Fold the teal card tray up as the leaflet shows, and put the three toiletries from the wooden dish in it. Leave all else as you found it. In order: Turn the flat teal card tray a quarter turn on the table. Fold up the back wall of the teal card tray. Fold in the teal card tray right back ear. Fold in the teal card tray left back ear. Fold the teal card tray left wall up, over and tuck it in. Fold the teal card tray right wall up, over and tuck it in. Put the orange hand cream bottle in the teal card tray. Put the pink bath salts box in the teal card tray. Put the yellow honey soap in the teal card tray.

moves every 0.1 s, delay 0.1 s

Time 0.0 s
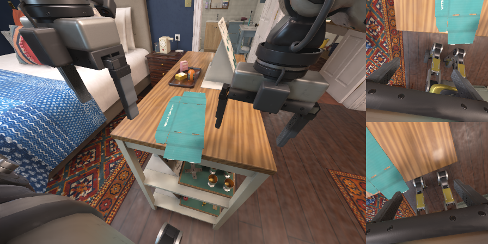C542 R535557297500600500591500459110e598517265 L466542300500600500591500459110e399490274 E525542

hold
E491500
E467501
E434502
E401502
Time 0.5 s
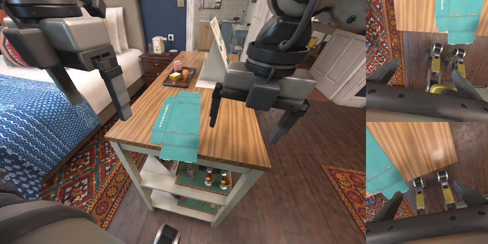C542 R530556299500600500594500466110e595517272 L461542297500600500594500466110e396490266 E520542

E378503
E370503
E377503
E399502
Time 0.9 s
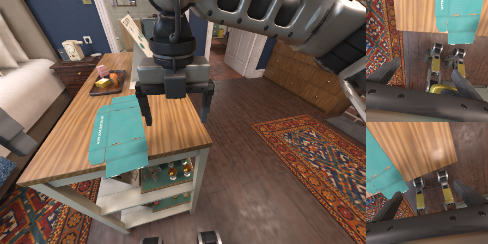C543 R492556304500600500599500516110e562517312 L434542269500600500599500516110e392489210 E491543

E434501
hold
hold
hold
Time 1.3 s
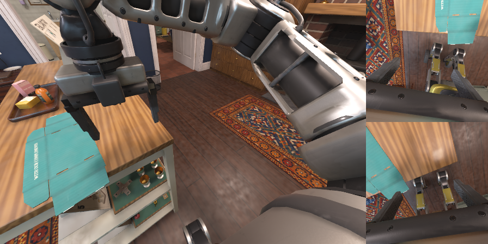C543 R471556298500600500590500543110e536517326 L425541248500600500590500543110e402489179 E475543

hold
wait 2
R502498508494504502460
R503496517488508505460
R503494522486510506460
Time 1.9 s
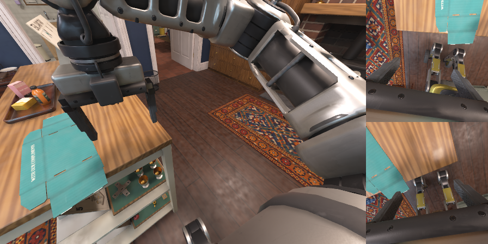C543 R471556299499600497591502542110e537518327 L425542247500600500590500544110e402489179 E474543

R502493522486510505500
R503493521486510505460
R505494521486510505460
R505494520486510506460
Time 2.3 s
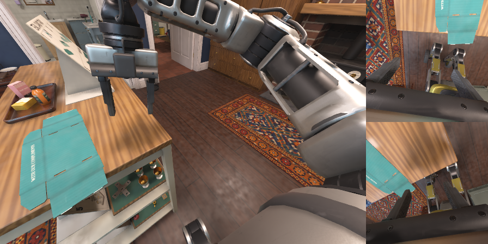C543 R472553309489596476595517526069e546524329 L425541247500600500590500544110e402489179 E474543

R504493520486510506460
R503492520486510505500
R503492521486510505500
R502491521486510505500
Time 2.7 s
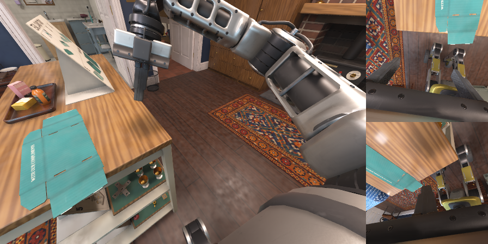C543 R474550318476588459596529506000e553529330 L425541247500600500590500544110e402489179 E474543

R501491521486510505500
R501490522487510506500
R502491523487510506500
R502492522486510505500
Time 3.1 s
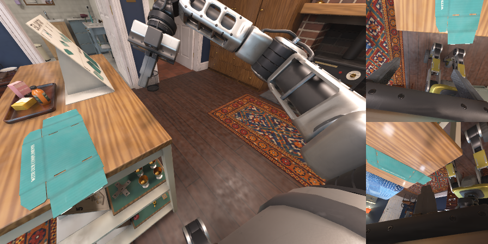C543 R475546327462575446592535485000e557533330 L425541247500600500590500544110e402489179 E474543

R501492522486510505500
R502492522486510506500
R503491522486510506500
R502492524486510505500
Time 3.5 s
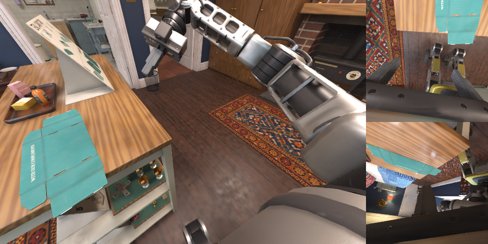C543 R476542337448559439585537464000e558536330 L425541247500600500590500544110e402489179 E474543

R501492525486510505500
R502492524486510506500
R502491523486510506500
R503491523486510505500
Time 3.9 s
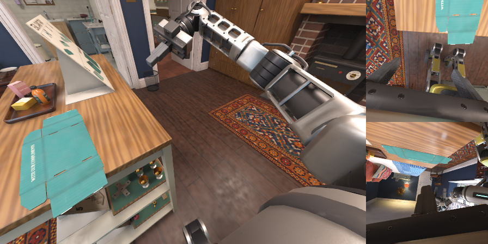C543 R477538348434541437575534444000e557539330 L425541247500600500590500544110e402489179 E474543

R503492524486510505500
R503490525487510506500
R503489525486510506500
R503490525486510505500
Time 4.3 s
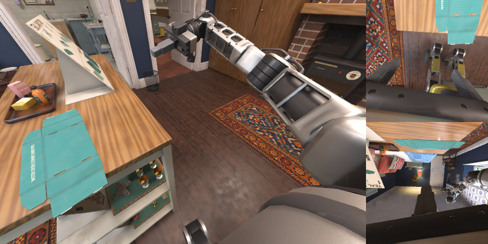C543 R478534358423522441563526427000e556541331 L425541247500600500590500544110e402489179 E474543

R504490526486510505500
R503491526486510506500
R502492526486510506500
R503492526486510505500
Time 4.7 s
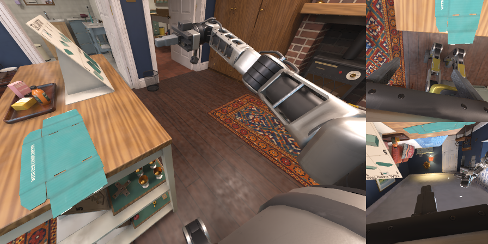C543 R479530369413503450550513414000e553541331 L425541247500600500590500544110e402489179 E474543

R503491524487509505500
R502494515492506503500
R501498506
hold
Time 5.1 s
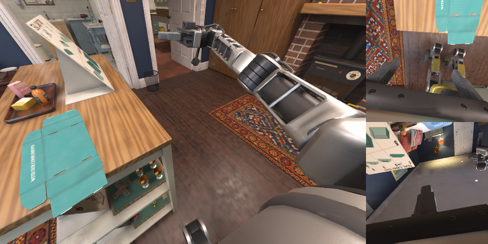C543 R480527379408490462538500408000e550541331 L425541247500600500590500544110e402489179 E474543

hold
hold
hold
E508502
E532508
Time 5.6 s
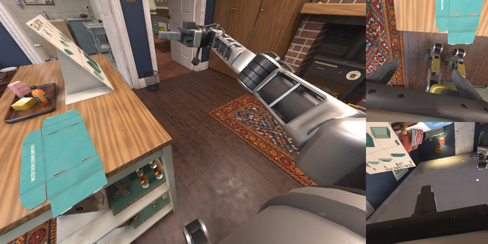C543 R481527379408490462538500408000e550541331 L425541247500600500590500544110e402489179 E474543

E564516
E590522
E597523
E581519
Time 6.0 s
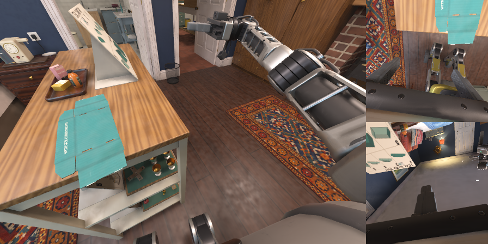C546 R513526380402490483518500402000e570540318 L431540263500600500597500524110e394488201 E487546

hold
hold
hold
hold
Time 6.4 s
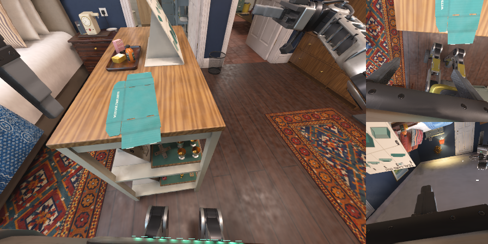C550 R553524372401490510490500400000e592539297 L442539282500600500600500497110e390487232 E502550

hold
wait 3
L499500501500499499500
L497499502501496498500
R499500500 L494498504502493497500
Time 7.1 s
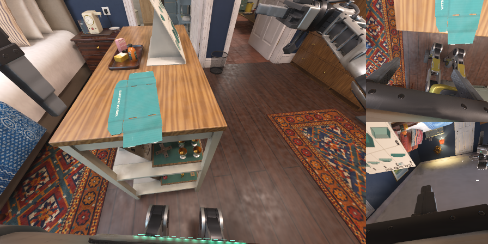C550 R554524372401490511489500401000e592539296 L443539282501600500600499496110e390487233 E503550

L492497507502490495500
L490497509502486493500
L487498510502483492500
L485499511502481491500
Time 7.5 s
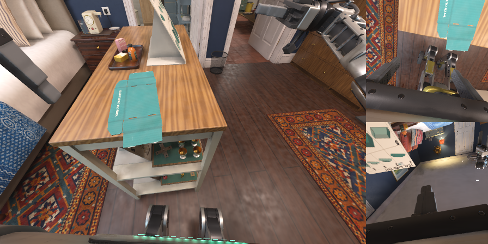C550 R554524372401490511489500401000e593539296 L439538285508600504599492511110e386492231 E503550

L484500513501480489500
L483502515500478487500
L483505516498477486500e484535501
L484508517496476486500e485538505
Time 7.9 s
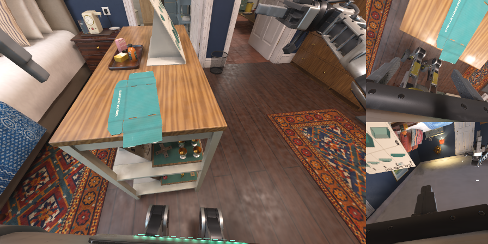C550 R554524372401490511489500401000e593539296 L432538291522597510588475540110e379504229 E503550

L486512519494476485500e487539510
L491515521493478485500e489540515
L496519523491479486500e492539521
L502521525488480488500e496538527
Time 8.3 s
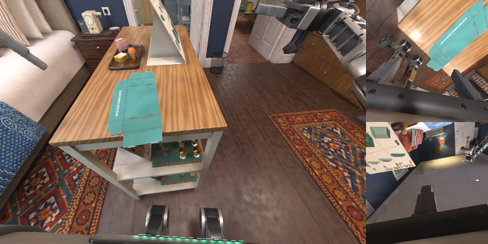C550 R554524372401490511489500401000e593539296 L427543299540591513561463570110e373521233 E503550

L508522526486482490500
Re501500500 L514523526485484492500e503532537
L521523527485486494500e507522539
L526520526485488498500e511515542
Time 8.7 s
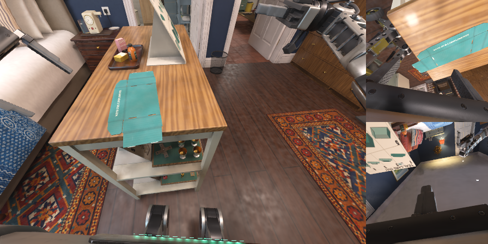C550 R554525372401490511489500401000e593539296 L429553310552585508533472590110e373537247 E503550

L530520525485489502500e515511545
L532518523487490505500e518505544
L532516521488490508500e520499542
L531514520490490510500e522493540
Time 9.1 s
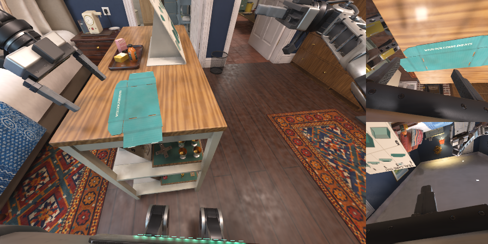C550 R554525372401490511489500401000e593539296 L442561321550587498517493598110e379542266 E503550

L529511518492490512500e523489536
L525509516495491514500e524485533
L521507514497491515500e523482529
Re500501500 L518506514499490515500e523481524
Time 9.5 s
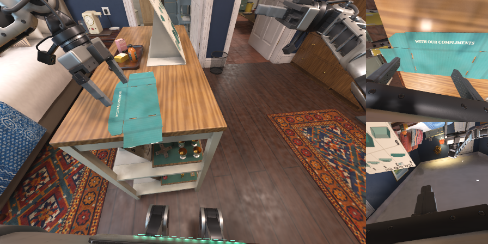C550 R554525372401490511489500401000e593539296 L454566329535593492503507600110e389538283 E503550

L514503513501491514500e522480520
L510502512502492514500e520481516
L507500510502492512500
L505499508503493510500e515485509
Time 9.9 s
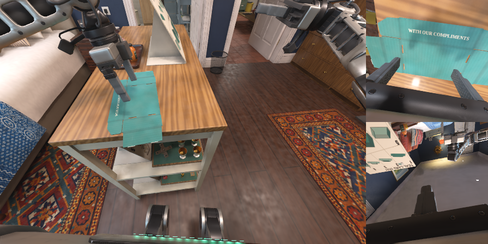C550 R554524372401490511489500401000e593539296 L461568335514599495488507599110e399529292 E503550

R500501500 L503499507503495508500
L502499506502496506500e509489505
L501499504502497504500
hold
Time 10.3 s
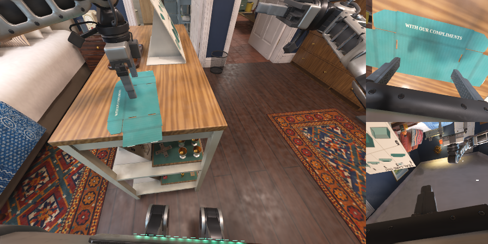C550 R554524372401490511489500401000e593539296 L462567338502600499478501598110e405523295 E503550

hold
hold
L500502500
L500512500
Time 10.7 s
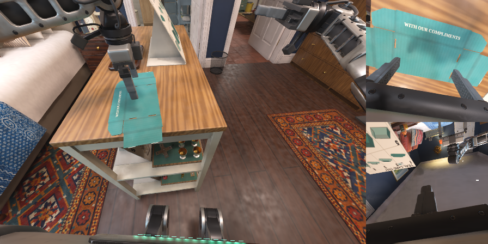C550 R554525372401490511489500401000e593539296 L462568339500600500477500597110e405523296 E503550

L500522500
L500527499
L500526498
L500519499
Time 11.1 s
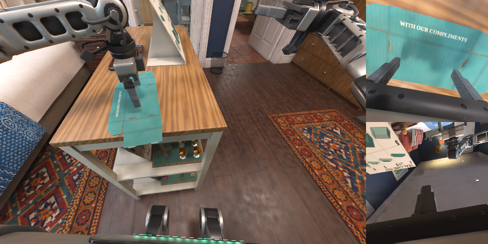C550 R554525372401490511489500401000e593539296 L462577338500600500477500597110e404527296 E503550

L500510500
L500506500
L500505500
L500505500
hold
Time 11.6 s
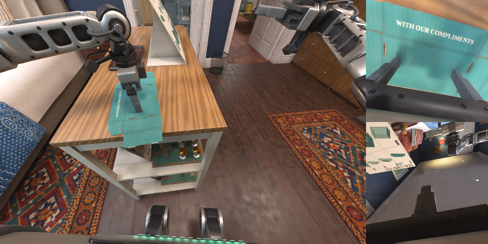C550 R554525372401490511489500401000e593539296 L462581338500600500477500597110e404529296 E503550

hold
L502504497500505500500
L505503494500511500500
L505503491500514501500
L506504490500514501500
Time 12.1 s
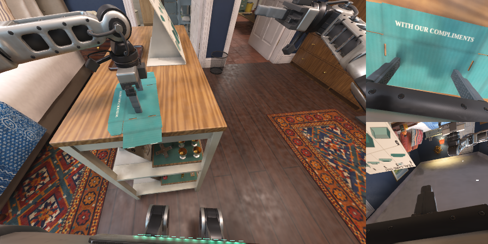C550 R554525372401490511489500401000e593539296 L463581337500600500484500599109e404529296 E503550

L506504491500513500500
L506504492500513500500
L506503492500514500500
L505503492500514500500
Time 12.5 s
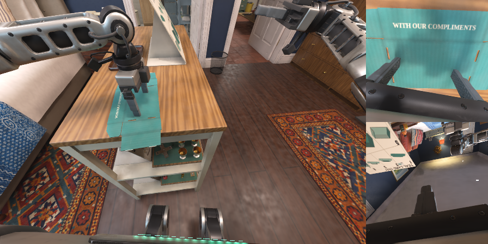C550 R554525372401490511489500401000e593539296 L466581334500600500504500600109e404530296 E503550

L506503492500514500500
L506503492500514500500
L506503491500513500500
L505503491500513500500
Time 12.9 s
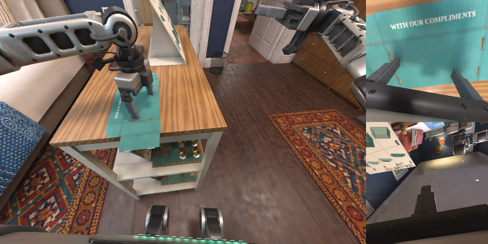C550 R554525372401490511489500401000e593539296 L468581331500600500524500597109e405530297 E503550

L506503491500514500500
L506503492500513500500e500498500
L504503495500508500500
hold
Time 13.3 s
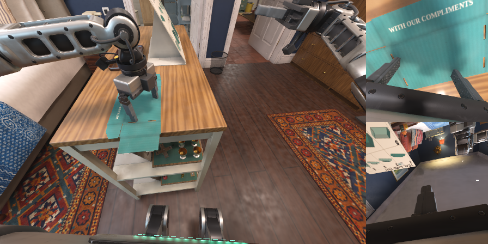C550 R554525372401490511489500401000e593539296 L471581327500600500542500591109e405529297 E503550

hold
hold
L500494499
L500484498
L502476495
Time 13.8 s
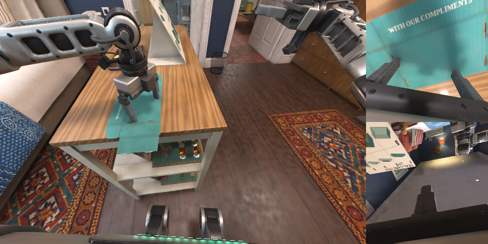C550 R554525372401490511489500401000e593539296 L471580327500600500545500590110e405529297 E503550

L504473491
L506474489
L506476489
L504485493
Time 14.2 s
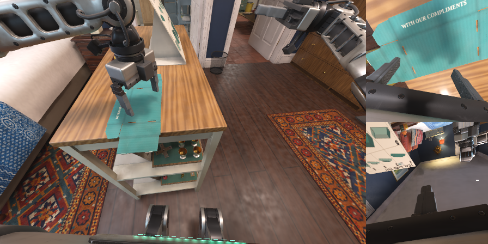C550 R554525372401490511489500401000e593539296 L472570323500600500544500590110e406524297 E503550

hold
hold
hold
B499500501
B491500506
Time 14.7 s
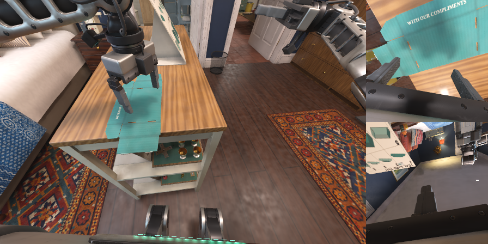C550 R554525372401490511489500401000e593539296 L473566321500600500544500590110e407522297 E503550

B478500514
L499499498 B462499524
R499498498 B450499531
R499499499 B444498536
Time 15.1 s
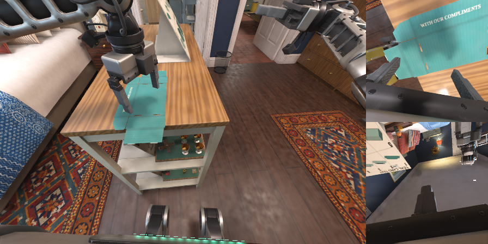C550 R554525372401490511489500401000e593539296 L473566321500600500544500590110e407522296 E503550

L499500499 B445498536
B450498533
B460499526
L501500501 B473500517
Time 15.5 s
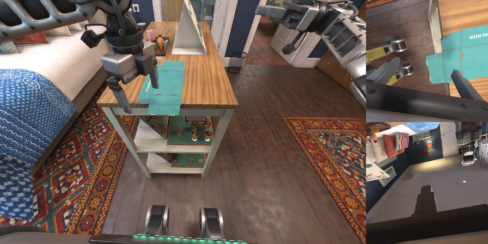C550 R554525372401490511489500401000e593539296 L473566321500600500544500590110e406522297 E503550

R502501501
L501501502
R501502502
hold
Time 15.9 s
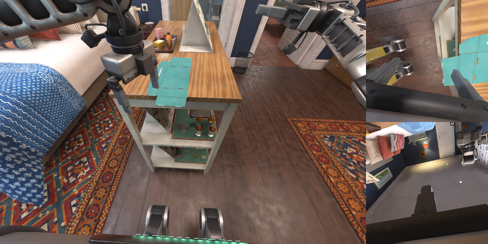C550 R555525372401490511489500401000e593539296 L473566321500600500544500590110e406522297 E503550

hold
hold
R500500500
hold
hold
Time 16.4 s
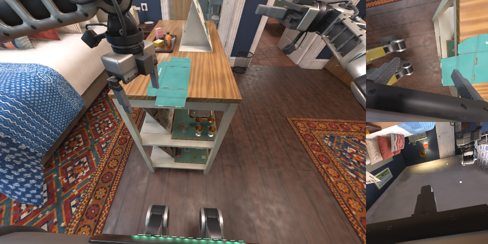C550 R554525372401490511489500401000e593539296 L473566321500600500544500590110e407522297 E503550

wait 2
L503502498499500498500
L509505496498500495500
L515509493497500492500
L520512489495499489500
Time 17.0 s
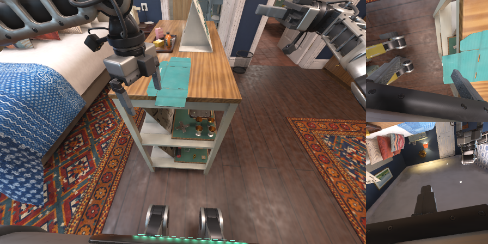C550 R554525372401490511489500401000e593539296 L476567320505600498544499590110e406523297 E503550

L525513486493498486500e498512500
L530512482491498483500
L535511479490497481500
L539508476488495478500e496521499
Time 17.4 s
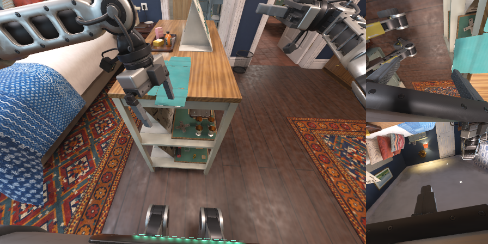C550 R554524372401490511489500401000e592539296 L488572313527596488542500591110e405528297 E503550

L541503474485493476500
L541498474483491474500e495525496
L541492475481489473500
L539485478479486473500
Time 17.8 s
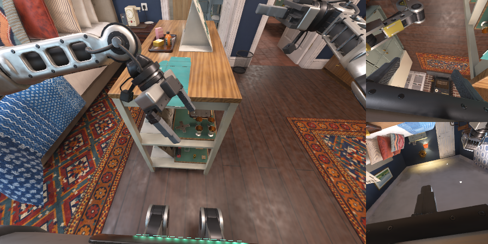C550 R554524372401490511489500401000e593539296 L505573303561575473532507594110e404538296 E503550

L535480482477484473500e494528490
L530476488475482473500
L524474496474480474500
L517475505472479476500e493528486
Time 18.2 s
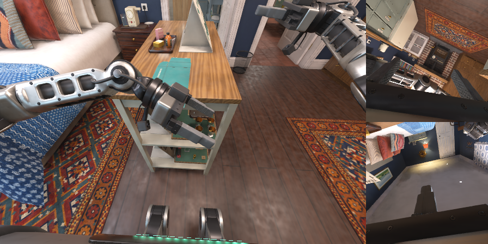C550 R554525372401490511489500401000e593539296 L520565296590535473516531594110e402551292 E503550

L511476512471478477500
L504481518471477480500
L496487523471477482500
L490494526472477484500
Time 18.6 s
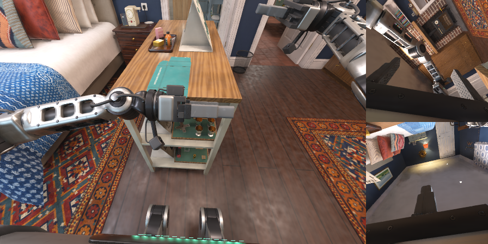C550 R554524372401490511489500401000e593539296 L524555302600497499502565576110e399562286 E503550

L486501528472477486500
L483507527474478488500
L481513524475479490500e496517481
L479517521477480493500
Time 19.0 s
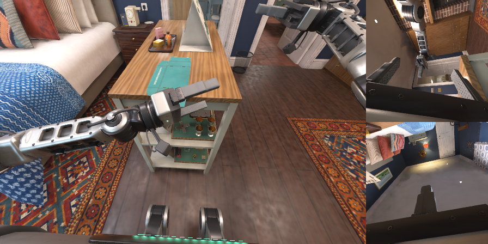C550 R554524372401490511489500401000e593539296 L517556313592485536498590543110e397570278 E503550

L479519518480482495500
L480520514482484495500
L482519510484487496500e498511486
L485517506487489498500
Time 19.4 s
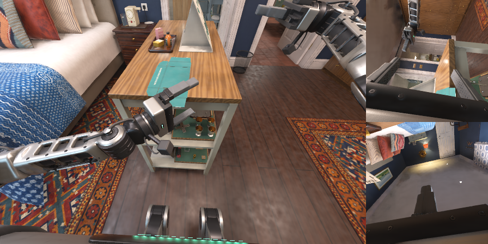C550 R554525372401490511489500401000e593539296 L508565320578493562499599513110e395575272 E503550

L488514505491491499500
L492510503494494499500
L495505502496497499500
hold
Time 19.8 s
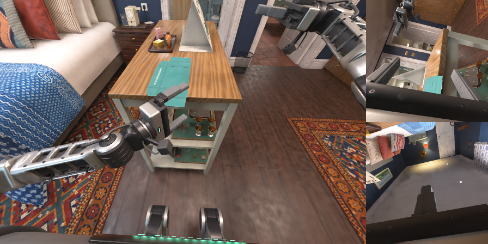C550 R554525372401490511489500401000e593539296 L503570322571500571500600500110e394577268 E503550

L500500500
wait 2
L499503502500493500460
L498507503500487500460
L498508503500484500460
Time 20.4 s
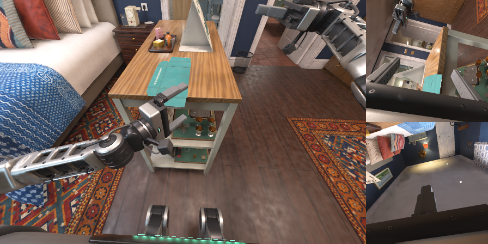C550 R554525372401490511489500401000e593539296 L503571323567500574500600500106e396579267 E503550

L498508504500484500460
L498508503500484500468
L497508502500483500500
L497508502500483500500
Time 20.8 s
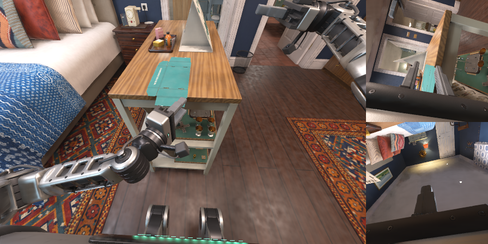C550 R554525372401490511489500401000e593539296 L502574324548500588500600500034e406590266 E503550

L498508502500484500500
L498508501500484500500
L497509501500484500500
L497509501500484500500
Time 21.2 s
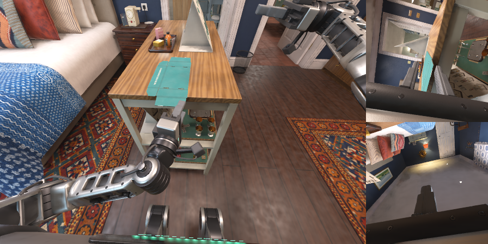C550 R554525372401490511489500401000e593539296 L501578325525500597500600500034e419599262 E503550

L498508501500485500500e528510497
L500505507500490500500
L500502514
L501500516
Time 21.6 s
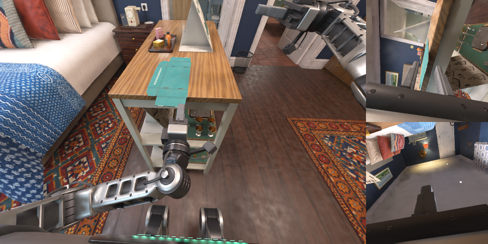C550 R554525372401490511489500401000e592539296 L500581326505500600500600500034e429603261 E503550

L501500516
L501500516
L500499516
L500499509
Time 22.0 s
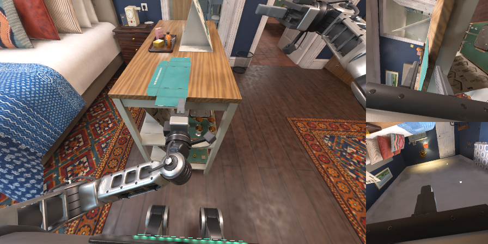C550 R554525372401490511489500401000e593539296 L500581333505500600500600500034e430602264 E503550

L501500503
hold
L500500500
L500500500500500500466
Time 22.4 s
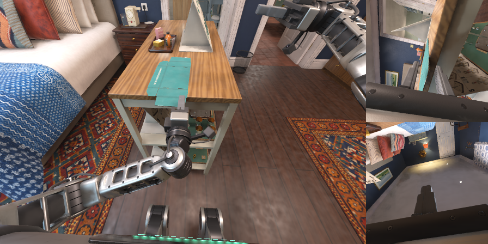C550 R554525372401490511489500401000e593539296 L500581336505500600500600500034e431602265 E503550

hold
L500500499
hold
hold
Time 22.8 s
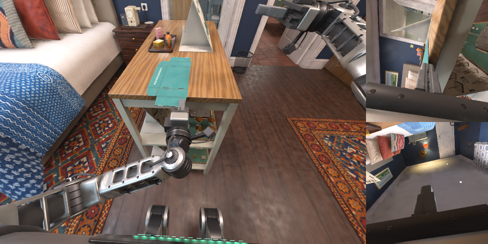C550 R554525372401490511489500401000e593539296 L500581336505500600500600500001e431602265 E503550

hold
L494500501500505500500
L488501502500509500500
L485500502500511500500
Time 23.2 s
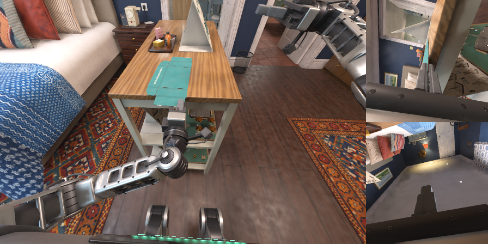C550 R554525372401490511489500401000e592539296 L499581336510500600500600500001e428601265 E503550

L485499501500512500500
L485498501500512500500
L485498501500511500500
L486499501500511500500
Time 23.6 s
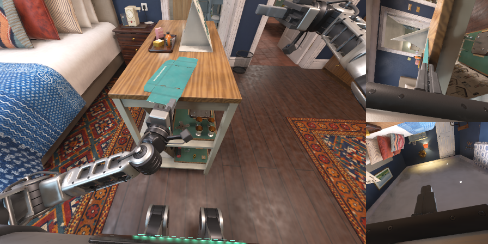C550 R554525372401490511489500401000e593539296 L492580336527500596500600500001e411594264 E503550

L487500501500511500500e467475497
L486500500500511500500
L486501500500511500500
L486501501500511500500
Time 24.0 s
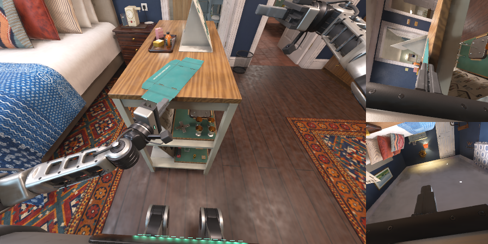C550 R554525372401490511489500401000e593539296 L486580336542500591500600500001e397584262 E503550

L486501503501511500500
L486501503501511500500
L485501503500511500500
L486500502500511500500
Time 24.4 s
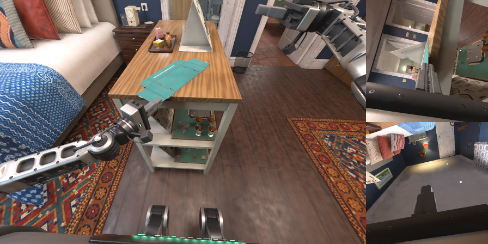C550 R554525372401490511489500401000e593539296 L480581337557500582500600500001e387575257 E503550

L487499501500511500500
L490499500500510500500
L494499500500509500500
L493500501500507500500
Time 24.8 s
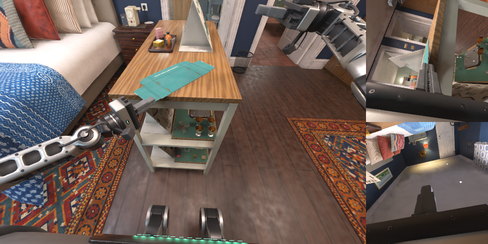C550 R554525372401490511489500401000e593539296 L475581337569500572500600500001e384572251 E503550

L487503502500507500500
L484503502500509500500
L484500502500511500500
L485499502500511500500
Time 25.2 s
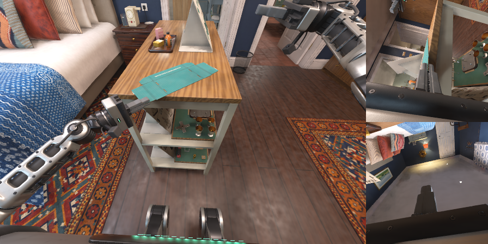C550 R554525372401490511489500401000e593539296 L470581338578500563500600500001e394588240 E503550

L485499502500511500500
L485498502500511500500
L485498501501511500500
L485499501501511500500
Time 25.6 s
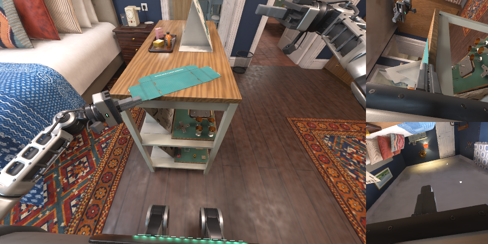C550 R554525372401490511489500401000e593539296 L463581339587500549500600500001e395589242 E503550

L486500501500511500500
L487500502500511500500
L487500502500511500500
L487500502500511500500
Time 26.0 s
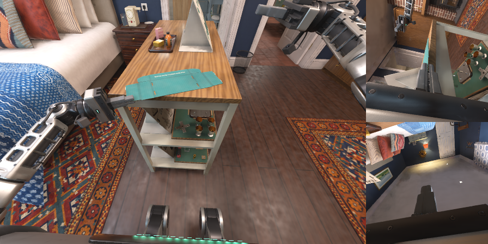C550 R554525372401490511489500401000e593539296 L457581339594500533500600500001e395588249 E503550

L486500501500511500500
L486501501500511500500
L486501501500511500500
L486501501500511501500
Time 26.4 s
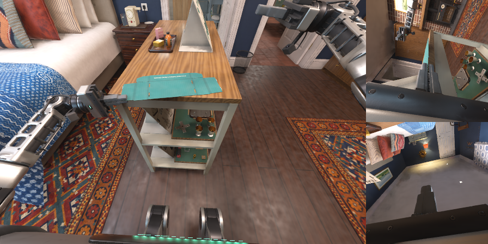C550 R554525372401490511489500401000e593539296 L451581340599499517500600500001e395585257 E503550

L486500501500511501500
L486500502500511500500
L490500501500508500500
hold
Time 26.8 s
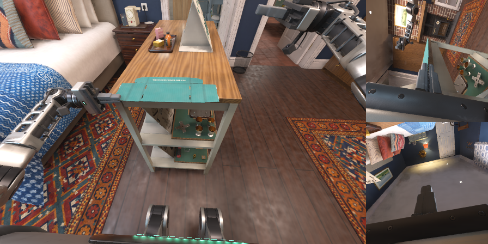C550 R554525372401490511489500401000e593539296 L444581340600500501500600500001e397581267 E503550

hold
hold
hold
hold
R498500501498500500500
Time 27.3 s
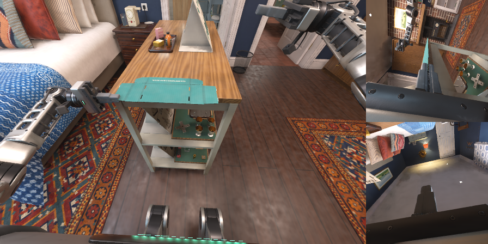C550 R554525372401490511489500401000e593539296 L444581340600500499500600500001e398580269 E503550

R497499502496500501500
R495499503494501501500
R494499504492501501500
R493499505490501502500
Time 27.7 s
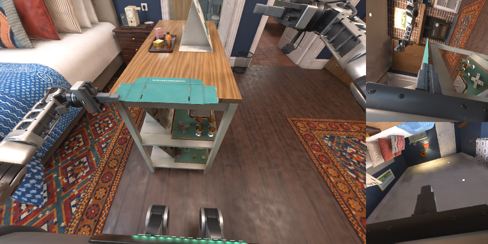C550 R553524373401490512489493401000e593539296 L444581340600500499500600500001e398580269 E503550

R491498506488501503500
R489498506486502504500
R487497506484502504500
R486497506482502505500
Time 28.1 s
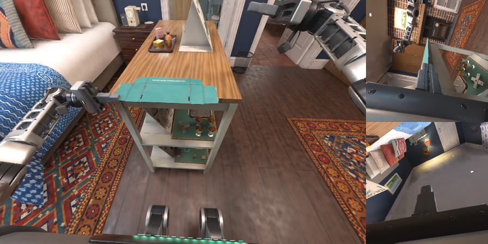C550 R548524375402488516488473404000e593541296 L444581340600500499500600500001e398580269 E503550

R485497506480502506500
R483498506478501507500
R482498506476501508500
R480497505474501509500
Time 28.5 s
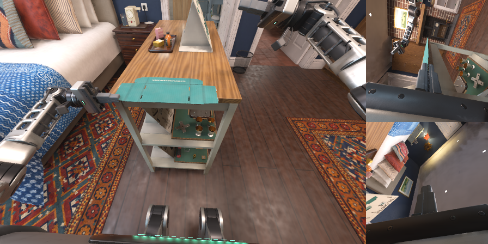C550 R541522378404485522490444418000e594543295 L444581340600500499500600500001e398580269 E503550

R480497503473501511500
R479498502471500512500
R478499500470499513500
R477499498469499514500e503510496
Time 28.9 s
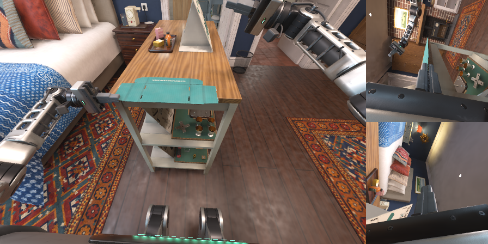C550 R532521379407481530501414448000e596546293 L444581340600500499500600500001e398580269 E503550

R477500497467498516500
R478500495466498517500
R477503493465497517500e504510495
R478503491465496519500
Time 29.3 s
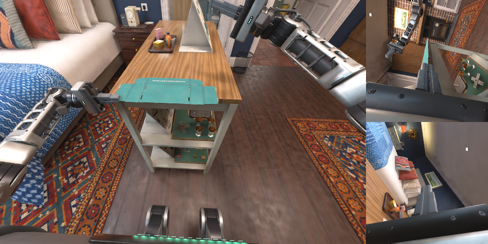C550 R522522377411476538524403496000e598550291 L444582340600500499500600500001e398581269 E503550

R478504489464496520500
R479505487464496520500e505508494
R481507485464496521500
R482508484463495522500e503510494
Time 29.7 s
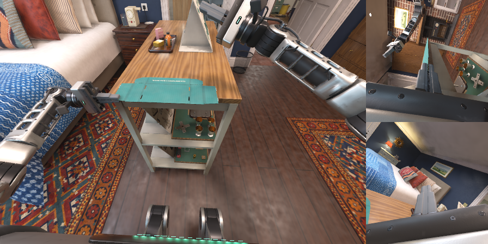C550 R513524372416473547549426546000e599554289 L444581340600500499500600500001e398580269 E503550

R483509482464495522500
R484509480465495522500
R486511479465495522500
R487512479465496522500e503508494
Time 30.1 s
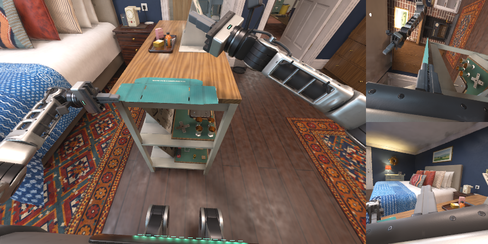C550 R505528364421474555561480577000e601558287 L444581340600500499500600500001e398581269 E503550

R489512478466496522500
R491512476468496522500e504506495
R492513476469497521500
R493513476470498520500e503504495
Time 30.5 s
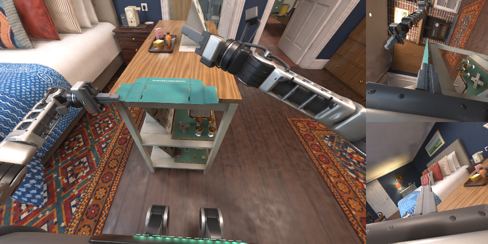C550 R501533354425479563553538576000e603561284 L444581340600500499500600500001e398580269 E503550

R495513476471498520500e503503495
R497513477473499519500e503504495
R497513478475499517500e502505496
R498510479477499516500e502503496
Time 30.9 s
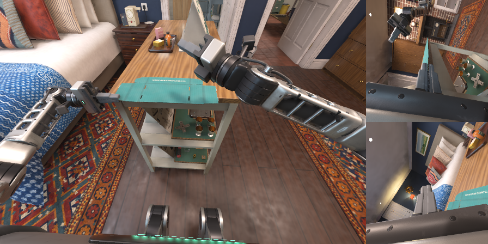C550 R499539343429487569535579551000e604563282 L444581340600500499500600500001e398580269 E503550

R499510480479500515500e502503496
R500510481481500513500e502503496
R501509483483500512500e502503496
R501508485485501511500e501502497
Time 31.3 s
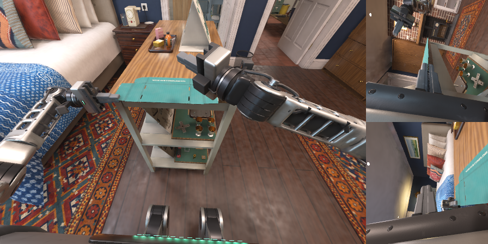C550 R499543335431494572516596523000e605565280 L444581340600500499500600500001e398580269 E503550

R501507486487501509500
R501505489489501507500e501502498
R501504492492501505500
R500503494494500504500
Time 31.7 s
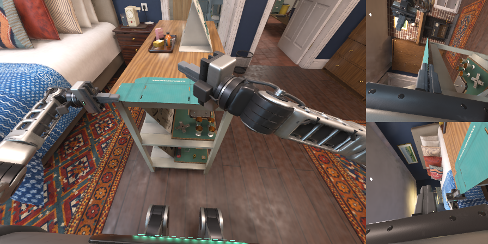C550 R500546329433499574503600505000e605566278 L444581340600500499500600500001e398581269 E503550

R500502495496500503500e501499500
hold
hold
R501500501500499499500 L500500500500500500524
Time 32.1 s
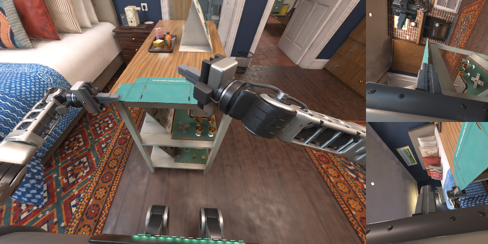C550 R500547328433500574500600500000e606566278 L444581340600500499500600500001e398581269 E503550

R506500502498498493500e508487499
R512501503496497487500
R514501503495496485500 L500500500
R514502504495496485500 L500500499
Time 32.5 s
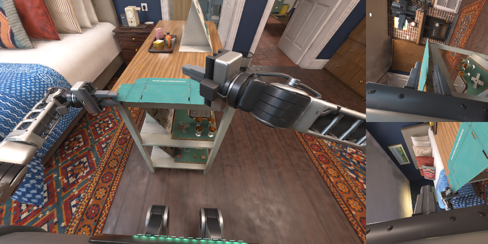C550 R503547329431512571513599496000e609560278 L444581340600500499500600500025e398581269 E503550

R514501504495496485500 L499500490
R515500504495496484500 L497500479
R515499504495495484500 L497500473
R515500504494496485500 L500500475500499500500
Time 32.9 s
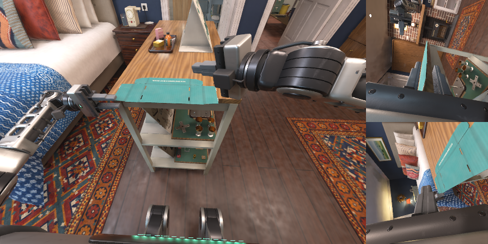C550 R509547331432532566536593491000e615544277 L444581334600500499500600500025e395581264 E503550

R516501504494496485500 L509501485500494500500
R516501503494496484500 L516502496500488500500
R516501502495496485500 L521501501500484500500
R516502502495495485500 L522499501500484499500
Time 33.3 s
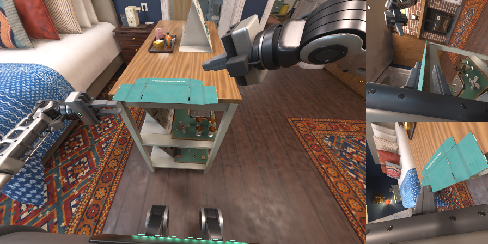C550 R516547332438552558556582487000e617533275 L448582329599501512499600500025e391583252 E503550

R517502503495496484500 L521498500500484499500
R516501504495496484500 L521499500500484500500
R516501504494496485500 L520499500500484500500e503507477
R518501504494496485500 L520500501500484500500
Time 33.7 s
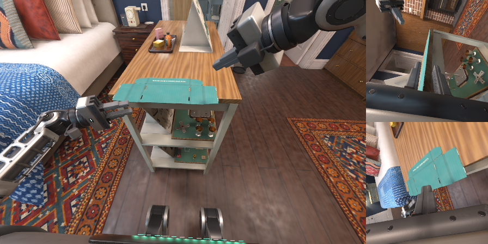C550 R524548334448569550574565486000e616528276 L458581329594500535500600500025e391585241 E503550

R518500502495496484500 L519501501500483500500
R517499502495496484500 L519501500500483500500
R517499502495496485500 L519501500500484500500
R517499503495496485500 L519500501500485500500
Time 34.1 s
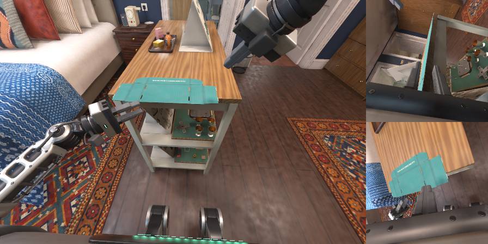C550 R531548335463583541588545487000e613523279 L467581329582500557499600500025e392586233 E503550

R515499503496497487500 L516500501500487500500
R512499502497497490500 L513497500501490499500
R510500502497498492500e495491502 L513497499501491499500
R511499503497498490500 L510499499500489499500
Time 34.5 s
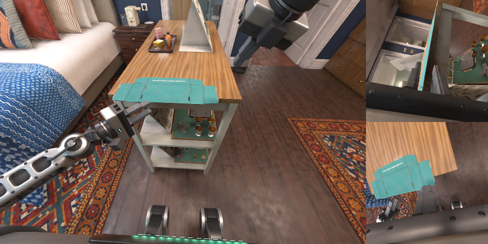C550 R537547336477591535595528489000e610519281 L474581329571499571501600501025e386579237 E503550

R514498504496497487500 L510502500499486500500
R517498504495496485500e489486505 L515502499499484500500
R519498504495496485500 L518501499500484501500
R515498503496497488500 L515500500500484501500
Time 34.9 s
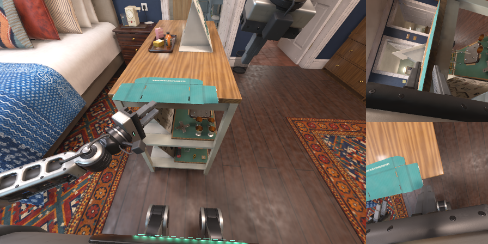C550 R544546337494596528599508493000e606514283 L479581329554499584501600500025e385575249 E503550

R507499502498498494500 L509500502499485501500
L505500503499485500500
L503500503500485500500
L503501503500486500500e528523504
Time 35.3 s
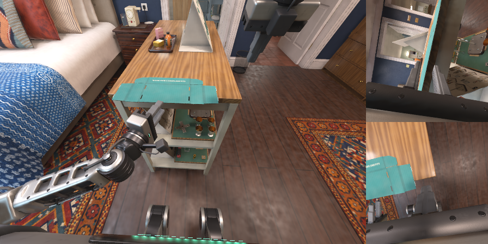C550 R547546338501597525600500496000e603512284 L483581330534500594500600500025e396587252 E503550

L503501503500486500500
L503500504500485500500
L503500503500485500500
L503501505500488500500
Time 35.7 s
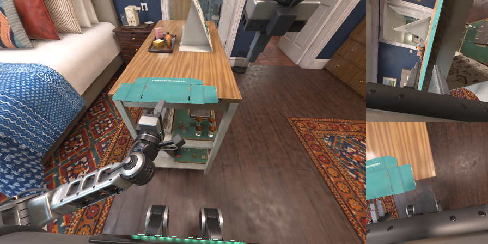C550 R547546338501597525600500495000e603512284 L485581331513500599500600500025e410597254 E503550

L502500511
L501499516
L500499517
L500499516
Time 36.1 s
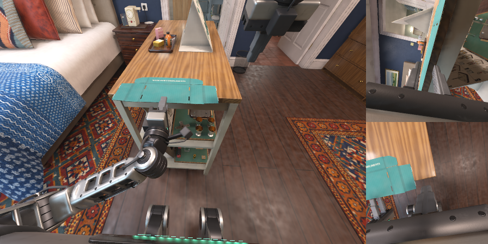C550 R547546338501597526600500495000e603512284 L485581336505500600500600500025e418601256 E503550

L500500515
L501500511
L500500505
hold
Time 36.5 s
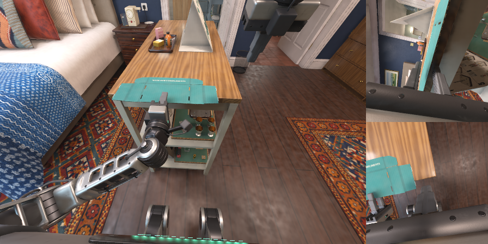C550 R547546338501597525600500495000e603512284 L485581342505500600500600500025e419600259 E503550

hold
L500500500
L500500500500500500475
hold
hold
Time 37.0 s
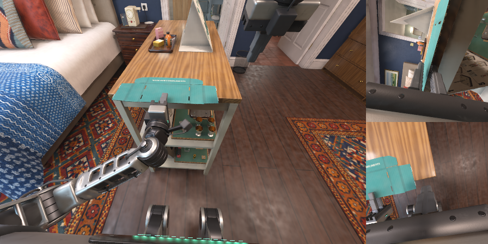C550 R547546338501597525600500495000e603512284 L485581342505500600500600500002e419600260 E503550

hold
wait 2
Le496494508
L501500500e489486520
Le486479528
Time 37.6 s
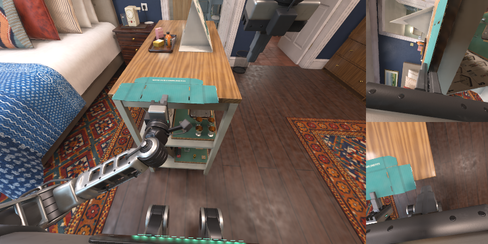C550 R547546338501597526600500495000e603512284 L485581342505500600500600500001e418599261 E503550

Le487477530
Le489476529
Le492475528
Le494473527
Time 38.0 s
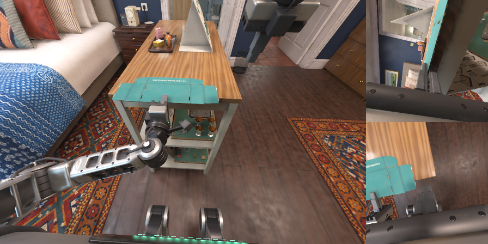C550 R547546338501597525600500495000e603512284 L486581342505500600500600500001e413590273 E503550

Le496473526
Le498472525
Le501472525
Le503471524
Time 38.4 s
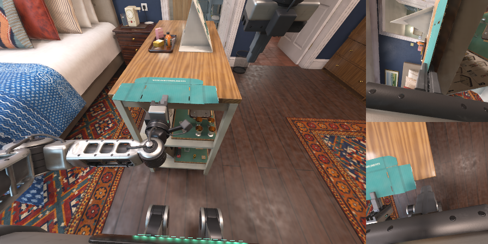C550 R547546338501597526600500495000e603512284 L485581342505500600500600500001e411578284 E503550

Le505471522
Le507471521
Le509470520
Le512469519
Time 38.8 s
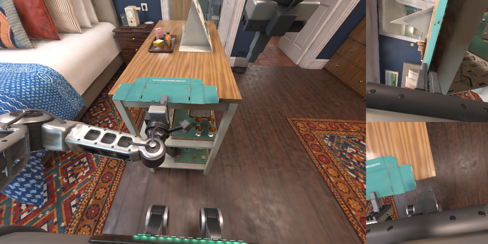C550 R547546338501597526600500495000e603512284 L485581342505500600500600500001e413565294 E503550

Le514469518
Le516470516
Le518469514
L500499500e519469513
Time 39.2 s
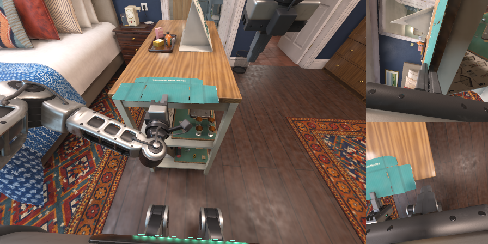C550 R547546338501597525600500495000e603512284 L485581342505500600500600500001e418552302 E503550

L499497496496500500500e513471509
L499494491491500500500
R500499499 L499491488488500500500
L500492489488500501500
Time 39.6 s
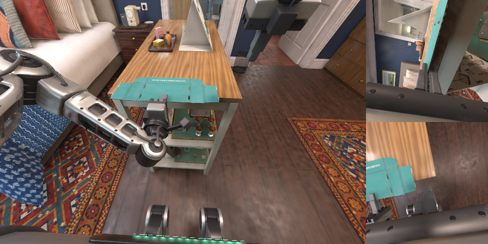C550 R547545338501597525600501495000e603512284 L485579340505506600500600494001e423540305 E503550

L500492489488500501500
L500492489488500501500
Re501500500 L499493490488500501500e494488498
L499494491488500501500
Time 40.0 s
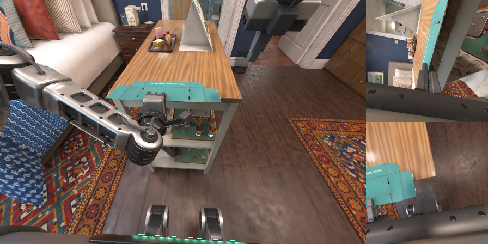C550 R547546338501597526600500495000e603512284 L485575335505524597499597476001e419536304 E503550

L499495492488500501500
L499495492488500501500
L499494492488500500500
L499494492487500500500
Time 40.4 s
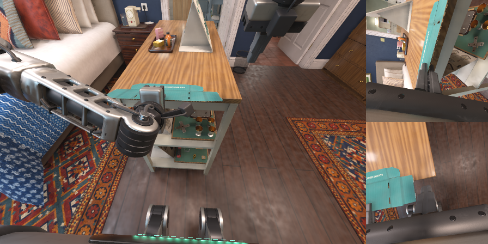C550 R547546338501597526600500495000e604512284 L485573332505540592498592461001e416531303 E503550

L500494492487500501500
L500495492487500501500
L500495493487500501500
L500495493487500501500
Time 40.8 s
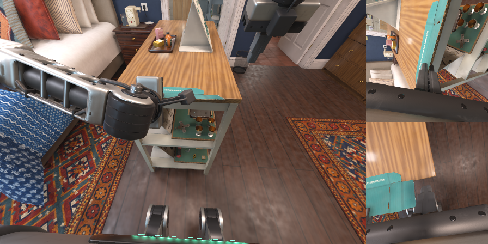C550 R547546338501597525600500495000e604512284 L485570328504555584497584445001e413528301 E503550

L500494493487500501500
L501494492487500501500e498489497
L500495493487500501500
L500496494488500501500
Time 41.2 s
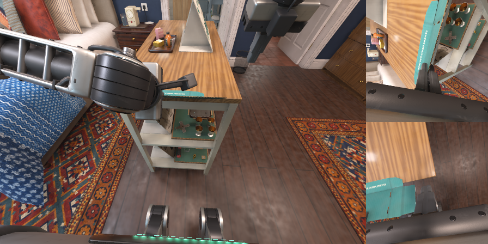C550 R547546338501597526600500495000e604512284 L485566325504569573496573431001e412523300 E503550

L499498496492500500500
L500500498496500500500
hold
L500501500
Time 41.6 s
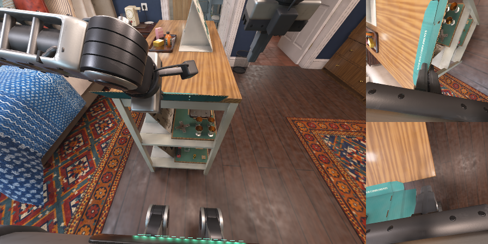C550 R547546338501597526600500495000e604512284 L485565323504576565496565424001e411521299 E503550

hold
L500503500
L500506501
L500508502
L500508502
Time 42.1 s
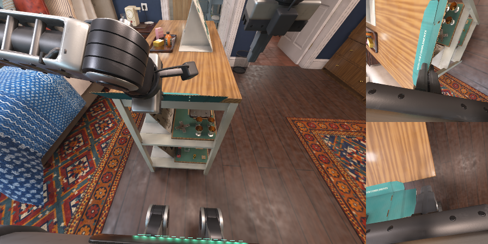C550 R547546338501597526600500495000e603512284 L485566323504576565496565424001e412522300 E503550

L500509503
L500509503
L500508504
L500508504
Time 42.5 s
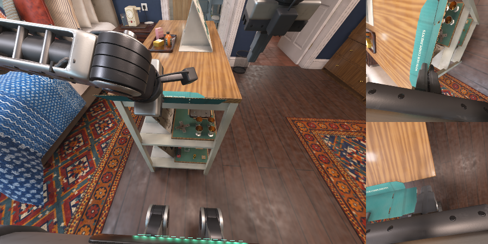C550 R547546338501597526600500495000e604512284 L485569324504576565496565424001e411524300 E503550

L500507505
L500507506
L500506506
L500505506
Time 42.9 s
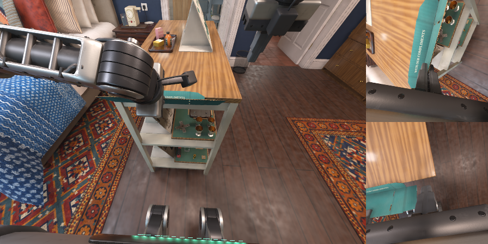C550 R547546338501597526600500495000e604512284 L485571326504576565496565424001e411525300 E503550

hold
L499501503
hold
hold
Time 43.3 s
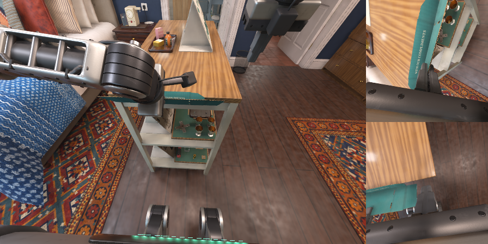C550 R547546338501597526600500495000e603512284 L485572327504577564496564424001e411526300 E503550

L500499499
L500497496
L500494493
L499491492
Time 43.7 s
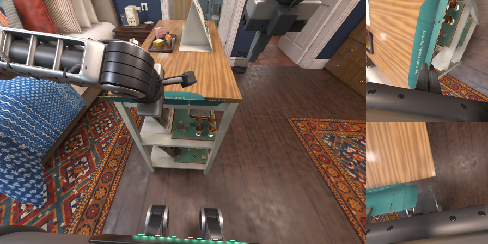C550 R547546338501597526600500495000e604512284 L485572326504577564496564423001e411526300 E503550

L500489493
L501488495
L503486498502499500500
L505485500505499500500
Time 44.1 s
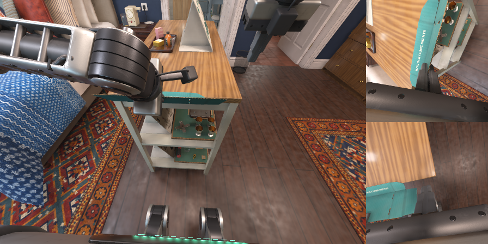C550 R547546338501597525600500495000e604512284 L485567323504577564496564423001e412523300 E503550

L508487504508500500500
L509490507511500500500e511492504
L506494505508500500500
L503498501
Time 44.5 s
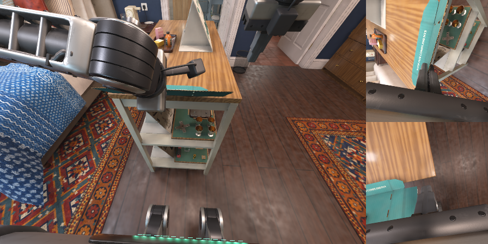C550 R547546338501597525600500495000e603512284 L488561325503569572497572431001e416520301 E503550

hold
hold
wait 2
L501503498494500500500
L503506496489500500500
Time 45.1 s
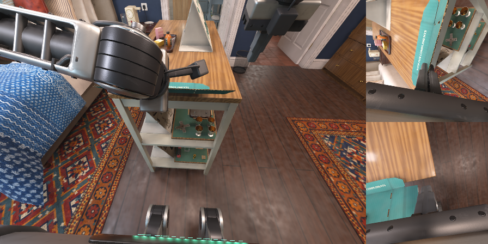C550 R547546338501597526600500495000e603512284 L489561325503567574497574433001e417519301 E503550

L504509496487500500500
L505511497486500501500
L505509502486500501500
L505506507486501500500
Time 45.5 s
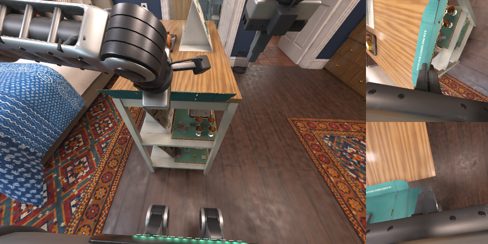C550 R547546338501597526600500495000e604512284 L490565324503580560496560420001e417521302 E503550

L504506510487501500500
L502507512488500501500
L502507512489500501500
L501506513491500501500
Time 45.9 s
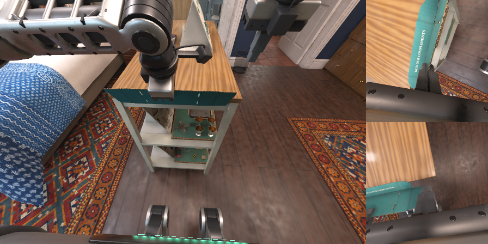C550 R547546338501597526600500495000e604512284 L492567328503590544496544410001e418523303 E503550

L500505513492500501500
L499504512493499500500
L499503509
L500503507
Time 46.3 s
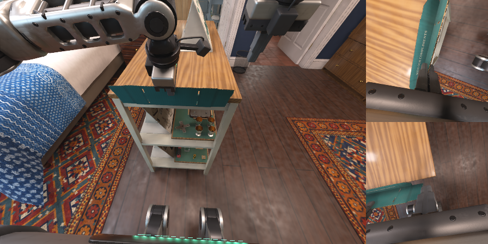C550 R547546338501597526600500495000e603512284 L492569333502595531495531405001e420525304 E503550

L500502507501500501500
L500502506
hold
L500503505
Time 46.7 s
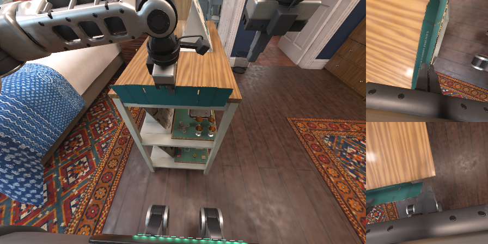C550 R547546338501597526600500495000e604512284 L492570335502595530495530405001e420525304 E503550

hold
hold
L499501499504499500500
L499499493506499500500
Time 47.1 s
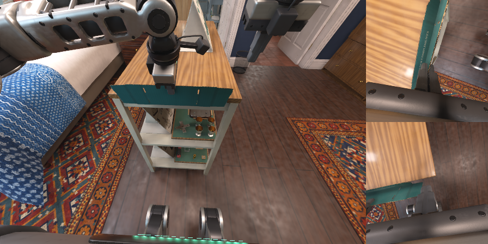C550 R547546338501597526600500495000e604512285 L492570334502595530495530405001e421525304 E503550

L499497487509500500500e495492497
L499494483512500500500
L499493482514500500500
L498492483515500499500
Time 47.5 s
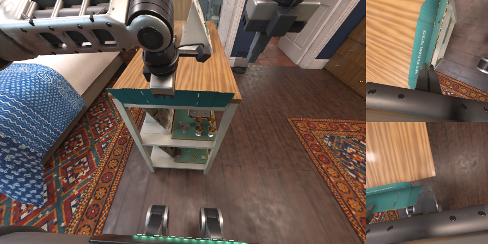C550 R547546338501597526600500495000e604512284 L492568328503590543496543410001e418523303 E503550

L500489487516500499500
L502487492516500499500
L504487500516500500500
L504489506515500500500
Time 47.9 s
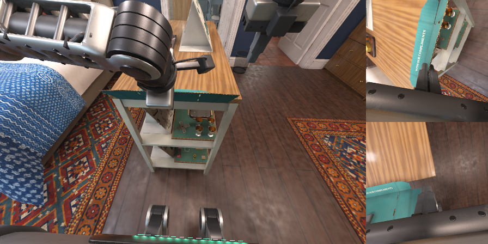C550 R547546338501597525600500495000e604512284 L492563324504577564496564423001e419520302 E503550

L502494506509500500500
hold
L500500500
hold
R500500501 L501500500501500500500
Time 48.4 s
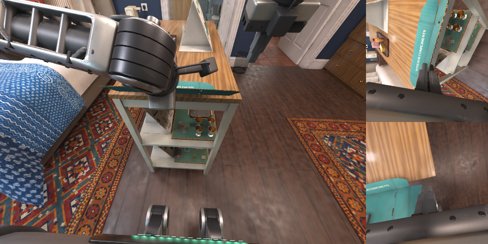C550 R547546338501597525600500495000e604512284 L493561325504569572496572431001e421519303 E503550

R499503507499500499500 L504503503505500499500
R499506513498500500500 L508506505509500499500
R498507516497500500500 L510507506511500499500
R499507516497500500500 L511506506511500500500
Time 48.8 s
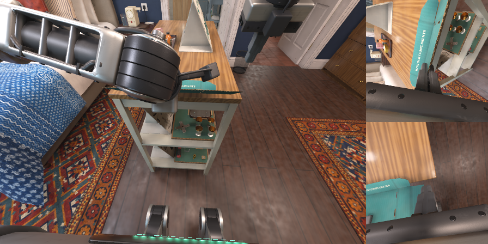C550 R546547341501597524600500495000e602513286 L495562327504564577497577436001e423520304 E503550

R499507516498500500500 L510506506511500500500
R499508516498500500500 L509507507511500499500
R499508516497500500500 L509508506511500499500
R499507516497500500500 L509508506511500499500e519504504
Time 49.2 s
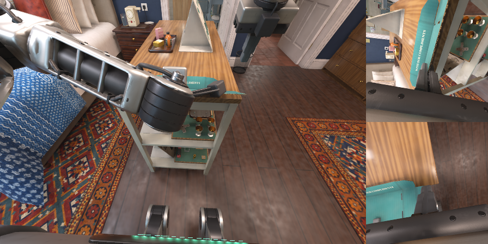C550 R546550348501598520600500495000e597514290 L499565329504550586497586450001e430522307 E503550

R499507515498500500500 L509508506512500499500
R498508515498500500500 L509509507512500499500
R497508515497500500500 L509510508511500500500
R497507515497500501500 L509511509511500500500
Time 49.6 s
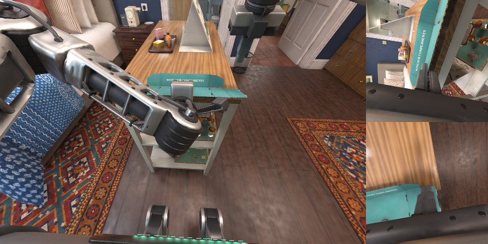C550 R545554355501599516600500495000e592516294 L503569332505535594499594465001e438526308 E503550

R498507515498500501500 L509512508511500499500
R498507515498500500500 L509513508511500499500
R498507515498500500500 L509513508511500500500
R499507516497500500500 L509514509511500500500
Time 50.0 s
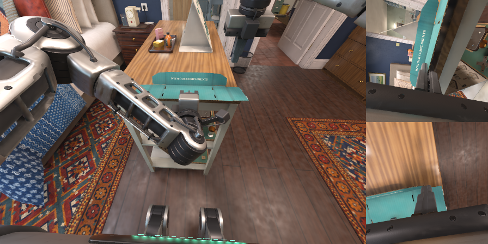C550 R544557361500599511600500495000e585518297 L507574336505518598499598482001e446531309 E503550

R499506516497500500500 L510515510511500499500
R498507515498500500500 L509514510510500499500
R499516509 L506509506506500500500
R500526503e502509501
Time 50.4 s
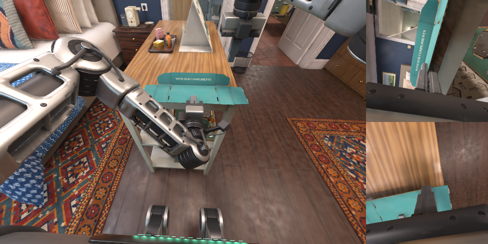C550 R543560368500600507600500495000e576519301 L511581340504502600500600498001e454538309 E503550

R502529500 Le502497500
R501528499
R501528500
R500527500
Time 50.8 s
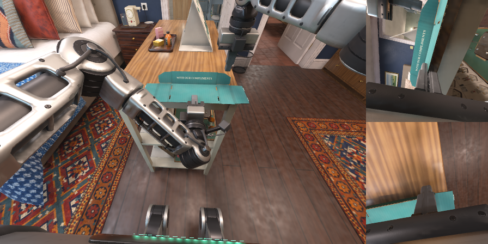C550 R544571368500600507600500495000e577523301 L511580341505500600500600500001e455537309 E503550

R500517500
hold
hold
hold
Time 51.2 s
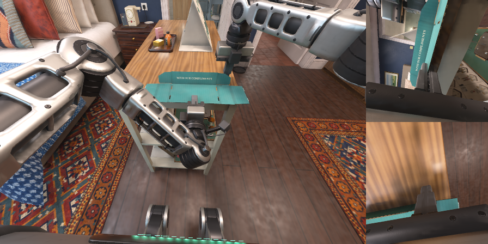C550 R544578368500600507600500495000e579527301 L511580341505500600500600500001e455537309 E503550

hold
R499498494
R499496489
R500495487
R501496488
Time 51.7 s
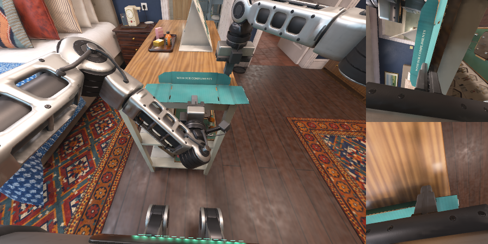C550 R543577366500600507600500495000e581526301 L511580341505500600500600500001e455537309 E503550

R501497488
R499498489
R497498490
R496498490
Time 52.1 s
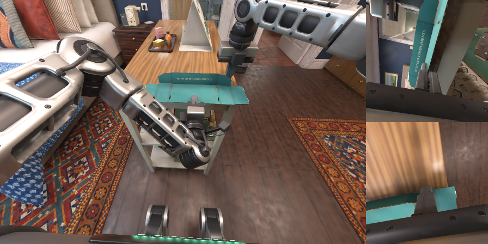C550 R544576361500600507600500495000e586526299 L511580341505500600500600500001e455537309 E503550

R495498490
R494497491
R493497492
R492498493e499495500
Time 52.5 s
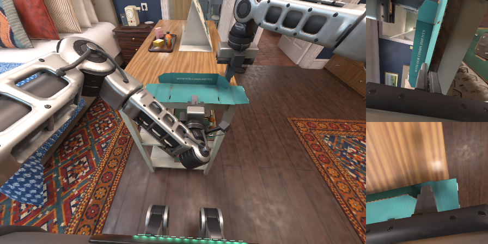C550 R542575357500600507600500495000e588525298 L511580341505500600500600500001e455537309 E503550

R491499494
R490499496
R490500497
R490501497
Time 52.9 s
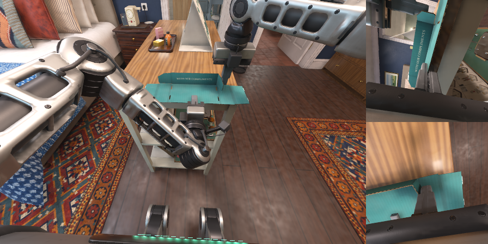C550 R538575355500600507600500495000e587524298 L511580341505500600500600500001e455537309 E503550

R490501498
R491501500
R494501501
hold
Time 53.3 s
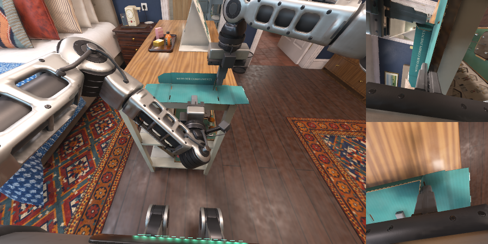C550 R534575354500600507600500495000e585524299 L511580341504500600500600500001e455537309 E503550

hold
hold
hold
hold
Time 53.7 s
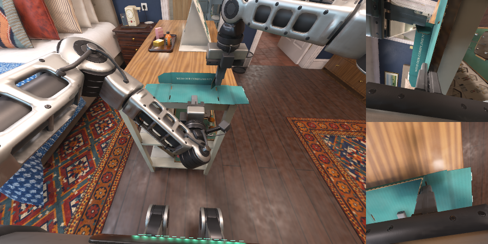C550 R533575354500600507600500495000e584524299 L511581341504500600500600500001e455538309 E503550

R497502499
R495503499
R494502500
R494501502
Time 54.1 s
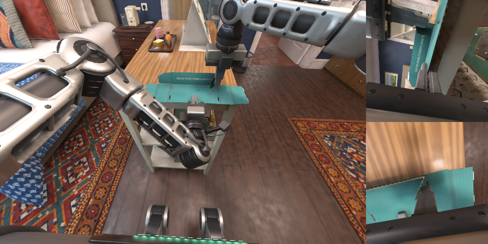C550 R532576354500600507600500495000e584524299 L511580341504500600500600500001e455537309 E503550

R495501502
R496501502
R498500502
hold
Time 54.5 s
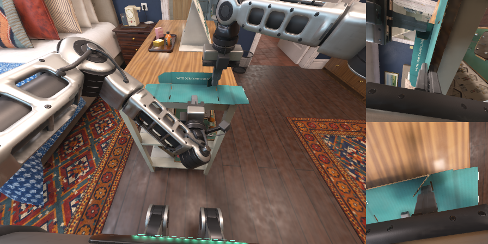C550 R530576354500600507600500495000e582525300 L511580341504500600500600500001e455537309 E503550

hold
hold
R506497498
R512494496
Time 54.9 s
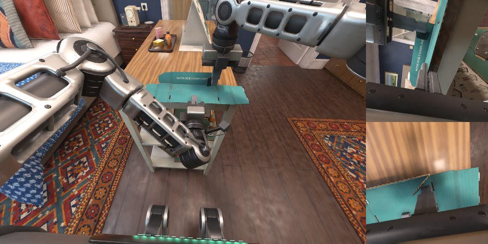C550 R530576355500600507600500495000e581525300 L511580341504500600500600500001e455537309 E503550

R515490497
R514488499
R512484501
R508481502
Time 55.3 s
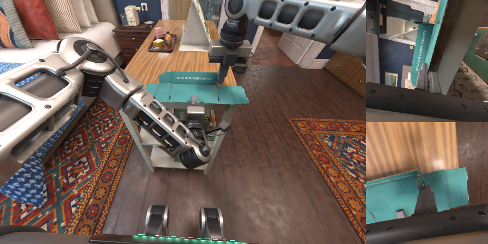C550 R535572354500600507600500495000e586523298 L511580341504500600500600500001e455537309 E503550

R495481502
R482484502e482488505
R476485504
R477486504
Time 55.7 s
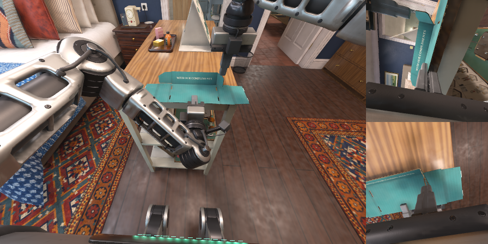C550 R534564354500600507600500496000e583519299 L511580341505500600500600500001e455537309 E503550

R486491502
hold
hold
hold
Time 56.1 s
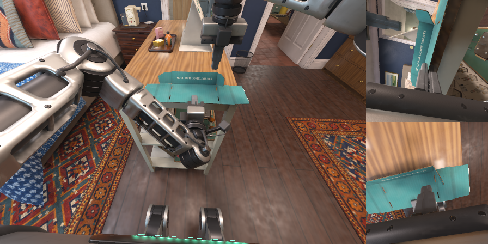C550 R528560355500600507600500495000e577517300 L511580341505500600500600500001e455537309 E503550

R482501506502500504500
R464502513504501508500
R456504516504501510500
R456504516505501510500
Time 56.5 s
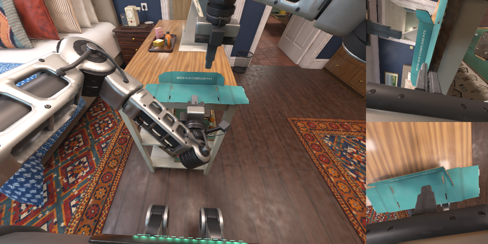C550 R520561358494599510600506495000e572518301 L511580341504500600500600500001e455537309 E503550

R456503516505501510500e473504505
R455501516505501510500
R455500516505500510500
R456500517505500510500
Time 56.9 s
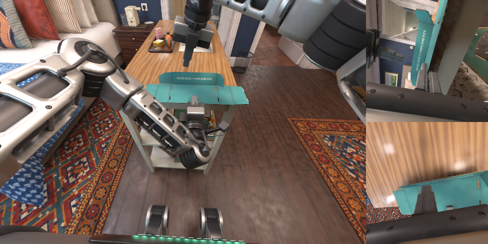C550 R501563365480597516598521494000e560521304 L511581341504500600500600500001e456538309 E503550

R456500517505501510500
R459503515505501510500
R476511510
R494518505502500502500
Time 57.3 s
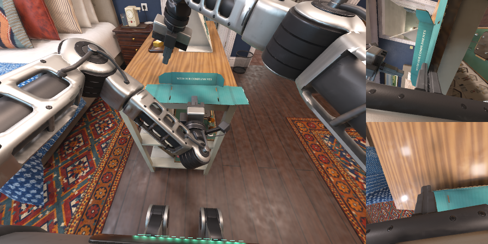C550 R482563371466591522593536495000e545525303 L511581341504500600500600500001e456538309 E503550

R501522502
R502523501
R500523501
R500520500e503507501
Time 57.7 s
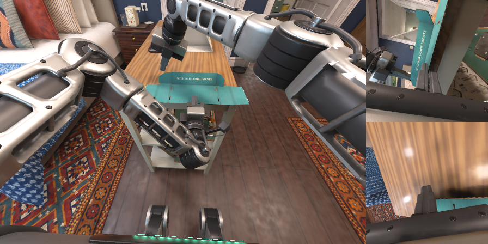C550 R480572373465590524593537496000e545530304 L511581341505500600500600500001e456538309 E503550

R499510494
R499500487
R499497485498500498500
R500498486497499496500
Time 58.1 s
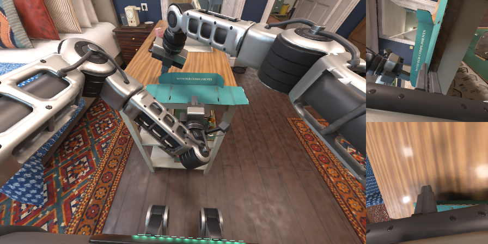C550 R480577370465590524593537496000e549532304 L511581341504500600500600500001e455538309 E503550

R499497488496498496500
R499497489496499496500
R500497489495499495500 L500500501500501500500
R502498488495498495500
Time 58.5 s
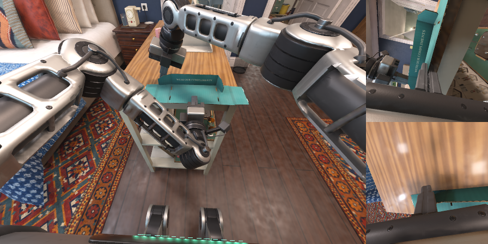C550 R480576365470593519595532495000e548530304 L511581341504500600500600500001e456538309 E503550

R505498489497499495500
R507499489498500495500
R508501490498500494500
R508502491498500493500
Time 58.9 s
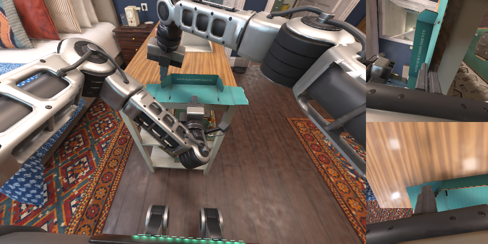C550 R482575360477596514597524495000e548528304 L511581341505500600500600500001e455538309 E503550

R509501492498500494500 L500500500
R510500492498499494500
R511499495498500495500
R510499496498500496500
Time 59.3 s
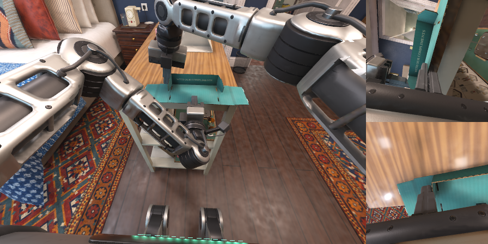C550 R486575356486598511599515495000e549527304 L511581341505500600500600500001e455538309 E503550

R510500498498500496500
R510501499499500496500
R509502500499500496500
R507502501499500497500
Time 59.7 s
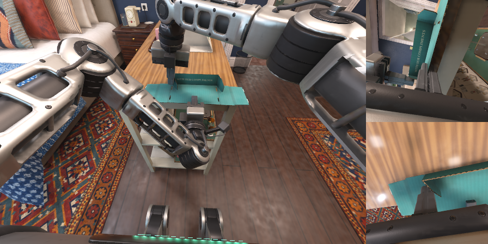C550 R490575355492599509599509495000e549526304 L511581341505500600500600500001e455538309 E503550

R504502501
Re499497500
hold
hold
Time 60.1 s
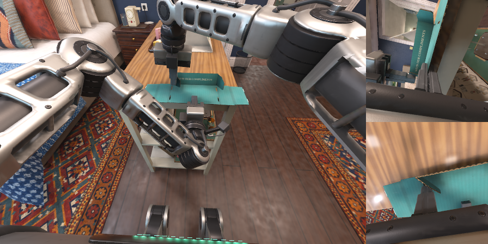C550 R492576356494600508600506495000e549526304 L511581341505500600500600500001e455538309 E503550

hold
R502501500500500499500
R504502500
R503501500499500499500
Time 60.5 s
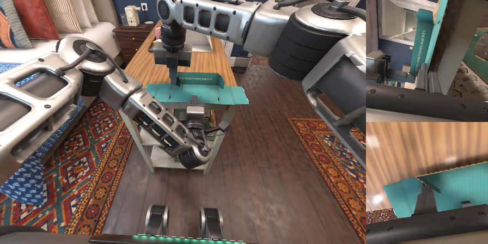C550 R492576356495600508600506495000e549525304 L511581341505500600500600500001e455537309 E503550

R500500500
R494497500
R489494500
R486490501
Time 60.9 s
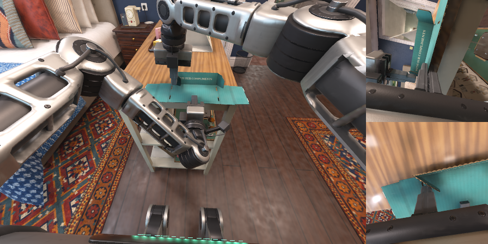C550 R492576356496600507600505495000e548525304 L511581341505500600500600500001e455537309 E503550

R486487502
R489483502
R491481502
R495487501
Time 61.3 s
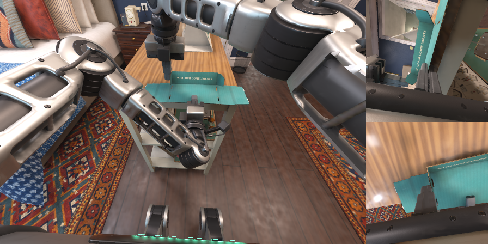C550 R486570356496600507600505495000e540523302 L511581341505500600500600500001e455537309 E503550

hold
hold
hold
hold
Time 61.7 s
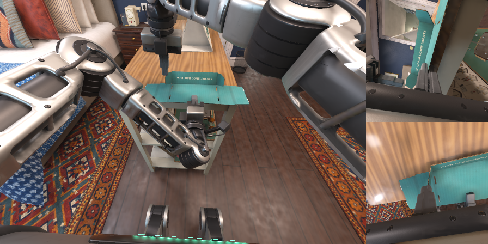C550 R485567357496600507600505495000e537522301 L511581341505500600500600500001e455537309 E503550

R510498497499500499540
R521495494498500498540
R526492492498500498532
R526493492497499499500e530492503
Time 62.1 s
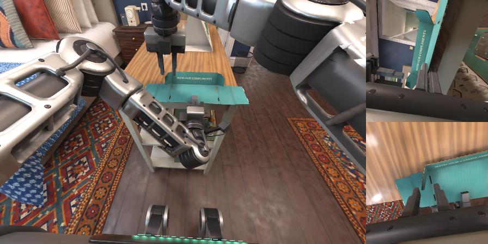C550 R490566355497600506600503495041e542521302 L511581341505500600500600500001e455537309 E503550

R529499493
R533507495498500499500
R536512496498500499500
R537512496498500499500
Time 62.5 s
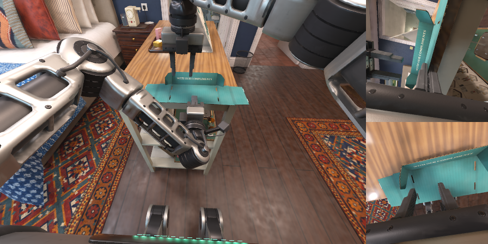C550 R502566353499600503600502496047e557520303 L511581341505500600500600500001e455538309 E503550

R538512495498500499500
R536514495498500499500
R522516497
R507517498e507505499
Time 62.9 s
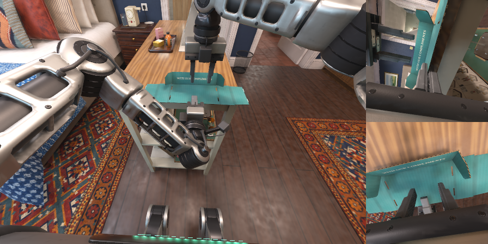C550 R518571351500600501600500496047e572523303 L511581341505500600500600500001e455538309 E503550

R500517499
R499515500
R499512500
R500508500
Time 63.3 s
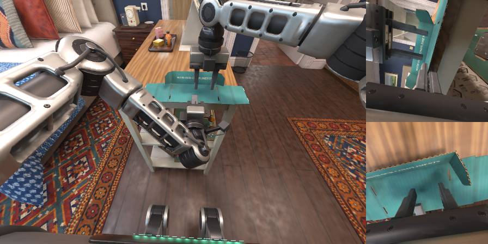C550 R520578350500600500600500496047e574525302 L511580341505500600500600500001e455537309 E503550

R501506500
R501505500
R501504500
hold
hold
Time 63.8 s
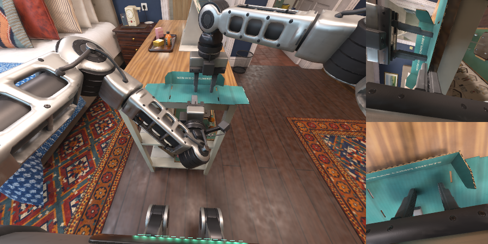C550 R520580350500600500600500496047e574527303 L511581341505500600500600500001e455537309 E503550

L500499500500500500519
hold
hold
hold
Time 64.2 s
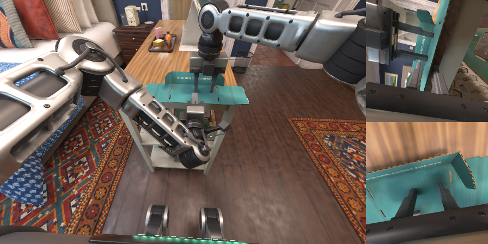C550 R520580350500600500600500496047e575527303 L511580341505500600500600500020e455537309 E503550

L499501497
L499501490
L499501486
L502502486e501512499
L504503486500501499500e479545496
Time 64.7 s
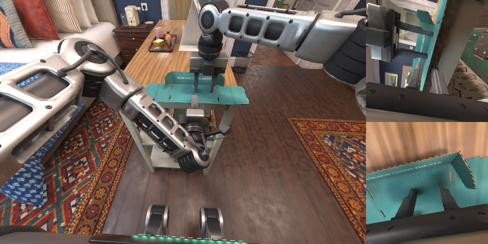C550 R520580350500600500600500496047e574527303 L511580337505500600500600500020e456538309 E503550

L495501484500500500500e460569489
L484500480e458570481
L486499482501499500500e472546483
L493499492
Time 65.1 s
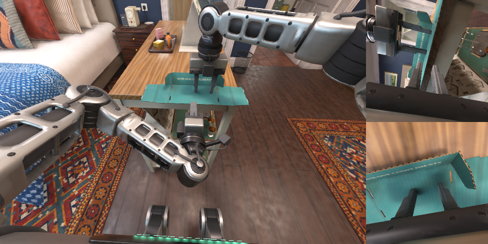C550 R520581350500600500600500496047e575527303 L509582330505501600500600499020e443562305 E503550

hold
hold
hold
L500500500
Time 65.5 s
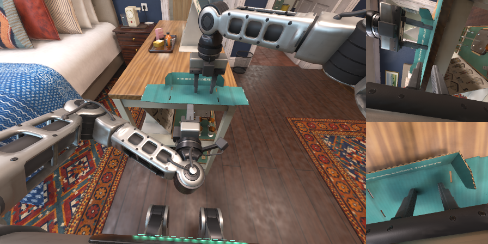C550 R520581350500600500600500496047e575527303 L507581328505500600500600500020e440567302 E503550

hold
L500501501
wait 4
L502501500500501501500
L504502501499502502500
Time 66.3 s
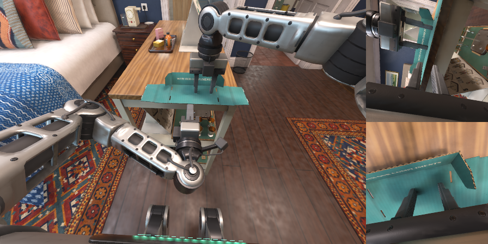C550 R520581350500600500600500496047e575527303 L507582328505500600500600500020e440567302 E503550

L506503501497504503500e496502499
L508504501496506504500
L510505500496507506500e494500499
L513506500495509506500
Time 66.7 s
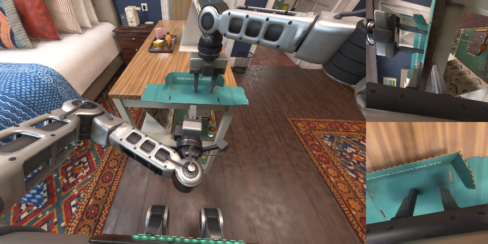C550 R520581350500600500600500496047e575527303 L510583328512505599495600496020e439567302 E503550

L515509498494511506500e493500500
L517510496493513507500e492501499
L519511494492514507500
L521512491491516505500e491499499
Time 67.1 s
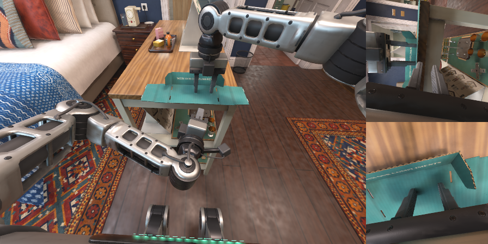C550 R520581350500600500600500496047e575527303 L517587327527516595483598488020e437567302 E503550

L522515486490518504500
L523516481489519503500e489501498
L524515477487521502500e489502497
L524514472486522501500
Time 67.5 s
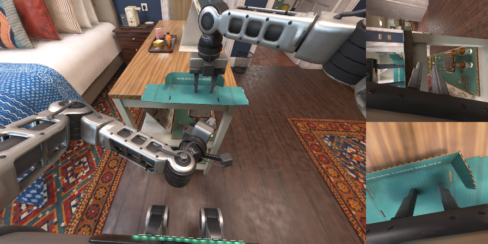C550 R520581350500600500600500496047e575527303 L527593320550532581473594479020e433567301 E503550

L523511466486523499500e489500497
L522506461485523496500
L519503457484524494500e487502495
L515499454481523492500e484504494
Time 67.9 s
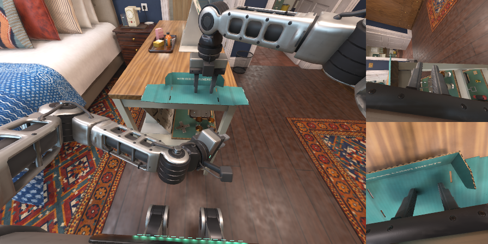C550 R520581350500600500600500496047e575527303 L537597305574544551468589469020e429567300 E503550

L509496452476521490500e482506491
L503493455470516488500e479509487
L496491462464510487500e476513482
L492488472462505487500e475515479
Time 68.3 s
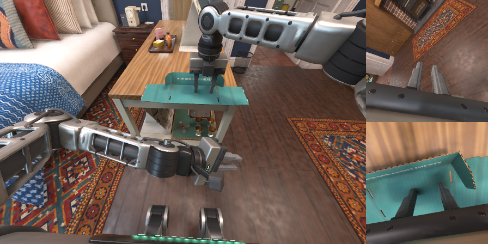C550 R520581350500600500600500496047e575527303 L540595285590542511470578445020e421570296 E503550

L490484483462500486500e475514478
L488479492462497484500e476512477
L486475501462494483500e476510476
L485471510463491481500
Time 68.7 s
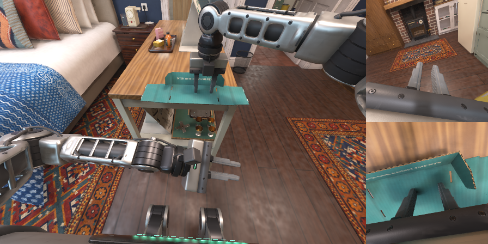C550 R520581350500600500600500496047e575527303 L535586278598521493485541410020e411576287 E503550

L484467518463489479500
L482463526463488476500e483501482
L480462531464486474500e487498488
L478465535466485474500e491497492
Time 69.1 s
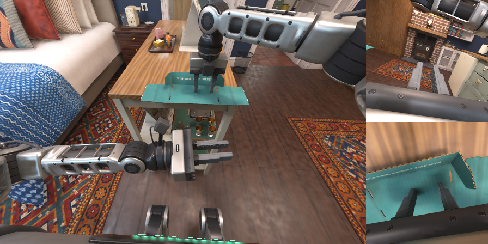C550 R520581350500600500600500496047e575527303 L527571287599487508506487401020e402578277 E503550

L475472538468485475500e493498495
L472479539470485476500e495497497
L469487540472484478500e496498498
L466495540474482480500e496498498
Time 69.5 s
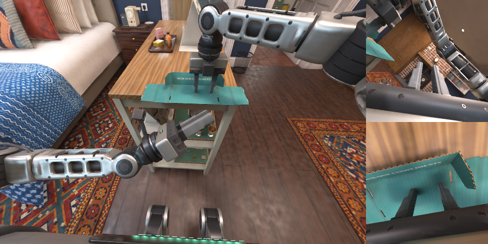C550 R520581350500600500600500496047e575527303 L516560304584464542514440421020e398576274 E503550

L464503538476481482500e496498497
L463508535477482484500e497497497
L462514530478482485500e497498498
L462518526480482487500e497499499
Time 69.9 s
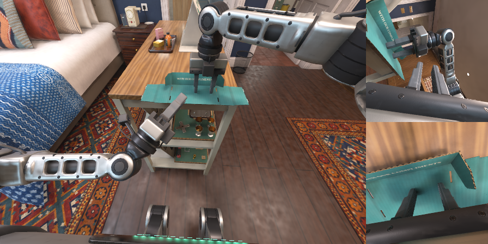C550 R520581350500600500600500496047e575527303 L499562320558466574511413452020e396575273 E503550

L463519522483482489500e498499499
L465520517484483491500e498498498
L468521513486484493500e498498498
L470520509488485494500e499499499
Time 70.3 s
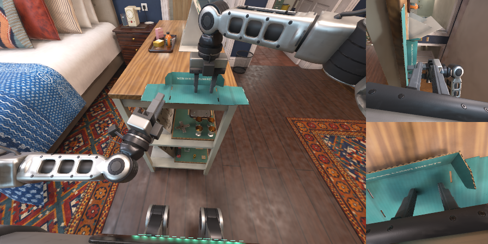C550 R520581350500600500600500496047e575527303 L483570328532481593506403478020e394574272 E503550

L473518506489487495500
L477516504490489496500e498499499
L480513502492490497500
L484510501494492498500e500499501
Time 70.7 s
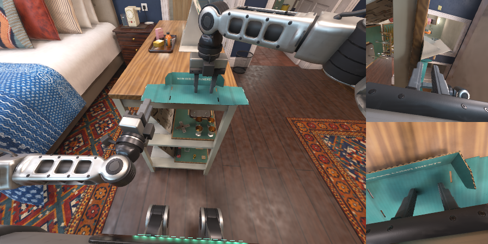C550 R520581350500600500600500496047e575527303 L472578330513494599501400494020e393573271 E503550

L488508501496494499500
L493505501498496500500
L496503500499498500500
hold
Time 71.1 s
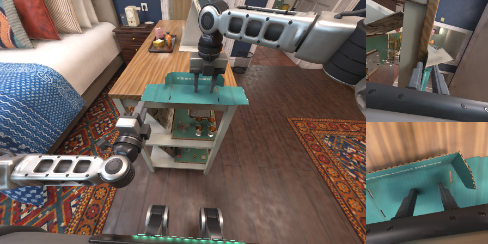C550 R520581350500600500600500496047e575527303 L468581330505499600500400499020e393573271 E503550

hold
hold
L501501501498500478496
L501500500497500456500e501507493
L500500500497500449500
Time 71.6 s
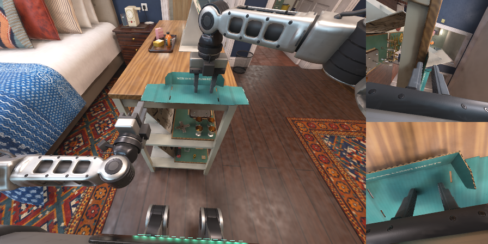C550 R520581350500600500600500496047e575527303 L467581330505500600487401501017e393574270 E503550

L500500501498500448500
L500500501497500448500e501508491
L500500500497500448500
L500500500497500448500
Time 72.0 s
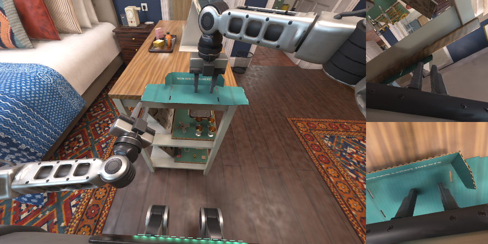C550 R520581350500600500600500496047e575527303 L467581330505500600422438504016e393578266 E503550

L500501500497500448500e502508490
L500500500497500448500
L500500500497500448500
L500500500497500447500e503509489
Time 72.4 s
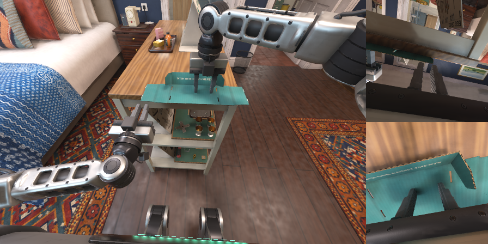C550 R520581350500600500600500496047e575527303 L467581330505500600401512505016e394581261 E503550

L500500500498499447500
L501500500498500448500e504509489
L500501500497500448500
L500500501497500448500
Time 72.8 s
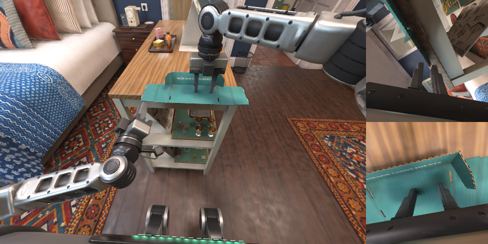C550 R520581350500600500600500496047e575527303 L468581330505500600438579503016e395585256 E503550

L500500502497500452500e509515480
L499500508498500470500e511514483
L500501515499500489500e511512492
L501500518e511510498
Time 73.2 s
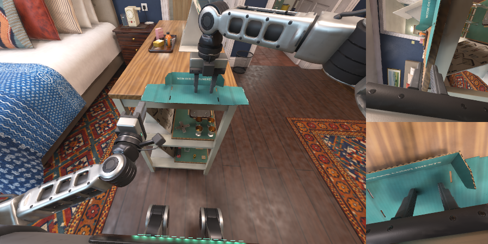C550 R520581350500600500600500496047e575527303 L467581332505500600498600500016e399591249 E503550

L501500519e512510500
L502500520e514510501
L502499519e514509502
L501499512
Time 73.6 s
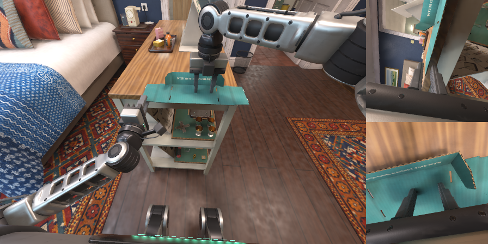C550 R520581350500600500600500496047e575527303 L468581340505500600500600500016e405595249 E503550

hold
hold
hold
L501500500500500500496
hold
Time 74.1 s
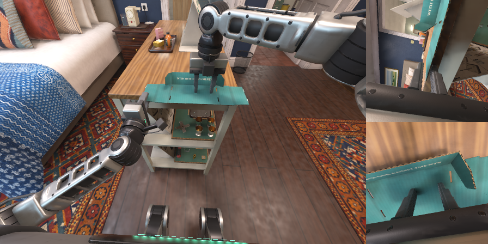C550 R520581350500600500600500496047e575527303 L468581343505500600500600500016e407597249 E503550

L500500500500500500497
L500501500500500500497
L500501500500500500497
hold
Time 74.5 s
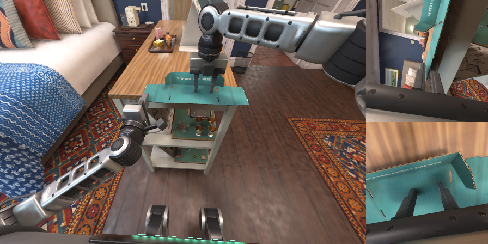C550 R520581350500600500600500496047e575527303 L468581343505500600500600500009e407597249 E503550

L500500501500500500497
hold
hold
hold
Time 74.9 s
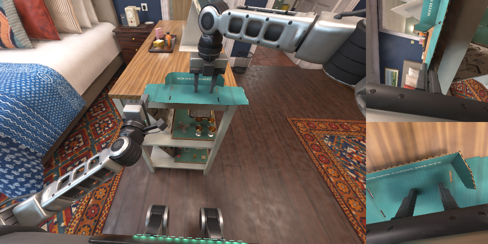C550 R520581350500600500600500496047e575527303 L468581343505500600500600500001e407597249 E503550

L500496500500500507500
L501491500501500514506
L501489500501500517500
L502490499501500517500
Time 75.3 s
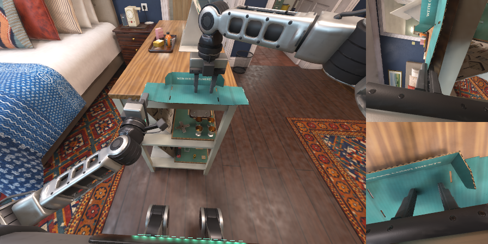C550 R520581350500600500600500496047e575527303 L468579343505500600490599501001e406596251 E503550

L502490499501500517500
L503489500501500517500
L504489500501500517500e497493514
L504490500501500517500
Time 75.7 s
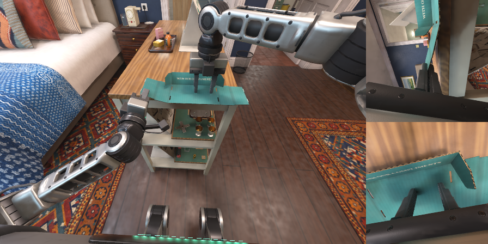C550 R520581350500600500600500496047e575527303 L469575343505500600464593502002e405594256 E503550

L505491500501500517500
L506491501501500517500
L507491501501500517500
L508492501501500517500
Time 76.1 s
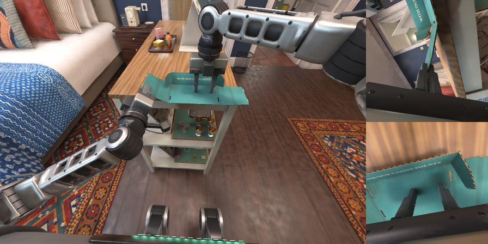C550 R520581350500600500600500496047e575527303 L471570343505500600441581503002e405591261 E503550

L508492500501500516500e503495514
L508493499501500516500
L509493499501500517500
L509494500501500517500
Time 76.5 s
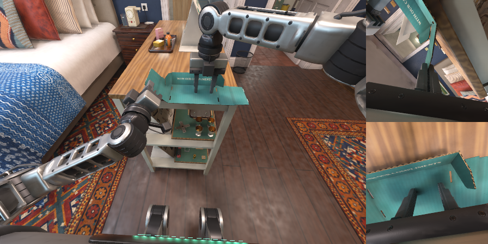C550 R520581350500600500600500496047e575527303 L474567342505500600423563504002e407589267 E503550

L509494500501500517500
L509494500501500517500
L510495500501500517500e506494515
L510495501501500517500
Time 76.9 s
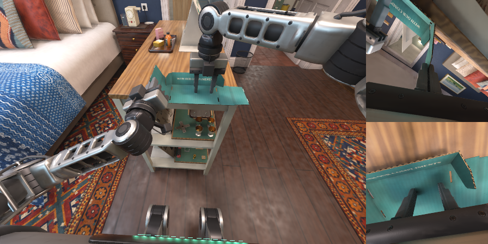C550 R520581350500600500600500496047e575527303 L478564342504500600409541504002e410588272 E503550

L510496501501500517500
L511497501501500517500
L511498500501500516500
L511498500501500516500
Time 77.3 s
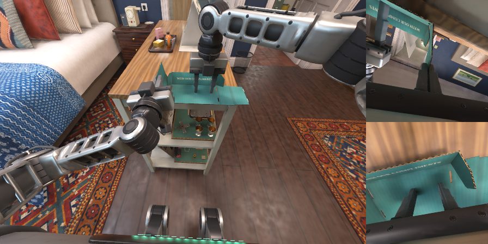C550 R520581350500600500600500496047e575527303 L483562342504500600401516504002e413586278 E503550

L511499500501500517500e508493513
L512499500501500517500
L512500500501500517500
L511501501501500516500
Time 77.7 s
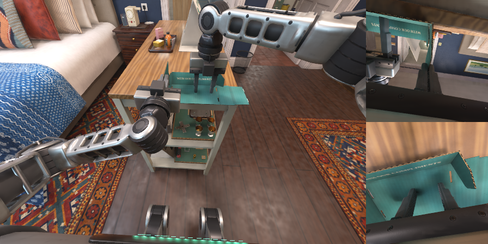C550 R520581350500600500600500496047e575527303 L487561342504500600401491504002e417584284 E503550

L506501501500500510500
L502500501
L500500501500500500500
hold
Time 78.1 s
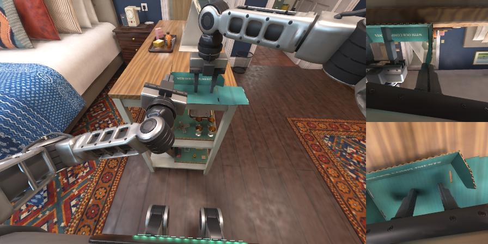C550 R520581350500600500600500496047e575527303 L490561342504500600403476504002e419583286 E503550

hold
L495500501500500492500
L491500502499500484500e491503492
L489501502499500481500
R500504500 L488502502499500481500
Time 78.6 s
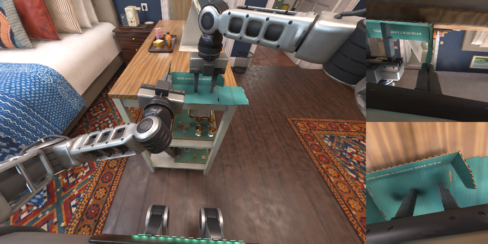C550 R520581350500600500600500495047e575527303 L488561342505500600401487505002e417584284 E503550

L488503502499500481500
L487503501499500481500e490504489
L488504501499500481500
L488504501499500481500
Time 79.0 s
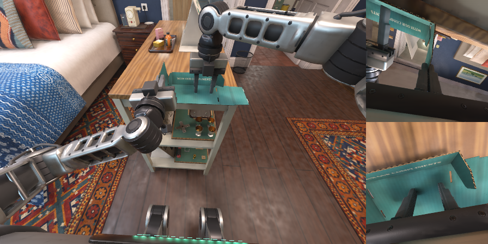C550 R520581350500600500600500495047e574527303 L483562342505500600401516505002e413586279 E503550

L489505501499499481500
L490505501499499482500
L490505501499500483500e492502488
L491506501499500485500
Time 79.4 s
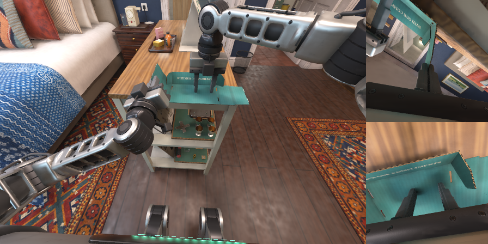C550 R520581350500600500600500495047e574527303 L478563343505500600410543504002e410588273 E503550

L495504500499500491500
L498501500
hold
L500500500500500500500
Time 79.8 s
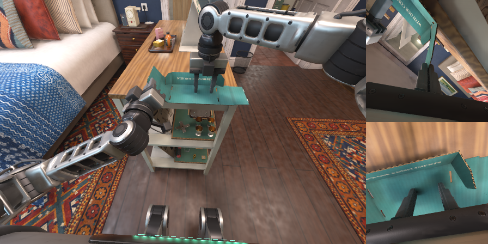C550 R520581350500600500600500496047e574527303 L476565343505500600417556504002e408589269 E503550

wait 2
R499496501499500500488
R499489501499499500500
R498485501500493500500
R499488501501487500500
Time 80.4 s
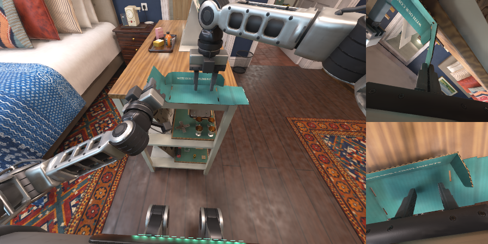C550 R520578350500600499600500497047e574526303 L476565342505500600417556504002e408589269 E503550

R499490502500484500500
R499490502500484500500
R498490502500484500500
R498490502500483500500
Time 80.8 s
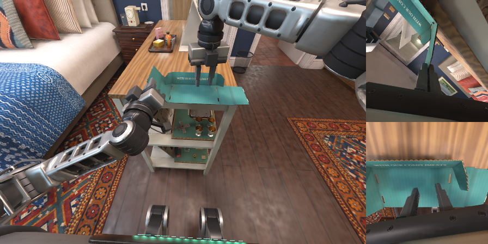C550 R519573351500600500598500521035e573524303 L476565342505500600417556504002e408589269 E503550

R498491502500483500500
R499491502500484500500
R499491502500484500500
R499490502500484500500e496493499
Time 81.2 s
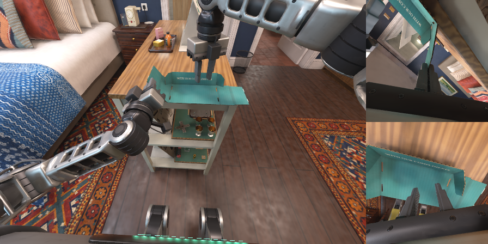C550 R519569352500600500590500544035e571523303 L476565342505500600417556504002e408589269 E503550

R499490502500483500500
R499490503500483500500
R499494504500483500500
R499497506500483500500
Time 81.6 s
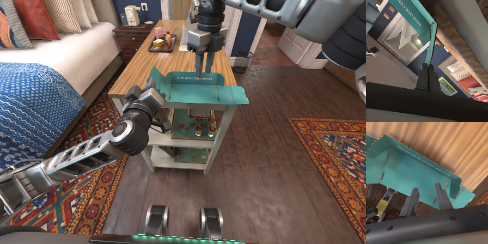C550 R518565353500600500575500566035e569520303 L476565342505500600417556504002e408589269 E503550

R499500508500482500500
R499501508500482500500
R499501508500482500500
R499501509501482500500
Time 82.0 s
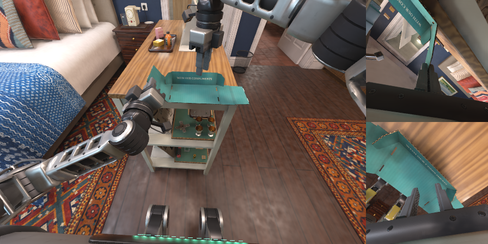C550 R518564356500600499555500584035e565521303 L476565342505500600417556504002e408589269 E503550

R499501509501482500500
R499500508500482500500
R500500508500482500500
R500500508500482500500e491497500
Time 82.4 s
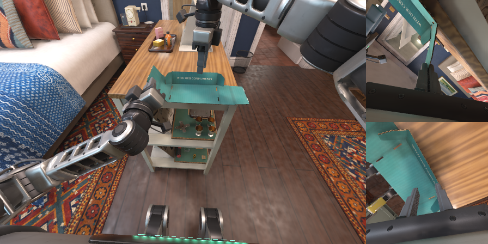C550 R517565360500600500530500595035e561522304 L476565342505500600417556504002e408589269 E503550

R499500508500482500500
R499501507501484500500
R500511504500490500500
R500518502
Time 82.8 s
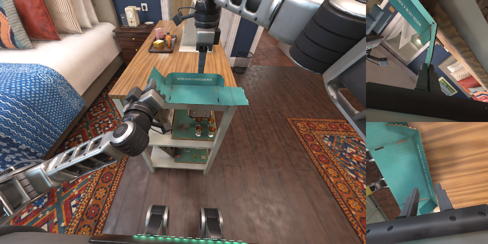C550 R517566363500600500506500600035e557522304 L476566342505500600417556504002e408589269 E503550

R500522500
R500522499
R500522499
R499520499
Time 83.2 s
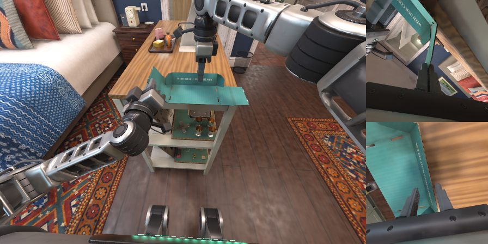C550 R517576363500600499505501600035e558527304 L476566342505500600417556504002e407589269 E503550

R500512499
R500504500
hold
hold
R501501498501500500465
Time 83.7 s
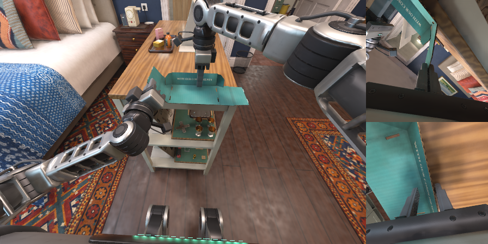C550 R517580363500600500505500600035e559530305 L476566342505500600417556504002e407589269 E503550

R501502496
R500502495
R501502497
R500502498499500500500
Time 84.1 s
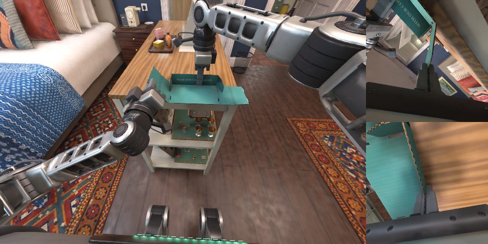C550 R517580362500600501505499600002e562530305 L476566343505500600417556504002e408589269 E503550

R499503499
hold
hold
R499505500
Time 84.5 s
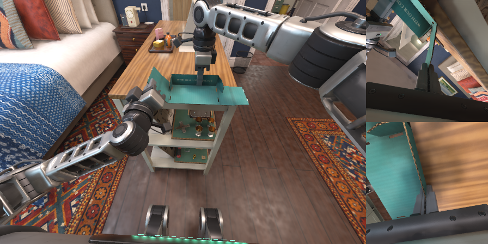C550 R517580361500600500505500600001e562530305 L476566342505500600417556504002e407589269 E503550

R499506500
R499507500
R499508500
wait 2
L503497500501500507500
L506495500501500514500
L508494500501499517500
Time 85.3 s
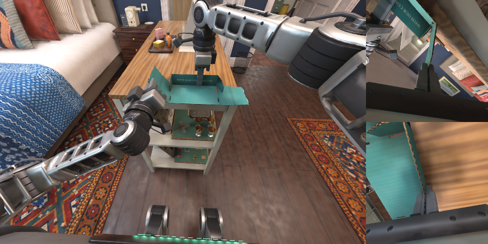C550 R517580361500600500505500600001e561530305 L477565343505500600413550504002e408589270 E503550

L510494500501500516500e508496515
Re500500500 L510495499501500516500
L509496499501500516500
L509497500501500515500
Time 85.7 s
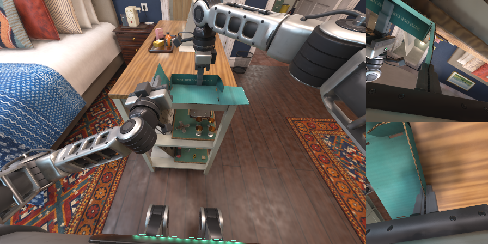C550 R517580361500600500505500600001e561529305 L481562342504500600404527504002e411587276 E503550

L510497500501500515500
L510497500501500516500
L509498500501500516500e506493512
L509498500501501515500
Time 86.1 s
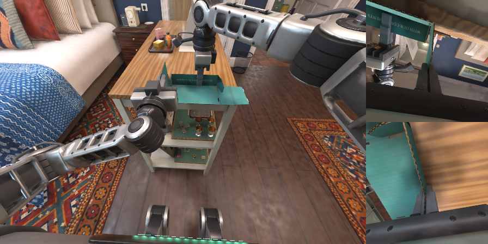C550 R517580361500600500505500600001e561529305 L485561342504501600400504504002e415586280 E503550

L509498499501501515500
L510499499502500515500
L510500499502500516500
L508501500501500517500e505493510
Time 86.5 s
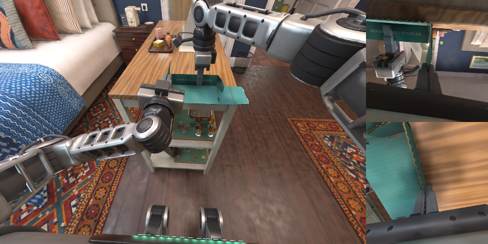C550 R517580361500600500504500600001e561529305 L489561342504500600402481504002e418583285 E503550

L506502500501500518500
L505502500501501518500
L505502500501500518500
L505503500501500518500
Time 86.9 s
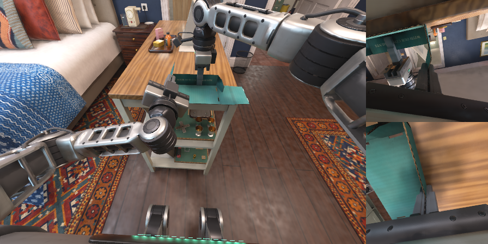C550 R517580361500600500504500600001e561529305 L492561342505500600411455504002e419580288 E503550

L505503499501500519500e502491508
L504504500501500519500
L503503500501500517500
L501502500500500511500e501501500
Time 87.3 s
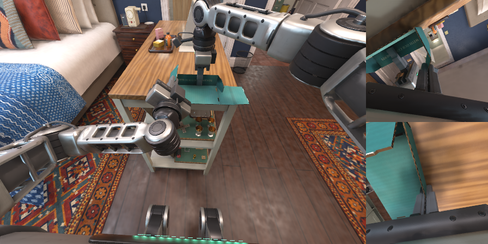C550 R517580361500600500504500600001e561529305 L494563342505500600426432503002e421577291 E503550

hold
L500501500
hold
L500501500500500501500
R500506501 L501502501500500507500
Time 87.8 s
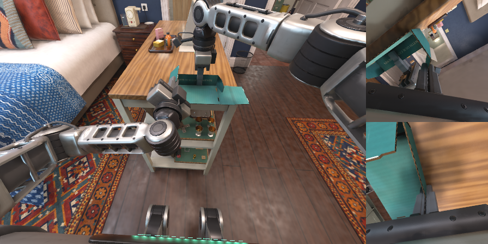C550 R517580361500600500504500600001e561529305 L494563342505500600431428503002e421577291 E503550

R500504501 L502503501501500514500e502500501
L503504501501500517500e503504499
L503505501501500518500
L502505500501500518500
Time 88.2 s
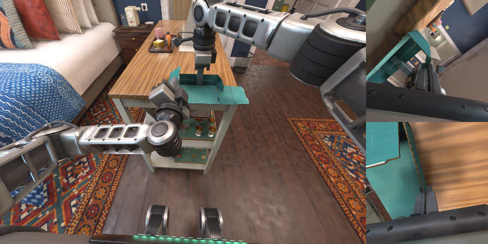C550 R517580361500600500504500600001e561529305 L495564342505500600444417503002e422578291 E503550

L502505500501499518500e502500501
L502504500501499518500e503504498
L502504501500500518500
L502505500501500518500
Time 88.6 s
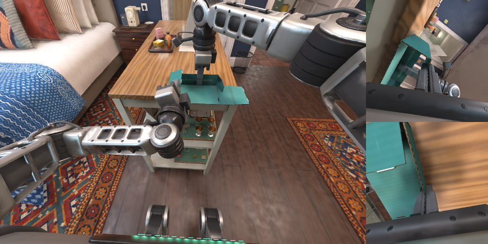C550 R517580361500600500504500600001e561529305 L496566341505500600468405501002e422578291 E503550

L501506500501500518500e501501500
L501505500501500517500e501505497
L501505501501500517500
L501505501501500518500
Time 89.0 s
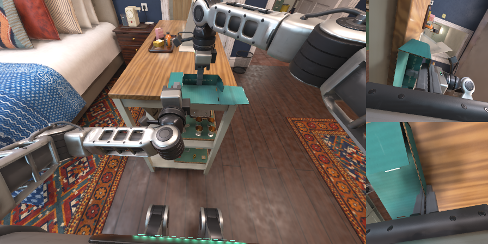C550 R517580361500600500504500600001e561529305 L496568341505500600495400500002e422578291 E503550

L500506501501500518500
L500506500501500518500e500500500
L500506501501500518500e500504497
L499506501501500517500
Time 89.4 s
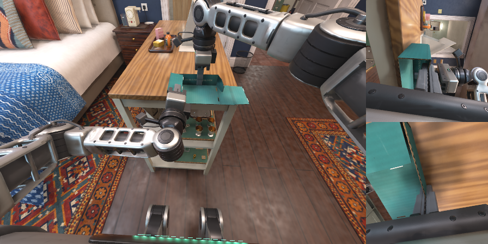C550 R517580361500600500504500600001e561529305 L496570341505500600522402499002e422577292 E503550

L499506500501500517500
L499507501501500518500
L498507501501500518500e499499500
L498506501501500517500e498503496
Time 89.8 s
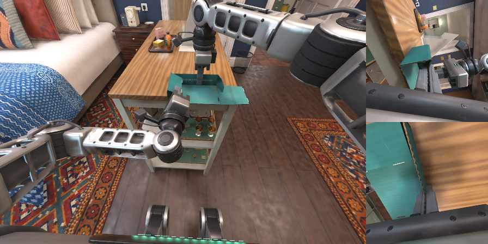C550 R517580361500600500504500600001e561529305 L496572341505500600547412497002e421576292 E503550

L498506501500499517500
L497506501501499517500
L497505502501500518500
L497505502501500518500
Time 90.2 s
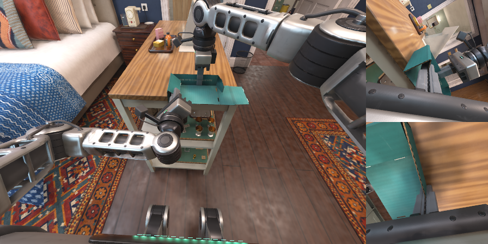C550 R517580361500600500504500600001e561529305 L495574342505500600568427497002e420576292 E503550

L498505501501500516500
L499504501500500510500e499501499
hold
hold
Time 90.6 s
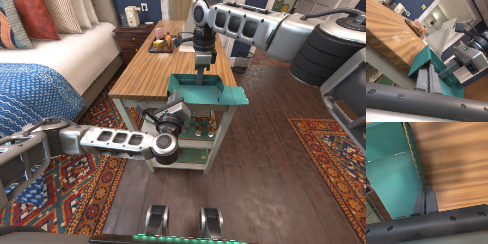C550 R517580361500600500504500600001e561529305 L494575342505500600583444496002e419574293 E503550

hold
R500502500500500500534 L500502501500500500490
R500501500
R500500500
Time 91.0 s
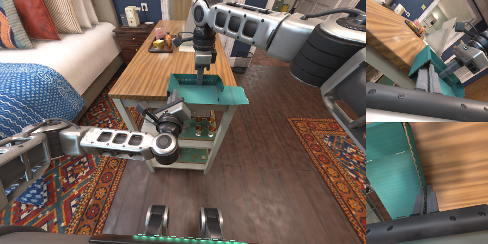C550 R517580361500600500504500600018e561529305 L494575342504499600583445496001e419575292 E503550

R500497500
R500486500
R499475500
R499469499
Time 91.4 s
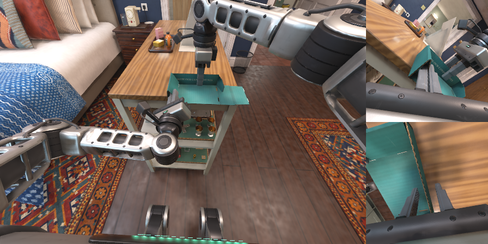C550 R517576361500600500504500600035e561528304 L494575342504499600583445496001e419575292 E503550

R499472499500502500500
R496483498500507500500
R492495497500514500500
R491500496499517500500
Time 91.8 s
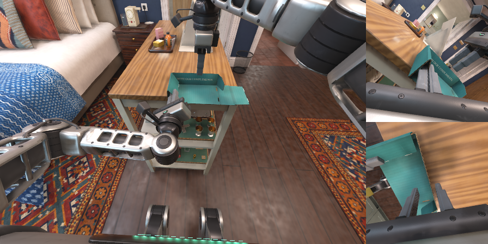C550 R516566360500600500512500599035e559523304 L494575342504499600583445496001e419575292 E503550

R490500496499517500500
R490500496500517500500
R490500496500517500500e496496499
R491501496500517500500
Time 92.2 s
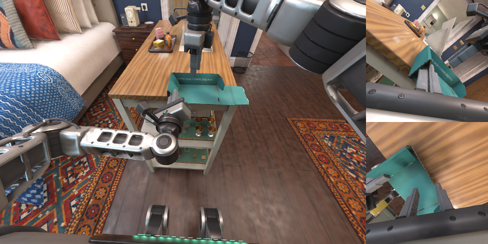C550 R511566359500600500537500593035e557523304 L494575342504499600583445496001e419575292 E503550

R491501496500517500500
R491501495500517500500
R490500495500517500500
R490499495500517500500
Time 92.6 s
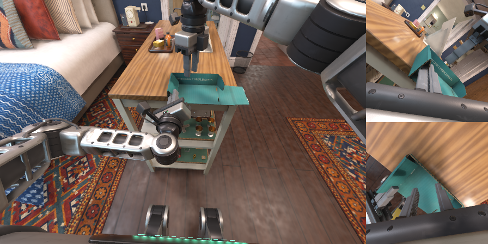C550 R507566356500600500560500580035e556522304 L494575342504499600583445496001e419575292 E503550

R490499495500517500500
R491500494500518500500
R491501494500518500500
R491501495500517500500
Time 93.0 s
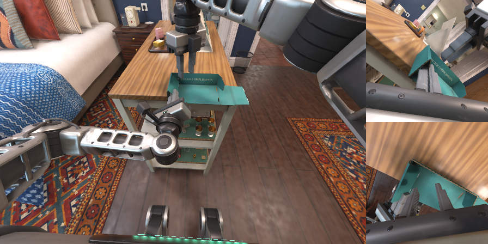C550 R503566354500600500579500561035e554522304 L494575342504499600583445496001e419575292 E503550

R491500496500517500500
R490499496500517500500e494496499
R490499496500517500500
R491500496500517500500
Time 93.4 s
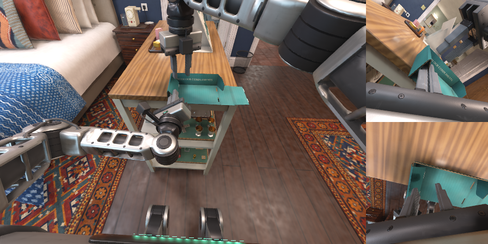C550 R499566352501600500592500539035e552521303 L494575342504499600583445496001e419575292 E503550

R492501496500517501500
R492500496500517501500
R491500496500517500500
R490500496500517500500
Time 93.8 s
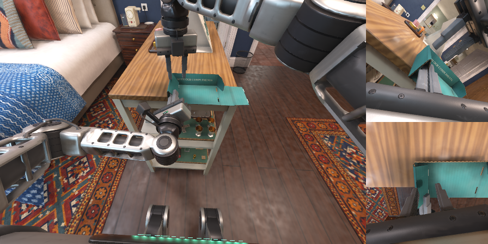C550 R495566350500600500599500514035e550521303 L494575342504499600583445496001e419575292 E503550

R490500496500516500500
R494500498500510500500
hold
hold
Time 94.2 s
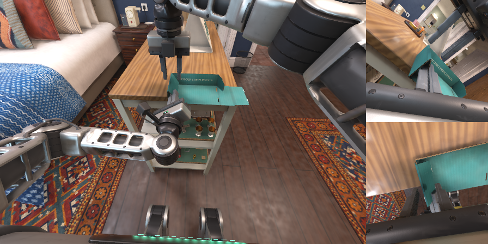C550 R492566349500600500600500495035e547521303 L494575342504499600583445496001e419575292 E503550

R500500500
R500501500
R501506500
R501512500e502503501
R501515501
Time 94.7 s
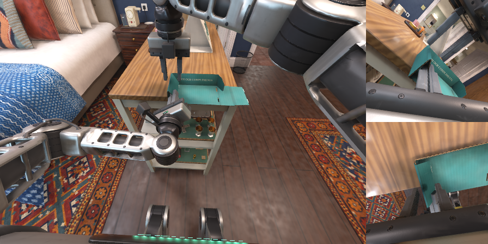C550 R492568349500600500600500495035e547522303 L494575342504499600583445496001e419575292 E503550

R500514501
R500514500
R500514499
R500513500
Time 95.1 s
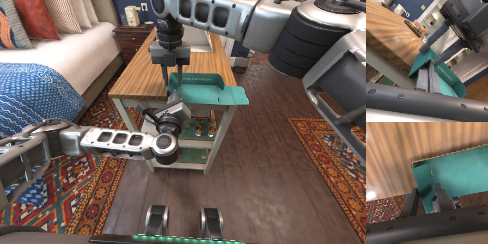C550 R492574349500600500600500495035e548524304 L494575342504499600583445496001e419575292 E503550

R501511501
R501509500
R501508499
R500507500
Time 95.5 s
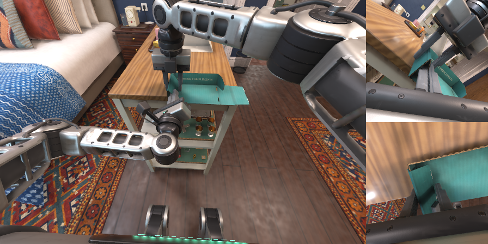C550 R493578349500600500600500496035e549526304 L494575342504499600583445496001e419575292 E503550

R500506500
R500504500
hold
hold
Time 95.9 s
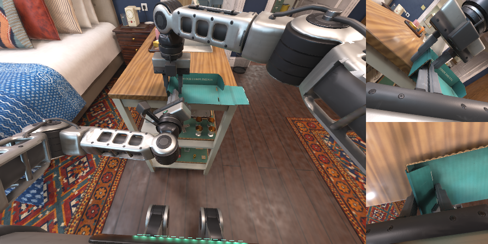C550 R493580349500600500600500496035e550528304 L494575342504499600583445496001e419575292 E503550

hold
R500502500 L500502500499500499514
R500504500 L500502500499500499507
hold
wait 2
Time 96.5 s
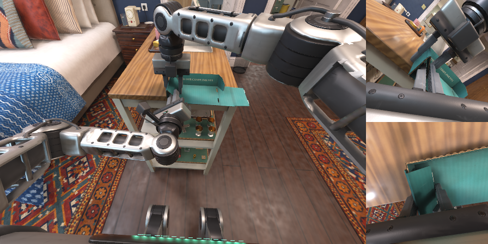C550 R493581349500600500600500495036e550528304 L494575342505500600583444496007e419575292 E503550

L500500500
L500500498
L500500495
L500500494
L500500495e499506495
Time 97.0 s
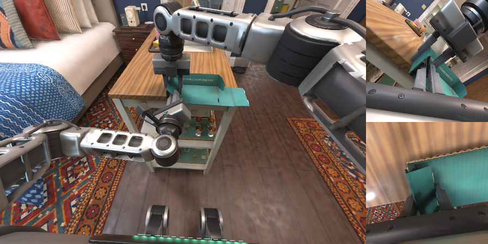C550 R493581349500600500600500495035e550528304 L494575340504500600583444496007e419575292 E503550

L500500495
L500500493e500509493
L499501488
L498502483e499513490
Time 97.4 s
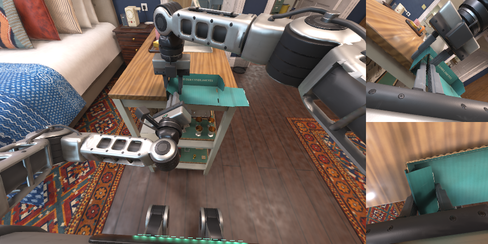C550 R493581349500600500600500495035e550528304 L494575338504500600583444496007e419578290 E503550

L498501481e499515487
L497500482
L498500489
hold
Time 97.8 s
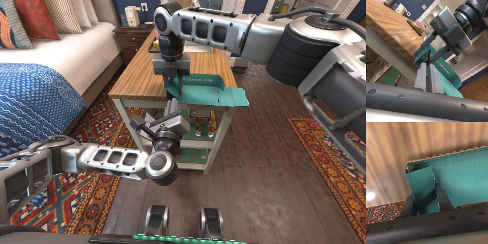C550 R493581349500600500600500495036e550528304 L493576330505500600583444496006e419583285 E503550

hold
hold
R501499501500500500497
R500497501500500500497
R498497500500500500497
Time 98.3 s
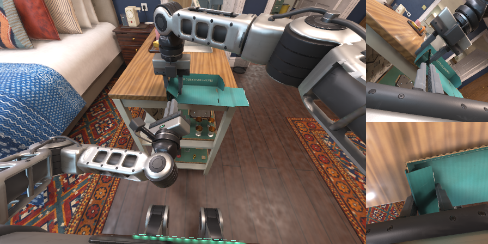C550 R493581349500600500600500495034e550528304 L493576330504500600583444496006e419584285 E503550

R497498500
R496499500500500500497
R495500500
R495501499500500500497
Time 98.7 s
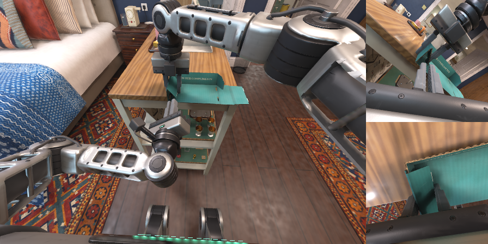C550 R492580349500600500600500495030e548528304 L493576330504500600583444496006e419584285 E503550

R496501500
R497500501500500500497
R497500500
R498500500500500500497
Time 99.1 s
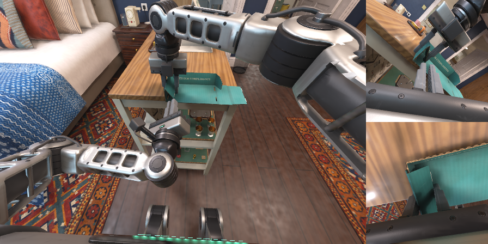C550 R490580349500600500600500495029e546528304 L493576330504500600583444496006e419584285 E503550

R499500500500500500497
R500500500500500500497
R500500500500500500497
R500500500500500500497
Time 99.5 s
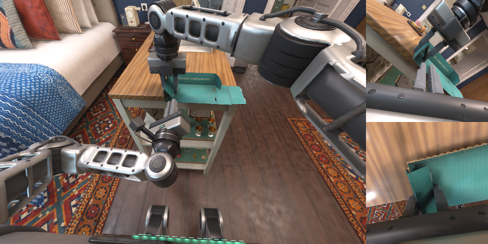C550 R489580349500600500600500495028e546528304 L493576330504500600583444496006e419584285 E503550

R500500500500500500497
R500500500500500500497
R500500500500500500497
R500500500500500500494
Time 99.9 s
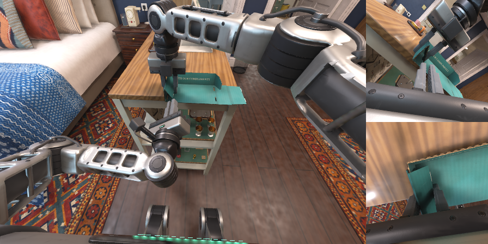C550 R489580349500600500600500495027e546528304 L493576330504500600583444496006e419584285 E503550

hold
R500500500500500500494
hold
R500500500500500500494
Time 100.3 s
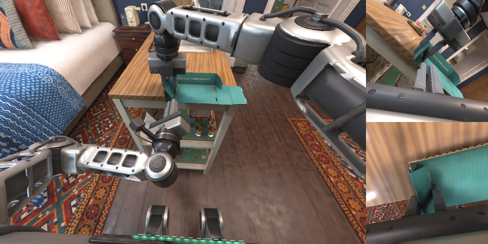C550 R489580349500600500600500495022e546528304 L493576330504500600583444496006e419584285 E503550

hold
R500500500500500500494
hold
R500500500500500500494
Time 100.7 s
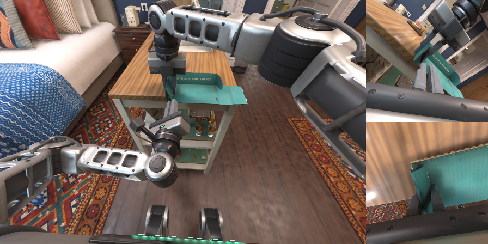C550 R489580349500600500600500495017e546528304 L493576330504500600583444496006e419584285 E503550

hold
R500500500500500500495
hold
R500500500500500500496
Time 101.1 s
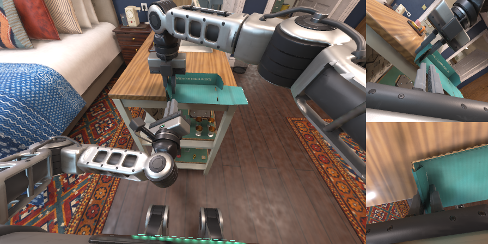C550 R489580349500600500600500495013e546528304 L493576330504500600583444496006e419584285 E503550

hold
R500500500500500500497
hold
R500500500500500500497
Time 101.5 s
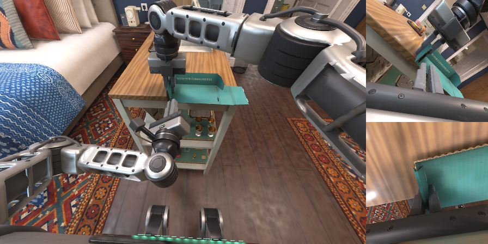C550 R489580349500600500600500495009e546528304 L493576330504500600583444496006e419584285 E503550

hold
hold
hold
R500500500500500500497
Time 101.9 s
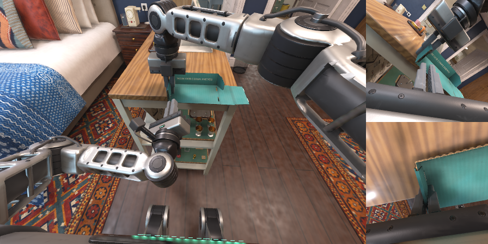C550 R489580349500600500600500495006e546528304 L493576330504500600583444496006e419584285 E503550

hold
R500500500500500500504
R500500500500500500490
hold
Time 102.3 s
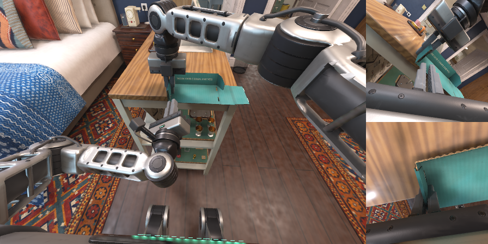C550 R489580349500600500600500495006e546528304 L493576330504500600583444496006e419584285 E503550

hold
hold
hold
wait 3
R500501500500500500519
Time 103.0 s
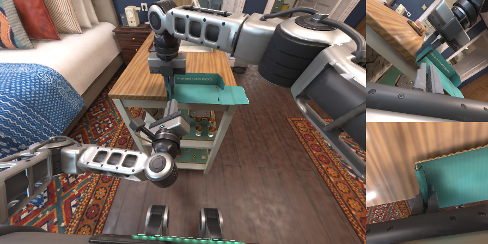C550 R489580349500600500600500495006e546528304 L493576330504500600583444496006e419584285 E503550

hold
R500501500
R500501500500500500497
R500501500500500500490
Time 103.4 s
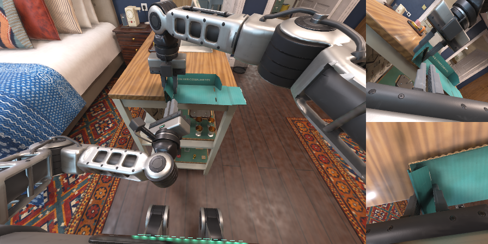C550 R489581349500600500600500495025e546528304 L493576330504500600583444496006e419584285 E503550

R500500500500500500490
R500496500500500500497
R501493500500500500490
R500495500500500500505
R500498500500500500503
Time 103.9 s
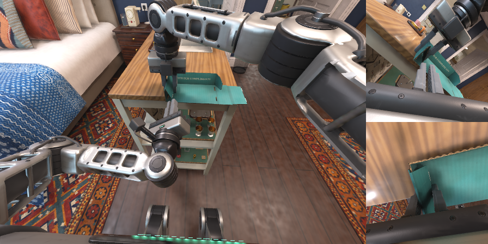C550 R489579349500600500600500495021e546528304 L493576330504500600583444496006e419584285 E503550

hold
hold
hold
hold
L499500501500500507529
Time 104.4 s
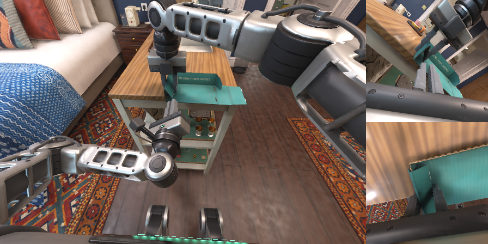C550 R489579349500600500600500495025e546527304 L493576330504500600583444496006e419584285 E503550

L497500501501500513500e496500499
L496499502501500516500e495503495
L497499502501500516500
L497499502501500516500
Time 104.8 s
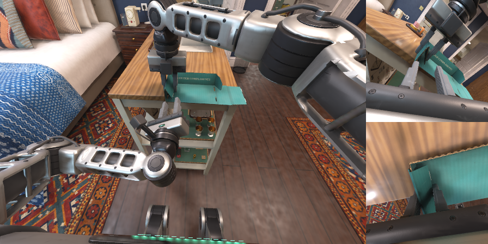C550 R489579349500600500600500495025e546527304 L492576330505500600591458496035e418584284 E503550

L496500502501500516500
L496499502501500515500
L496499502501500515500
L496499502500500516500e496497501
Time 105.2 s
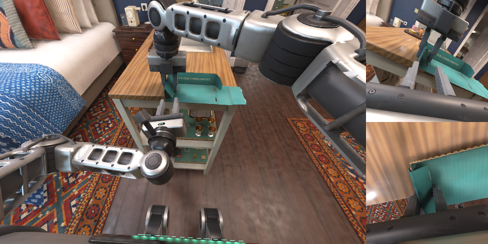C550 R489579349500600500600500495025e546527304 L490575331505499600598480495035e416581285 E503550

L497499503500500515500e496501497
L499499507500500509500
L500500511
L500500514
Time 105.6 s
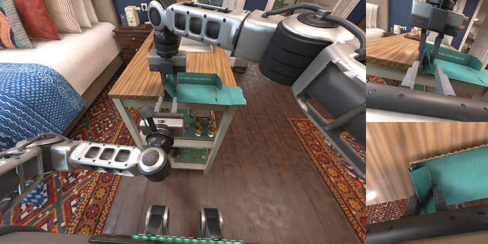C550 R489579349500600500600500495025e546527304 L489575333505500600600500495035e415580285 E503550

L500500515
L501500515
L501500515
L501500514
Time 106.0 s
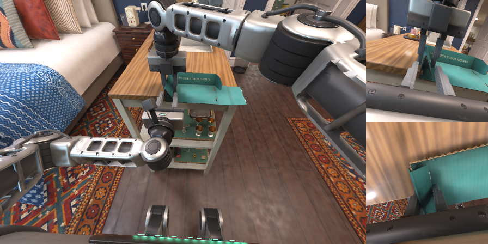C550 R489579349500600500600500495025e546527304 L489575339504500600600500496035e415579286 E503550

L501499513
L501499508
hold
hold
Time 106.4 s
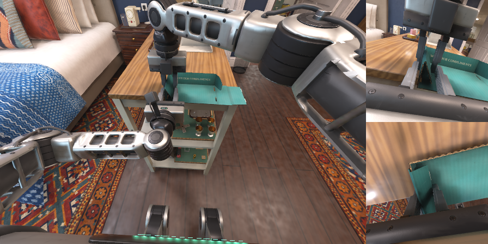C550 R489579349500600500600500495025e546527304 L490575344505500600600500495035e415578287 E503550

hold
hold
R500500500500500500507 L500500500500500500483
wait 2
L500500500500500500497
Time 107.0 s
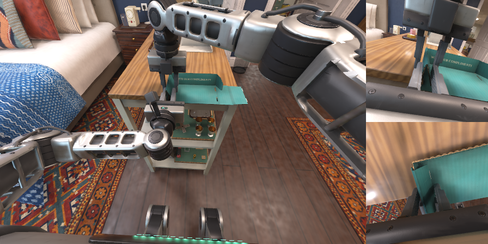C550 R489579349500600500600500495032e546527304 L490575344505500600600500495019e415578287 E503550

hold
hold
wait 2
R500496500
R500488500 L500500500500500500505
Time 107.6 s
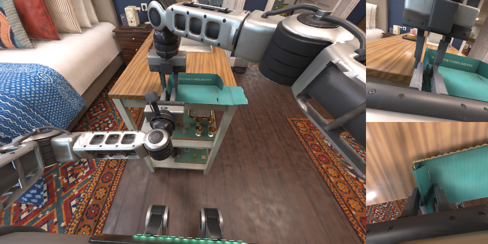C550 R489579349500600500600500495032e546527304 L490575344505500600600500495016e415578287 E503550

R499481500e496487498
R499480500
R500480500 L500500500500500500497
R501481500
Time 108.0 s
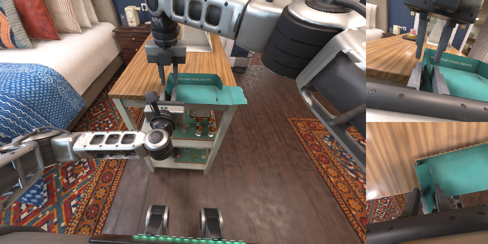C550 R489571349500600500600500495032e545523303 L490575344505500600600500495021e415578287 E503550

R503485501500496500500 L500500500500500500497
R506493503500489500500
R510498505500484500500
R511500505500483500500
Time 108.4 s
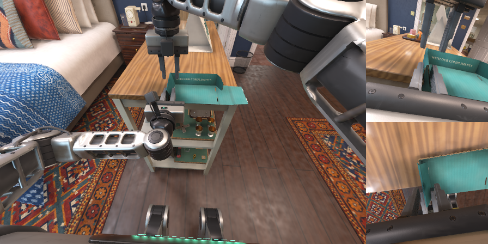C550 R491566350500600500600500506032e545520302 L490575344505500600600500495016e415578287 E503550

R510500504500483500500 L500501500
R509501504500483500500
R510501505500483500500 L500502500500500500505
R511501506500483499500 L500503501
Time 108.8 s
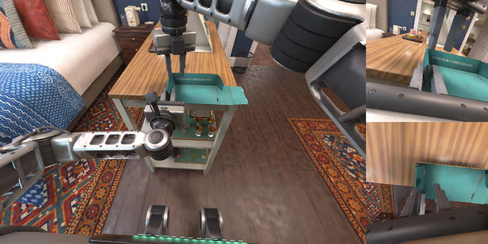C550 R495566351500600500595500531032e548521303 L490575344505500600600500495016e415578287 E503550

R510500506500483499500 L500503501500500500496
R510500505500483500500
R511500505500483500500e508497500
R511500505500483500500
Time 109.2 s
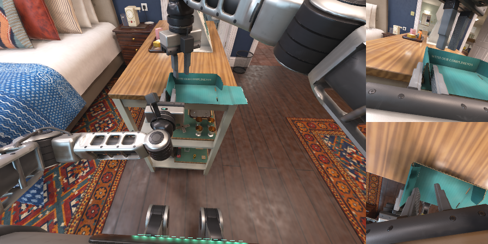C550 R500566354500600500584500555032e550522303 L490576345505500600600500495018e415578287 E503550

R509500505500482500500
R509501506500482500500
R510500506500483500500
R510500505500483500500
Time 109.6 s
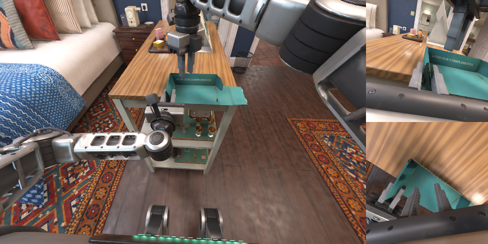C550 R504567356500600500566500575032e552522304 L490576345505500600600500495018e415578287 E503550

R510500505500483500500
R510500505500483500500
R510500505500483500500
R510500506500483500500
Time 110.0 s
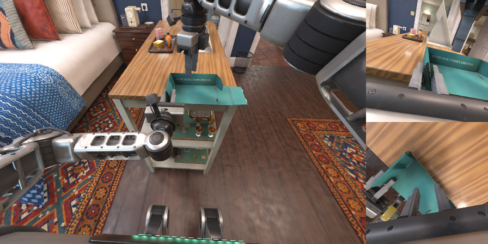C550 R509567358500600500544500590032e554523304 L490576345505500600600500495018e415578287 E503550

R510500506500483500500
R510500505500483500500
R510500504500483500500
R510500504500483500500
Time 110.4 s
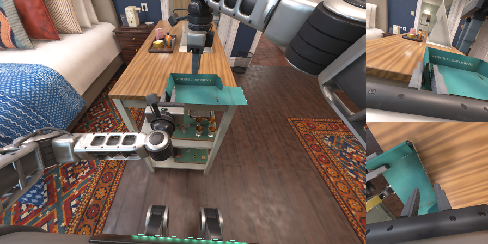C550 R513567361500600500520500598032e556523304 L490576345505500600600500495018e415578287 E503550

R508505503500487500500
R505513501500494500500e506503500
R502519500
R500519500
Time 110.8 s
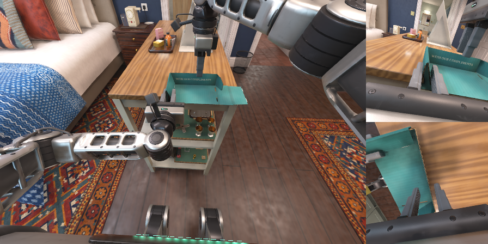C550 R516570362500600500505500600032e558523304 L490576345505500600600500495018e415578287 E503550

R500519500
R501519500
R501516500
hold
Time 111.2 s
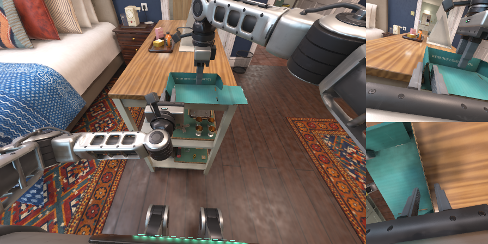C550 R516578362500600500505500600032e560527305 L490576345505500600600500495018e415578287 E503550

hold
hold
R500500500
R500500500500500500469
R500501499
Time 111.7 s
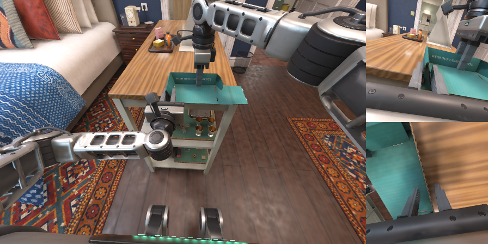C550 R516579362500600500505500600032e560528305 L490576345505500600600500495018e415578287 E503550

R499502499
hold
R499502500
hold
R499503500
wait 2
R498504499
R498505499
hold
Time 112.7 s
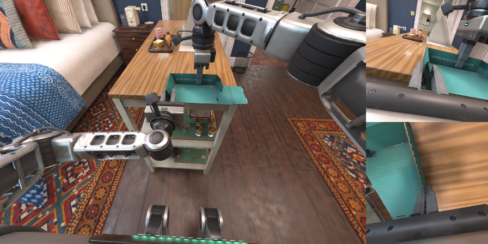C550 R516579362500600500505500600001e560529305 L490576345505500600600500495018e415578287 E503550

hold
L498500500500500500491
L496500500500500500491
L496501500500500500485
L498501500
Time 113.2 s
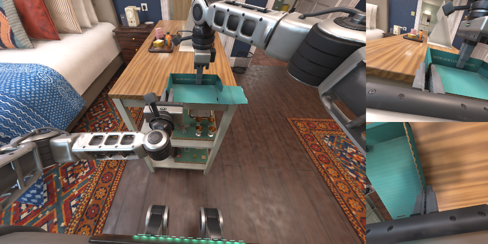C550 R516579362500600500505500600001e560529305 L489576345505500600600500495009e414578287 E503550

L499501500
L499502500
hold
L500502501
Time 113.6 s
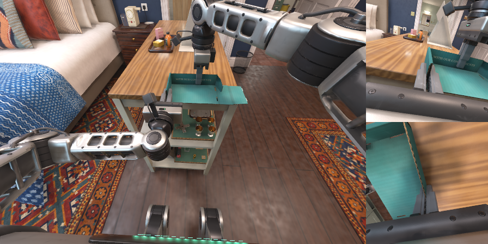C550 R516579362500600500505500600001e560529305 L488576344505500600600500495005e413578287 E503550

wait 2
L500503501
L500504501
hold
R499505500499500500500 L500505501
L500506501
L500507501
hold
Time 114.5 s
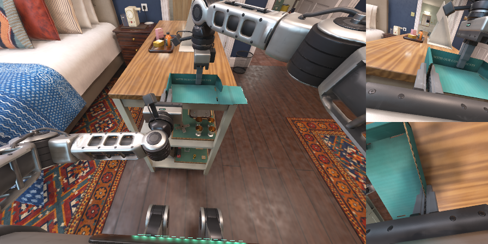C550 R516579362500600501505499600001e560529305 L488576345505499600600500495005e413578287 E503550

hold
L500507501499500500507
hold
hold
hold
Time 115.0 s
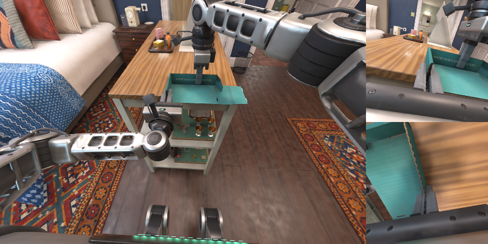C550 R516579362500600501505499600001e560529305 L488576345504499600600500496006e413578287 E503550

hold
hold
L500507500
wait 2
L501506500
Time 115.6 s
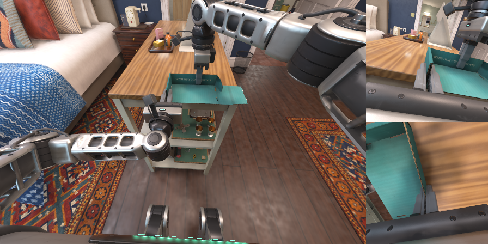C550 R516579362500600501505499600001e560529305 L488576345504498600600500496006e413578287 E503550

L501504500
L501503500
L501502500
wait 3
L501501500499500500514
L502501500499500500504
hold
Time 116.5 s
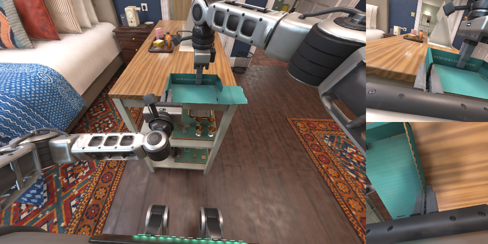C550 R516579362500600501505499600001e560529305 L488576344504499600600500496017e414578287 E503550

hold
hold
L500500501500501500497
L499501502500501500507
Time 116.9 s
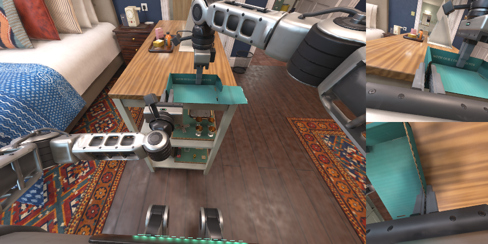C550 R516579362500600500505500600001e560529305 L488576344504500600600500496007e414578287 E503550

L500501502500500500497
L500500501500500500497
L501500501
hold
hold
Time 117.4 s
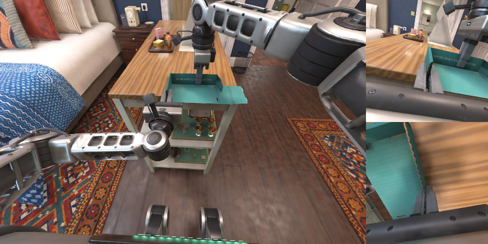C550 R516579362500600500505500600001e560529305 L488576345505500600600500495006e414578287 E503550

L500500501500500500507
hold
hold
R498504499500500500515
R498503499500500500507
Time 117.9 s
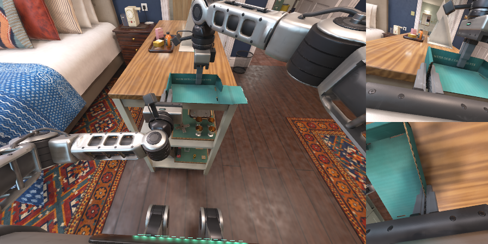C550 R516579362500600500505500600001e560529305 L488576345505500600600500495006e414578287 E503550

R499501499
R499498499
R492498499500500503500
R484499500500500505500 L500501500
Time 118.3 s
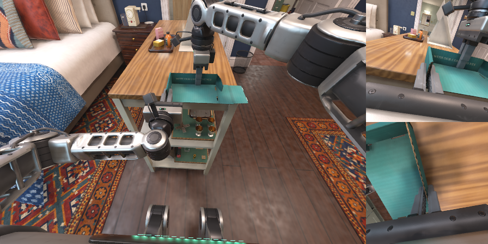C550 R516579361500600500505500600007e560529305 L488576345505500600600500495006e413578286 E503550

R481500501500500506500
R480500501500500506500
R481500500500500506500
R482500500500500506500
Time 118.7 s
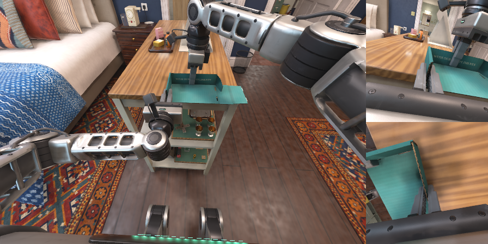C550 R508579362492600500505500600007e557530305 L488576345504500600600500496006e414578286 E503550

R480499501500500507500
R479500502500500507500
R480500501501500506500
R482500500501500506500
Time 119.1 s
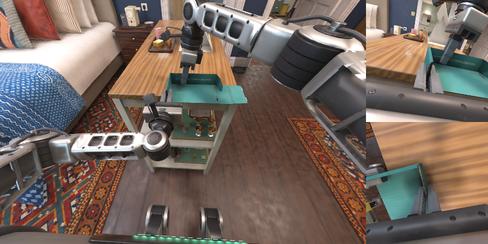C550 R500579362483599500505500600007e553531305 L488576345505500600600500495006e414578286 E503550

R487501500
R490501500
R493501501
R494501501
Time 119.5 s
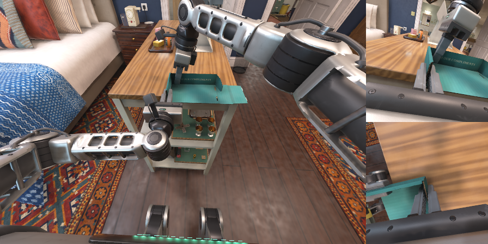C550 R494579362478598501505500600007e550532305 L488576345504500600600500496006e414578286 E503550

R495502501
R495501501 L500500500
hold
R499500500
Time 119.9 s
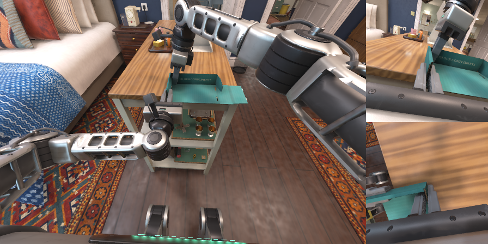C550 R492579363478598501505500600007e547532304 L488576345504500600600500496006e414578286 E503550

hold
hold
R500501500500500501493
hold
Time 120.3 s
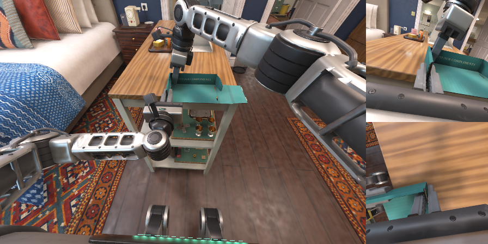C550 R492579363478598502505500600004e547532304 L488576345504500600600500496006e414578286 E503550

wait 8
R499503499
R499504499
hold
hold
L500500501500500500516
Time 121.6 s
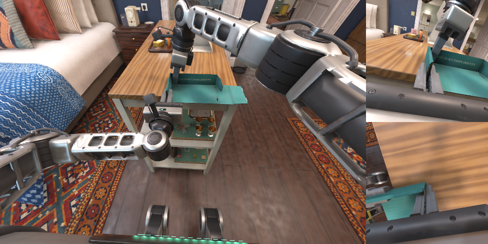C550 R492580363478598502505499600001e547532304 L488576345504500600600500496006e414578286 E503550

hold
hold
L500500500
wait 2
L499499488e498499499
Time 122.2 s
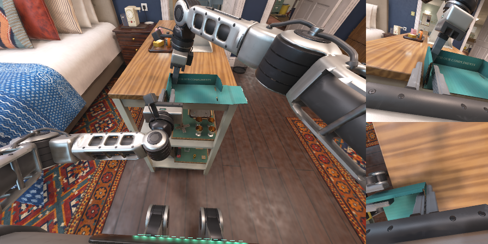C550 R492579363478598502505499600001e547532304 L488576345504500600600500496022e414578287 E503550

L498498476
L498497471
L498498473
L499499484
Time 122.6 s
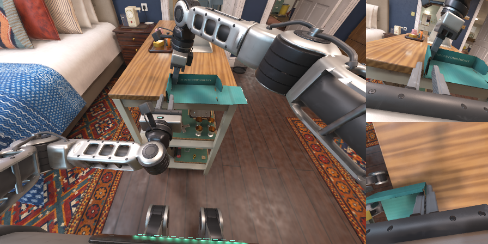C550 R492580363478598502505499600001e547532304 L488575335505500600600500495022e413580285 E503550

hold
hold
hold
L500500500499500481540
L500500500498500463540e500511490
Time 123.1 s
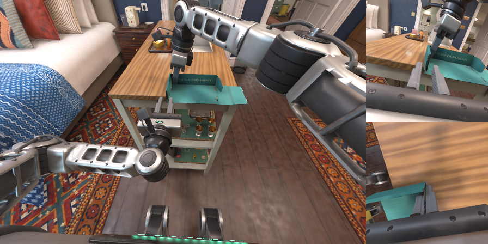C550 R492580363478598502505499600001e547532304 L487575332504500600600500496022e413581284 E503550

L500500500498500457528
L500500501498500457500
L500500501498500457500
L500500501498500457500e501512486
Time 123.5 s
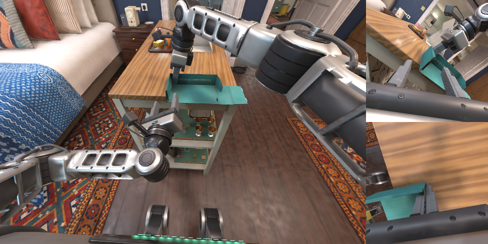C550 R492580363478598502505499600001e547532304 L487575332504500600583444496064e414587278 E503550

L500500500498501457500
L500500500498500459500
L500501500498500474500
hold
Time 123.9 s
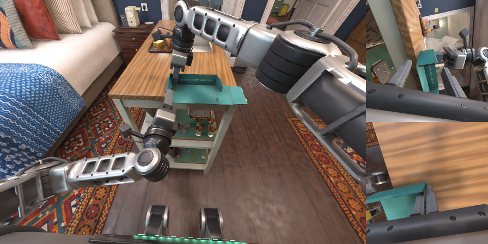C550 R492580363478598502505499600001e547532304 L487575332504500600533406499064e415592272 E503550

hold
hold
L500499510
L500499520e500493511
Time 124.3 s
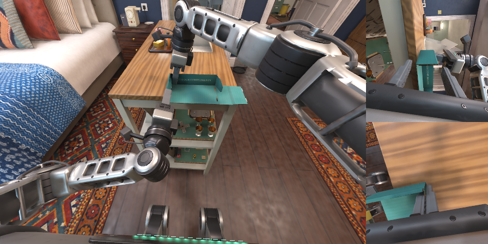C550 R492580363478598502505499600001e547532304 L487575332505500600526403499064e415593271 E503550

L501500524
L501501522
L501501514
hold
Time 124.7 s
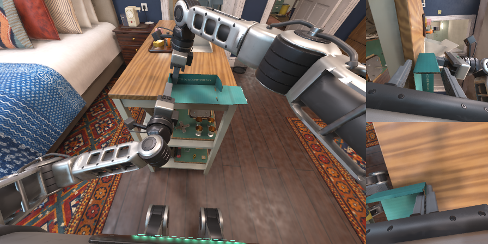C550 R492580363478598502505499600001e547532304 L488575341504500600526403499064e416590275 E503550

hold
hold
hold
L500500500500500500495
hold
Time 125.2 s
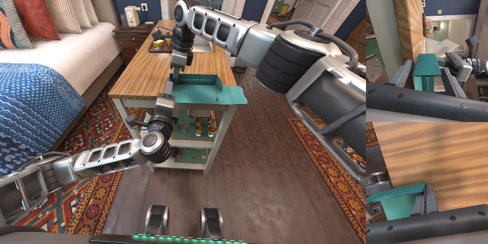C550 R492580363478598502505499600001e547532304 L488575342505500600526403499064e416590275 E503550

hold
L500500500500500500495
hold
L500501500500500500495
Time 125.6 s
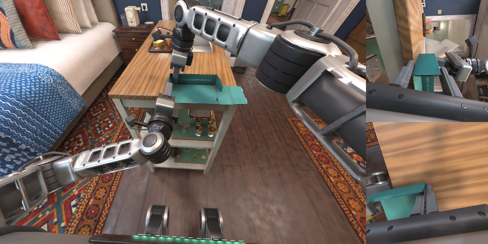C550 R492580363478598502505499600001e547532304 L488575342505500600526403499054e416590275 E503550

hold
L500501501500500500495
hold
R499505500499500500500
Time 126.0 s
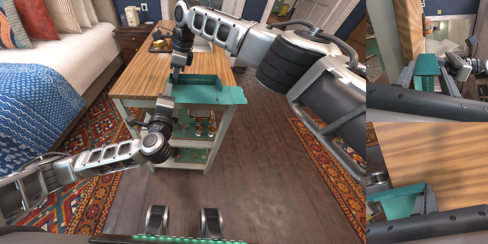C550 R492580363478598502505499600001e547532304 L488575342505500600526404499050e416590275 E503550

hold
hold
L500500501500500499505
L500500501500500499490
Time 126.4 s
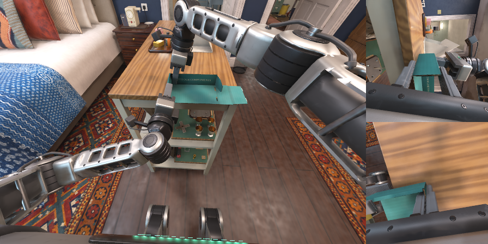C550 R492580363478598501504500600001e546532304 L488575342505500600527404499049e416590275 E503550

hold
hold
hold
hold
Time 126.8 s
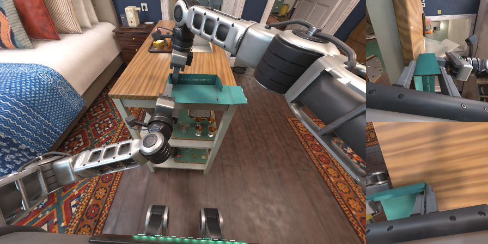C550 R492580363478598501504500600001e546532304 L488575342505500600527404499048e416590275 E503550

hold
hold
hold
hold
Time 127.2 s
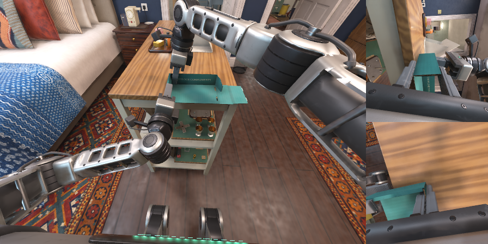C550 R492580363479598501504500600001e546532304 L488575342505500600527404499048e416590275 E503550

hold
hold
hold
hold
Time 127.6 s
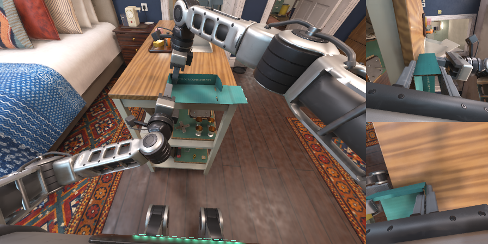C550 R492580363479598501504500600001e546532304 L488575342505500600527404499047e416590275 E503550

hold
L500500501500500498490
hold
hold
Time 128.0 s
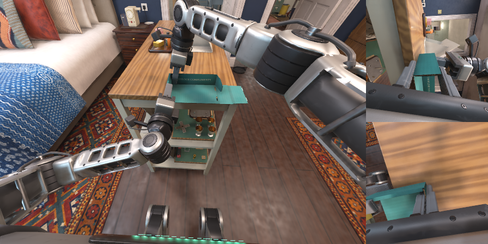C550 R492580363479598501504500600001e546532304 L488575342505501600527404499047e416590275 E503550

L500500500501500498515
hold
L500501501500500499500
L500501501
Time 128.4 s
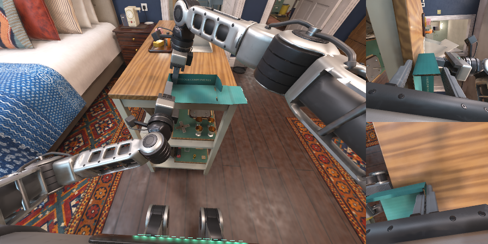C550 R492580363478598501505500600001e546532304 L488575342505500600526403498062e416590275 E503550

hold
hold
R499503500 L499501489
R499501500 L499500478
L499500474
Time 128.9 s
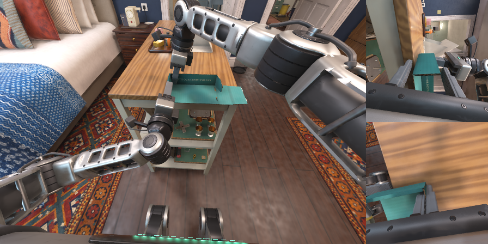C550 R492580363478598501505500600001e546532304 L488575341505500600526403498062e416591274 E503550

L499500476
L500500485
hold
hold
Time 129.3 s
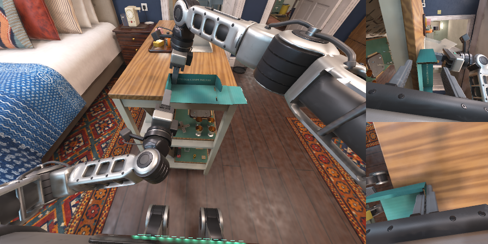C550 R492580363478598501505500600001e546532304 L488575331505500600526403499062e415593270 E503550

hold
R500501500500500500514 L507501500500500507462e506498507
R501501500 L514502499501500515500
R506499499 L516502499501500518500
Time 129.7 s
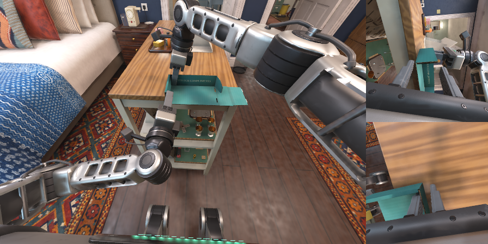C550 R492580363478598501504500600015e546532304 L490575331505500600533406498039e416593272 E503550

R511498499 L515502499501500518500
R515498499500500498500e513495502 L516501499501500518500
R518500499500500495500 L517502498501500518500
R520501499500500494500 L516502499501500518500
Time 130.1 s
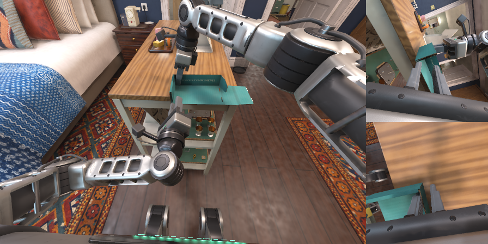C550 R497579362480598501505500600015e551532305 L497576330505500600557418497024e423593276 E503550

R521502499499500494500 L517501499501500518500e516497512
R521502499499500494500 L517501499501500518500
R521502500500500494500 L517502499500500518500
R520502500500500493500 L517502500500500518500
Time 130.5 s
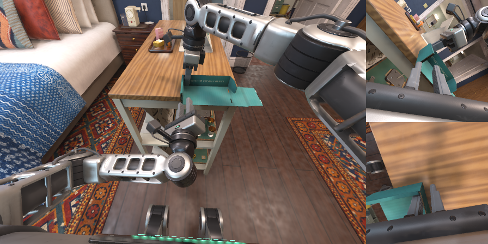C550 R505579362489599501505500600015e555531305 L504576330505499600577437496024e430592280 E503550

R520502500499500493500 L517502500501500517500
R520502500499500493500 L516502500501500517500
R519502499500500494500 L516502499501500518500
R512502499 L515501499501500518500
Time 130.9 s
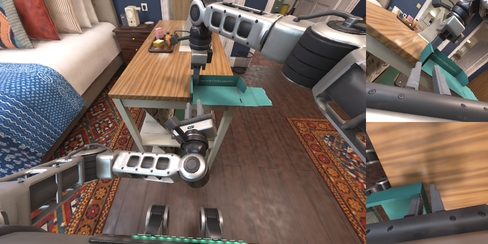C550 R514580362498600500505500600015e558530305 L511577330504500600591460496024e438591284 E503550

R504500500500500499500 L516501499501500518500e515502500
R500500500 L516502499500500517500
L517503499500500517500
L518502499501501518500e516490510
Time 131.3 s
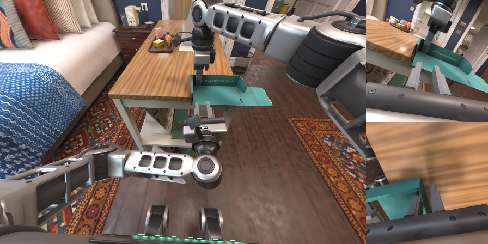C550 R516580362500600500504500600015e560530305 L518578329504500600599485496024e445591284 E503550

L517502498501501518500
L516502498501500518500
L517502499501500518500
L518502499501500517500e518492506
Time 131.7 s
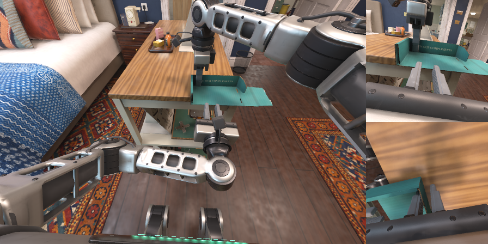C550 R516580362500600500505500600015e560530305 L526579329505500600599513495024e452588288 E503550

L518502499501500517500
L517501499501500518500
L516501499500500518500
L515502499500500518500
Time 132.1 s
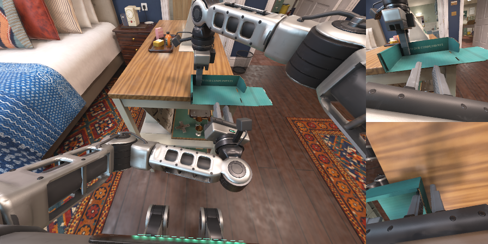C550 R516580362500600500505500600015e560530305 L533579329505499600592539496024e460584290 E503550

L516502499501500518500
L516502499501500518500
L516501499501500517500e516489502
L516502499501500517500
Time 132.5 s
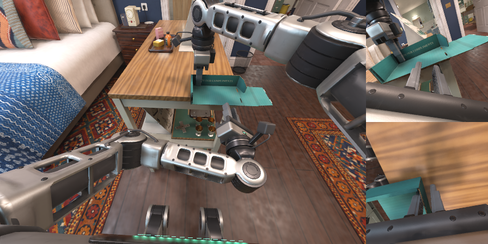C550 R516580362500600500505500600015e560530305 L540580328504500600578562497024e467582290 E503550

R500500500 L516502498501500518500
L516503499500501518500
L516502500500501518500
L517502500501500518500
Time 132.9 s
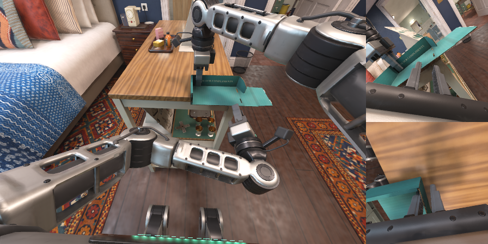C550 R516580362500600500505500600015e560530305 L547581328505500600559581497024e474578290 E503550

L516501500501500516500
L510500500500500510500
hold
hold
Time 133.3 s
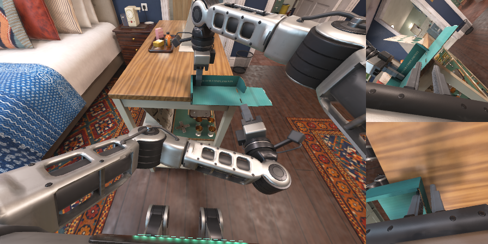C550 R516580362500600500505500600015e560530305 L553582328505500600542591498024e480575288 E503550

hold
R500500500500500500485
hold
hold
hold
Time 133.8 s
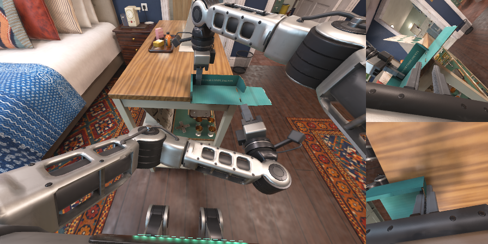C550 R516580362500600500505500600001e560530305 L552582328505500600542591498024e480575288 E503550

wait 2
R492500500 L500500500500500503500
R485501501 L500500500501500505500
R481501501 L500500500501500506500
R482500501 L501499500500500507500
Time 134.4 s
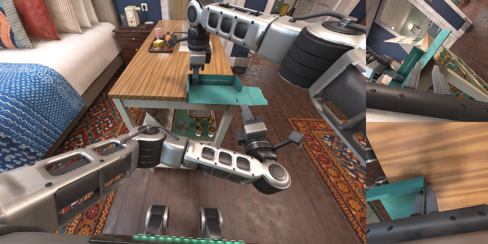C550 R512580362500600500505500600001e557530305 L552582328505500600538593499024e480575289 E503550

R482500501 L500499500500500507500
R482500501 L500499500501500506500
R481500501 L500500500500500506500
R480499501 L500499499500500506500
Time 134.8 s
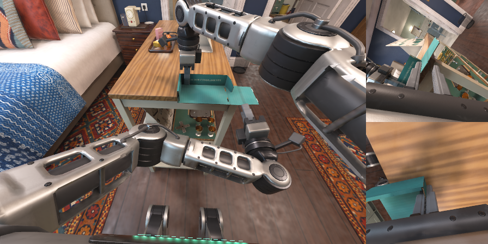C550 R504580362500600500504500600001e547530304 L553581328505500600528596499024e480574289 E503550

R480499502 L500499499500500507500
R482500502 L500499500500500506500e499503499
R489500500 L500499500500500503500
hold
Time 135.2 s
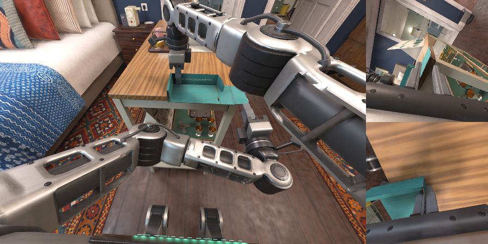C550 R496580363500600500504500600001e533530301 L553581328505500600520598499024e480574289 E503550

hold
hold
L501500511e497503499
L502500522e496505498
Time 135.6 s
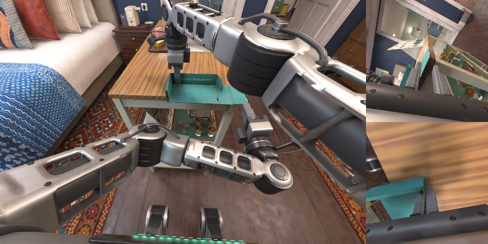C550 R496580363500600500504500600001e532530300 L553581328505500600519598499024e480574289 E503550

L501501527
L501500524
L501500515
L500500505
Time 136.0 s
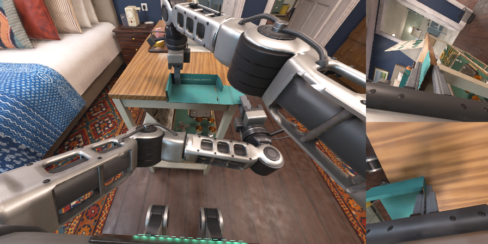C550 R496580363500600500505500600001e532530300 L553581339504500600519598499024e479575289 E503550

hold
hold
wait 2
L501498500500500500496
L501497499
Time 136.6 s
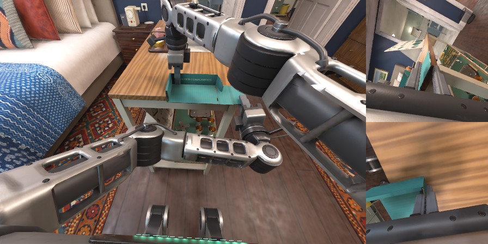C550 R496580363500600500505500600001e532530300 L553581339505500600519598499024e479575289 E503550

L501497499500500500496
L501497500
L500498500500500501496
hold
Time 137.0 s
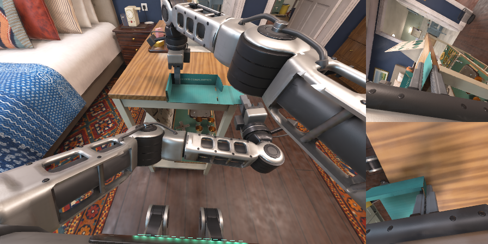C550 R496580363500600500505500600001e532530300 L554580339505500600519598499016e479574290 E503550

L500500500500500500497
hold
L500500500500500500497
hold
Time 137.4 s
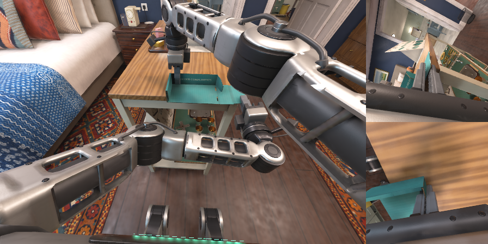C550 R496580363500600500504500600001e532530300 L554580339505500600519598499009e479574290 E503550

L500500500500500500497
hold
R500500500500500500519
L500500500500500500506
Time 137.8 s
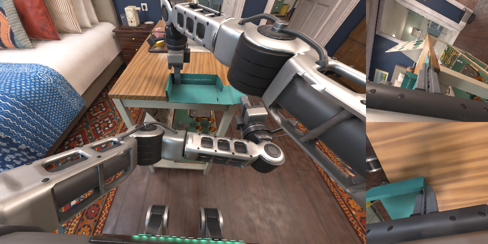C550 R496580363500600500504500600001e532530300 L553580339505500600519598499001e479574290 E503550

R500499500 L500501500500500500490
hold
L500500500500500500506
R502499499
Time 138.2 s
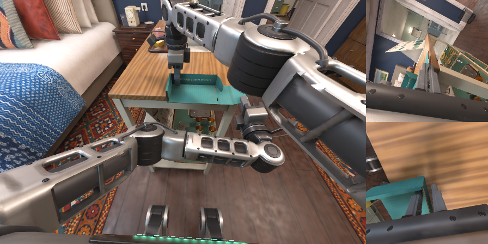C550 R496580363500600500504500600020e532530300 L553580339505500600519598499001e479574290 E503550

R505499499
R514500500
R523501499e537497509
R529502498
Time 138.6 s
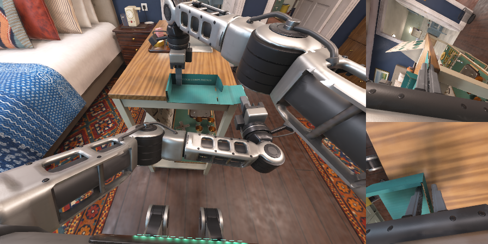C550 R498579362500600500504500600020e538530302 L554580339505500600519598499001e479574290 E503550

R530501497
R529500498
R527501499
R517501499
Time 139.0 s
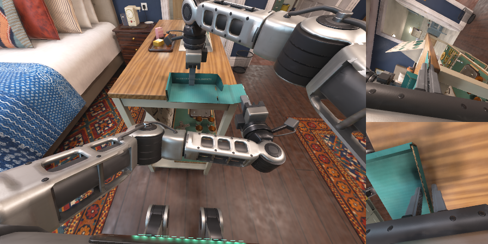C550 R511579362500600501504499600020e555528305 L553579339505500600519598499001e479574290 E503550

hold
hold
hold
R500500500500500500480
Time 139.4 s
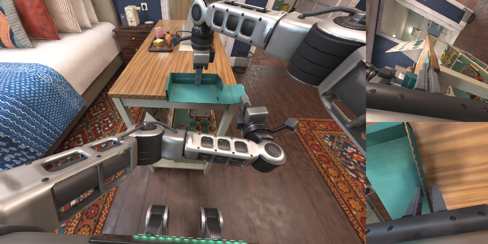C550 R515579361500600500504500600020e560528305 L553579339505500600519598499001e479574290 E503550

hold
hold
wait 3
R500501500
R501502501
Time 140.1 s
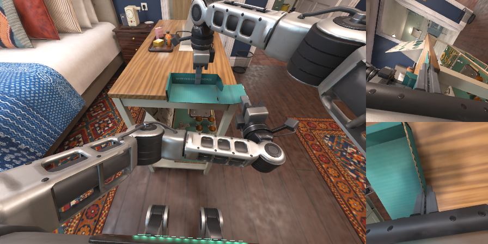C550 R515579361500600500504500600001e560528305 L554579339505500600519598499001e479574290 E503550

hold
hold
L500497500500500495500
L499493500499500489500
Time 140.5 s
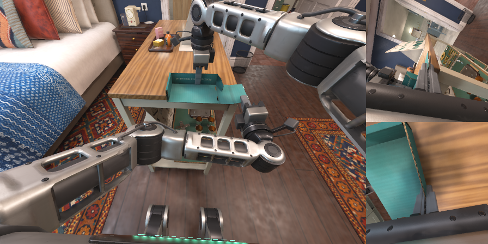C550 R515579362500600500504500600001e560529305 L554579339505500600519598499001e479574290 E503550

R500502500 L498492500499500487500
L497491501499500486500e498499500
L497490501499499485500
R500502500500500500500 L496488501500499484500
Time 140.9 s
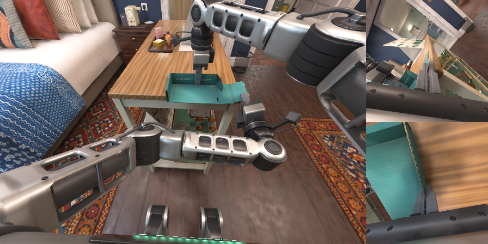C550 R515580361500600500504500600002e559529305 L553576339505501600539592497001e478575290 E503550

L495488501500500484500
L494489502499500483500
L493489502499499483500
R501503501 L493488502500499484500
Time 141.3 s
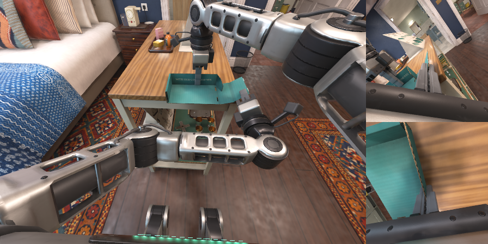C550 R515580361501600498504502600002e558529305 L551572338505501600561579496002e477577289 E503550

L492488503500499484500e494500503
L490488504499500484500
L489488504499499485500
L490490504499499486506
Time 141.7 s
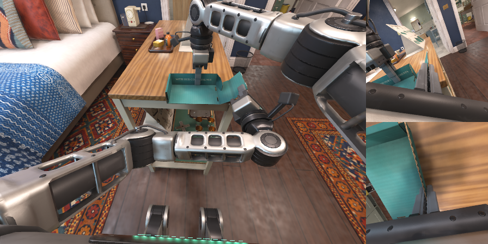C550 R515580361501600498504502600002e557529305 L548567339505500600579561496002e474578289 E503550

L496495502500500491506
hold
hold
hold
hold
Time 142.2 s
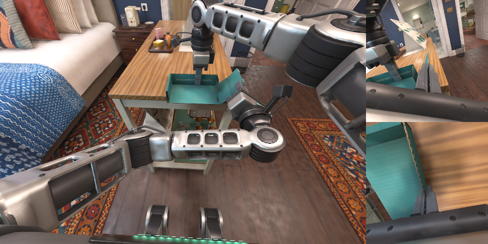C550 R515580362500600500504500600001e560529305 L546565339504500600585553496001e473579289 E503550

L496497500500500492500
L492494500499500484500
L490494500499501482500
L490494501499500482500
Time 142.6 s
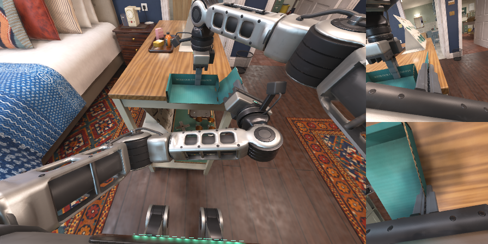C550 R515580361500600500504500600001e560529305 L544564339505500600592539496001e472581289 E503550

L489495501499500482500e492505499
L489496500500500483500
L488497501500500483500
L488497501499500482500
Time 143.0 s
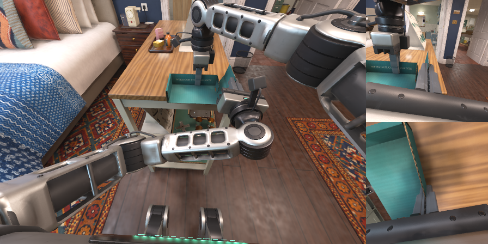C550 R515580362500600500505500600001e560529305 L539562339505500600599514495001e468583288 E503550

L488498502499500482500
L488500502499500482500
L487501502499500482500
L487502502499500482500e491508496
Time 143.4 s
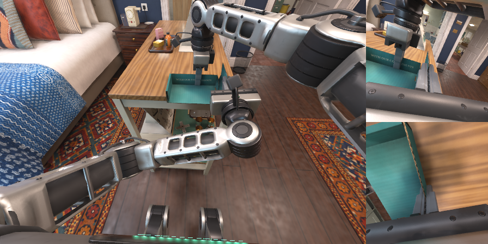C550 R515580362500600500504500600001e560529305 L534561340505500600599486495001e465587285 E503550

L490502502499500482500
L493502502499500482500
L495503501499500483500
L496504500499500483500
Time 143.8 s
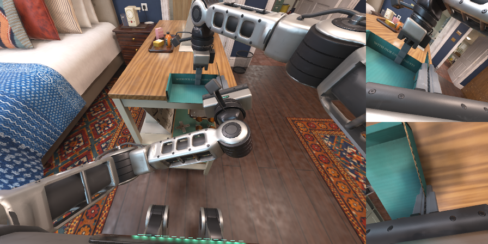C550 R515580362500600500504500600001e560529305 L530561340505499600591459495001e461591283 E503550

L496503501498500483500
L496503501498500482500
L496503501499500482500e498504494
L496503501499500483500
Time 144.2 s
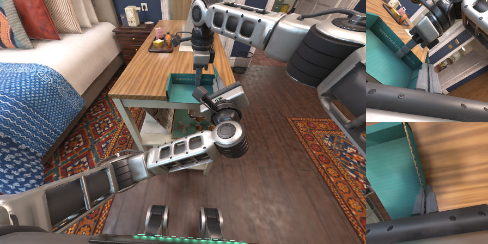C550 R515580362500600500504500600001e560529305 L528562340505500600577437496001e461594279 E503550

L496503500499500483500
L497504500499500482500
L497504500499500482500
L497504500499500482500
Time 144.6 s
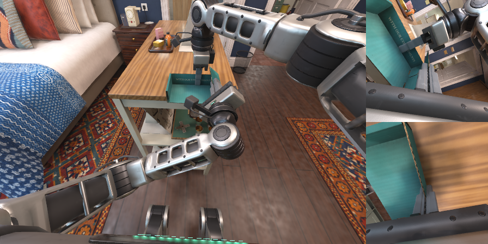C550 R515580362500600500504500600001e560529305 L526564340504500600558419497001e460596276 E503550

L497504500499500482500
L497505500499500482500
L498505500499500483500e498504494
L499505500499500483500
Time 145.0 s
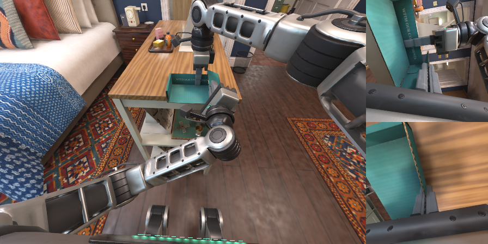C550 R515580362500600500504500600001e560529305 L525566340504500600534406498001e460599271 E503550

L500505500499500482500
L501505501499500482500
L500505501499500482500
L500506501499500483500
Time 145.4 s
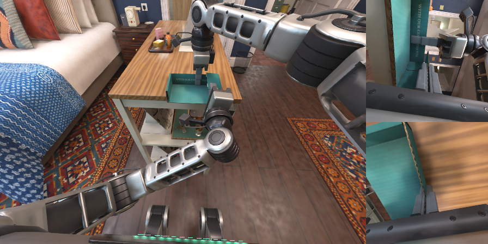C550 R515580362500600500504500600001e560529305 L525568340504500600508400499001e461601268 E503550

L500506501499500483500
L500506501499501482500e499503495
L500506501499501482500e497501500
L501506501499500483500
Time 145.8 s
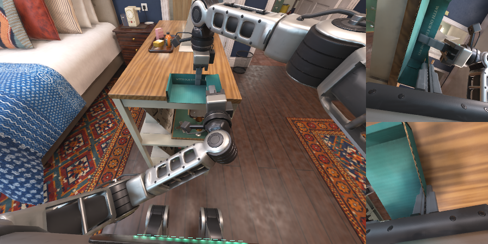C550 R515580362500600500504500600001e560529305 L525570340505500600481402500001e461602265 E503550

L501506501499500483500e498500502
L501506500498500482500
L501506501498500483500e500501498
L502505501499500483500e499500500
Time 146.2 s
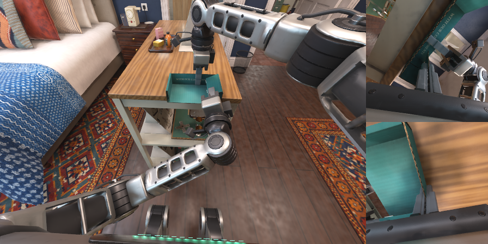C550 R515580362500600500504500600001e560529305 L525572340504500600455410502001e461602265 E503550

L502505501499500483500
L502505501499500482500e499499501
L503505501499500482500
L503505500499500483500e499499503
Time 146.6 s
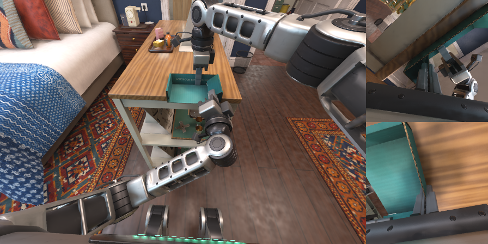C550 R515580362500600500504500600001e560529305 L526574340504500600433426503001e461603264 E503550

L503505500499501483500
L503504500499501484500e499499503
L502503500499500490500
hold
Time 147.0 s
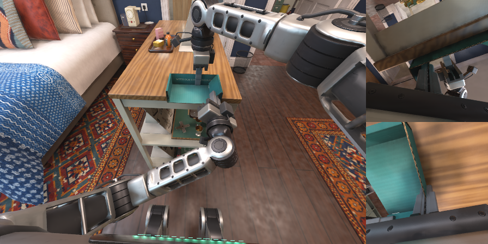C550 R515580362500600500504500600001e560529305 L527576340505500600417444504001e461602265 E503550

hold
hold
hold
hold
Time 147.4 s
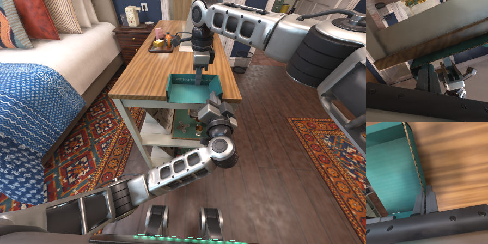C550 R515580362500600500504500600001e560529305 L528576340505500600417445504001e461602265 E503550

R500497500500500499540
R500491500500501499540
R500480499500503500540
R500474498500506500514
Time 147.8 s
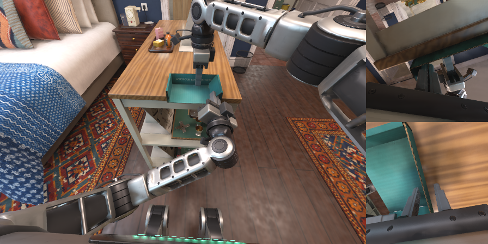C550 R515577362500600500506500600042e560528305 L527576340505500600417445504001e461602265 E503550

R501473499500512500500
R502476498499516500500
R505483496499518500500
R507491494500519500500
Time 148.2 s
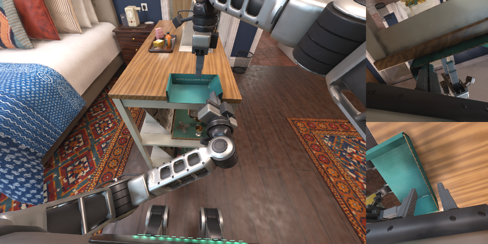C550 R516566361500600500524500597044e559523304 L527576340505500600417444504001e461602265 E503550

R509496492500519500500
R509498491500518500500e518495497
R509499490500518500500
R509500490500518500500
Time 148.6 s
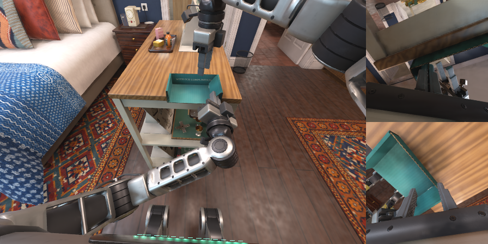C550 R520564357500600500550500586044e566521303 L527576340505500600417444504001e461602265 E503550

R510501490499518500500
R510501491499518500500
R510501491500519500500
R509501492500519500500
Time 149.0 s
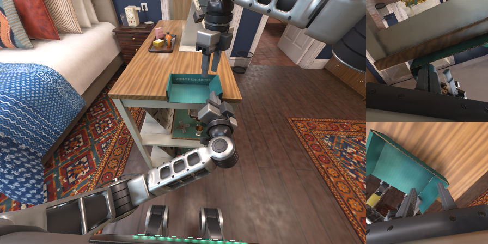C550 R524565353500600500572500569044e573521302 L527576340505500600417444504001e461602265 E503550

R508501493500518500500
R507502493499518500500
R506503493499518500500e509498497
R505503494500518500500
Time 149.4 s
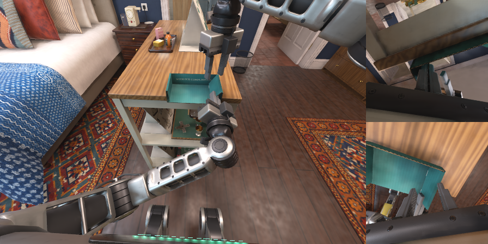C550 R527565350500600500589500547044e579521301 L527576340505500600417444504001e461602265 E503550

R504502495500518500500
R505502496500519500500
R504503497500519500500
R503503498500518500500
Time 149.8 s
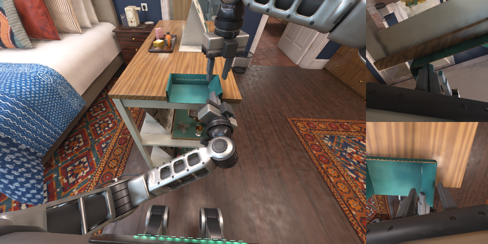C550 R529566347500600500598500520044e582521299 L527576340505500600417444504001e461602265 E503550

R501503499500517500500
R500502500500515500500
R500501500500509500500
hold
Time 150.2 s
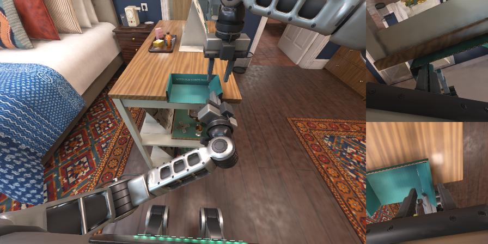C550 R530567347500600500600500496044e583521299 L527576340505500600417444504001e461602265 E503550

hold
R501506500499500500491
R501513500e502503500
R501516500500500500500
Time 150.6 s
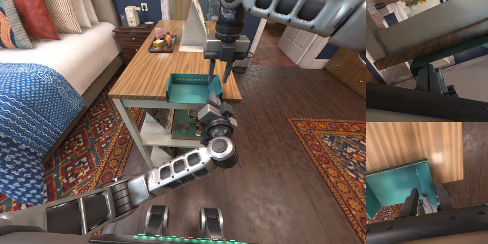C550 R530569347500600499600500495035e583522299 L527576340505500600417444504001e461602265 E503550

R500516500
R501516500
R501515500
R500509499
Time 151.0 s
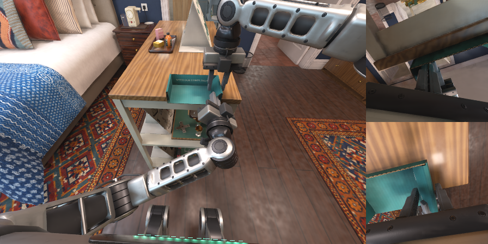C550 R530577347500600500600500495035e584525299 L527576340505500600417444504001e461602265 E503550

hold
R500500500
hold
R500500500500500500493
hold
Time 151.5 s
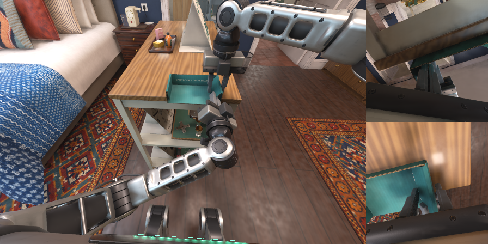C550 R530578347500600500600500495035e584526299 L527576340505500600417444504001e461602265 E503550

hold
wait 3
L500500501500500500514
L500500501500500500507
hold
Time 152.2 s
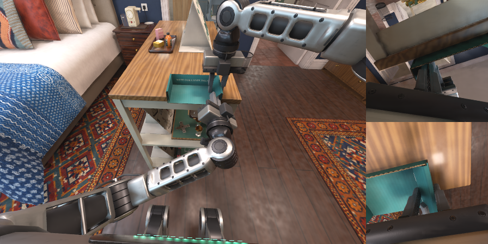C550 R530578347500600500600500495029e584526299 L528577340505500600417445504015e461602265 E503550

L500500500500500500496
hold
hold
L500500497
L500500494
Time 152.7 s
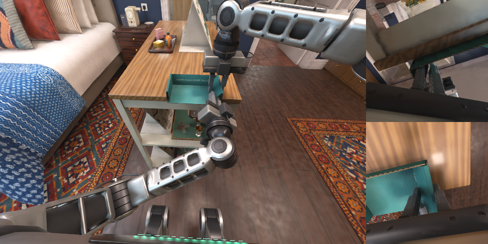C550 R530578347500600500600500495029e585526299 L528577340505500600417445504010e460602265 E503550

L500501490
L500501486500500500503e498504499
L500500483e497503501
L500499482
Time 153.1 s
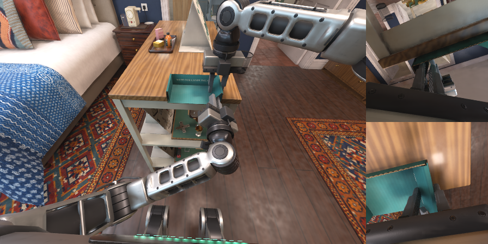C550 R530578347500600500600500495029e584526299 L528576336505500600417445504011e460603264 E503550

L500499486500500500497
L500500493
L500500499500500500497
hold
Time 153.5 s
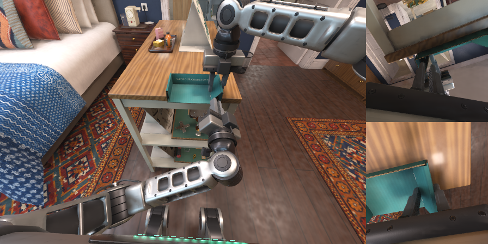C550 R530578347500600500600500495029e584526299 L528576330505500600417444504010e459604262 E503550

hold
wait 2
R501501500500500500490 L501500500500500506540
R503503500500500500490 L503500499500500513540
R504504500500500500497 L504499499501500516540e502496508
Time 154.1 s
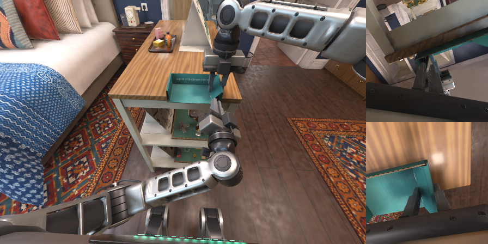C550 R530578347500600500600500495020e585526299 L528576330505500600419442504008e460603262 E503550

R503504500 L504499500501500516527
L503500500501500516500
L504500500501500515500
R501501500 L503500500500500509500
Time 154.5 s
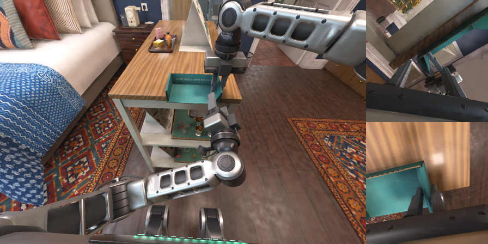C550 R531579347500600500600500495017e586527299 L529576330505500600435424503064e460602265 E503550

L501500500500500503500
hold
hold
R502502501500500500492 L501500500500500507500
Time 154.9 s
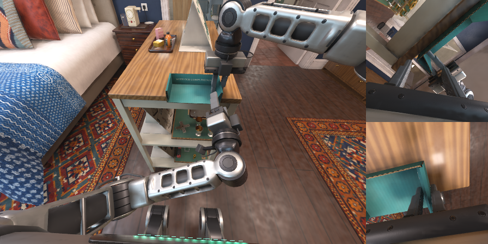C550 R532579347500600500600500495017e586527299 L530576330505500600442419503064e461602266 E503550

R503502501 L503499500501500513500
R504502501 L504499500501500516500
R503503500 L504500500501500516500e502496508
R502503500500500499497 L504500500501500516500
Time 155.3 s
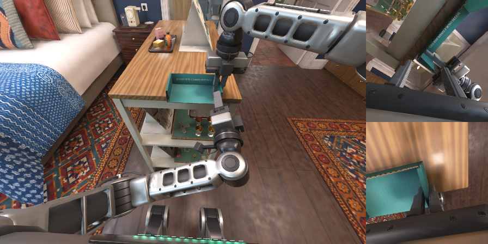C550 R532579347499600500600501495010e586527299 L531575330505500600458409502064e461601267 E503550

L504500501501500515500
L503500501500500509500
L501500500
hold
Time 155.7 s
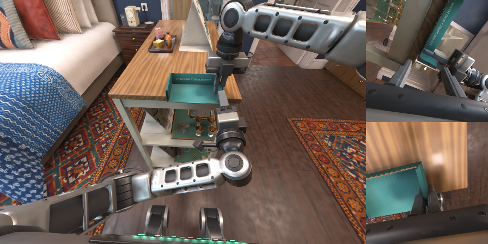C550 R533579347500600500600500495007e586527299 L533575330505500600474403501064e462600269 E503550

R501502500500500500496
L500500502
L500500509
L500499518
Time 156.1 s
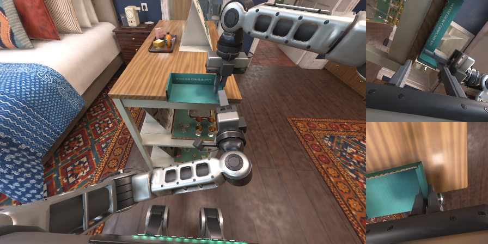C550 R533579347500600500600500495006e587527299 L532575331505500600474403501064e462600269 E503550

L501500522
L502500522e501493511
L501501514
L500500505
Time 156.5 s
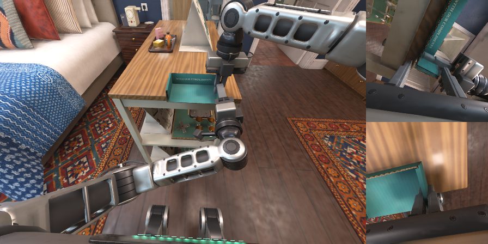C550 R533579347500600500600500495006e587527299 L533575340505500600474403501064e463598273 E503550

hold
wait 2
L500500500500500500460
L500500500500500500460
L500500500500500500460
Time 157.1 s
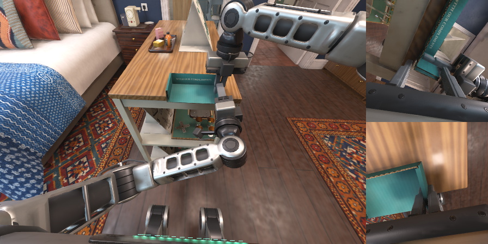C550 R533579347500600500600500495006e587527299 L533575340505500600474403501048e462597274 E503550

L500500500500500500490
L500500500500500500490
L500500500500500500490
hold
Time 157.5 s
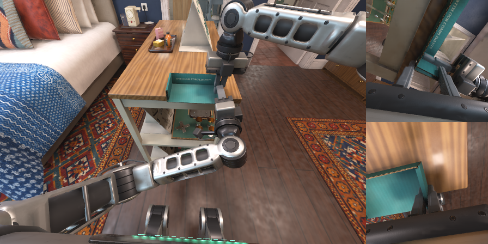C550 R533579347500600500600500495006e587527299 L533575340505500600474403501047e462597274 E503550

hold
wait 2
L500500500500500501517
hold
hold
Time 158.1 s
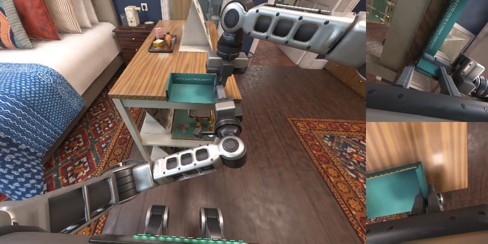C550 R533579347499600500600501495006e587527299 L533575340505500600474403501063e462597273 E503550

hold
L500500495
L499499485
L499500478
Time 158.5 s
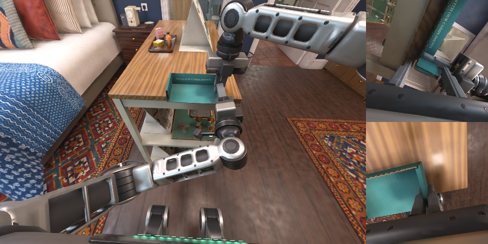C550 R533579347500600500600500495006e587527299 L533575338505500600475403501064e462597273 E503550

L499500477
L500501482
hold
hold
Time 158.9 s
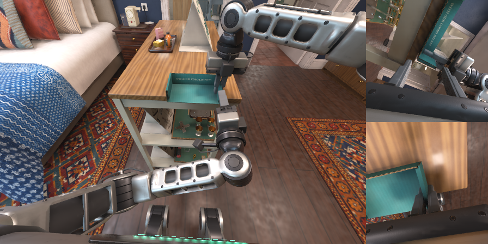C550 R533579347500600500600500495006e587527299 L533575330505500600475403501064e462600269 E503550

hold
R500500500 L483500490e484504499
R500498501 L465501481
R500498507 L457503488500503500500
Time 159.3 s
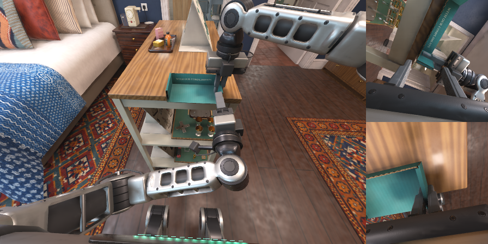C550 R533579347500600500600500495006e586527299 L527575327505500600475403501064e460601268 E503550

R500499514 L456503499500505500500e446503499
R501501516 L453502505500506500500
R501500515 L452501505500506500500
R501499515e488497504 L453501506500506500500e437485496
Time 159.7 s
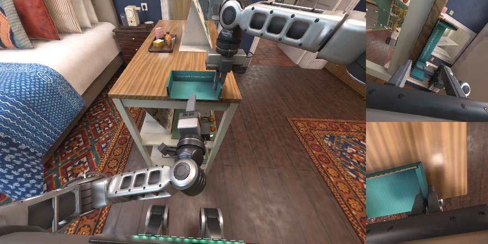C550 R533579352500600500600500495006e583527300 L508576326513500599475403504064e437602267 E503550

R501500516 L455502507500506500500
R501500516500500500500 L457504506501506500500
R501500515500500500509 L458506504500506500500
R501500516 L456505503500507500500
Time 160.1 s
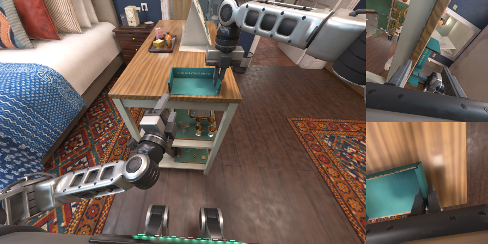C550 R534579359500600499600500495007e578527302 L489577328522500598475403506064e410594263 E503550

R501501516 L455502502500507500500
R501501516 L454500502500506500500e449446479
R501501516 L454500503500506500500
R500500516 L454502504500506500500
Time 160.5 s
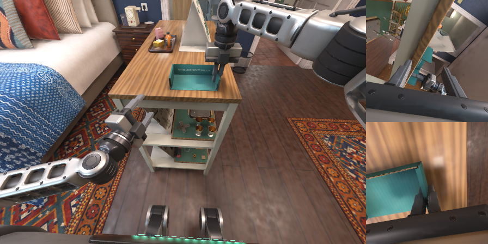C550 R534579366500600500600500495007e571528303 L469578329532500595476403508064e386575254 E503550

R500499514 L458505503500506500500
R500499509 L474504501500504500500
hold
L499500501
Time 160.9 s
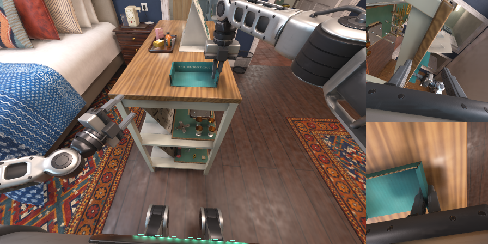C550 R534579371500600500600500495007e562528305 L455580330539501592477403510064e375554246 E503550

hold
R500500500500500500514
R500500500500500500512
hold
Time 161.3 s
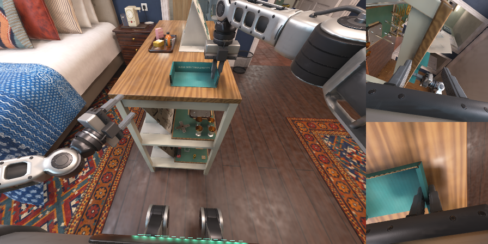C550 R534579371500600500600500495020e562528305 L455580330539500592476403510064e375554246 E503550

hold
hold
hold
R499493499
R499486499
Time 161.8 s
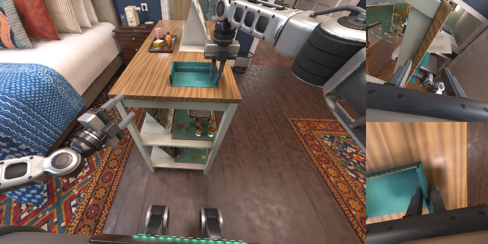C550 R534579371500600500600500495019e562528305 L455580330539500592476403510064e375554246 E503550

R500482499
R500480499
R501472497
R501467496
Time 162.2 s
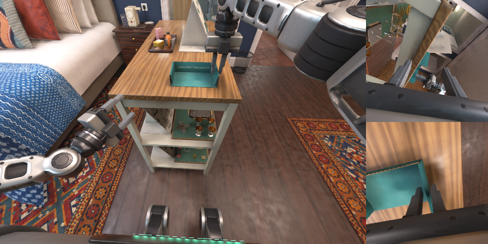C550 R534572371500600500600500495019e561525304 L455580330539500592476403510064e375554246 E503550

R500477497
hold
hold
hold
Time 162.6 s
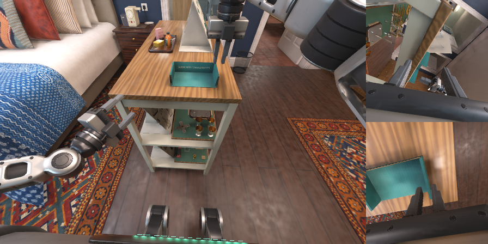C550 R534563369500600500600500495019e560521303 L455580330539500592476403510064e375554246 E503550

R509499489500506500538e527495496
R518497478500512500500
R524494471500516500500
R523493469500517500500
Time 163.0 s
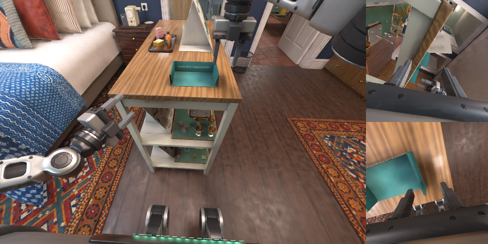C550 R539561363500600500599500484057e571519302 L455579330539500592476403510064e375554246 E503550

R524492468500517500500
R526492467499517501500
R527493466499518501500
R526493465499518500500
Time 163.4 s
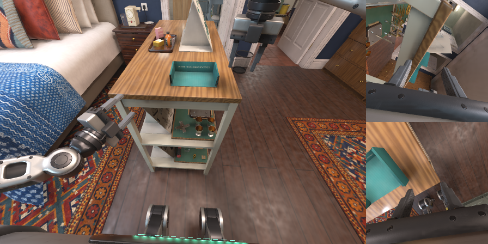C550 R550558350500600500591500460057e591517295 L455579330539500592476403510064e375553246 E503550

R525494465499518500500
R525494467500518500500e531497474
R525494469500517500500
R524493469499517500500
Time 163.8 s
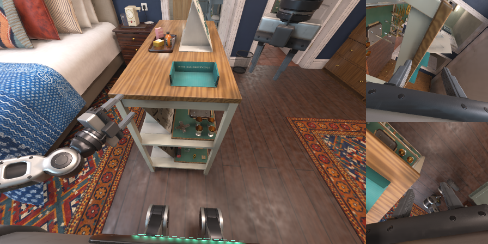C550 R561556335500600501578500437057e606517284 L455579330539500592476403510064e375554246 E503550

R524493469499518500500
R525492467499518500500
R526492467500517500500
R527492468500517500500
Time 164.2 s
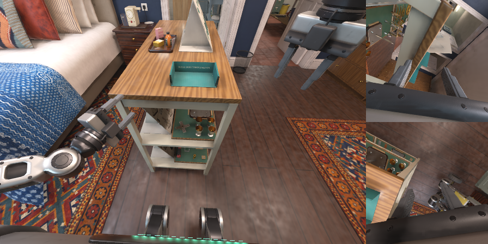C550 R571553321500600500558500419057e617518272 L455580330539500592476403510064e375554246 E503550

R520494477499513500500
R509497490
hold
L500500500
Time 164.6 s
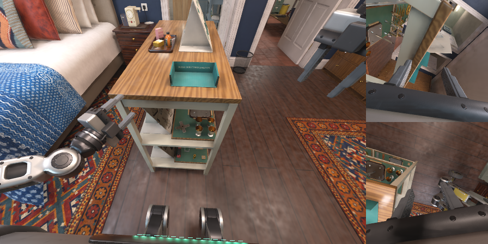C550 R578551314500600500546500411057e623520262 L455580330539500592476403510064e375554246 E503550

hold
hold
Le501507494
Le502513489
Re500497499 Le503515487
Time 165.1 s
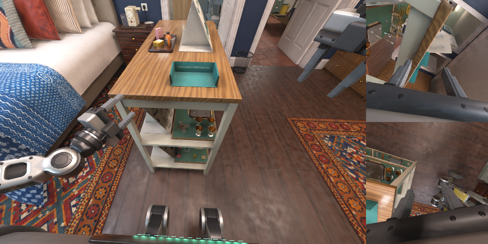C550 R578551314500600500546500411057e623519262 L455579330539500592476403510064e375555245 E503550

Le504516486
L500500500e506518484
Le508521482
Le510523480
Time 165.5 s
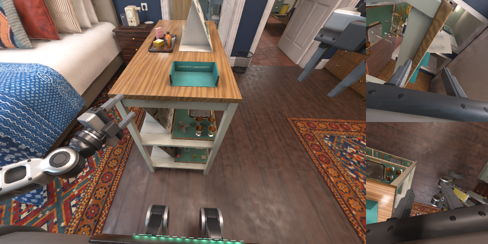C550 R578551314500600500546500411057e623519262 L455579330539500592476403510064e377562238 E503550

Le512525479
Le514525479
Le516525480
Le517523482
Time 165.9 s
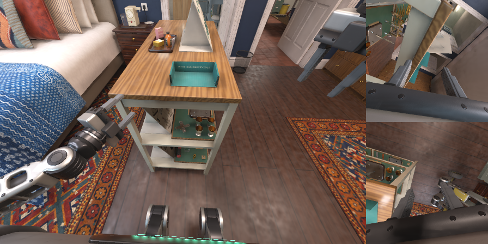C550 R578551314500600500546500411057e623519262 L455579330539500592476403510064e382572230 E503550

Le517520484
Le516518487
Le515516489
Le514514490
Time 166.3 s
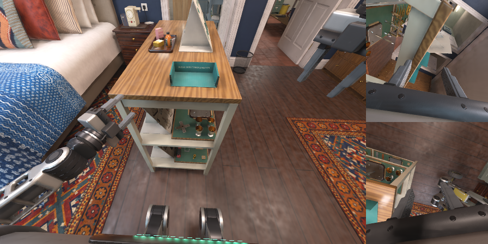C550 R578551314500600500546500411057e623519262 L455580330539500592476403510064e389581223 E503550

hold
hold
hold
B500500501
B500500507
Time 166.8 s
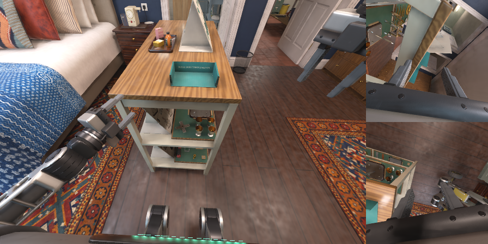C550 R578551314500600500546500411057e623519262 L455579330539500592476403510064e392585220 E503550

B500500515
B500500524
R499500500 L499500500 B500500532
B500500539
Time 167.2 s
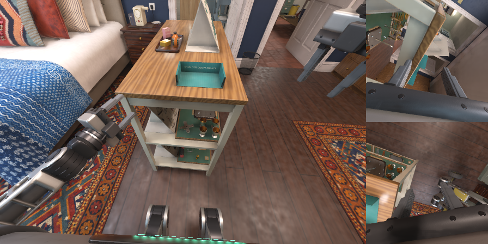C550 R578551314500600500546500411057e623519261 L455579330539500592476403510064e392585221 E503550

R499500501 B500500546
B500500553
B500500560
L499500500 B500500565
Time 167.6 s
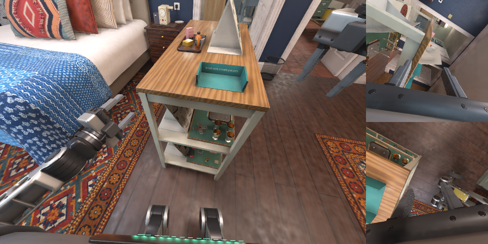C550 R578551314500600500546500411057e624519260 L455579330539500592476403510064e392584222 E503550

B500500570
B500500574
R499500500 B500500578
B500500580
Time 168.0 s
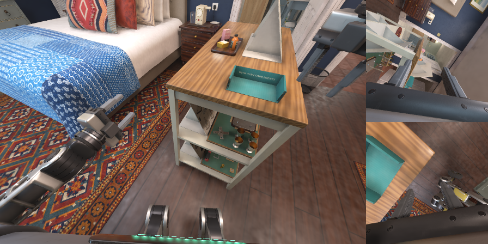C550 R578551314500600499546500411057e624519259 L454579330539500592476403510064e392584223 E503550

B500500582
B500500583
B500500583
B500500581
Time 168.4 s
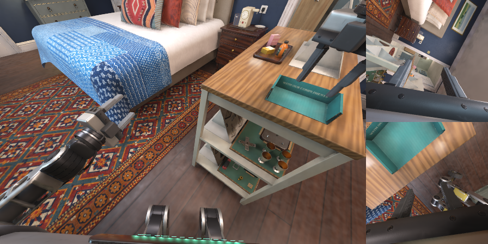C550 R578551314500600499546500411057e624519259 L454579330539500592476403510064e392584223 E503550

B500500580
B500500577
B500500574
B500500569
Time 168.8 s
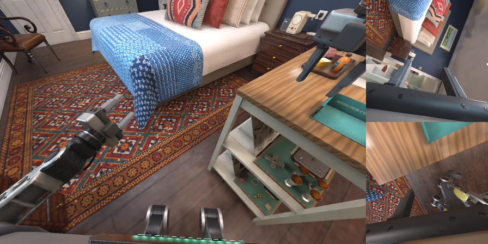C550 R578551314500600499546500411057e624519259 L454579330539500592476403510064e392584223 E503550

B500500565
B500500559
B500500553
R501500500 B500500546
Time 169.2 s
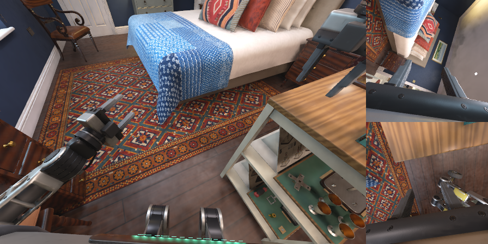C550 R578551314500600499546500411057e624519260 L454579330539500592476403510064e392584222 E503550

L501500500 B500500538
B500500530
B500500523
R500500499 B500500515
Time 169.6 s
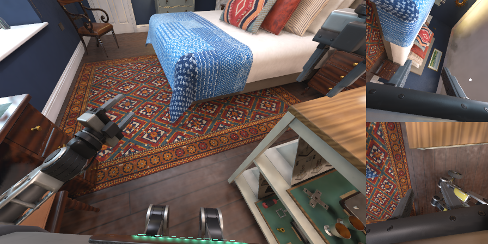C550 R578551314500600500546500411057e623519261 L455579330539500592476403510064e392584221 E503550

R501500499 L501500500
B504500501
B512500500
B521500500
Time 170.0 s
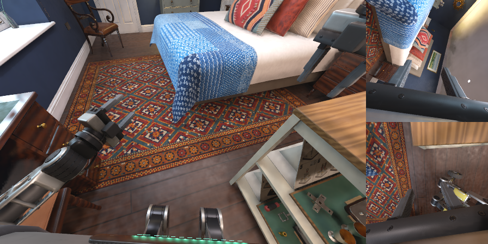C550 R578551314500600500546500411057e623519262 L455579330539500592476403510064e392585220 E503550

B530500500
B538500501
B545500501
B551500501
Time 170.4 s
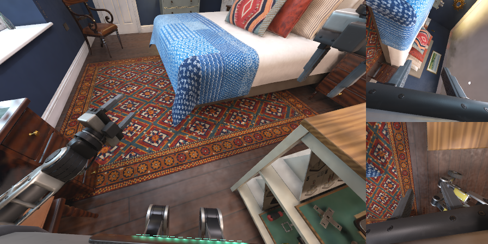C550 R578551314500600500546500411057e623519260 L455579330539500592476403510064e392584218 E503550

B557500501
B562500501
B566500500
B568500500
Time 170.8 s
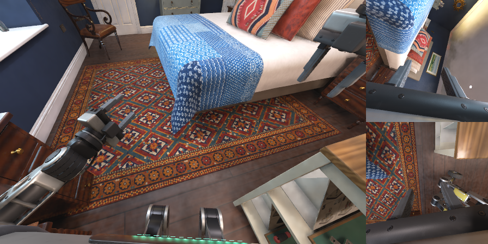C550 R578551314500600500546500411057e623519259 L455579330539500592476403510064e392584217 E503550

B570500501
B570500501
B569500501
B566500501
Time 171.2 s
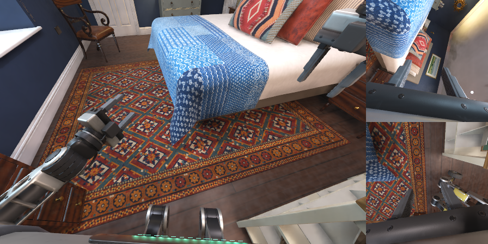C550 R578551314500600500546500411057e623519258 L455580330539500592476403510064e392584216 E503550

B563500501
B558500500
B553500500
B547500501
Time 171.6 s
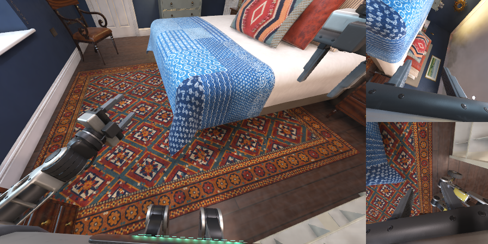C550 R578551314500600499546500411057e623519259 L455580330539500592476403510064e392584217 E503550

B540500501
B531500500
B523500500
B514500500
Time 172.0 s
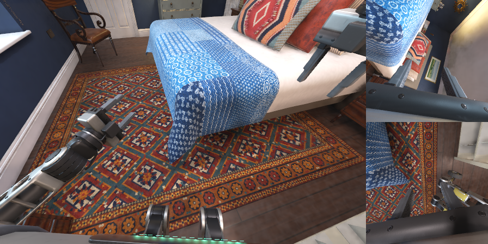C550 R578551314500600499546500411057e623519261 L455580330539500592476403510064e392584219 E503550

B506500500
B503500496
B505500489
B510500480
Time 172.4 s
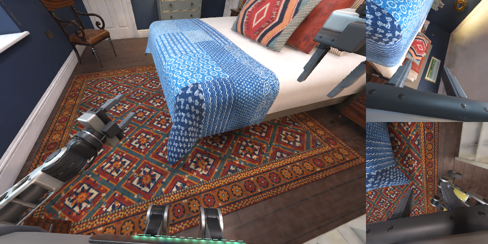C550 R578551314500600500546500411057e623519263 L455579330539500592476403510064e392584220 E503550

B515500472
L501500501 B519499464
R501501500 B522499457
B525499450
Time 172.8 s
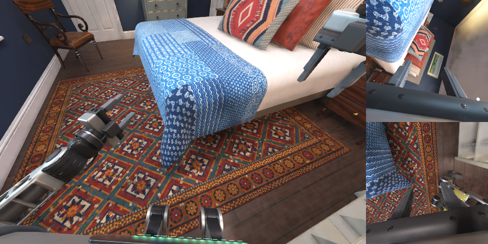C550 R578551314500600500546500411057e622519263 L455579330539500592476403510064e392585217 E503550

R500500499 B529499444
B532498438
B534498433
R501500500 B536498429
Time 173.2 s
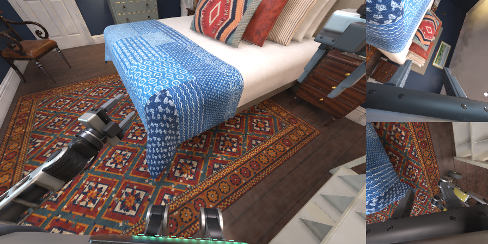C550 R578551313500600500546500411057e622519263 L455579330539500592476403510064e392585216 E503550

B538497425
B540497421
L501500500 B541497419
B541497418
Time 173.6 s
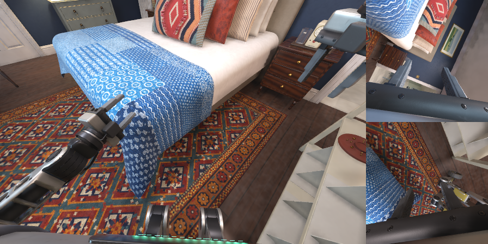C550 R578551314500600500546500411057e622519263 L455579330539500592476403510064e392585215 E503550

B541497417
B542497417
B542497418
B540497420
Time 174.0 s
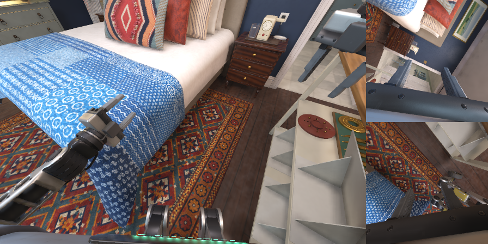C550 R578551314500600500546500411057e622519263 L455580330539500592476403510064e393585215 E503550

B539497423
B537497426
B535497431
B532498436
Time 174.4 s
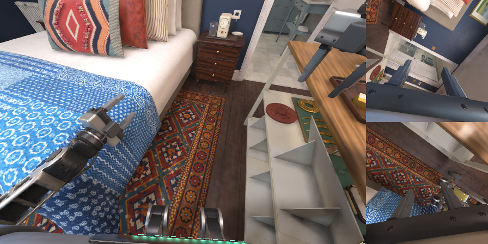C550 R578551313500600500546500411057e622519263 L455580330539500592476403510064e393585216 E503550

B530499441
B527499447
B524499453
R500500500 B520499461
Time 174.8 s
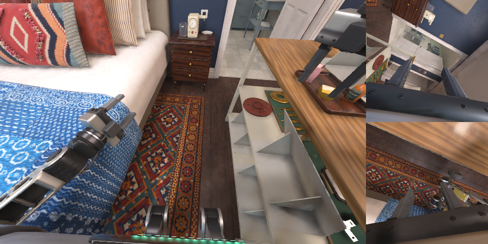C550 R578551313500600500546500411057e622519263 L455580330539500592476403510064e392585217 E503550

B516499468
L499500499 B511500476
B507500484
R499500500 B504500493
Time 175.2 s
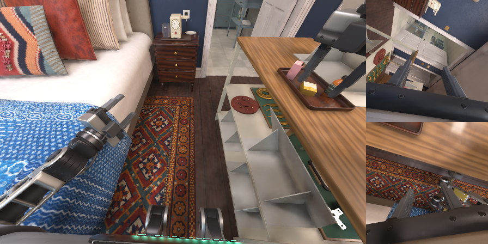C550 R578551314500600500546500411057e623519262 L455580330539500592476403510064e392585219 E503550

L499500500 B508500498
B520500500
B535500500
R500501502 B546500500
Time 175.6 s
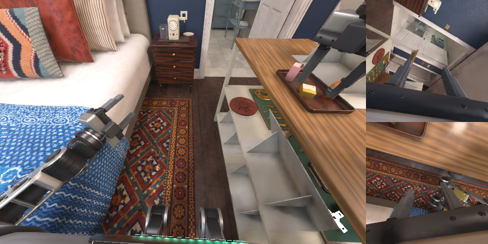C550 R578551314500600500546500411057e623519261 L455579330539500592476403510064e392584219 E503550

B549500499
B543500499
B530500500
hold
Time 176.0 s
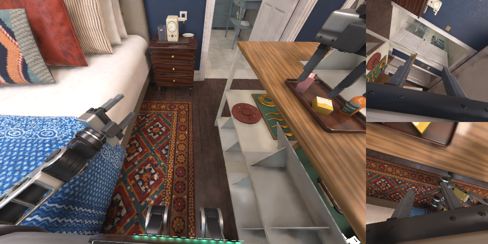C550 R578551314500600499546500411057e623519260 L455580330539501592476403510064e392584218 E503550

hold
hold
hold
hold
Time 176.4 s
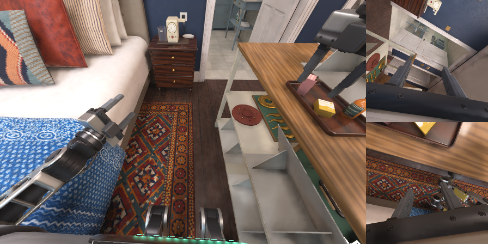C550 R578551314500600500546500411057e623519262 L455579330539500592476403510064e392584220 E503550

hold
E499500
E485496
E458490
E425482
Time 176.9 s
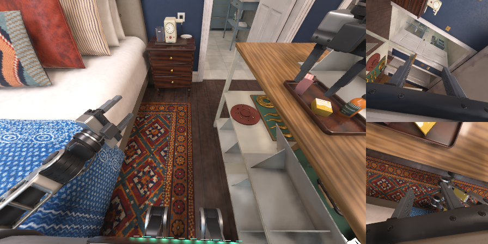C550 R575551316500600500549500413057e622519266 L452580328536500593476403510064e393585217 E501549

E393475
E370470
E357467
E356466
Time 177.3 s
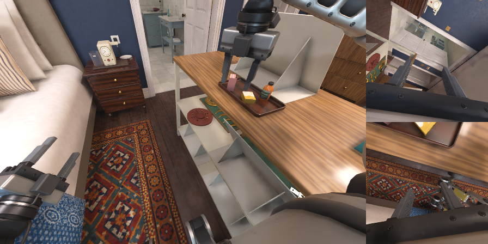C544 R530553339500600500582500443057e594521315 L414582296491500600474403498064e410587169 E475543

E367469
E390474
E422482
hold
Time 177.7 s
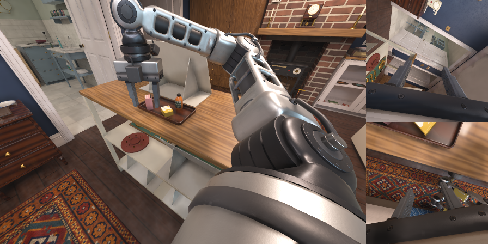C536 R468556337500600500600500495057e535524350 L392584238440500580479403485064e456589129 E443536

hold
hold
hold
hold
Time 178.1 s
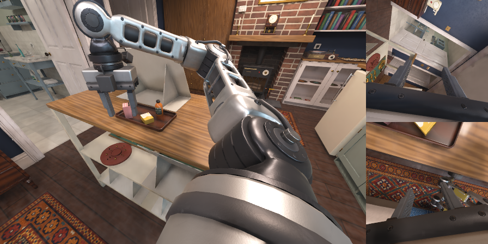C535 R457556333500600500600500506057e522524353 L392585227432500573481403483064e466590125 E437534

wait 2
R504502516500502500500
R509505533500504500500
R512507541500505500500
R511506541500505500500
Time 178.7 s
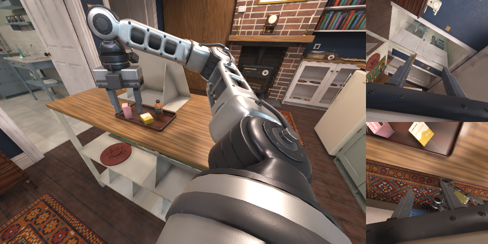C535 R459558342500600499600500502057e525526353 L392585227432500573481403483064e466590125 E437534

R511505541500505500500
R511504542501505500500
R512504542501505500500
R512504539501504500500
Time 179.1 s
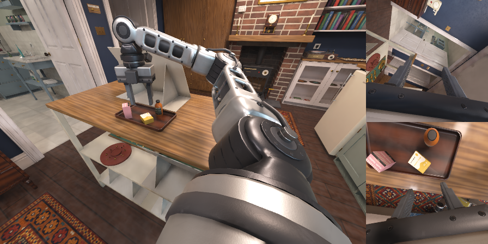C535 R464560360500600500600500494057e531530353 L392585227432500573481403483064e466590125 E437534

R511505530500503500500
R509505522500502500500
R508505519501502500500
R509506518e505499499
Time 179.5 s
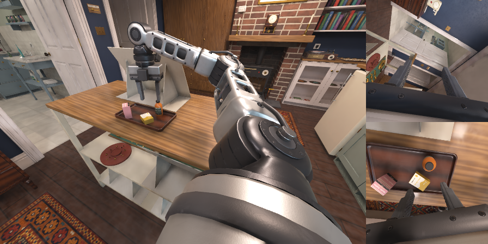C535 R468562373500600499599500490057e533531353 L392585227432500573481403483064e466590125 E437534

R509507518500501500500
R509505517500502500500
R506504511
hold
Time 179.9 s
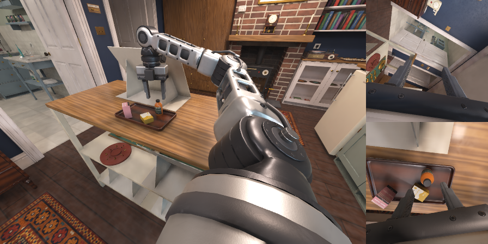C535 R472564380500600499599500487057e535531353 L392584227432500573481403483064e466589125 E437534

hold
hold
hold
R499510502
R499521505
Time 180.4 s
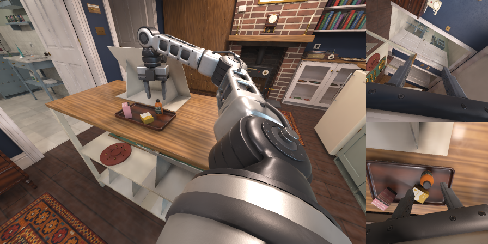C535 R472565380500600500599500487057e535531353 L392584227432500573481403483064e466590125 E437534

R500526504
R500525502
R500524500
R500523500
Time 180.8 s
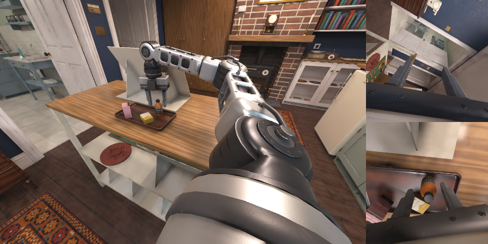C535 R472575382501600500599499487057e536534353 L392584227432500573481403483064e466590125 E437534

R500514500
hold
R500500500
hold
R500500500500500500494
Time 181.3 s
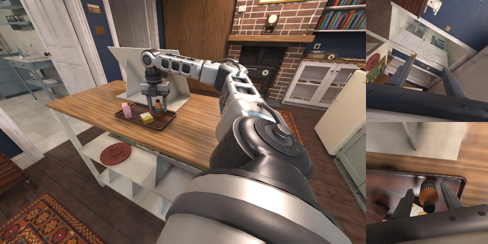C535 R472580382500600500599500487057e537536353 L392584227432500573481403483064e466590125 E437534

hold
R500500500500500500494
hold
R500500500500500500494
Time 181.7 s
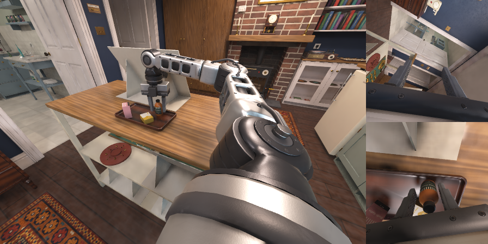C535 R472580382500600500599500487047e537536353 L392584227432500573481403483064e466590125 E437534

hold
R500500500500500500494
hold
R500500500500500500494
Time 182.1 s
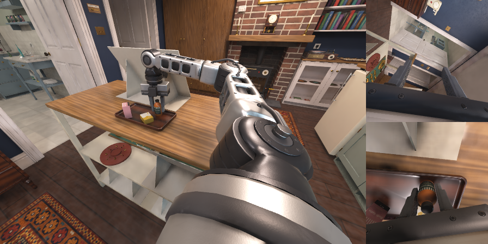C535 R472580382500600500599500487035e537536353 L392584227432500573481403483064e466590125 E437534

hold
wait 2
R500495501500500500494
R500490501
R500487500
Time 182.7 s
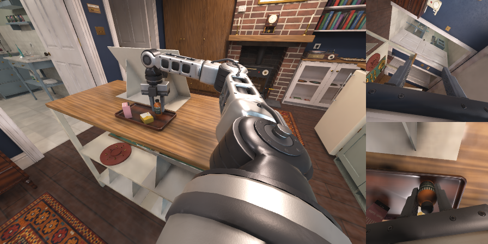C535 R472580382500600500599499487033e537535353 L392584227432500573481403483064e466590125 E437534

R501485498
R505477494
R512469489
R525474484500502500500
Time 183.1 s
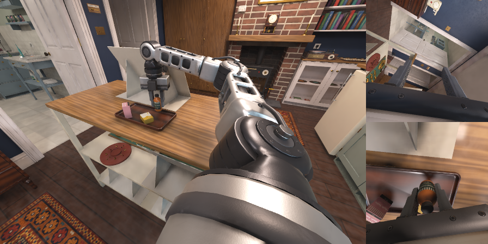C535 R473572381500600500599500487033e537534353 L392584227432500573481403483064e466590125 E437534

R536483481500504500500
R543492482500505500500
R544496485499506500500
R535499490499506500500
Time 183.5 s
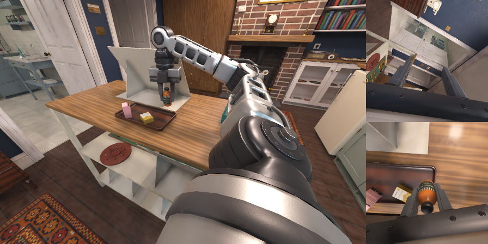C535 R487564374500600501598500483033e550537350 L392584227432500573481403483064e466590125 E437534

R524500494499504499500e520504491
R519500495500503499500
R518499495500503500500e517499491 Le502500501
R522500495500503500500
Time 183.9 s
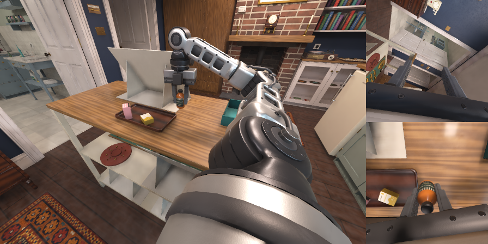C535 R499565370500600500597500476033e560541346 L392586227432500573481403483064e467590125 E437534

R532501497499504499500e525499484 Le500501500
R540501499499505500500
R543501500500506500500e532494474 Le500501500
R543501501500506500500e532487470
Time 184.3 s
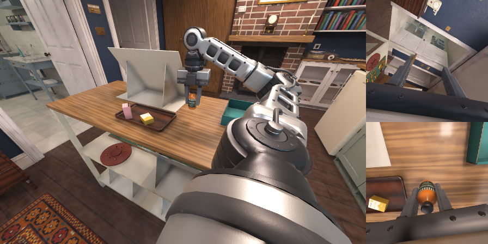C535 R513565369500600499595500470033e570541339 L392585227432500573481403483064e467590125 E437534

R544500501500506500500e530480467
R544500500500506500500e527476465
R545500499500506500500e523473463
R543499499500505500500e518474465
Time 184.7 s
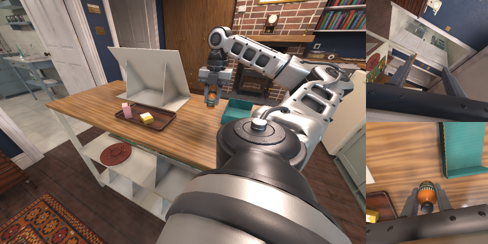C535 R532565369500600500592500462033e583533325 L392585227432500573481403483064e466590125 E437534

R534500499
R526501498
R524502498
R521502497
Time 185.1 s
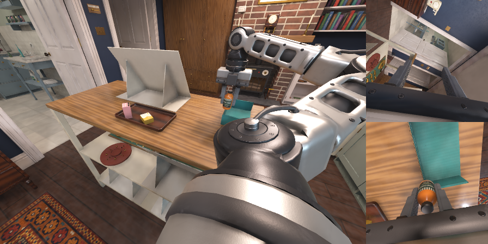C535 R547565369500600500591500458033e590526313 L392585227432500573481403483064e466590125 E437534

R512501498
hold
hold
R503512499
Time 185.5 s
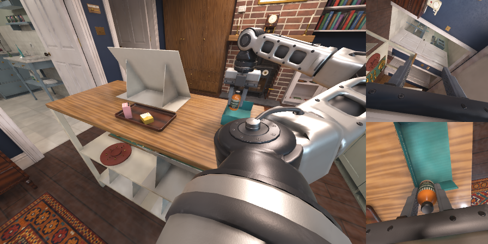C535 R553565368500600500591500458033e591527310 L392585227432500573481403483064e466590125 E437534

R506523498
R504524499
R500519501
R499518501
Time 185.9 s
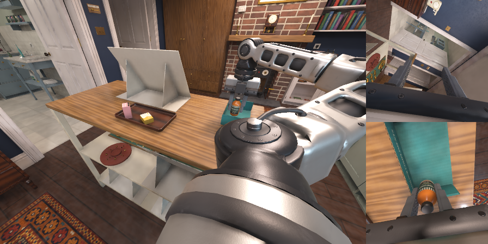C535 R554573368500600500591500457033e592528308 L392585227432500573481403483064e466590125 E437534

R499518501
R500513500
R500507499
R500505499
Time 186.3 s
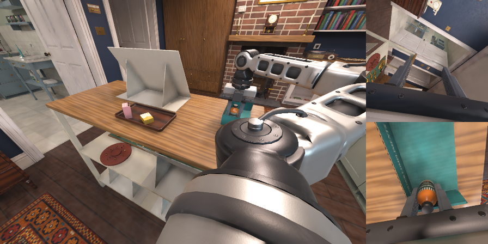C535 R554580368500600500591500458033e593530308 L392585227432500573481403483064e466590125 E437534

R500505500
R500503500
hold
hold
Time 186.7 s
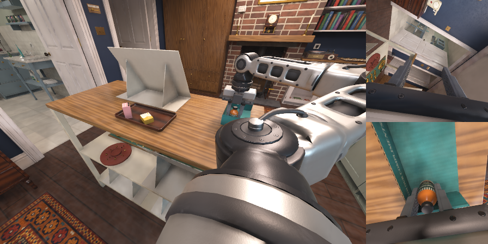C535 R554582368500600500591500458033e593530307 L392585227432500573481403483064e466590125 E437534

R500501500500500500515
hold
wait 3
R500501500
hold
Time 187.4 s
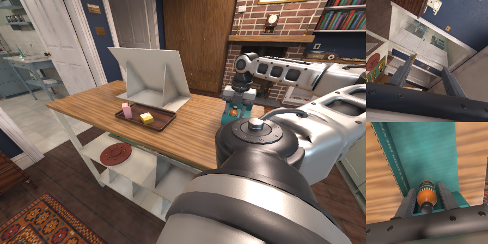C535 R554582368500600500591500458048e593530307 L392585227432500573481403483064e466590125 E437534

hold
R499484500
R499468500
R499461500
R497463500e496494506
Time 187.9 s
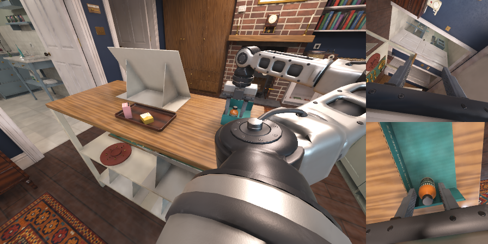C535 R554575368500600500591500458048e593528308 L392585227432500573481403483064e466590125 E437534

R483474499500497500500
R468486499500494500500e490490516
R458495499500492500500e487485519
R455499499500492500500
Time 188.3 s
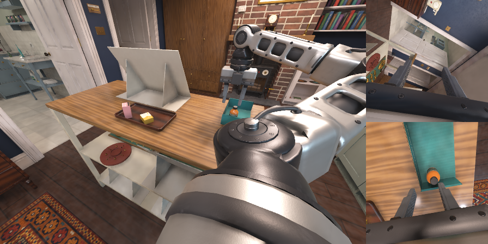C535 R547563368500600500592500462048e590524312 L392584227432500573481403483064e466590125 E437534

R456500499500492500500
R458499499500491500500
R458500499500491500500
R458501500500491501500e478512531
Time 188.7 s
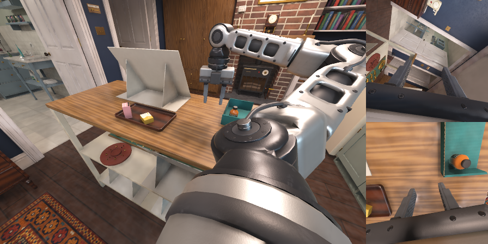C535 R528563367501600500596499474048e583523323 L392585227432500573481403483064e466590125 E437534

R458502500500491501500
R458501499500491500500
R458500498500492500500
R460498498500492501500
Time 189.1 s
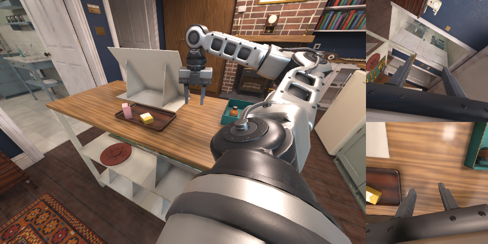C535 R509564367501600500599499487048e572528336 L392585227432500573481403483064e466590125 E437534

R470499500500493500500
R479500502500495500500
R483501502500497500500
R483501502500497500500
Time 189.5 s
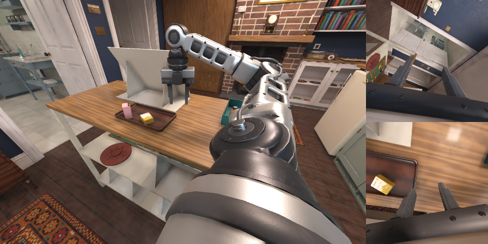C535 R496563366500600500600500497048e559535346 L392585227432500573481403483064e467590125 E437534

R483502502500497500500
R482501503500496501500e482508508
R480501503500495500500e481501507 Le498499499
R477501503500495500500
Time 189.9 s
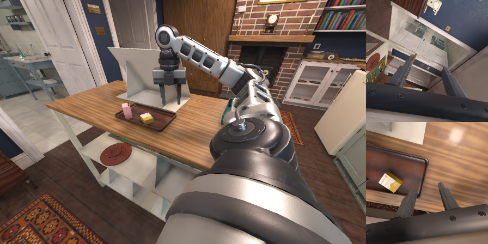C535 R488564367500600500600500502048e551540350 L392585227432500573481403483064e467590125 E437534

R472498504501495500500
R470498504501494500500
R464501505500493500500e466499506
R455501508500491500500
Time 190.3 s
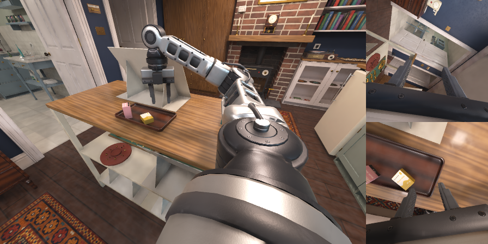C535 R478564369500600500600500510048e541540353 L392585227432500573481403483064e466590125 E437534

R450503508500490500500e454494504 Le501501501
R450505507500490500500e456490500
R455504508501490501500
R460504508501491501500e463492496
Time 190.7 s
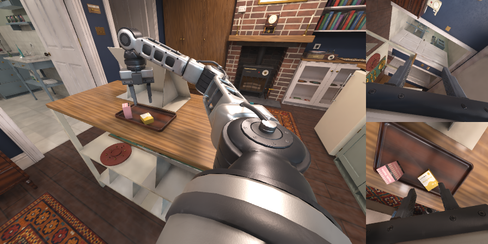C535 R457565372501600499597499523048e521537354 L392585227432500573481403483064e466590125 E437534

R462506510500492501500
R463507511501492501500
R476506507501495500500
R491502503
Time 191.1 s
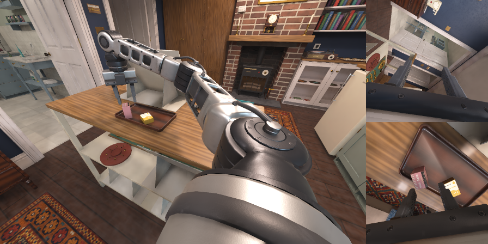C535 R440567376501600500593500536048e504535351 L392585227432500573481403483064e466590125 E437534

hold
R500500500500500501500
R500502500
R499509503500499500500
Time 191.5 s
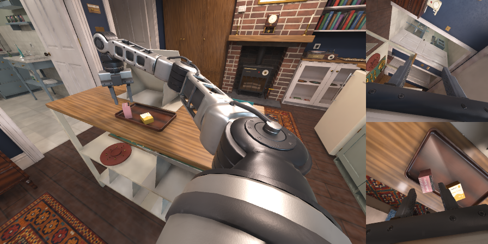C535 R438568376501600500593499537048e502534351 L392585227432500573481403483064e466590125 E437534

R498517506
R498520504500499500500
R498519500
R499519499
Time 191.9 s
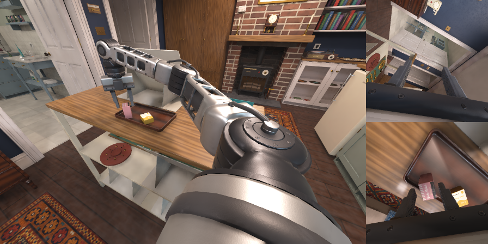C535 R437574378501600500592500538048e501537351 L392585227432500573481403483064e466590125 E437534

R501519500
R501512501
R500504500
hold
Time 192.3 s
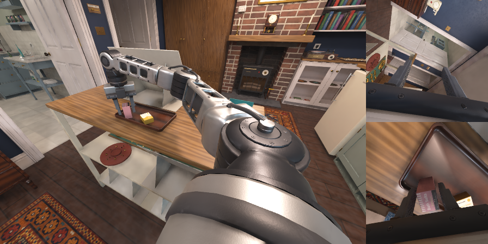C535 R437581378500600500592500538048e503540351 L392585227432500573481403483064e466590125 E437534

R500500500
R500500500500500500494
R500500500
hold
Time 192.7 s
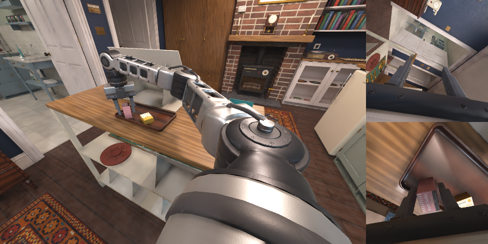C535 R437581378500600500592500538047e503540351 L392585227432500573481403483064e466590125 E437534

R500500500500500500494
hold
R500500500500500500494
hold
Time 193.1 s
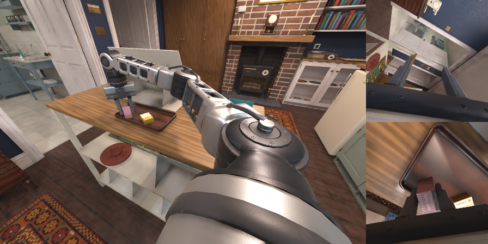C535 R437581378500600500592500538036e503540351 L392585227432500573481403483064e466590125 E437534

R500500500500500500494
hold
hold
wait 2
R500488500
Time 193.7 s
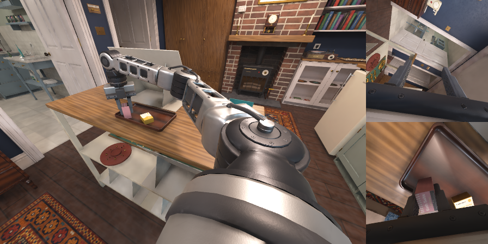C535 R437581378500600500592500539030e503540351 L392585227432500573481403483064e466590125 E437534

R502475500
R509467498500502500500e506484501
R519467495500504500500
R530478493500507500500
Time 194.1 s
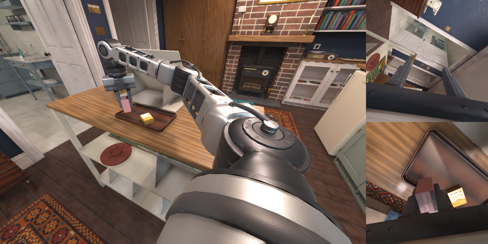C535 R440571377500600500593499537030e503537351 L392586227432500573481403483064e467591125 E437534

R538490491499509500500
R543496490499510500500
R545496489499510500500
R544496488499510499500
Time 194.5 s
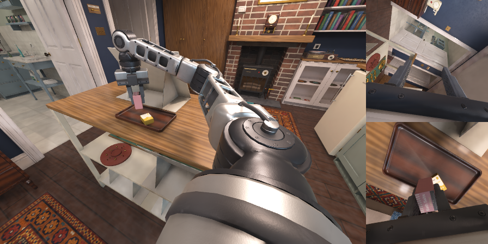C535 R456566373500600500597500524030e519537354 L392586227432500573481403483064e467591126 E437534

R543497488500510499500
R546498492500510500500
R549499496499511500500
R551499499499512500500
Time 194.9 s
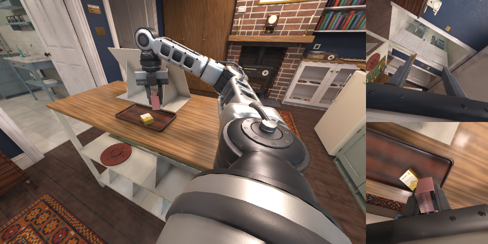C535 R476565369500600501600500509030e538539353 L392586227432500573481403483064e467591126 E437534

R551499501499512499500
R551499501499512499500e540504483
R550499502500511500500
R549498507500510500500
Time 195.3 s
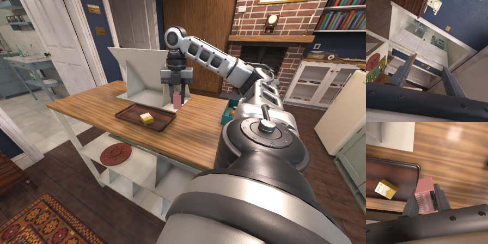C535 R498564370500600500600500491030e557538347 L392585227432500573481403483064e467590125 E437534

R548499514500508500500
R547501517500508499500
R546500517500508499500e523490480
R546499517500508500500e523482478
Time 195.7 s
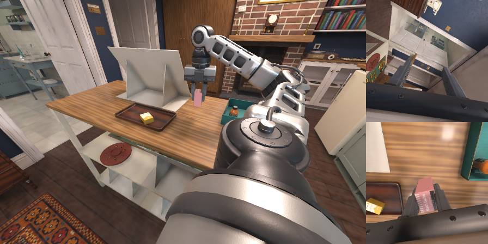C535 R519564376500600500598500478030e571539338 L392585227432500573481403483064e466590125 E437534

R546499517500508500500e521477477
R546500517500508500500e516474478
R546500517500508500500e511472480
R545500517501508500500e507474483
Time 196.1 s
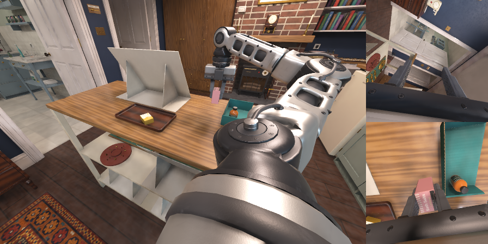C535 R539564383500600499594500467030e580530329 L392585227432500573481403483064e467590125 E437534

R544500517501507500500
R539501513501505499500
R533502510
R529502508500501499500
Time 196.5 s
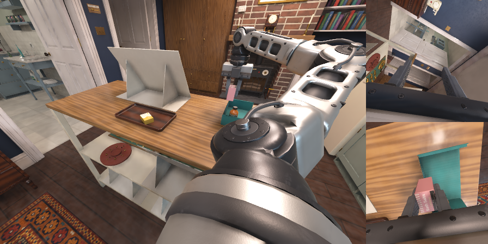C535 R557564390500600500591500458030e582523324 L392585227432500573481403483064e466590125 E437534

R526502508500501500500
R515501505
R505500501
hold
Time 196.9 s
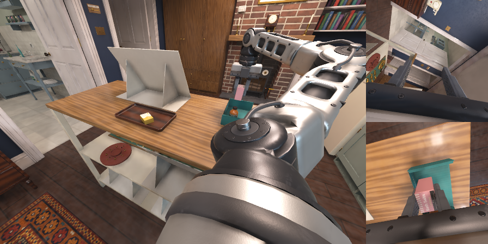C535 R565565392500600500591500458030e582523323 L392585227432500573481403483064e466590125 E437534

hold
R500506500
R501512500
R502514501
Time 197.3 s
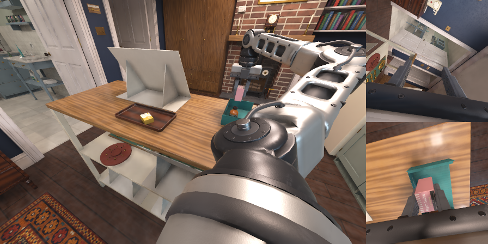C535 R566567392500600500591500458030e583523323 L392585227432500573481403483064e466590125 E437534

R502515501
R500517501
R500518501
R500517500
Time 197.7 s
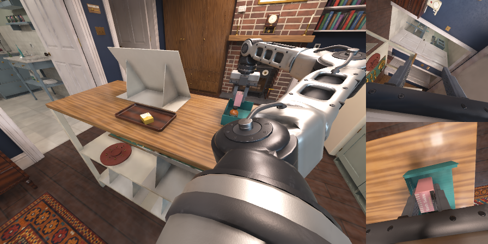C535 R566574393500600500591500458030e583525323 L392585227432500573481403483064e466590125 E437534

R499516499
R499512499
R500508500
R501505500
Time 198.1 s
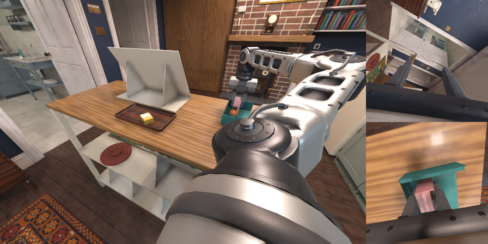C535 R566580393500600500590500457030e584527323 L392585227432500573481403483064e466590125 E437534

R500504500
R500503500
hold
hold
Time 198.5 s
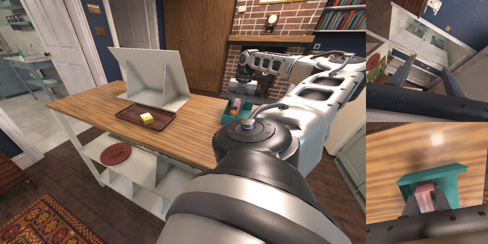C535 R566582393500600500591500458030e584527323 L392585227432500573481403483064e466590125 E437534

hold
R500500500500500500515
hold
hold
hold
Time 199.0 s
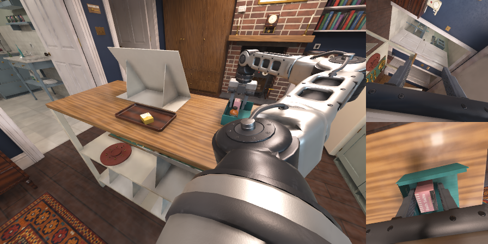C535 R566582393500600500591500458045e584527323 L392585227432500573481403483064e466590125 E437534

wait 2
R500485500
R499471500
R498465500
R493466500
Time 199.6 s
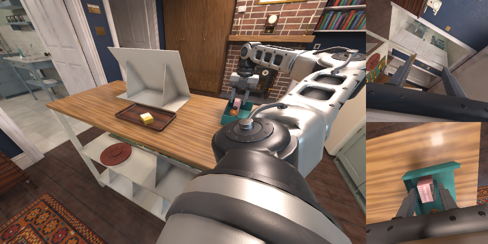C535 R566574393500600500591500457045e584526323 L392585227432500573481403483064e466590125 E437534

R475474496500496500500
R460484492500493500500
R469493494500495500500
hold
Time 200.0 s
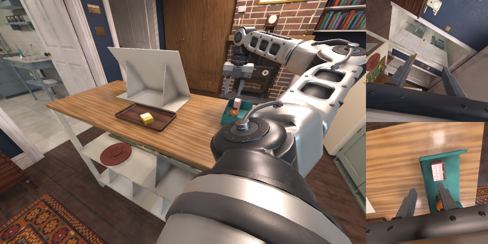C535 R555564391500600500593500463045e582523324 L392585227432500573481403483064e466590125 E437534

hold
R501500500499500500500
hold
hold
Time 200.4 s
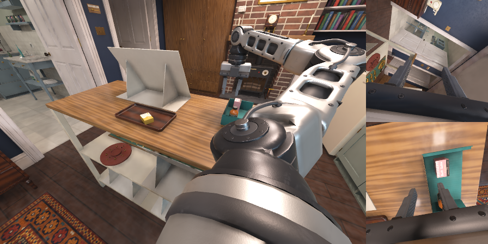C535 R554563390500600500593500464045e581523325 L392585227432500573481403483064e466590125 E437534

R480501492500494500513
R460502484500489500500
R453502481500487500500
R454502482500487500500
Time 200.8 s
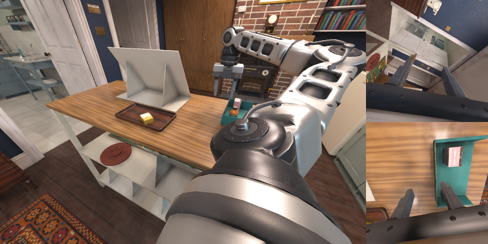C535 R543564386500600500596499474058e581523326 L392585227432500573481403483064e466590125 E437534

R453501483500487500500
R451500482500487501500
R451501481500487501500
R452502481500487500500
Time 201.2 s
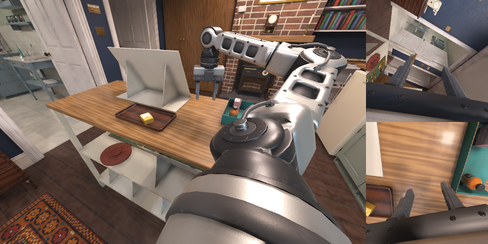C535 R522564378500600500600500493058e576525331 L392585227432500573481403483064e466590125 E437534

R453502481499487500500
R454502483499488500500
R458502488500488500500
R463503493500487501500
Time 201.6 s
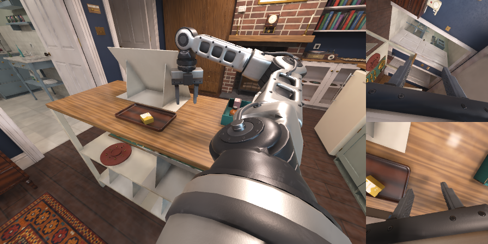C535 R502565370501600500599499512058e566530341 L392585227432500573481403483064e466590125 E437534

R465505496500487501500
R464506496500488500500
R464506497500487500500
R465505497500487500500e465515512
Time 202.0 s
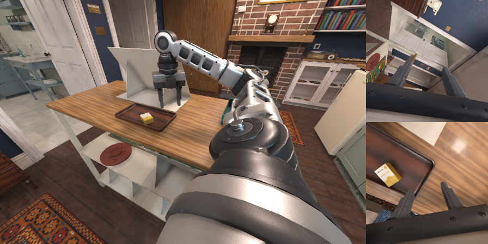C535 R486567368500600500595500531058e552540349 L392585227432500573481403483064e466590125 E437534

R465506496500488500500e467507509
R464506496500488500500
R470508499500489500500e474504505
R478511502500492500500
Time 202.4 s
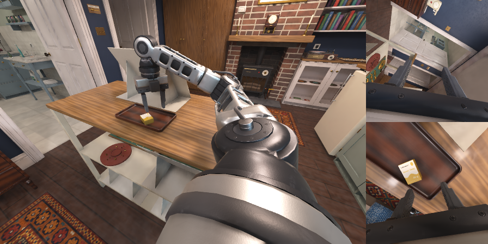C535 R471570366501600500588500548058e536546353 L392585227432500573481403483064e467590125 E437534

R482511504500493501500e488500501
R483511504500493501500 Le500498500
R489507503e492500501
hold
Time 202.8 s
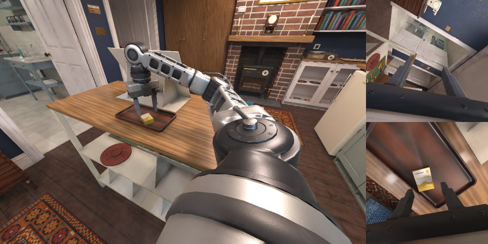C535 R463575368500600500582500557058e529546354 L392585227432500573481403483064e466590125 E437534

R500499500
R500500500500500500500
hold
R500501500500500500490
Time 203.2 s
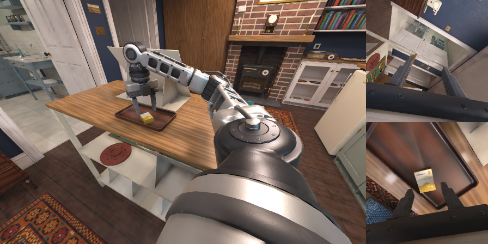C535 R463574368500600500582500557058e529545354 L392584227432500573481403483064e466590125 E437534

R498504503
R495508505
R493510506
R494510505
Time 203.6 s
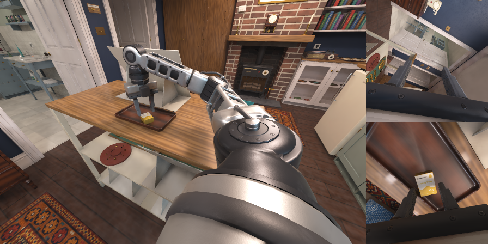C535 R461576369500600500582500557048e528546354 L392585227432500573481403483064e466590125 E437534

R496506503
hold
hold
R501500500500499500500
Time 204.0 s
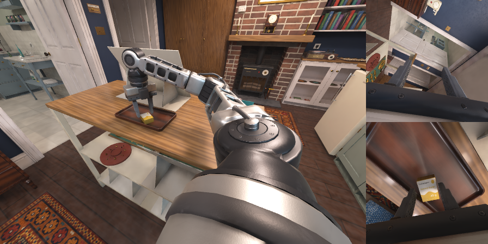C535 R460579370500600500582500557048e526547354 L392585227432500573481403483064e466590125 E437534

hold
R500500500
hold
R499504500
R499509499
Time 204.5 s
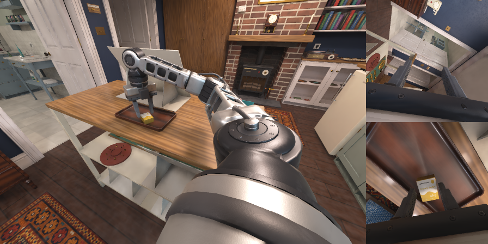C535 R460579370500600500581500558048e526547354 L392585227432500573481403483064e466590125 E437534

R500512499
R500512501
R500508501
hold
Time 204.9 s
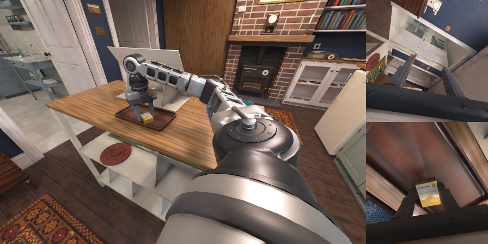C535 R460584370501600500581500558048e527548354 L392585227432500573481403483064e466590125 E437534

hold
R500499500500500500494
hold
hold
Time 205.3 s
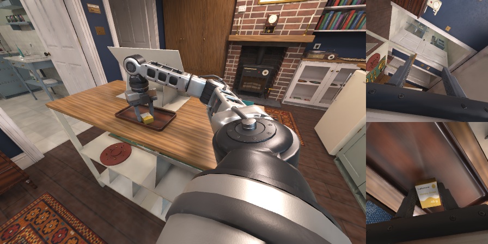C535 R460584370501600500581500558042e527548354 L392585227432500573481403483064e466590125 E437534

R500500500500500500494
hold
R500500500500500500494
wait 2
R500489499
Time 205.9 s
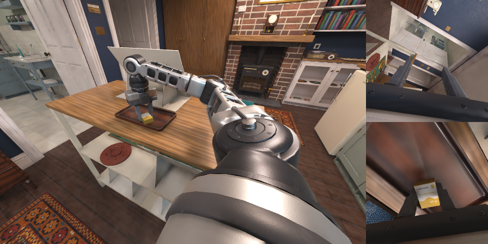C535 R460584370500600500581500558039e527548354 L392585227432500573481403483064e466590125 E437534

R501478499
R506475499500502500500
R510479499500504500500
R513483499500504500500
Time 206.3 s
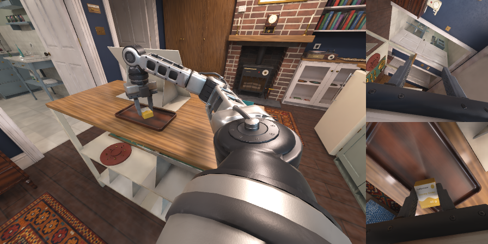C535 R462575370500600500583500556039e527546354 L392585227432500573481403483064e466590125 E437534

R516485499500505500500
R527490500500508500500
R537495502500512500500
R541496503500514500500
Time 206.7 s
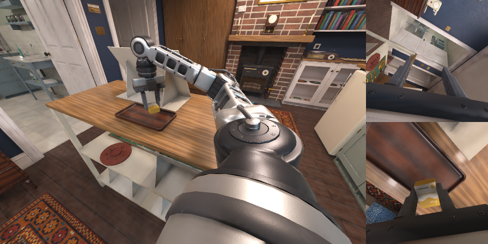C535 R471570370500600500588500548039e533544354 L392585227432500573481403483064e466590125 E437534

R540494503500515500500
R540493504500514499500
R541493506499514500500
R541493506499514500500
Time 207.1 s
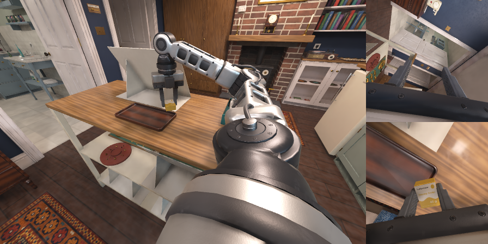C535 R489568372500600500596500528039e550540350 L392585227432500573481403483064e466590125 E437534

R542492505500515500500
R544495506500515499500
R547498509500514500500
R548501510500514500500e531482474
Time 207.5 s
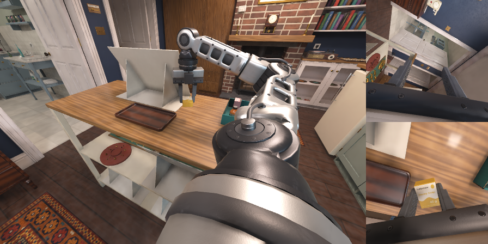C535 R508565375500600500600500505039e565535342 L392585227432500573481403483064e466590125 E437534

R548501510500514500500e528476472
R548501511500514499500
R547500512500514499500
R547500512500515500500
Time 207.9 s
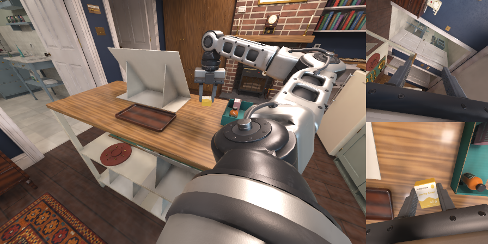C535 R528567380500600500599500484039e577527331 L392586227432500573481403483064e466590125 E437534

R546499510500514500500
R540500504500511500500
R534502499500508500500
R531502497501507499500
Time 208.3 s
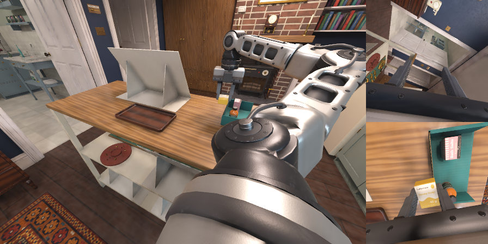C535 R547567383500600499594500466039e583525323 L392585227432500573481403483064e466590125 E437534

R530500496500507499500
R528500493500505500500
R525501491500503500500
R515501494
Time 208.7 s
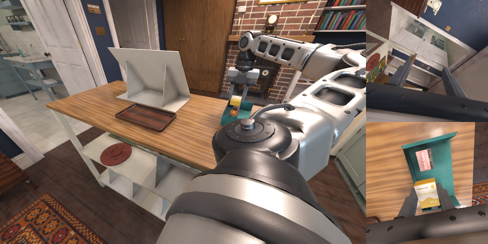C535 R560567380500600500591500458039e588524316 L392585227432500573481403483064e466590125 E437534

R505501498
hold
R500500500
R500501500
R501510501
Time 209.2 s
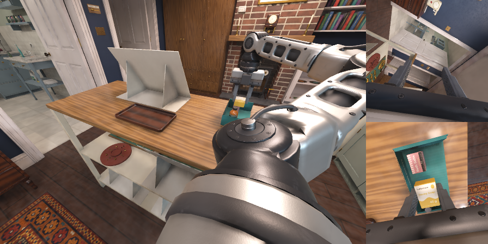C535 R562568379500600500590500457039e589524313 L392585227432500573481403483064e466590125 E437534

R503520502
R502523502
R501521500
R500520500
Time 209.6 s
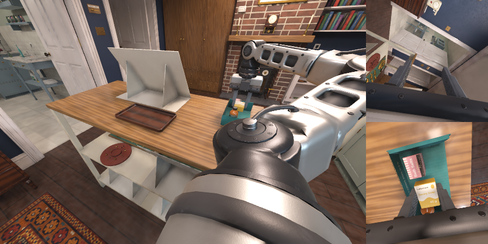C535 R563575380500600500591500457039e589526313 L392585227432500573481403483064e466590125 E437534

R500519501
R500514500
R500508499
R500506499
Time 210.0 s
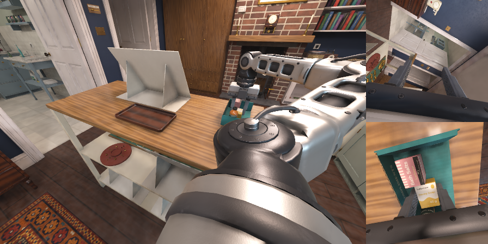C535 R563583380500600500591500458039e590527313 L392585227432500573481403483064e466590125 E437534

R500505501
R500503501
hold
hold
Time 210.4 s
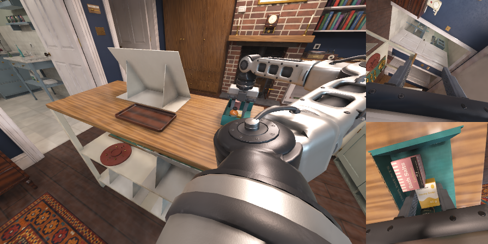C535 R563585380500600500591500457039e590528313 L392585227432500573481403483064e466590125 E437534

R500500500500500500515
hold
hold
hold
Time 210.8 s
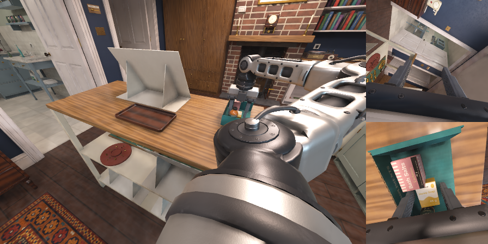C535 R563585380500600500591500457054e590528313 L392585227432500573481403483064e466590125 E437534

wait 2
R500482500
R500466501
R499466500
R498475499
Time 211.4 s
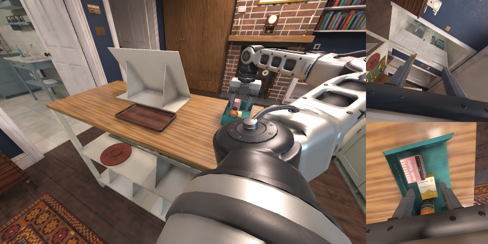C535 R563575380500600500590500457054e590526313 L392585227432500573481403483064e467590125 E437534

R499478498
R499477497
R497475493
R495473488
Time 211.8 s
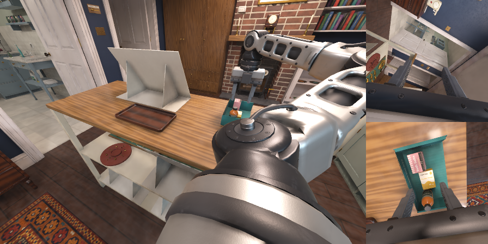C535 R562565379500600500591500457054e589523313 L392585227432500573481403483064e466590125 E437534

R493472485e501495494
R493475485
R496485491
hold
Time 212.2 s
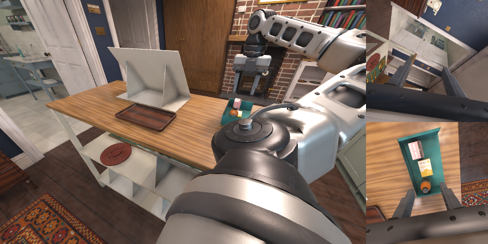C535 R560554373500600500591500458054e589520311 L392585227432500573481403483064e466590125 E437534

hold
hold
R483498495500500500540
R465496490500500500540
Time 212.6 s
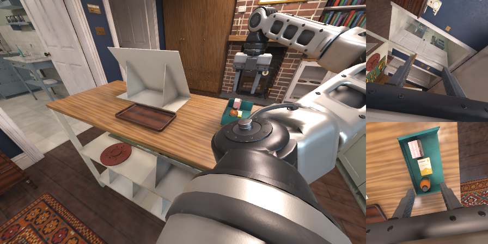C535 R559553373500600500590500457054e589519311 L392585227432500573481403483064e466590125 E437534

R457495488500500500540e492486506
R457495489500500500521
R458496489e489488511
R458497490
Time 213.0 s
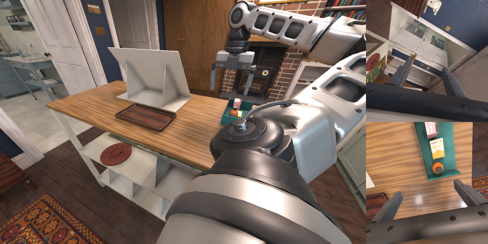C535 R541551368501600500591499457110e586515314 L392585227432500573481403483064e466590125 E437534

R459497490e487491514
R463497490500500501500e486485509
R477498493
hold
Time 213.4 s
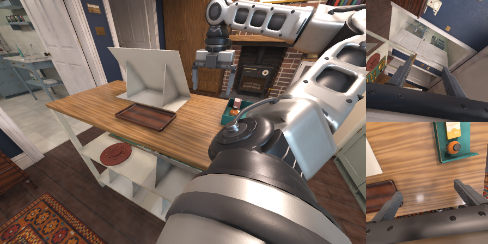C535 R525550363501600500590499457110e580510319 L392585227432500573481403483064e466590125 E437534

hold
hold
hold
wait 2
R500500501
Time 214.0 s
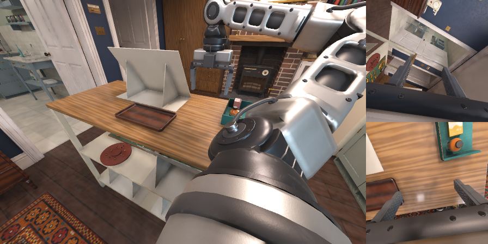C535 R524550363500600500590500457110e579509319 L392585227432500573481403483064e466590125 E437534

hold
hold
hold
hold
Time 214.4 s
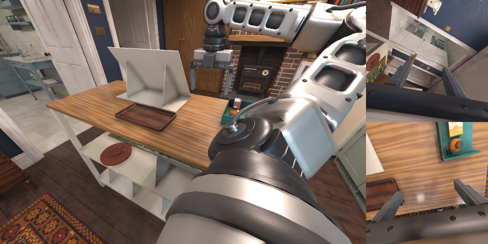C535 R524550363500600500590500457110e579509319 L392585227432500573481403483064e466590125 E437534

hold
hold
hold
hold
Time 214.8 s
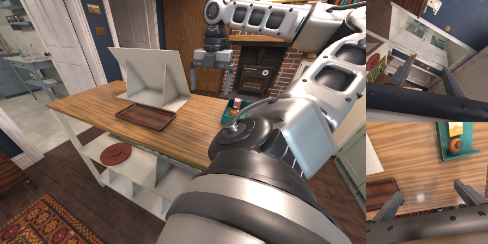C535 R524550363500600500590500457110e579509319 L392585227432500573481403483064e466590125 E437534

done
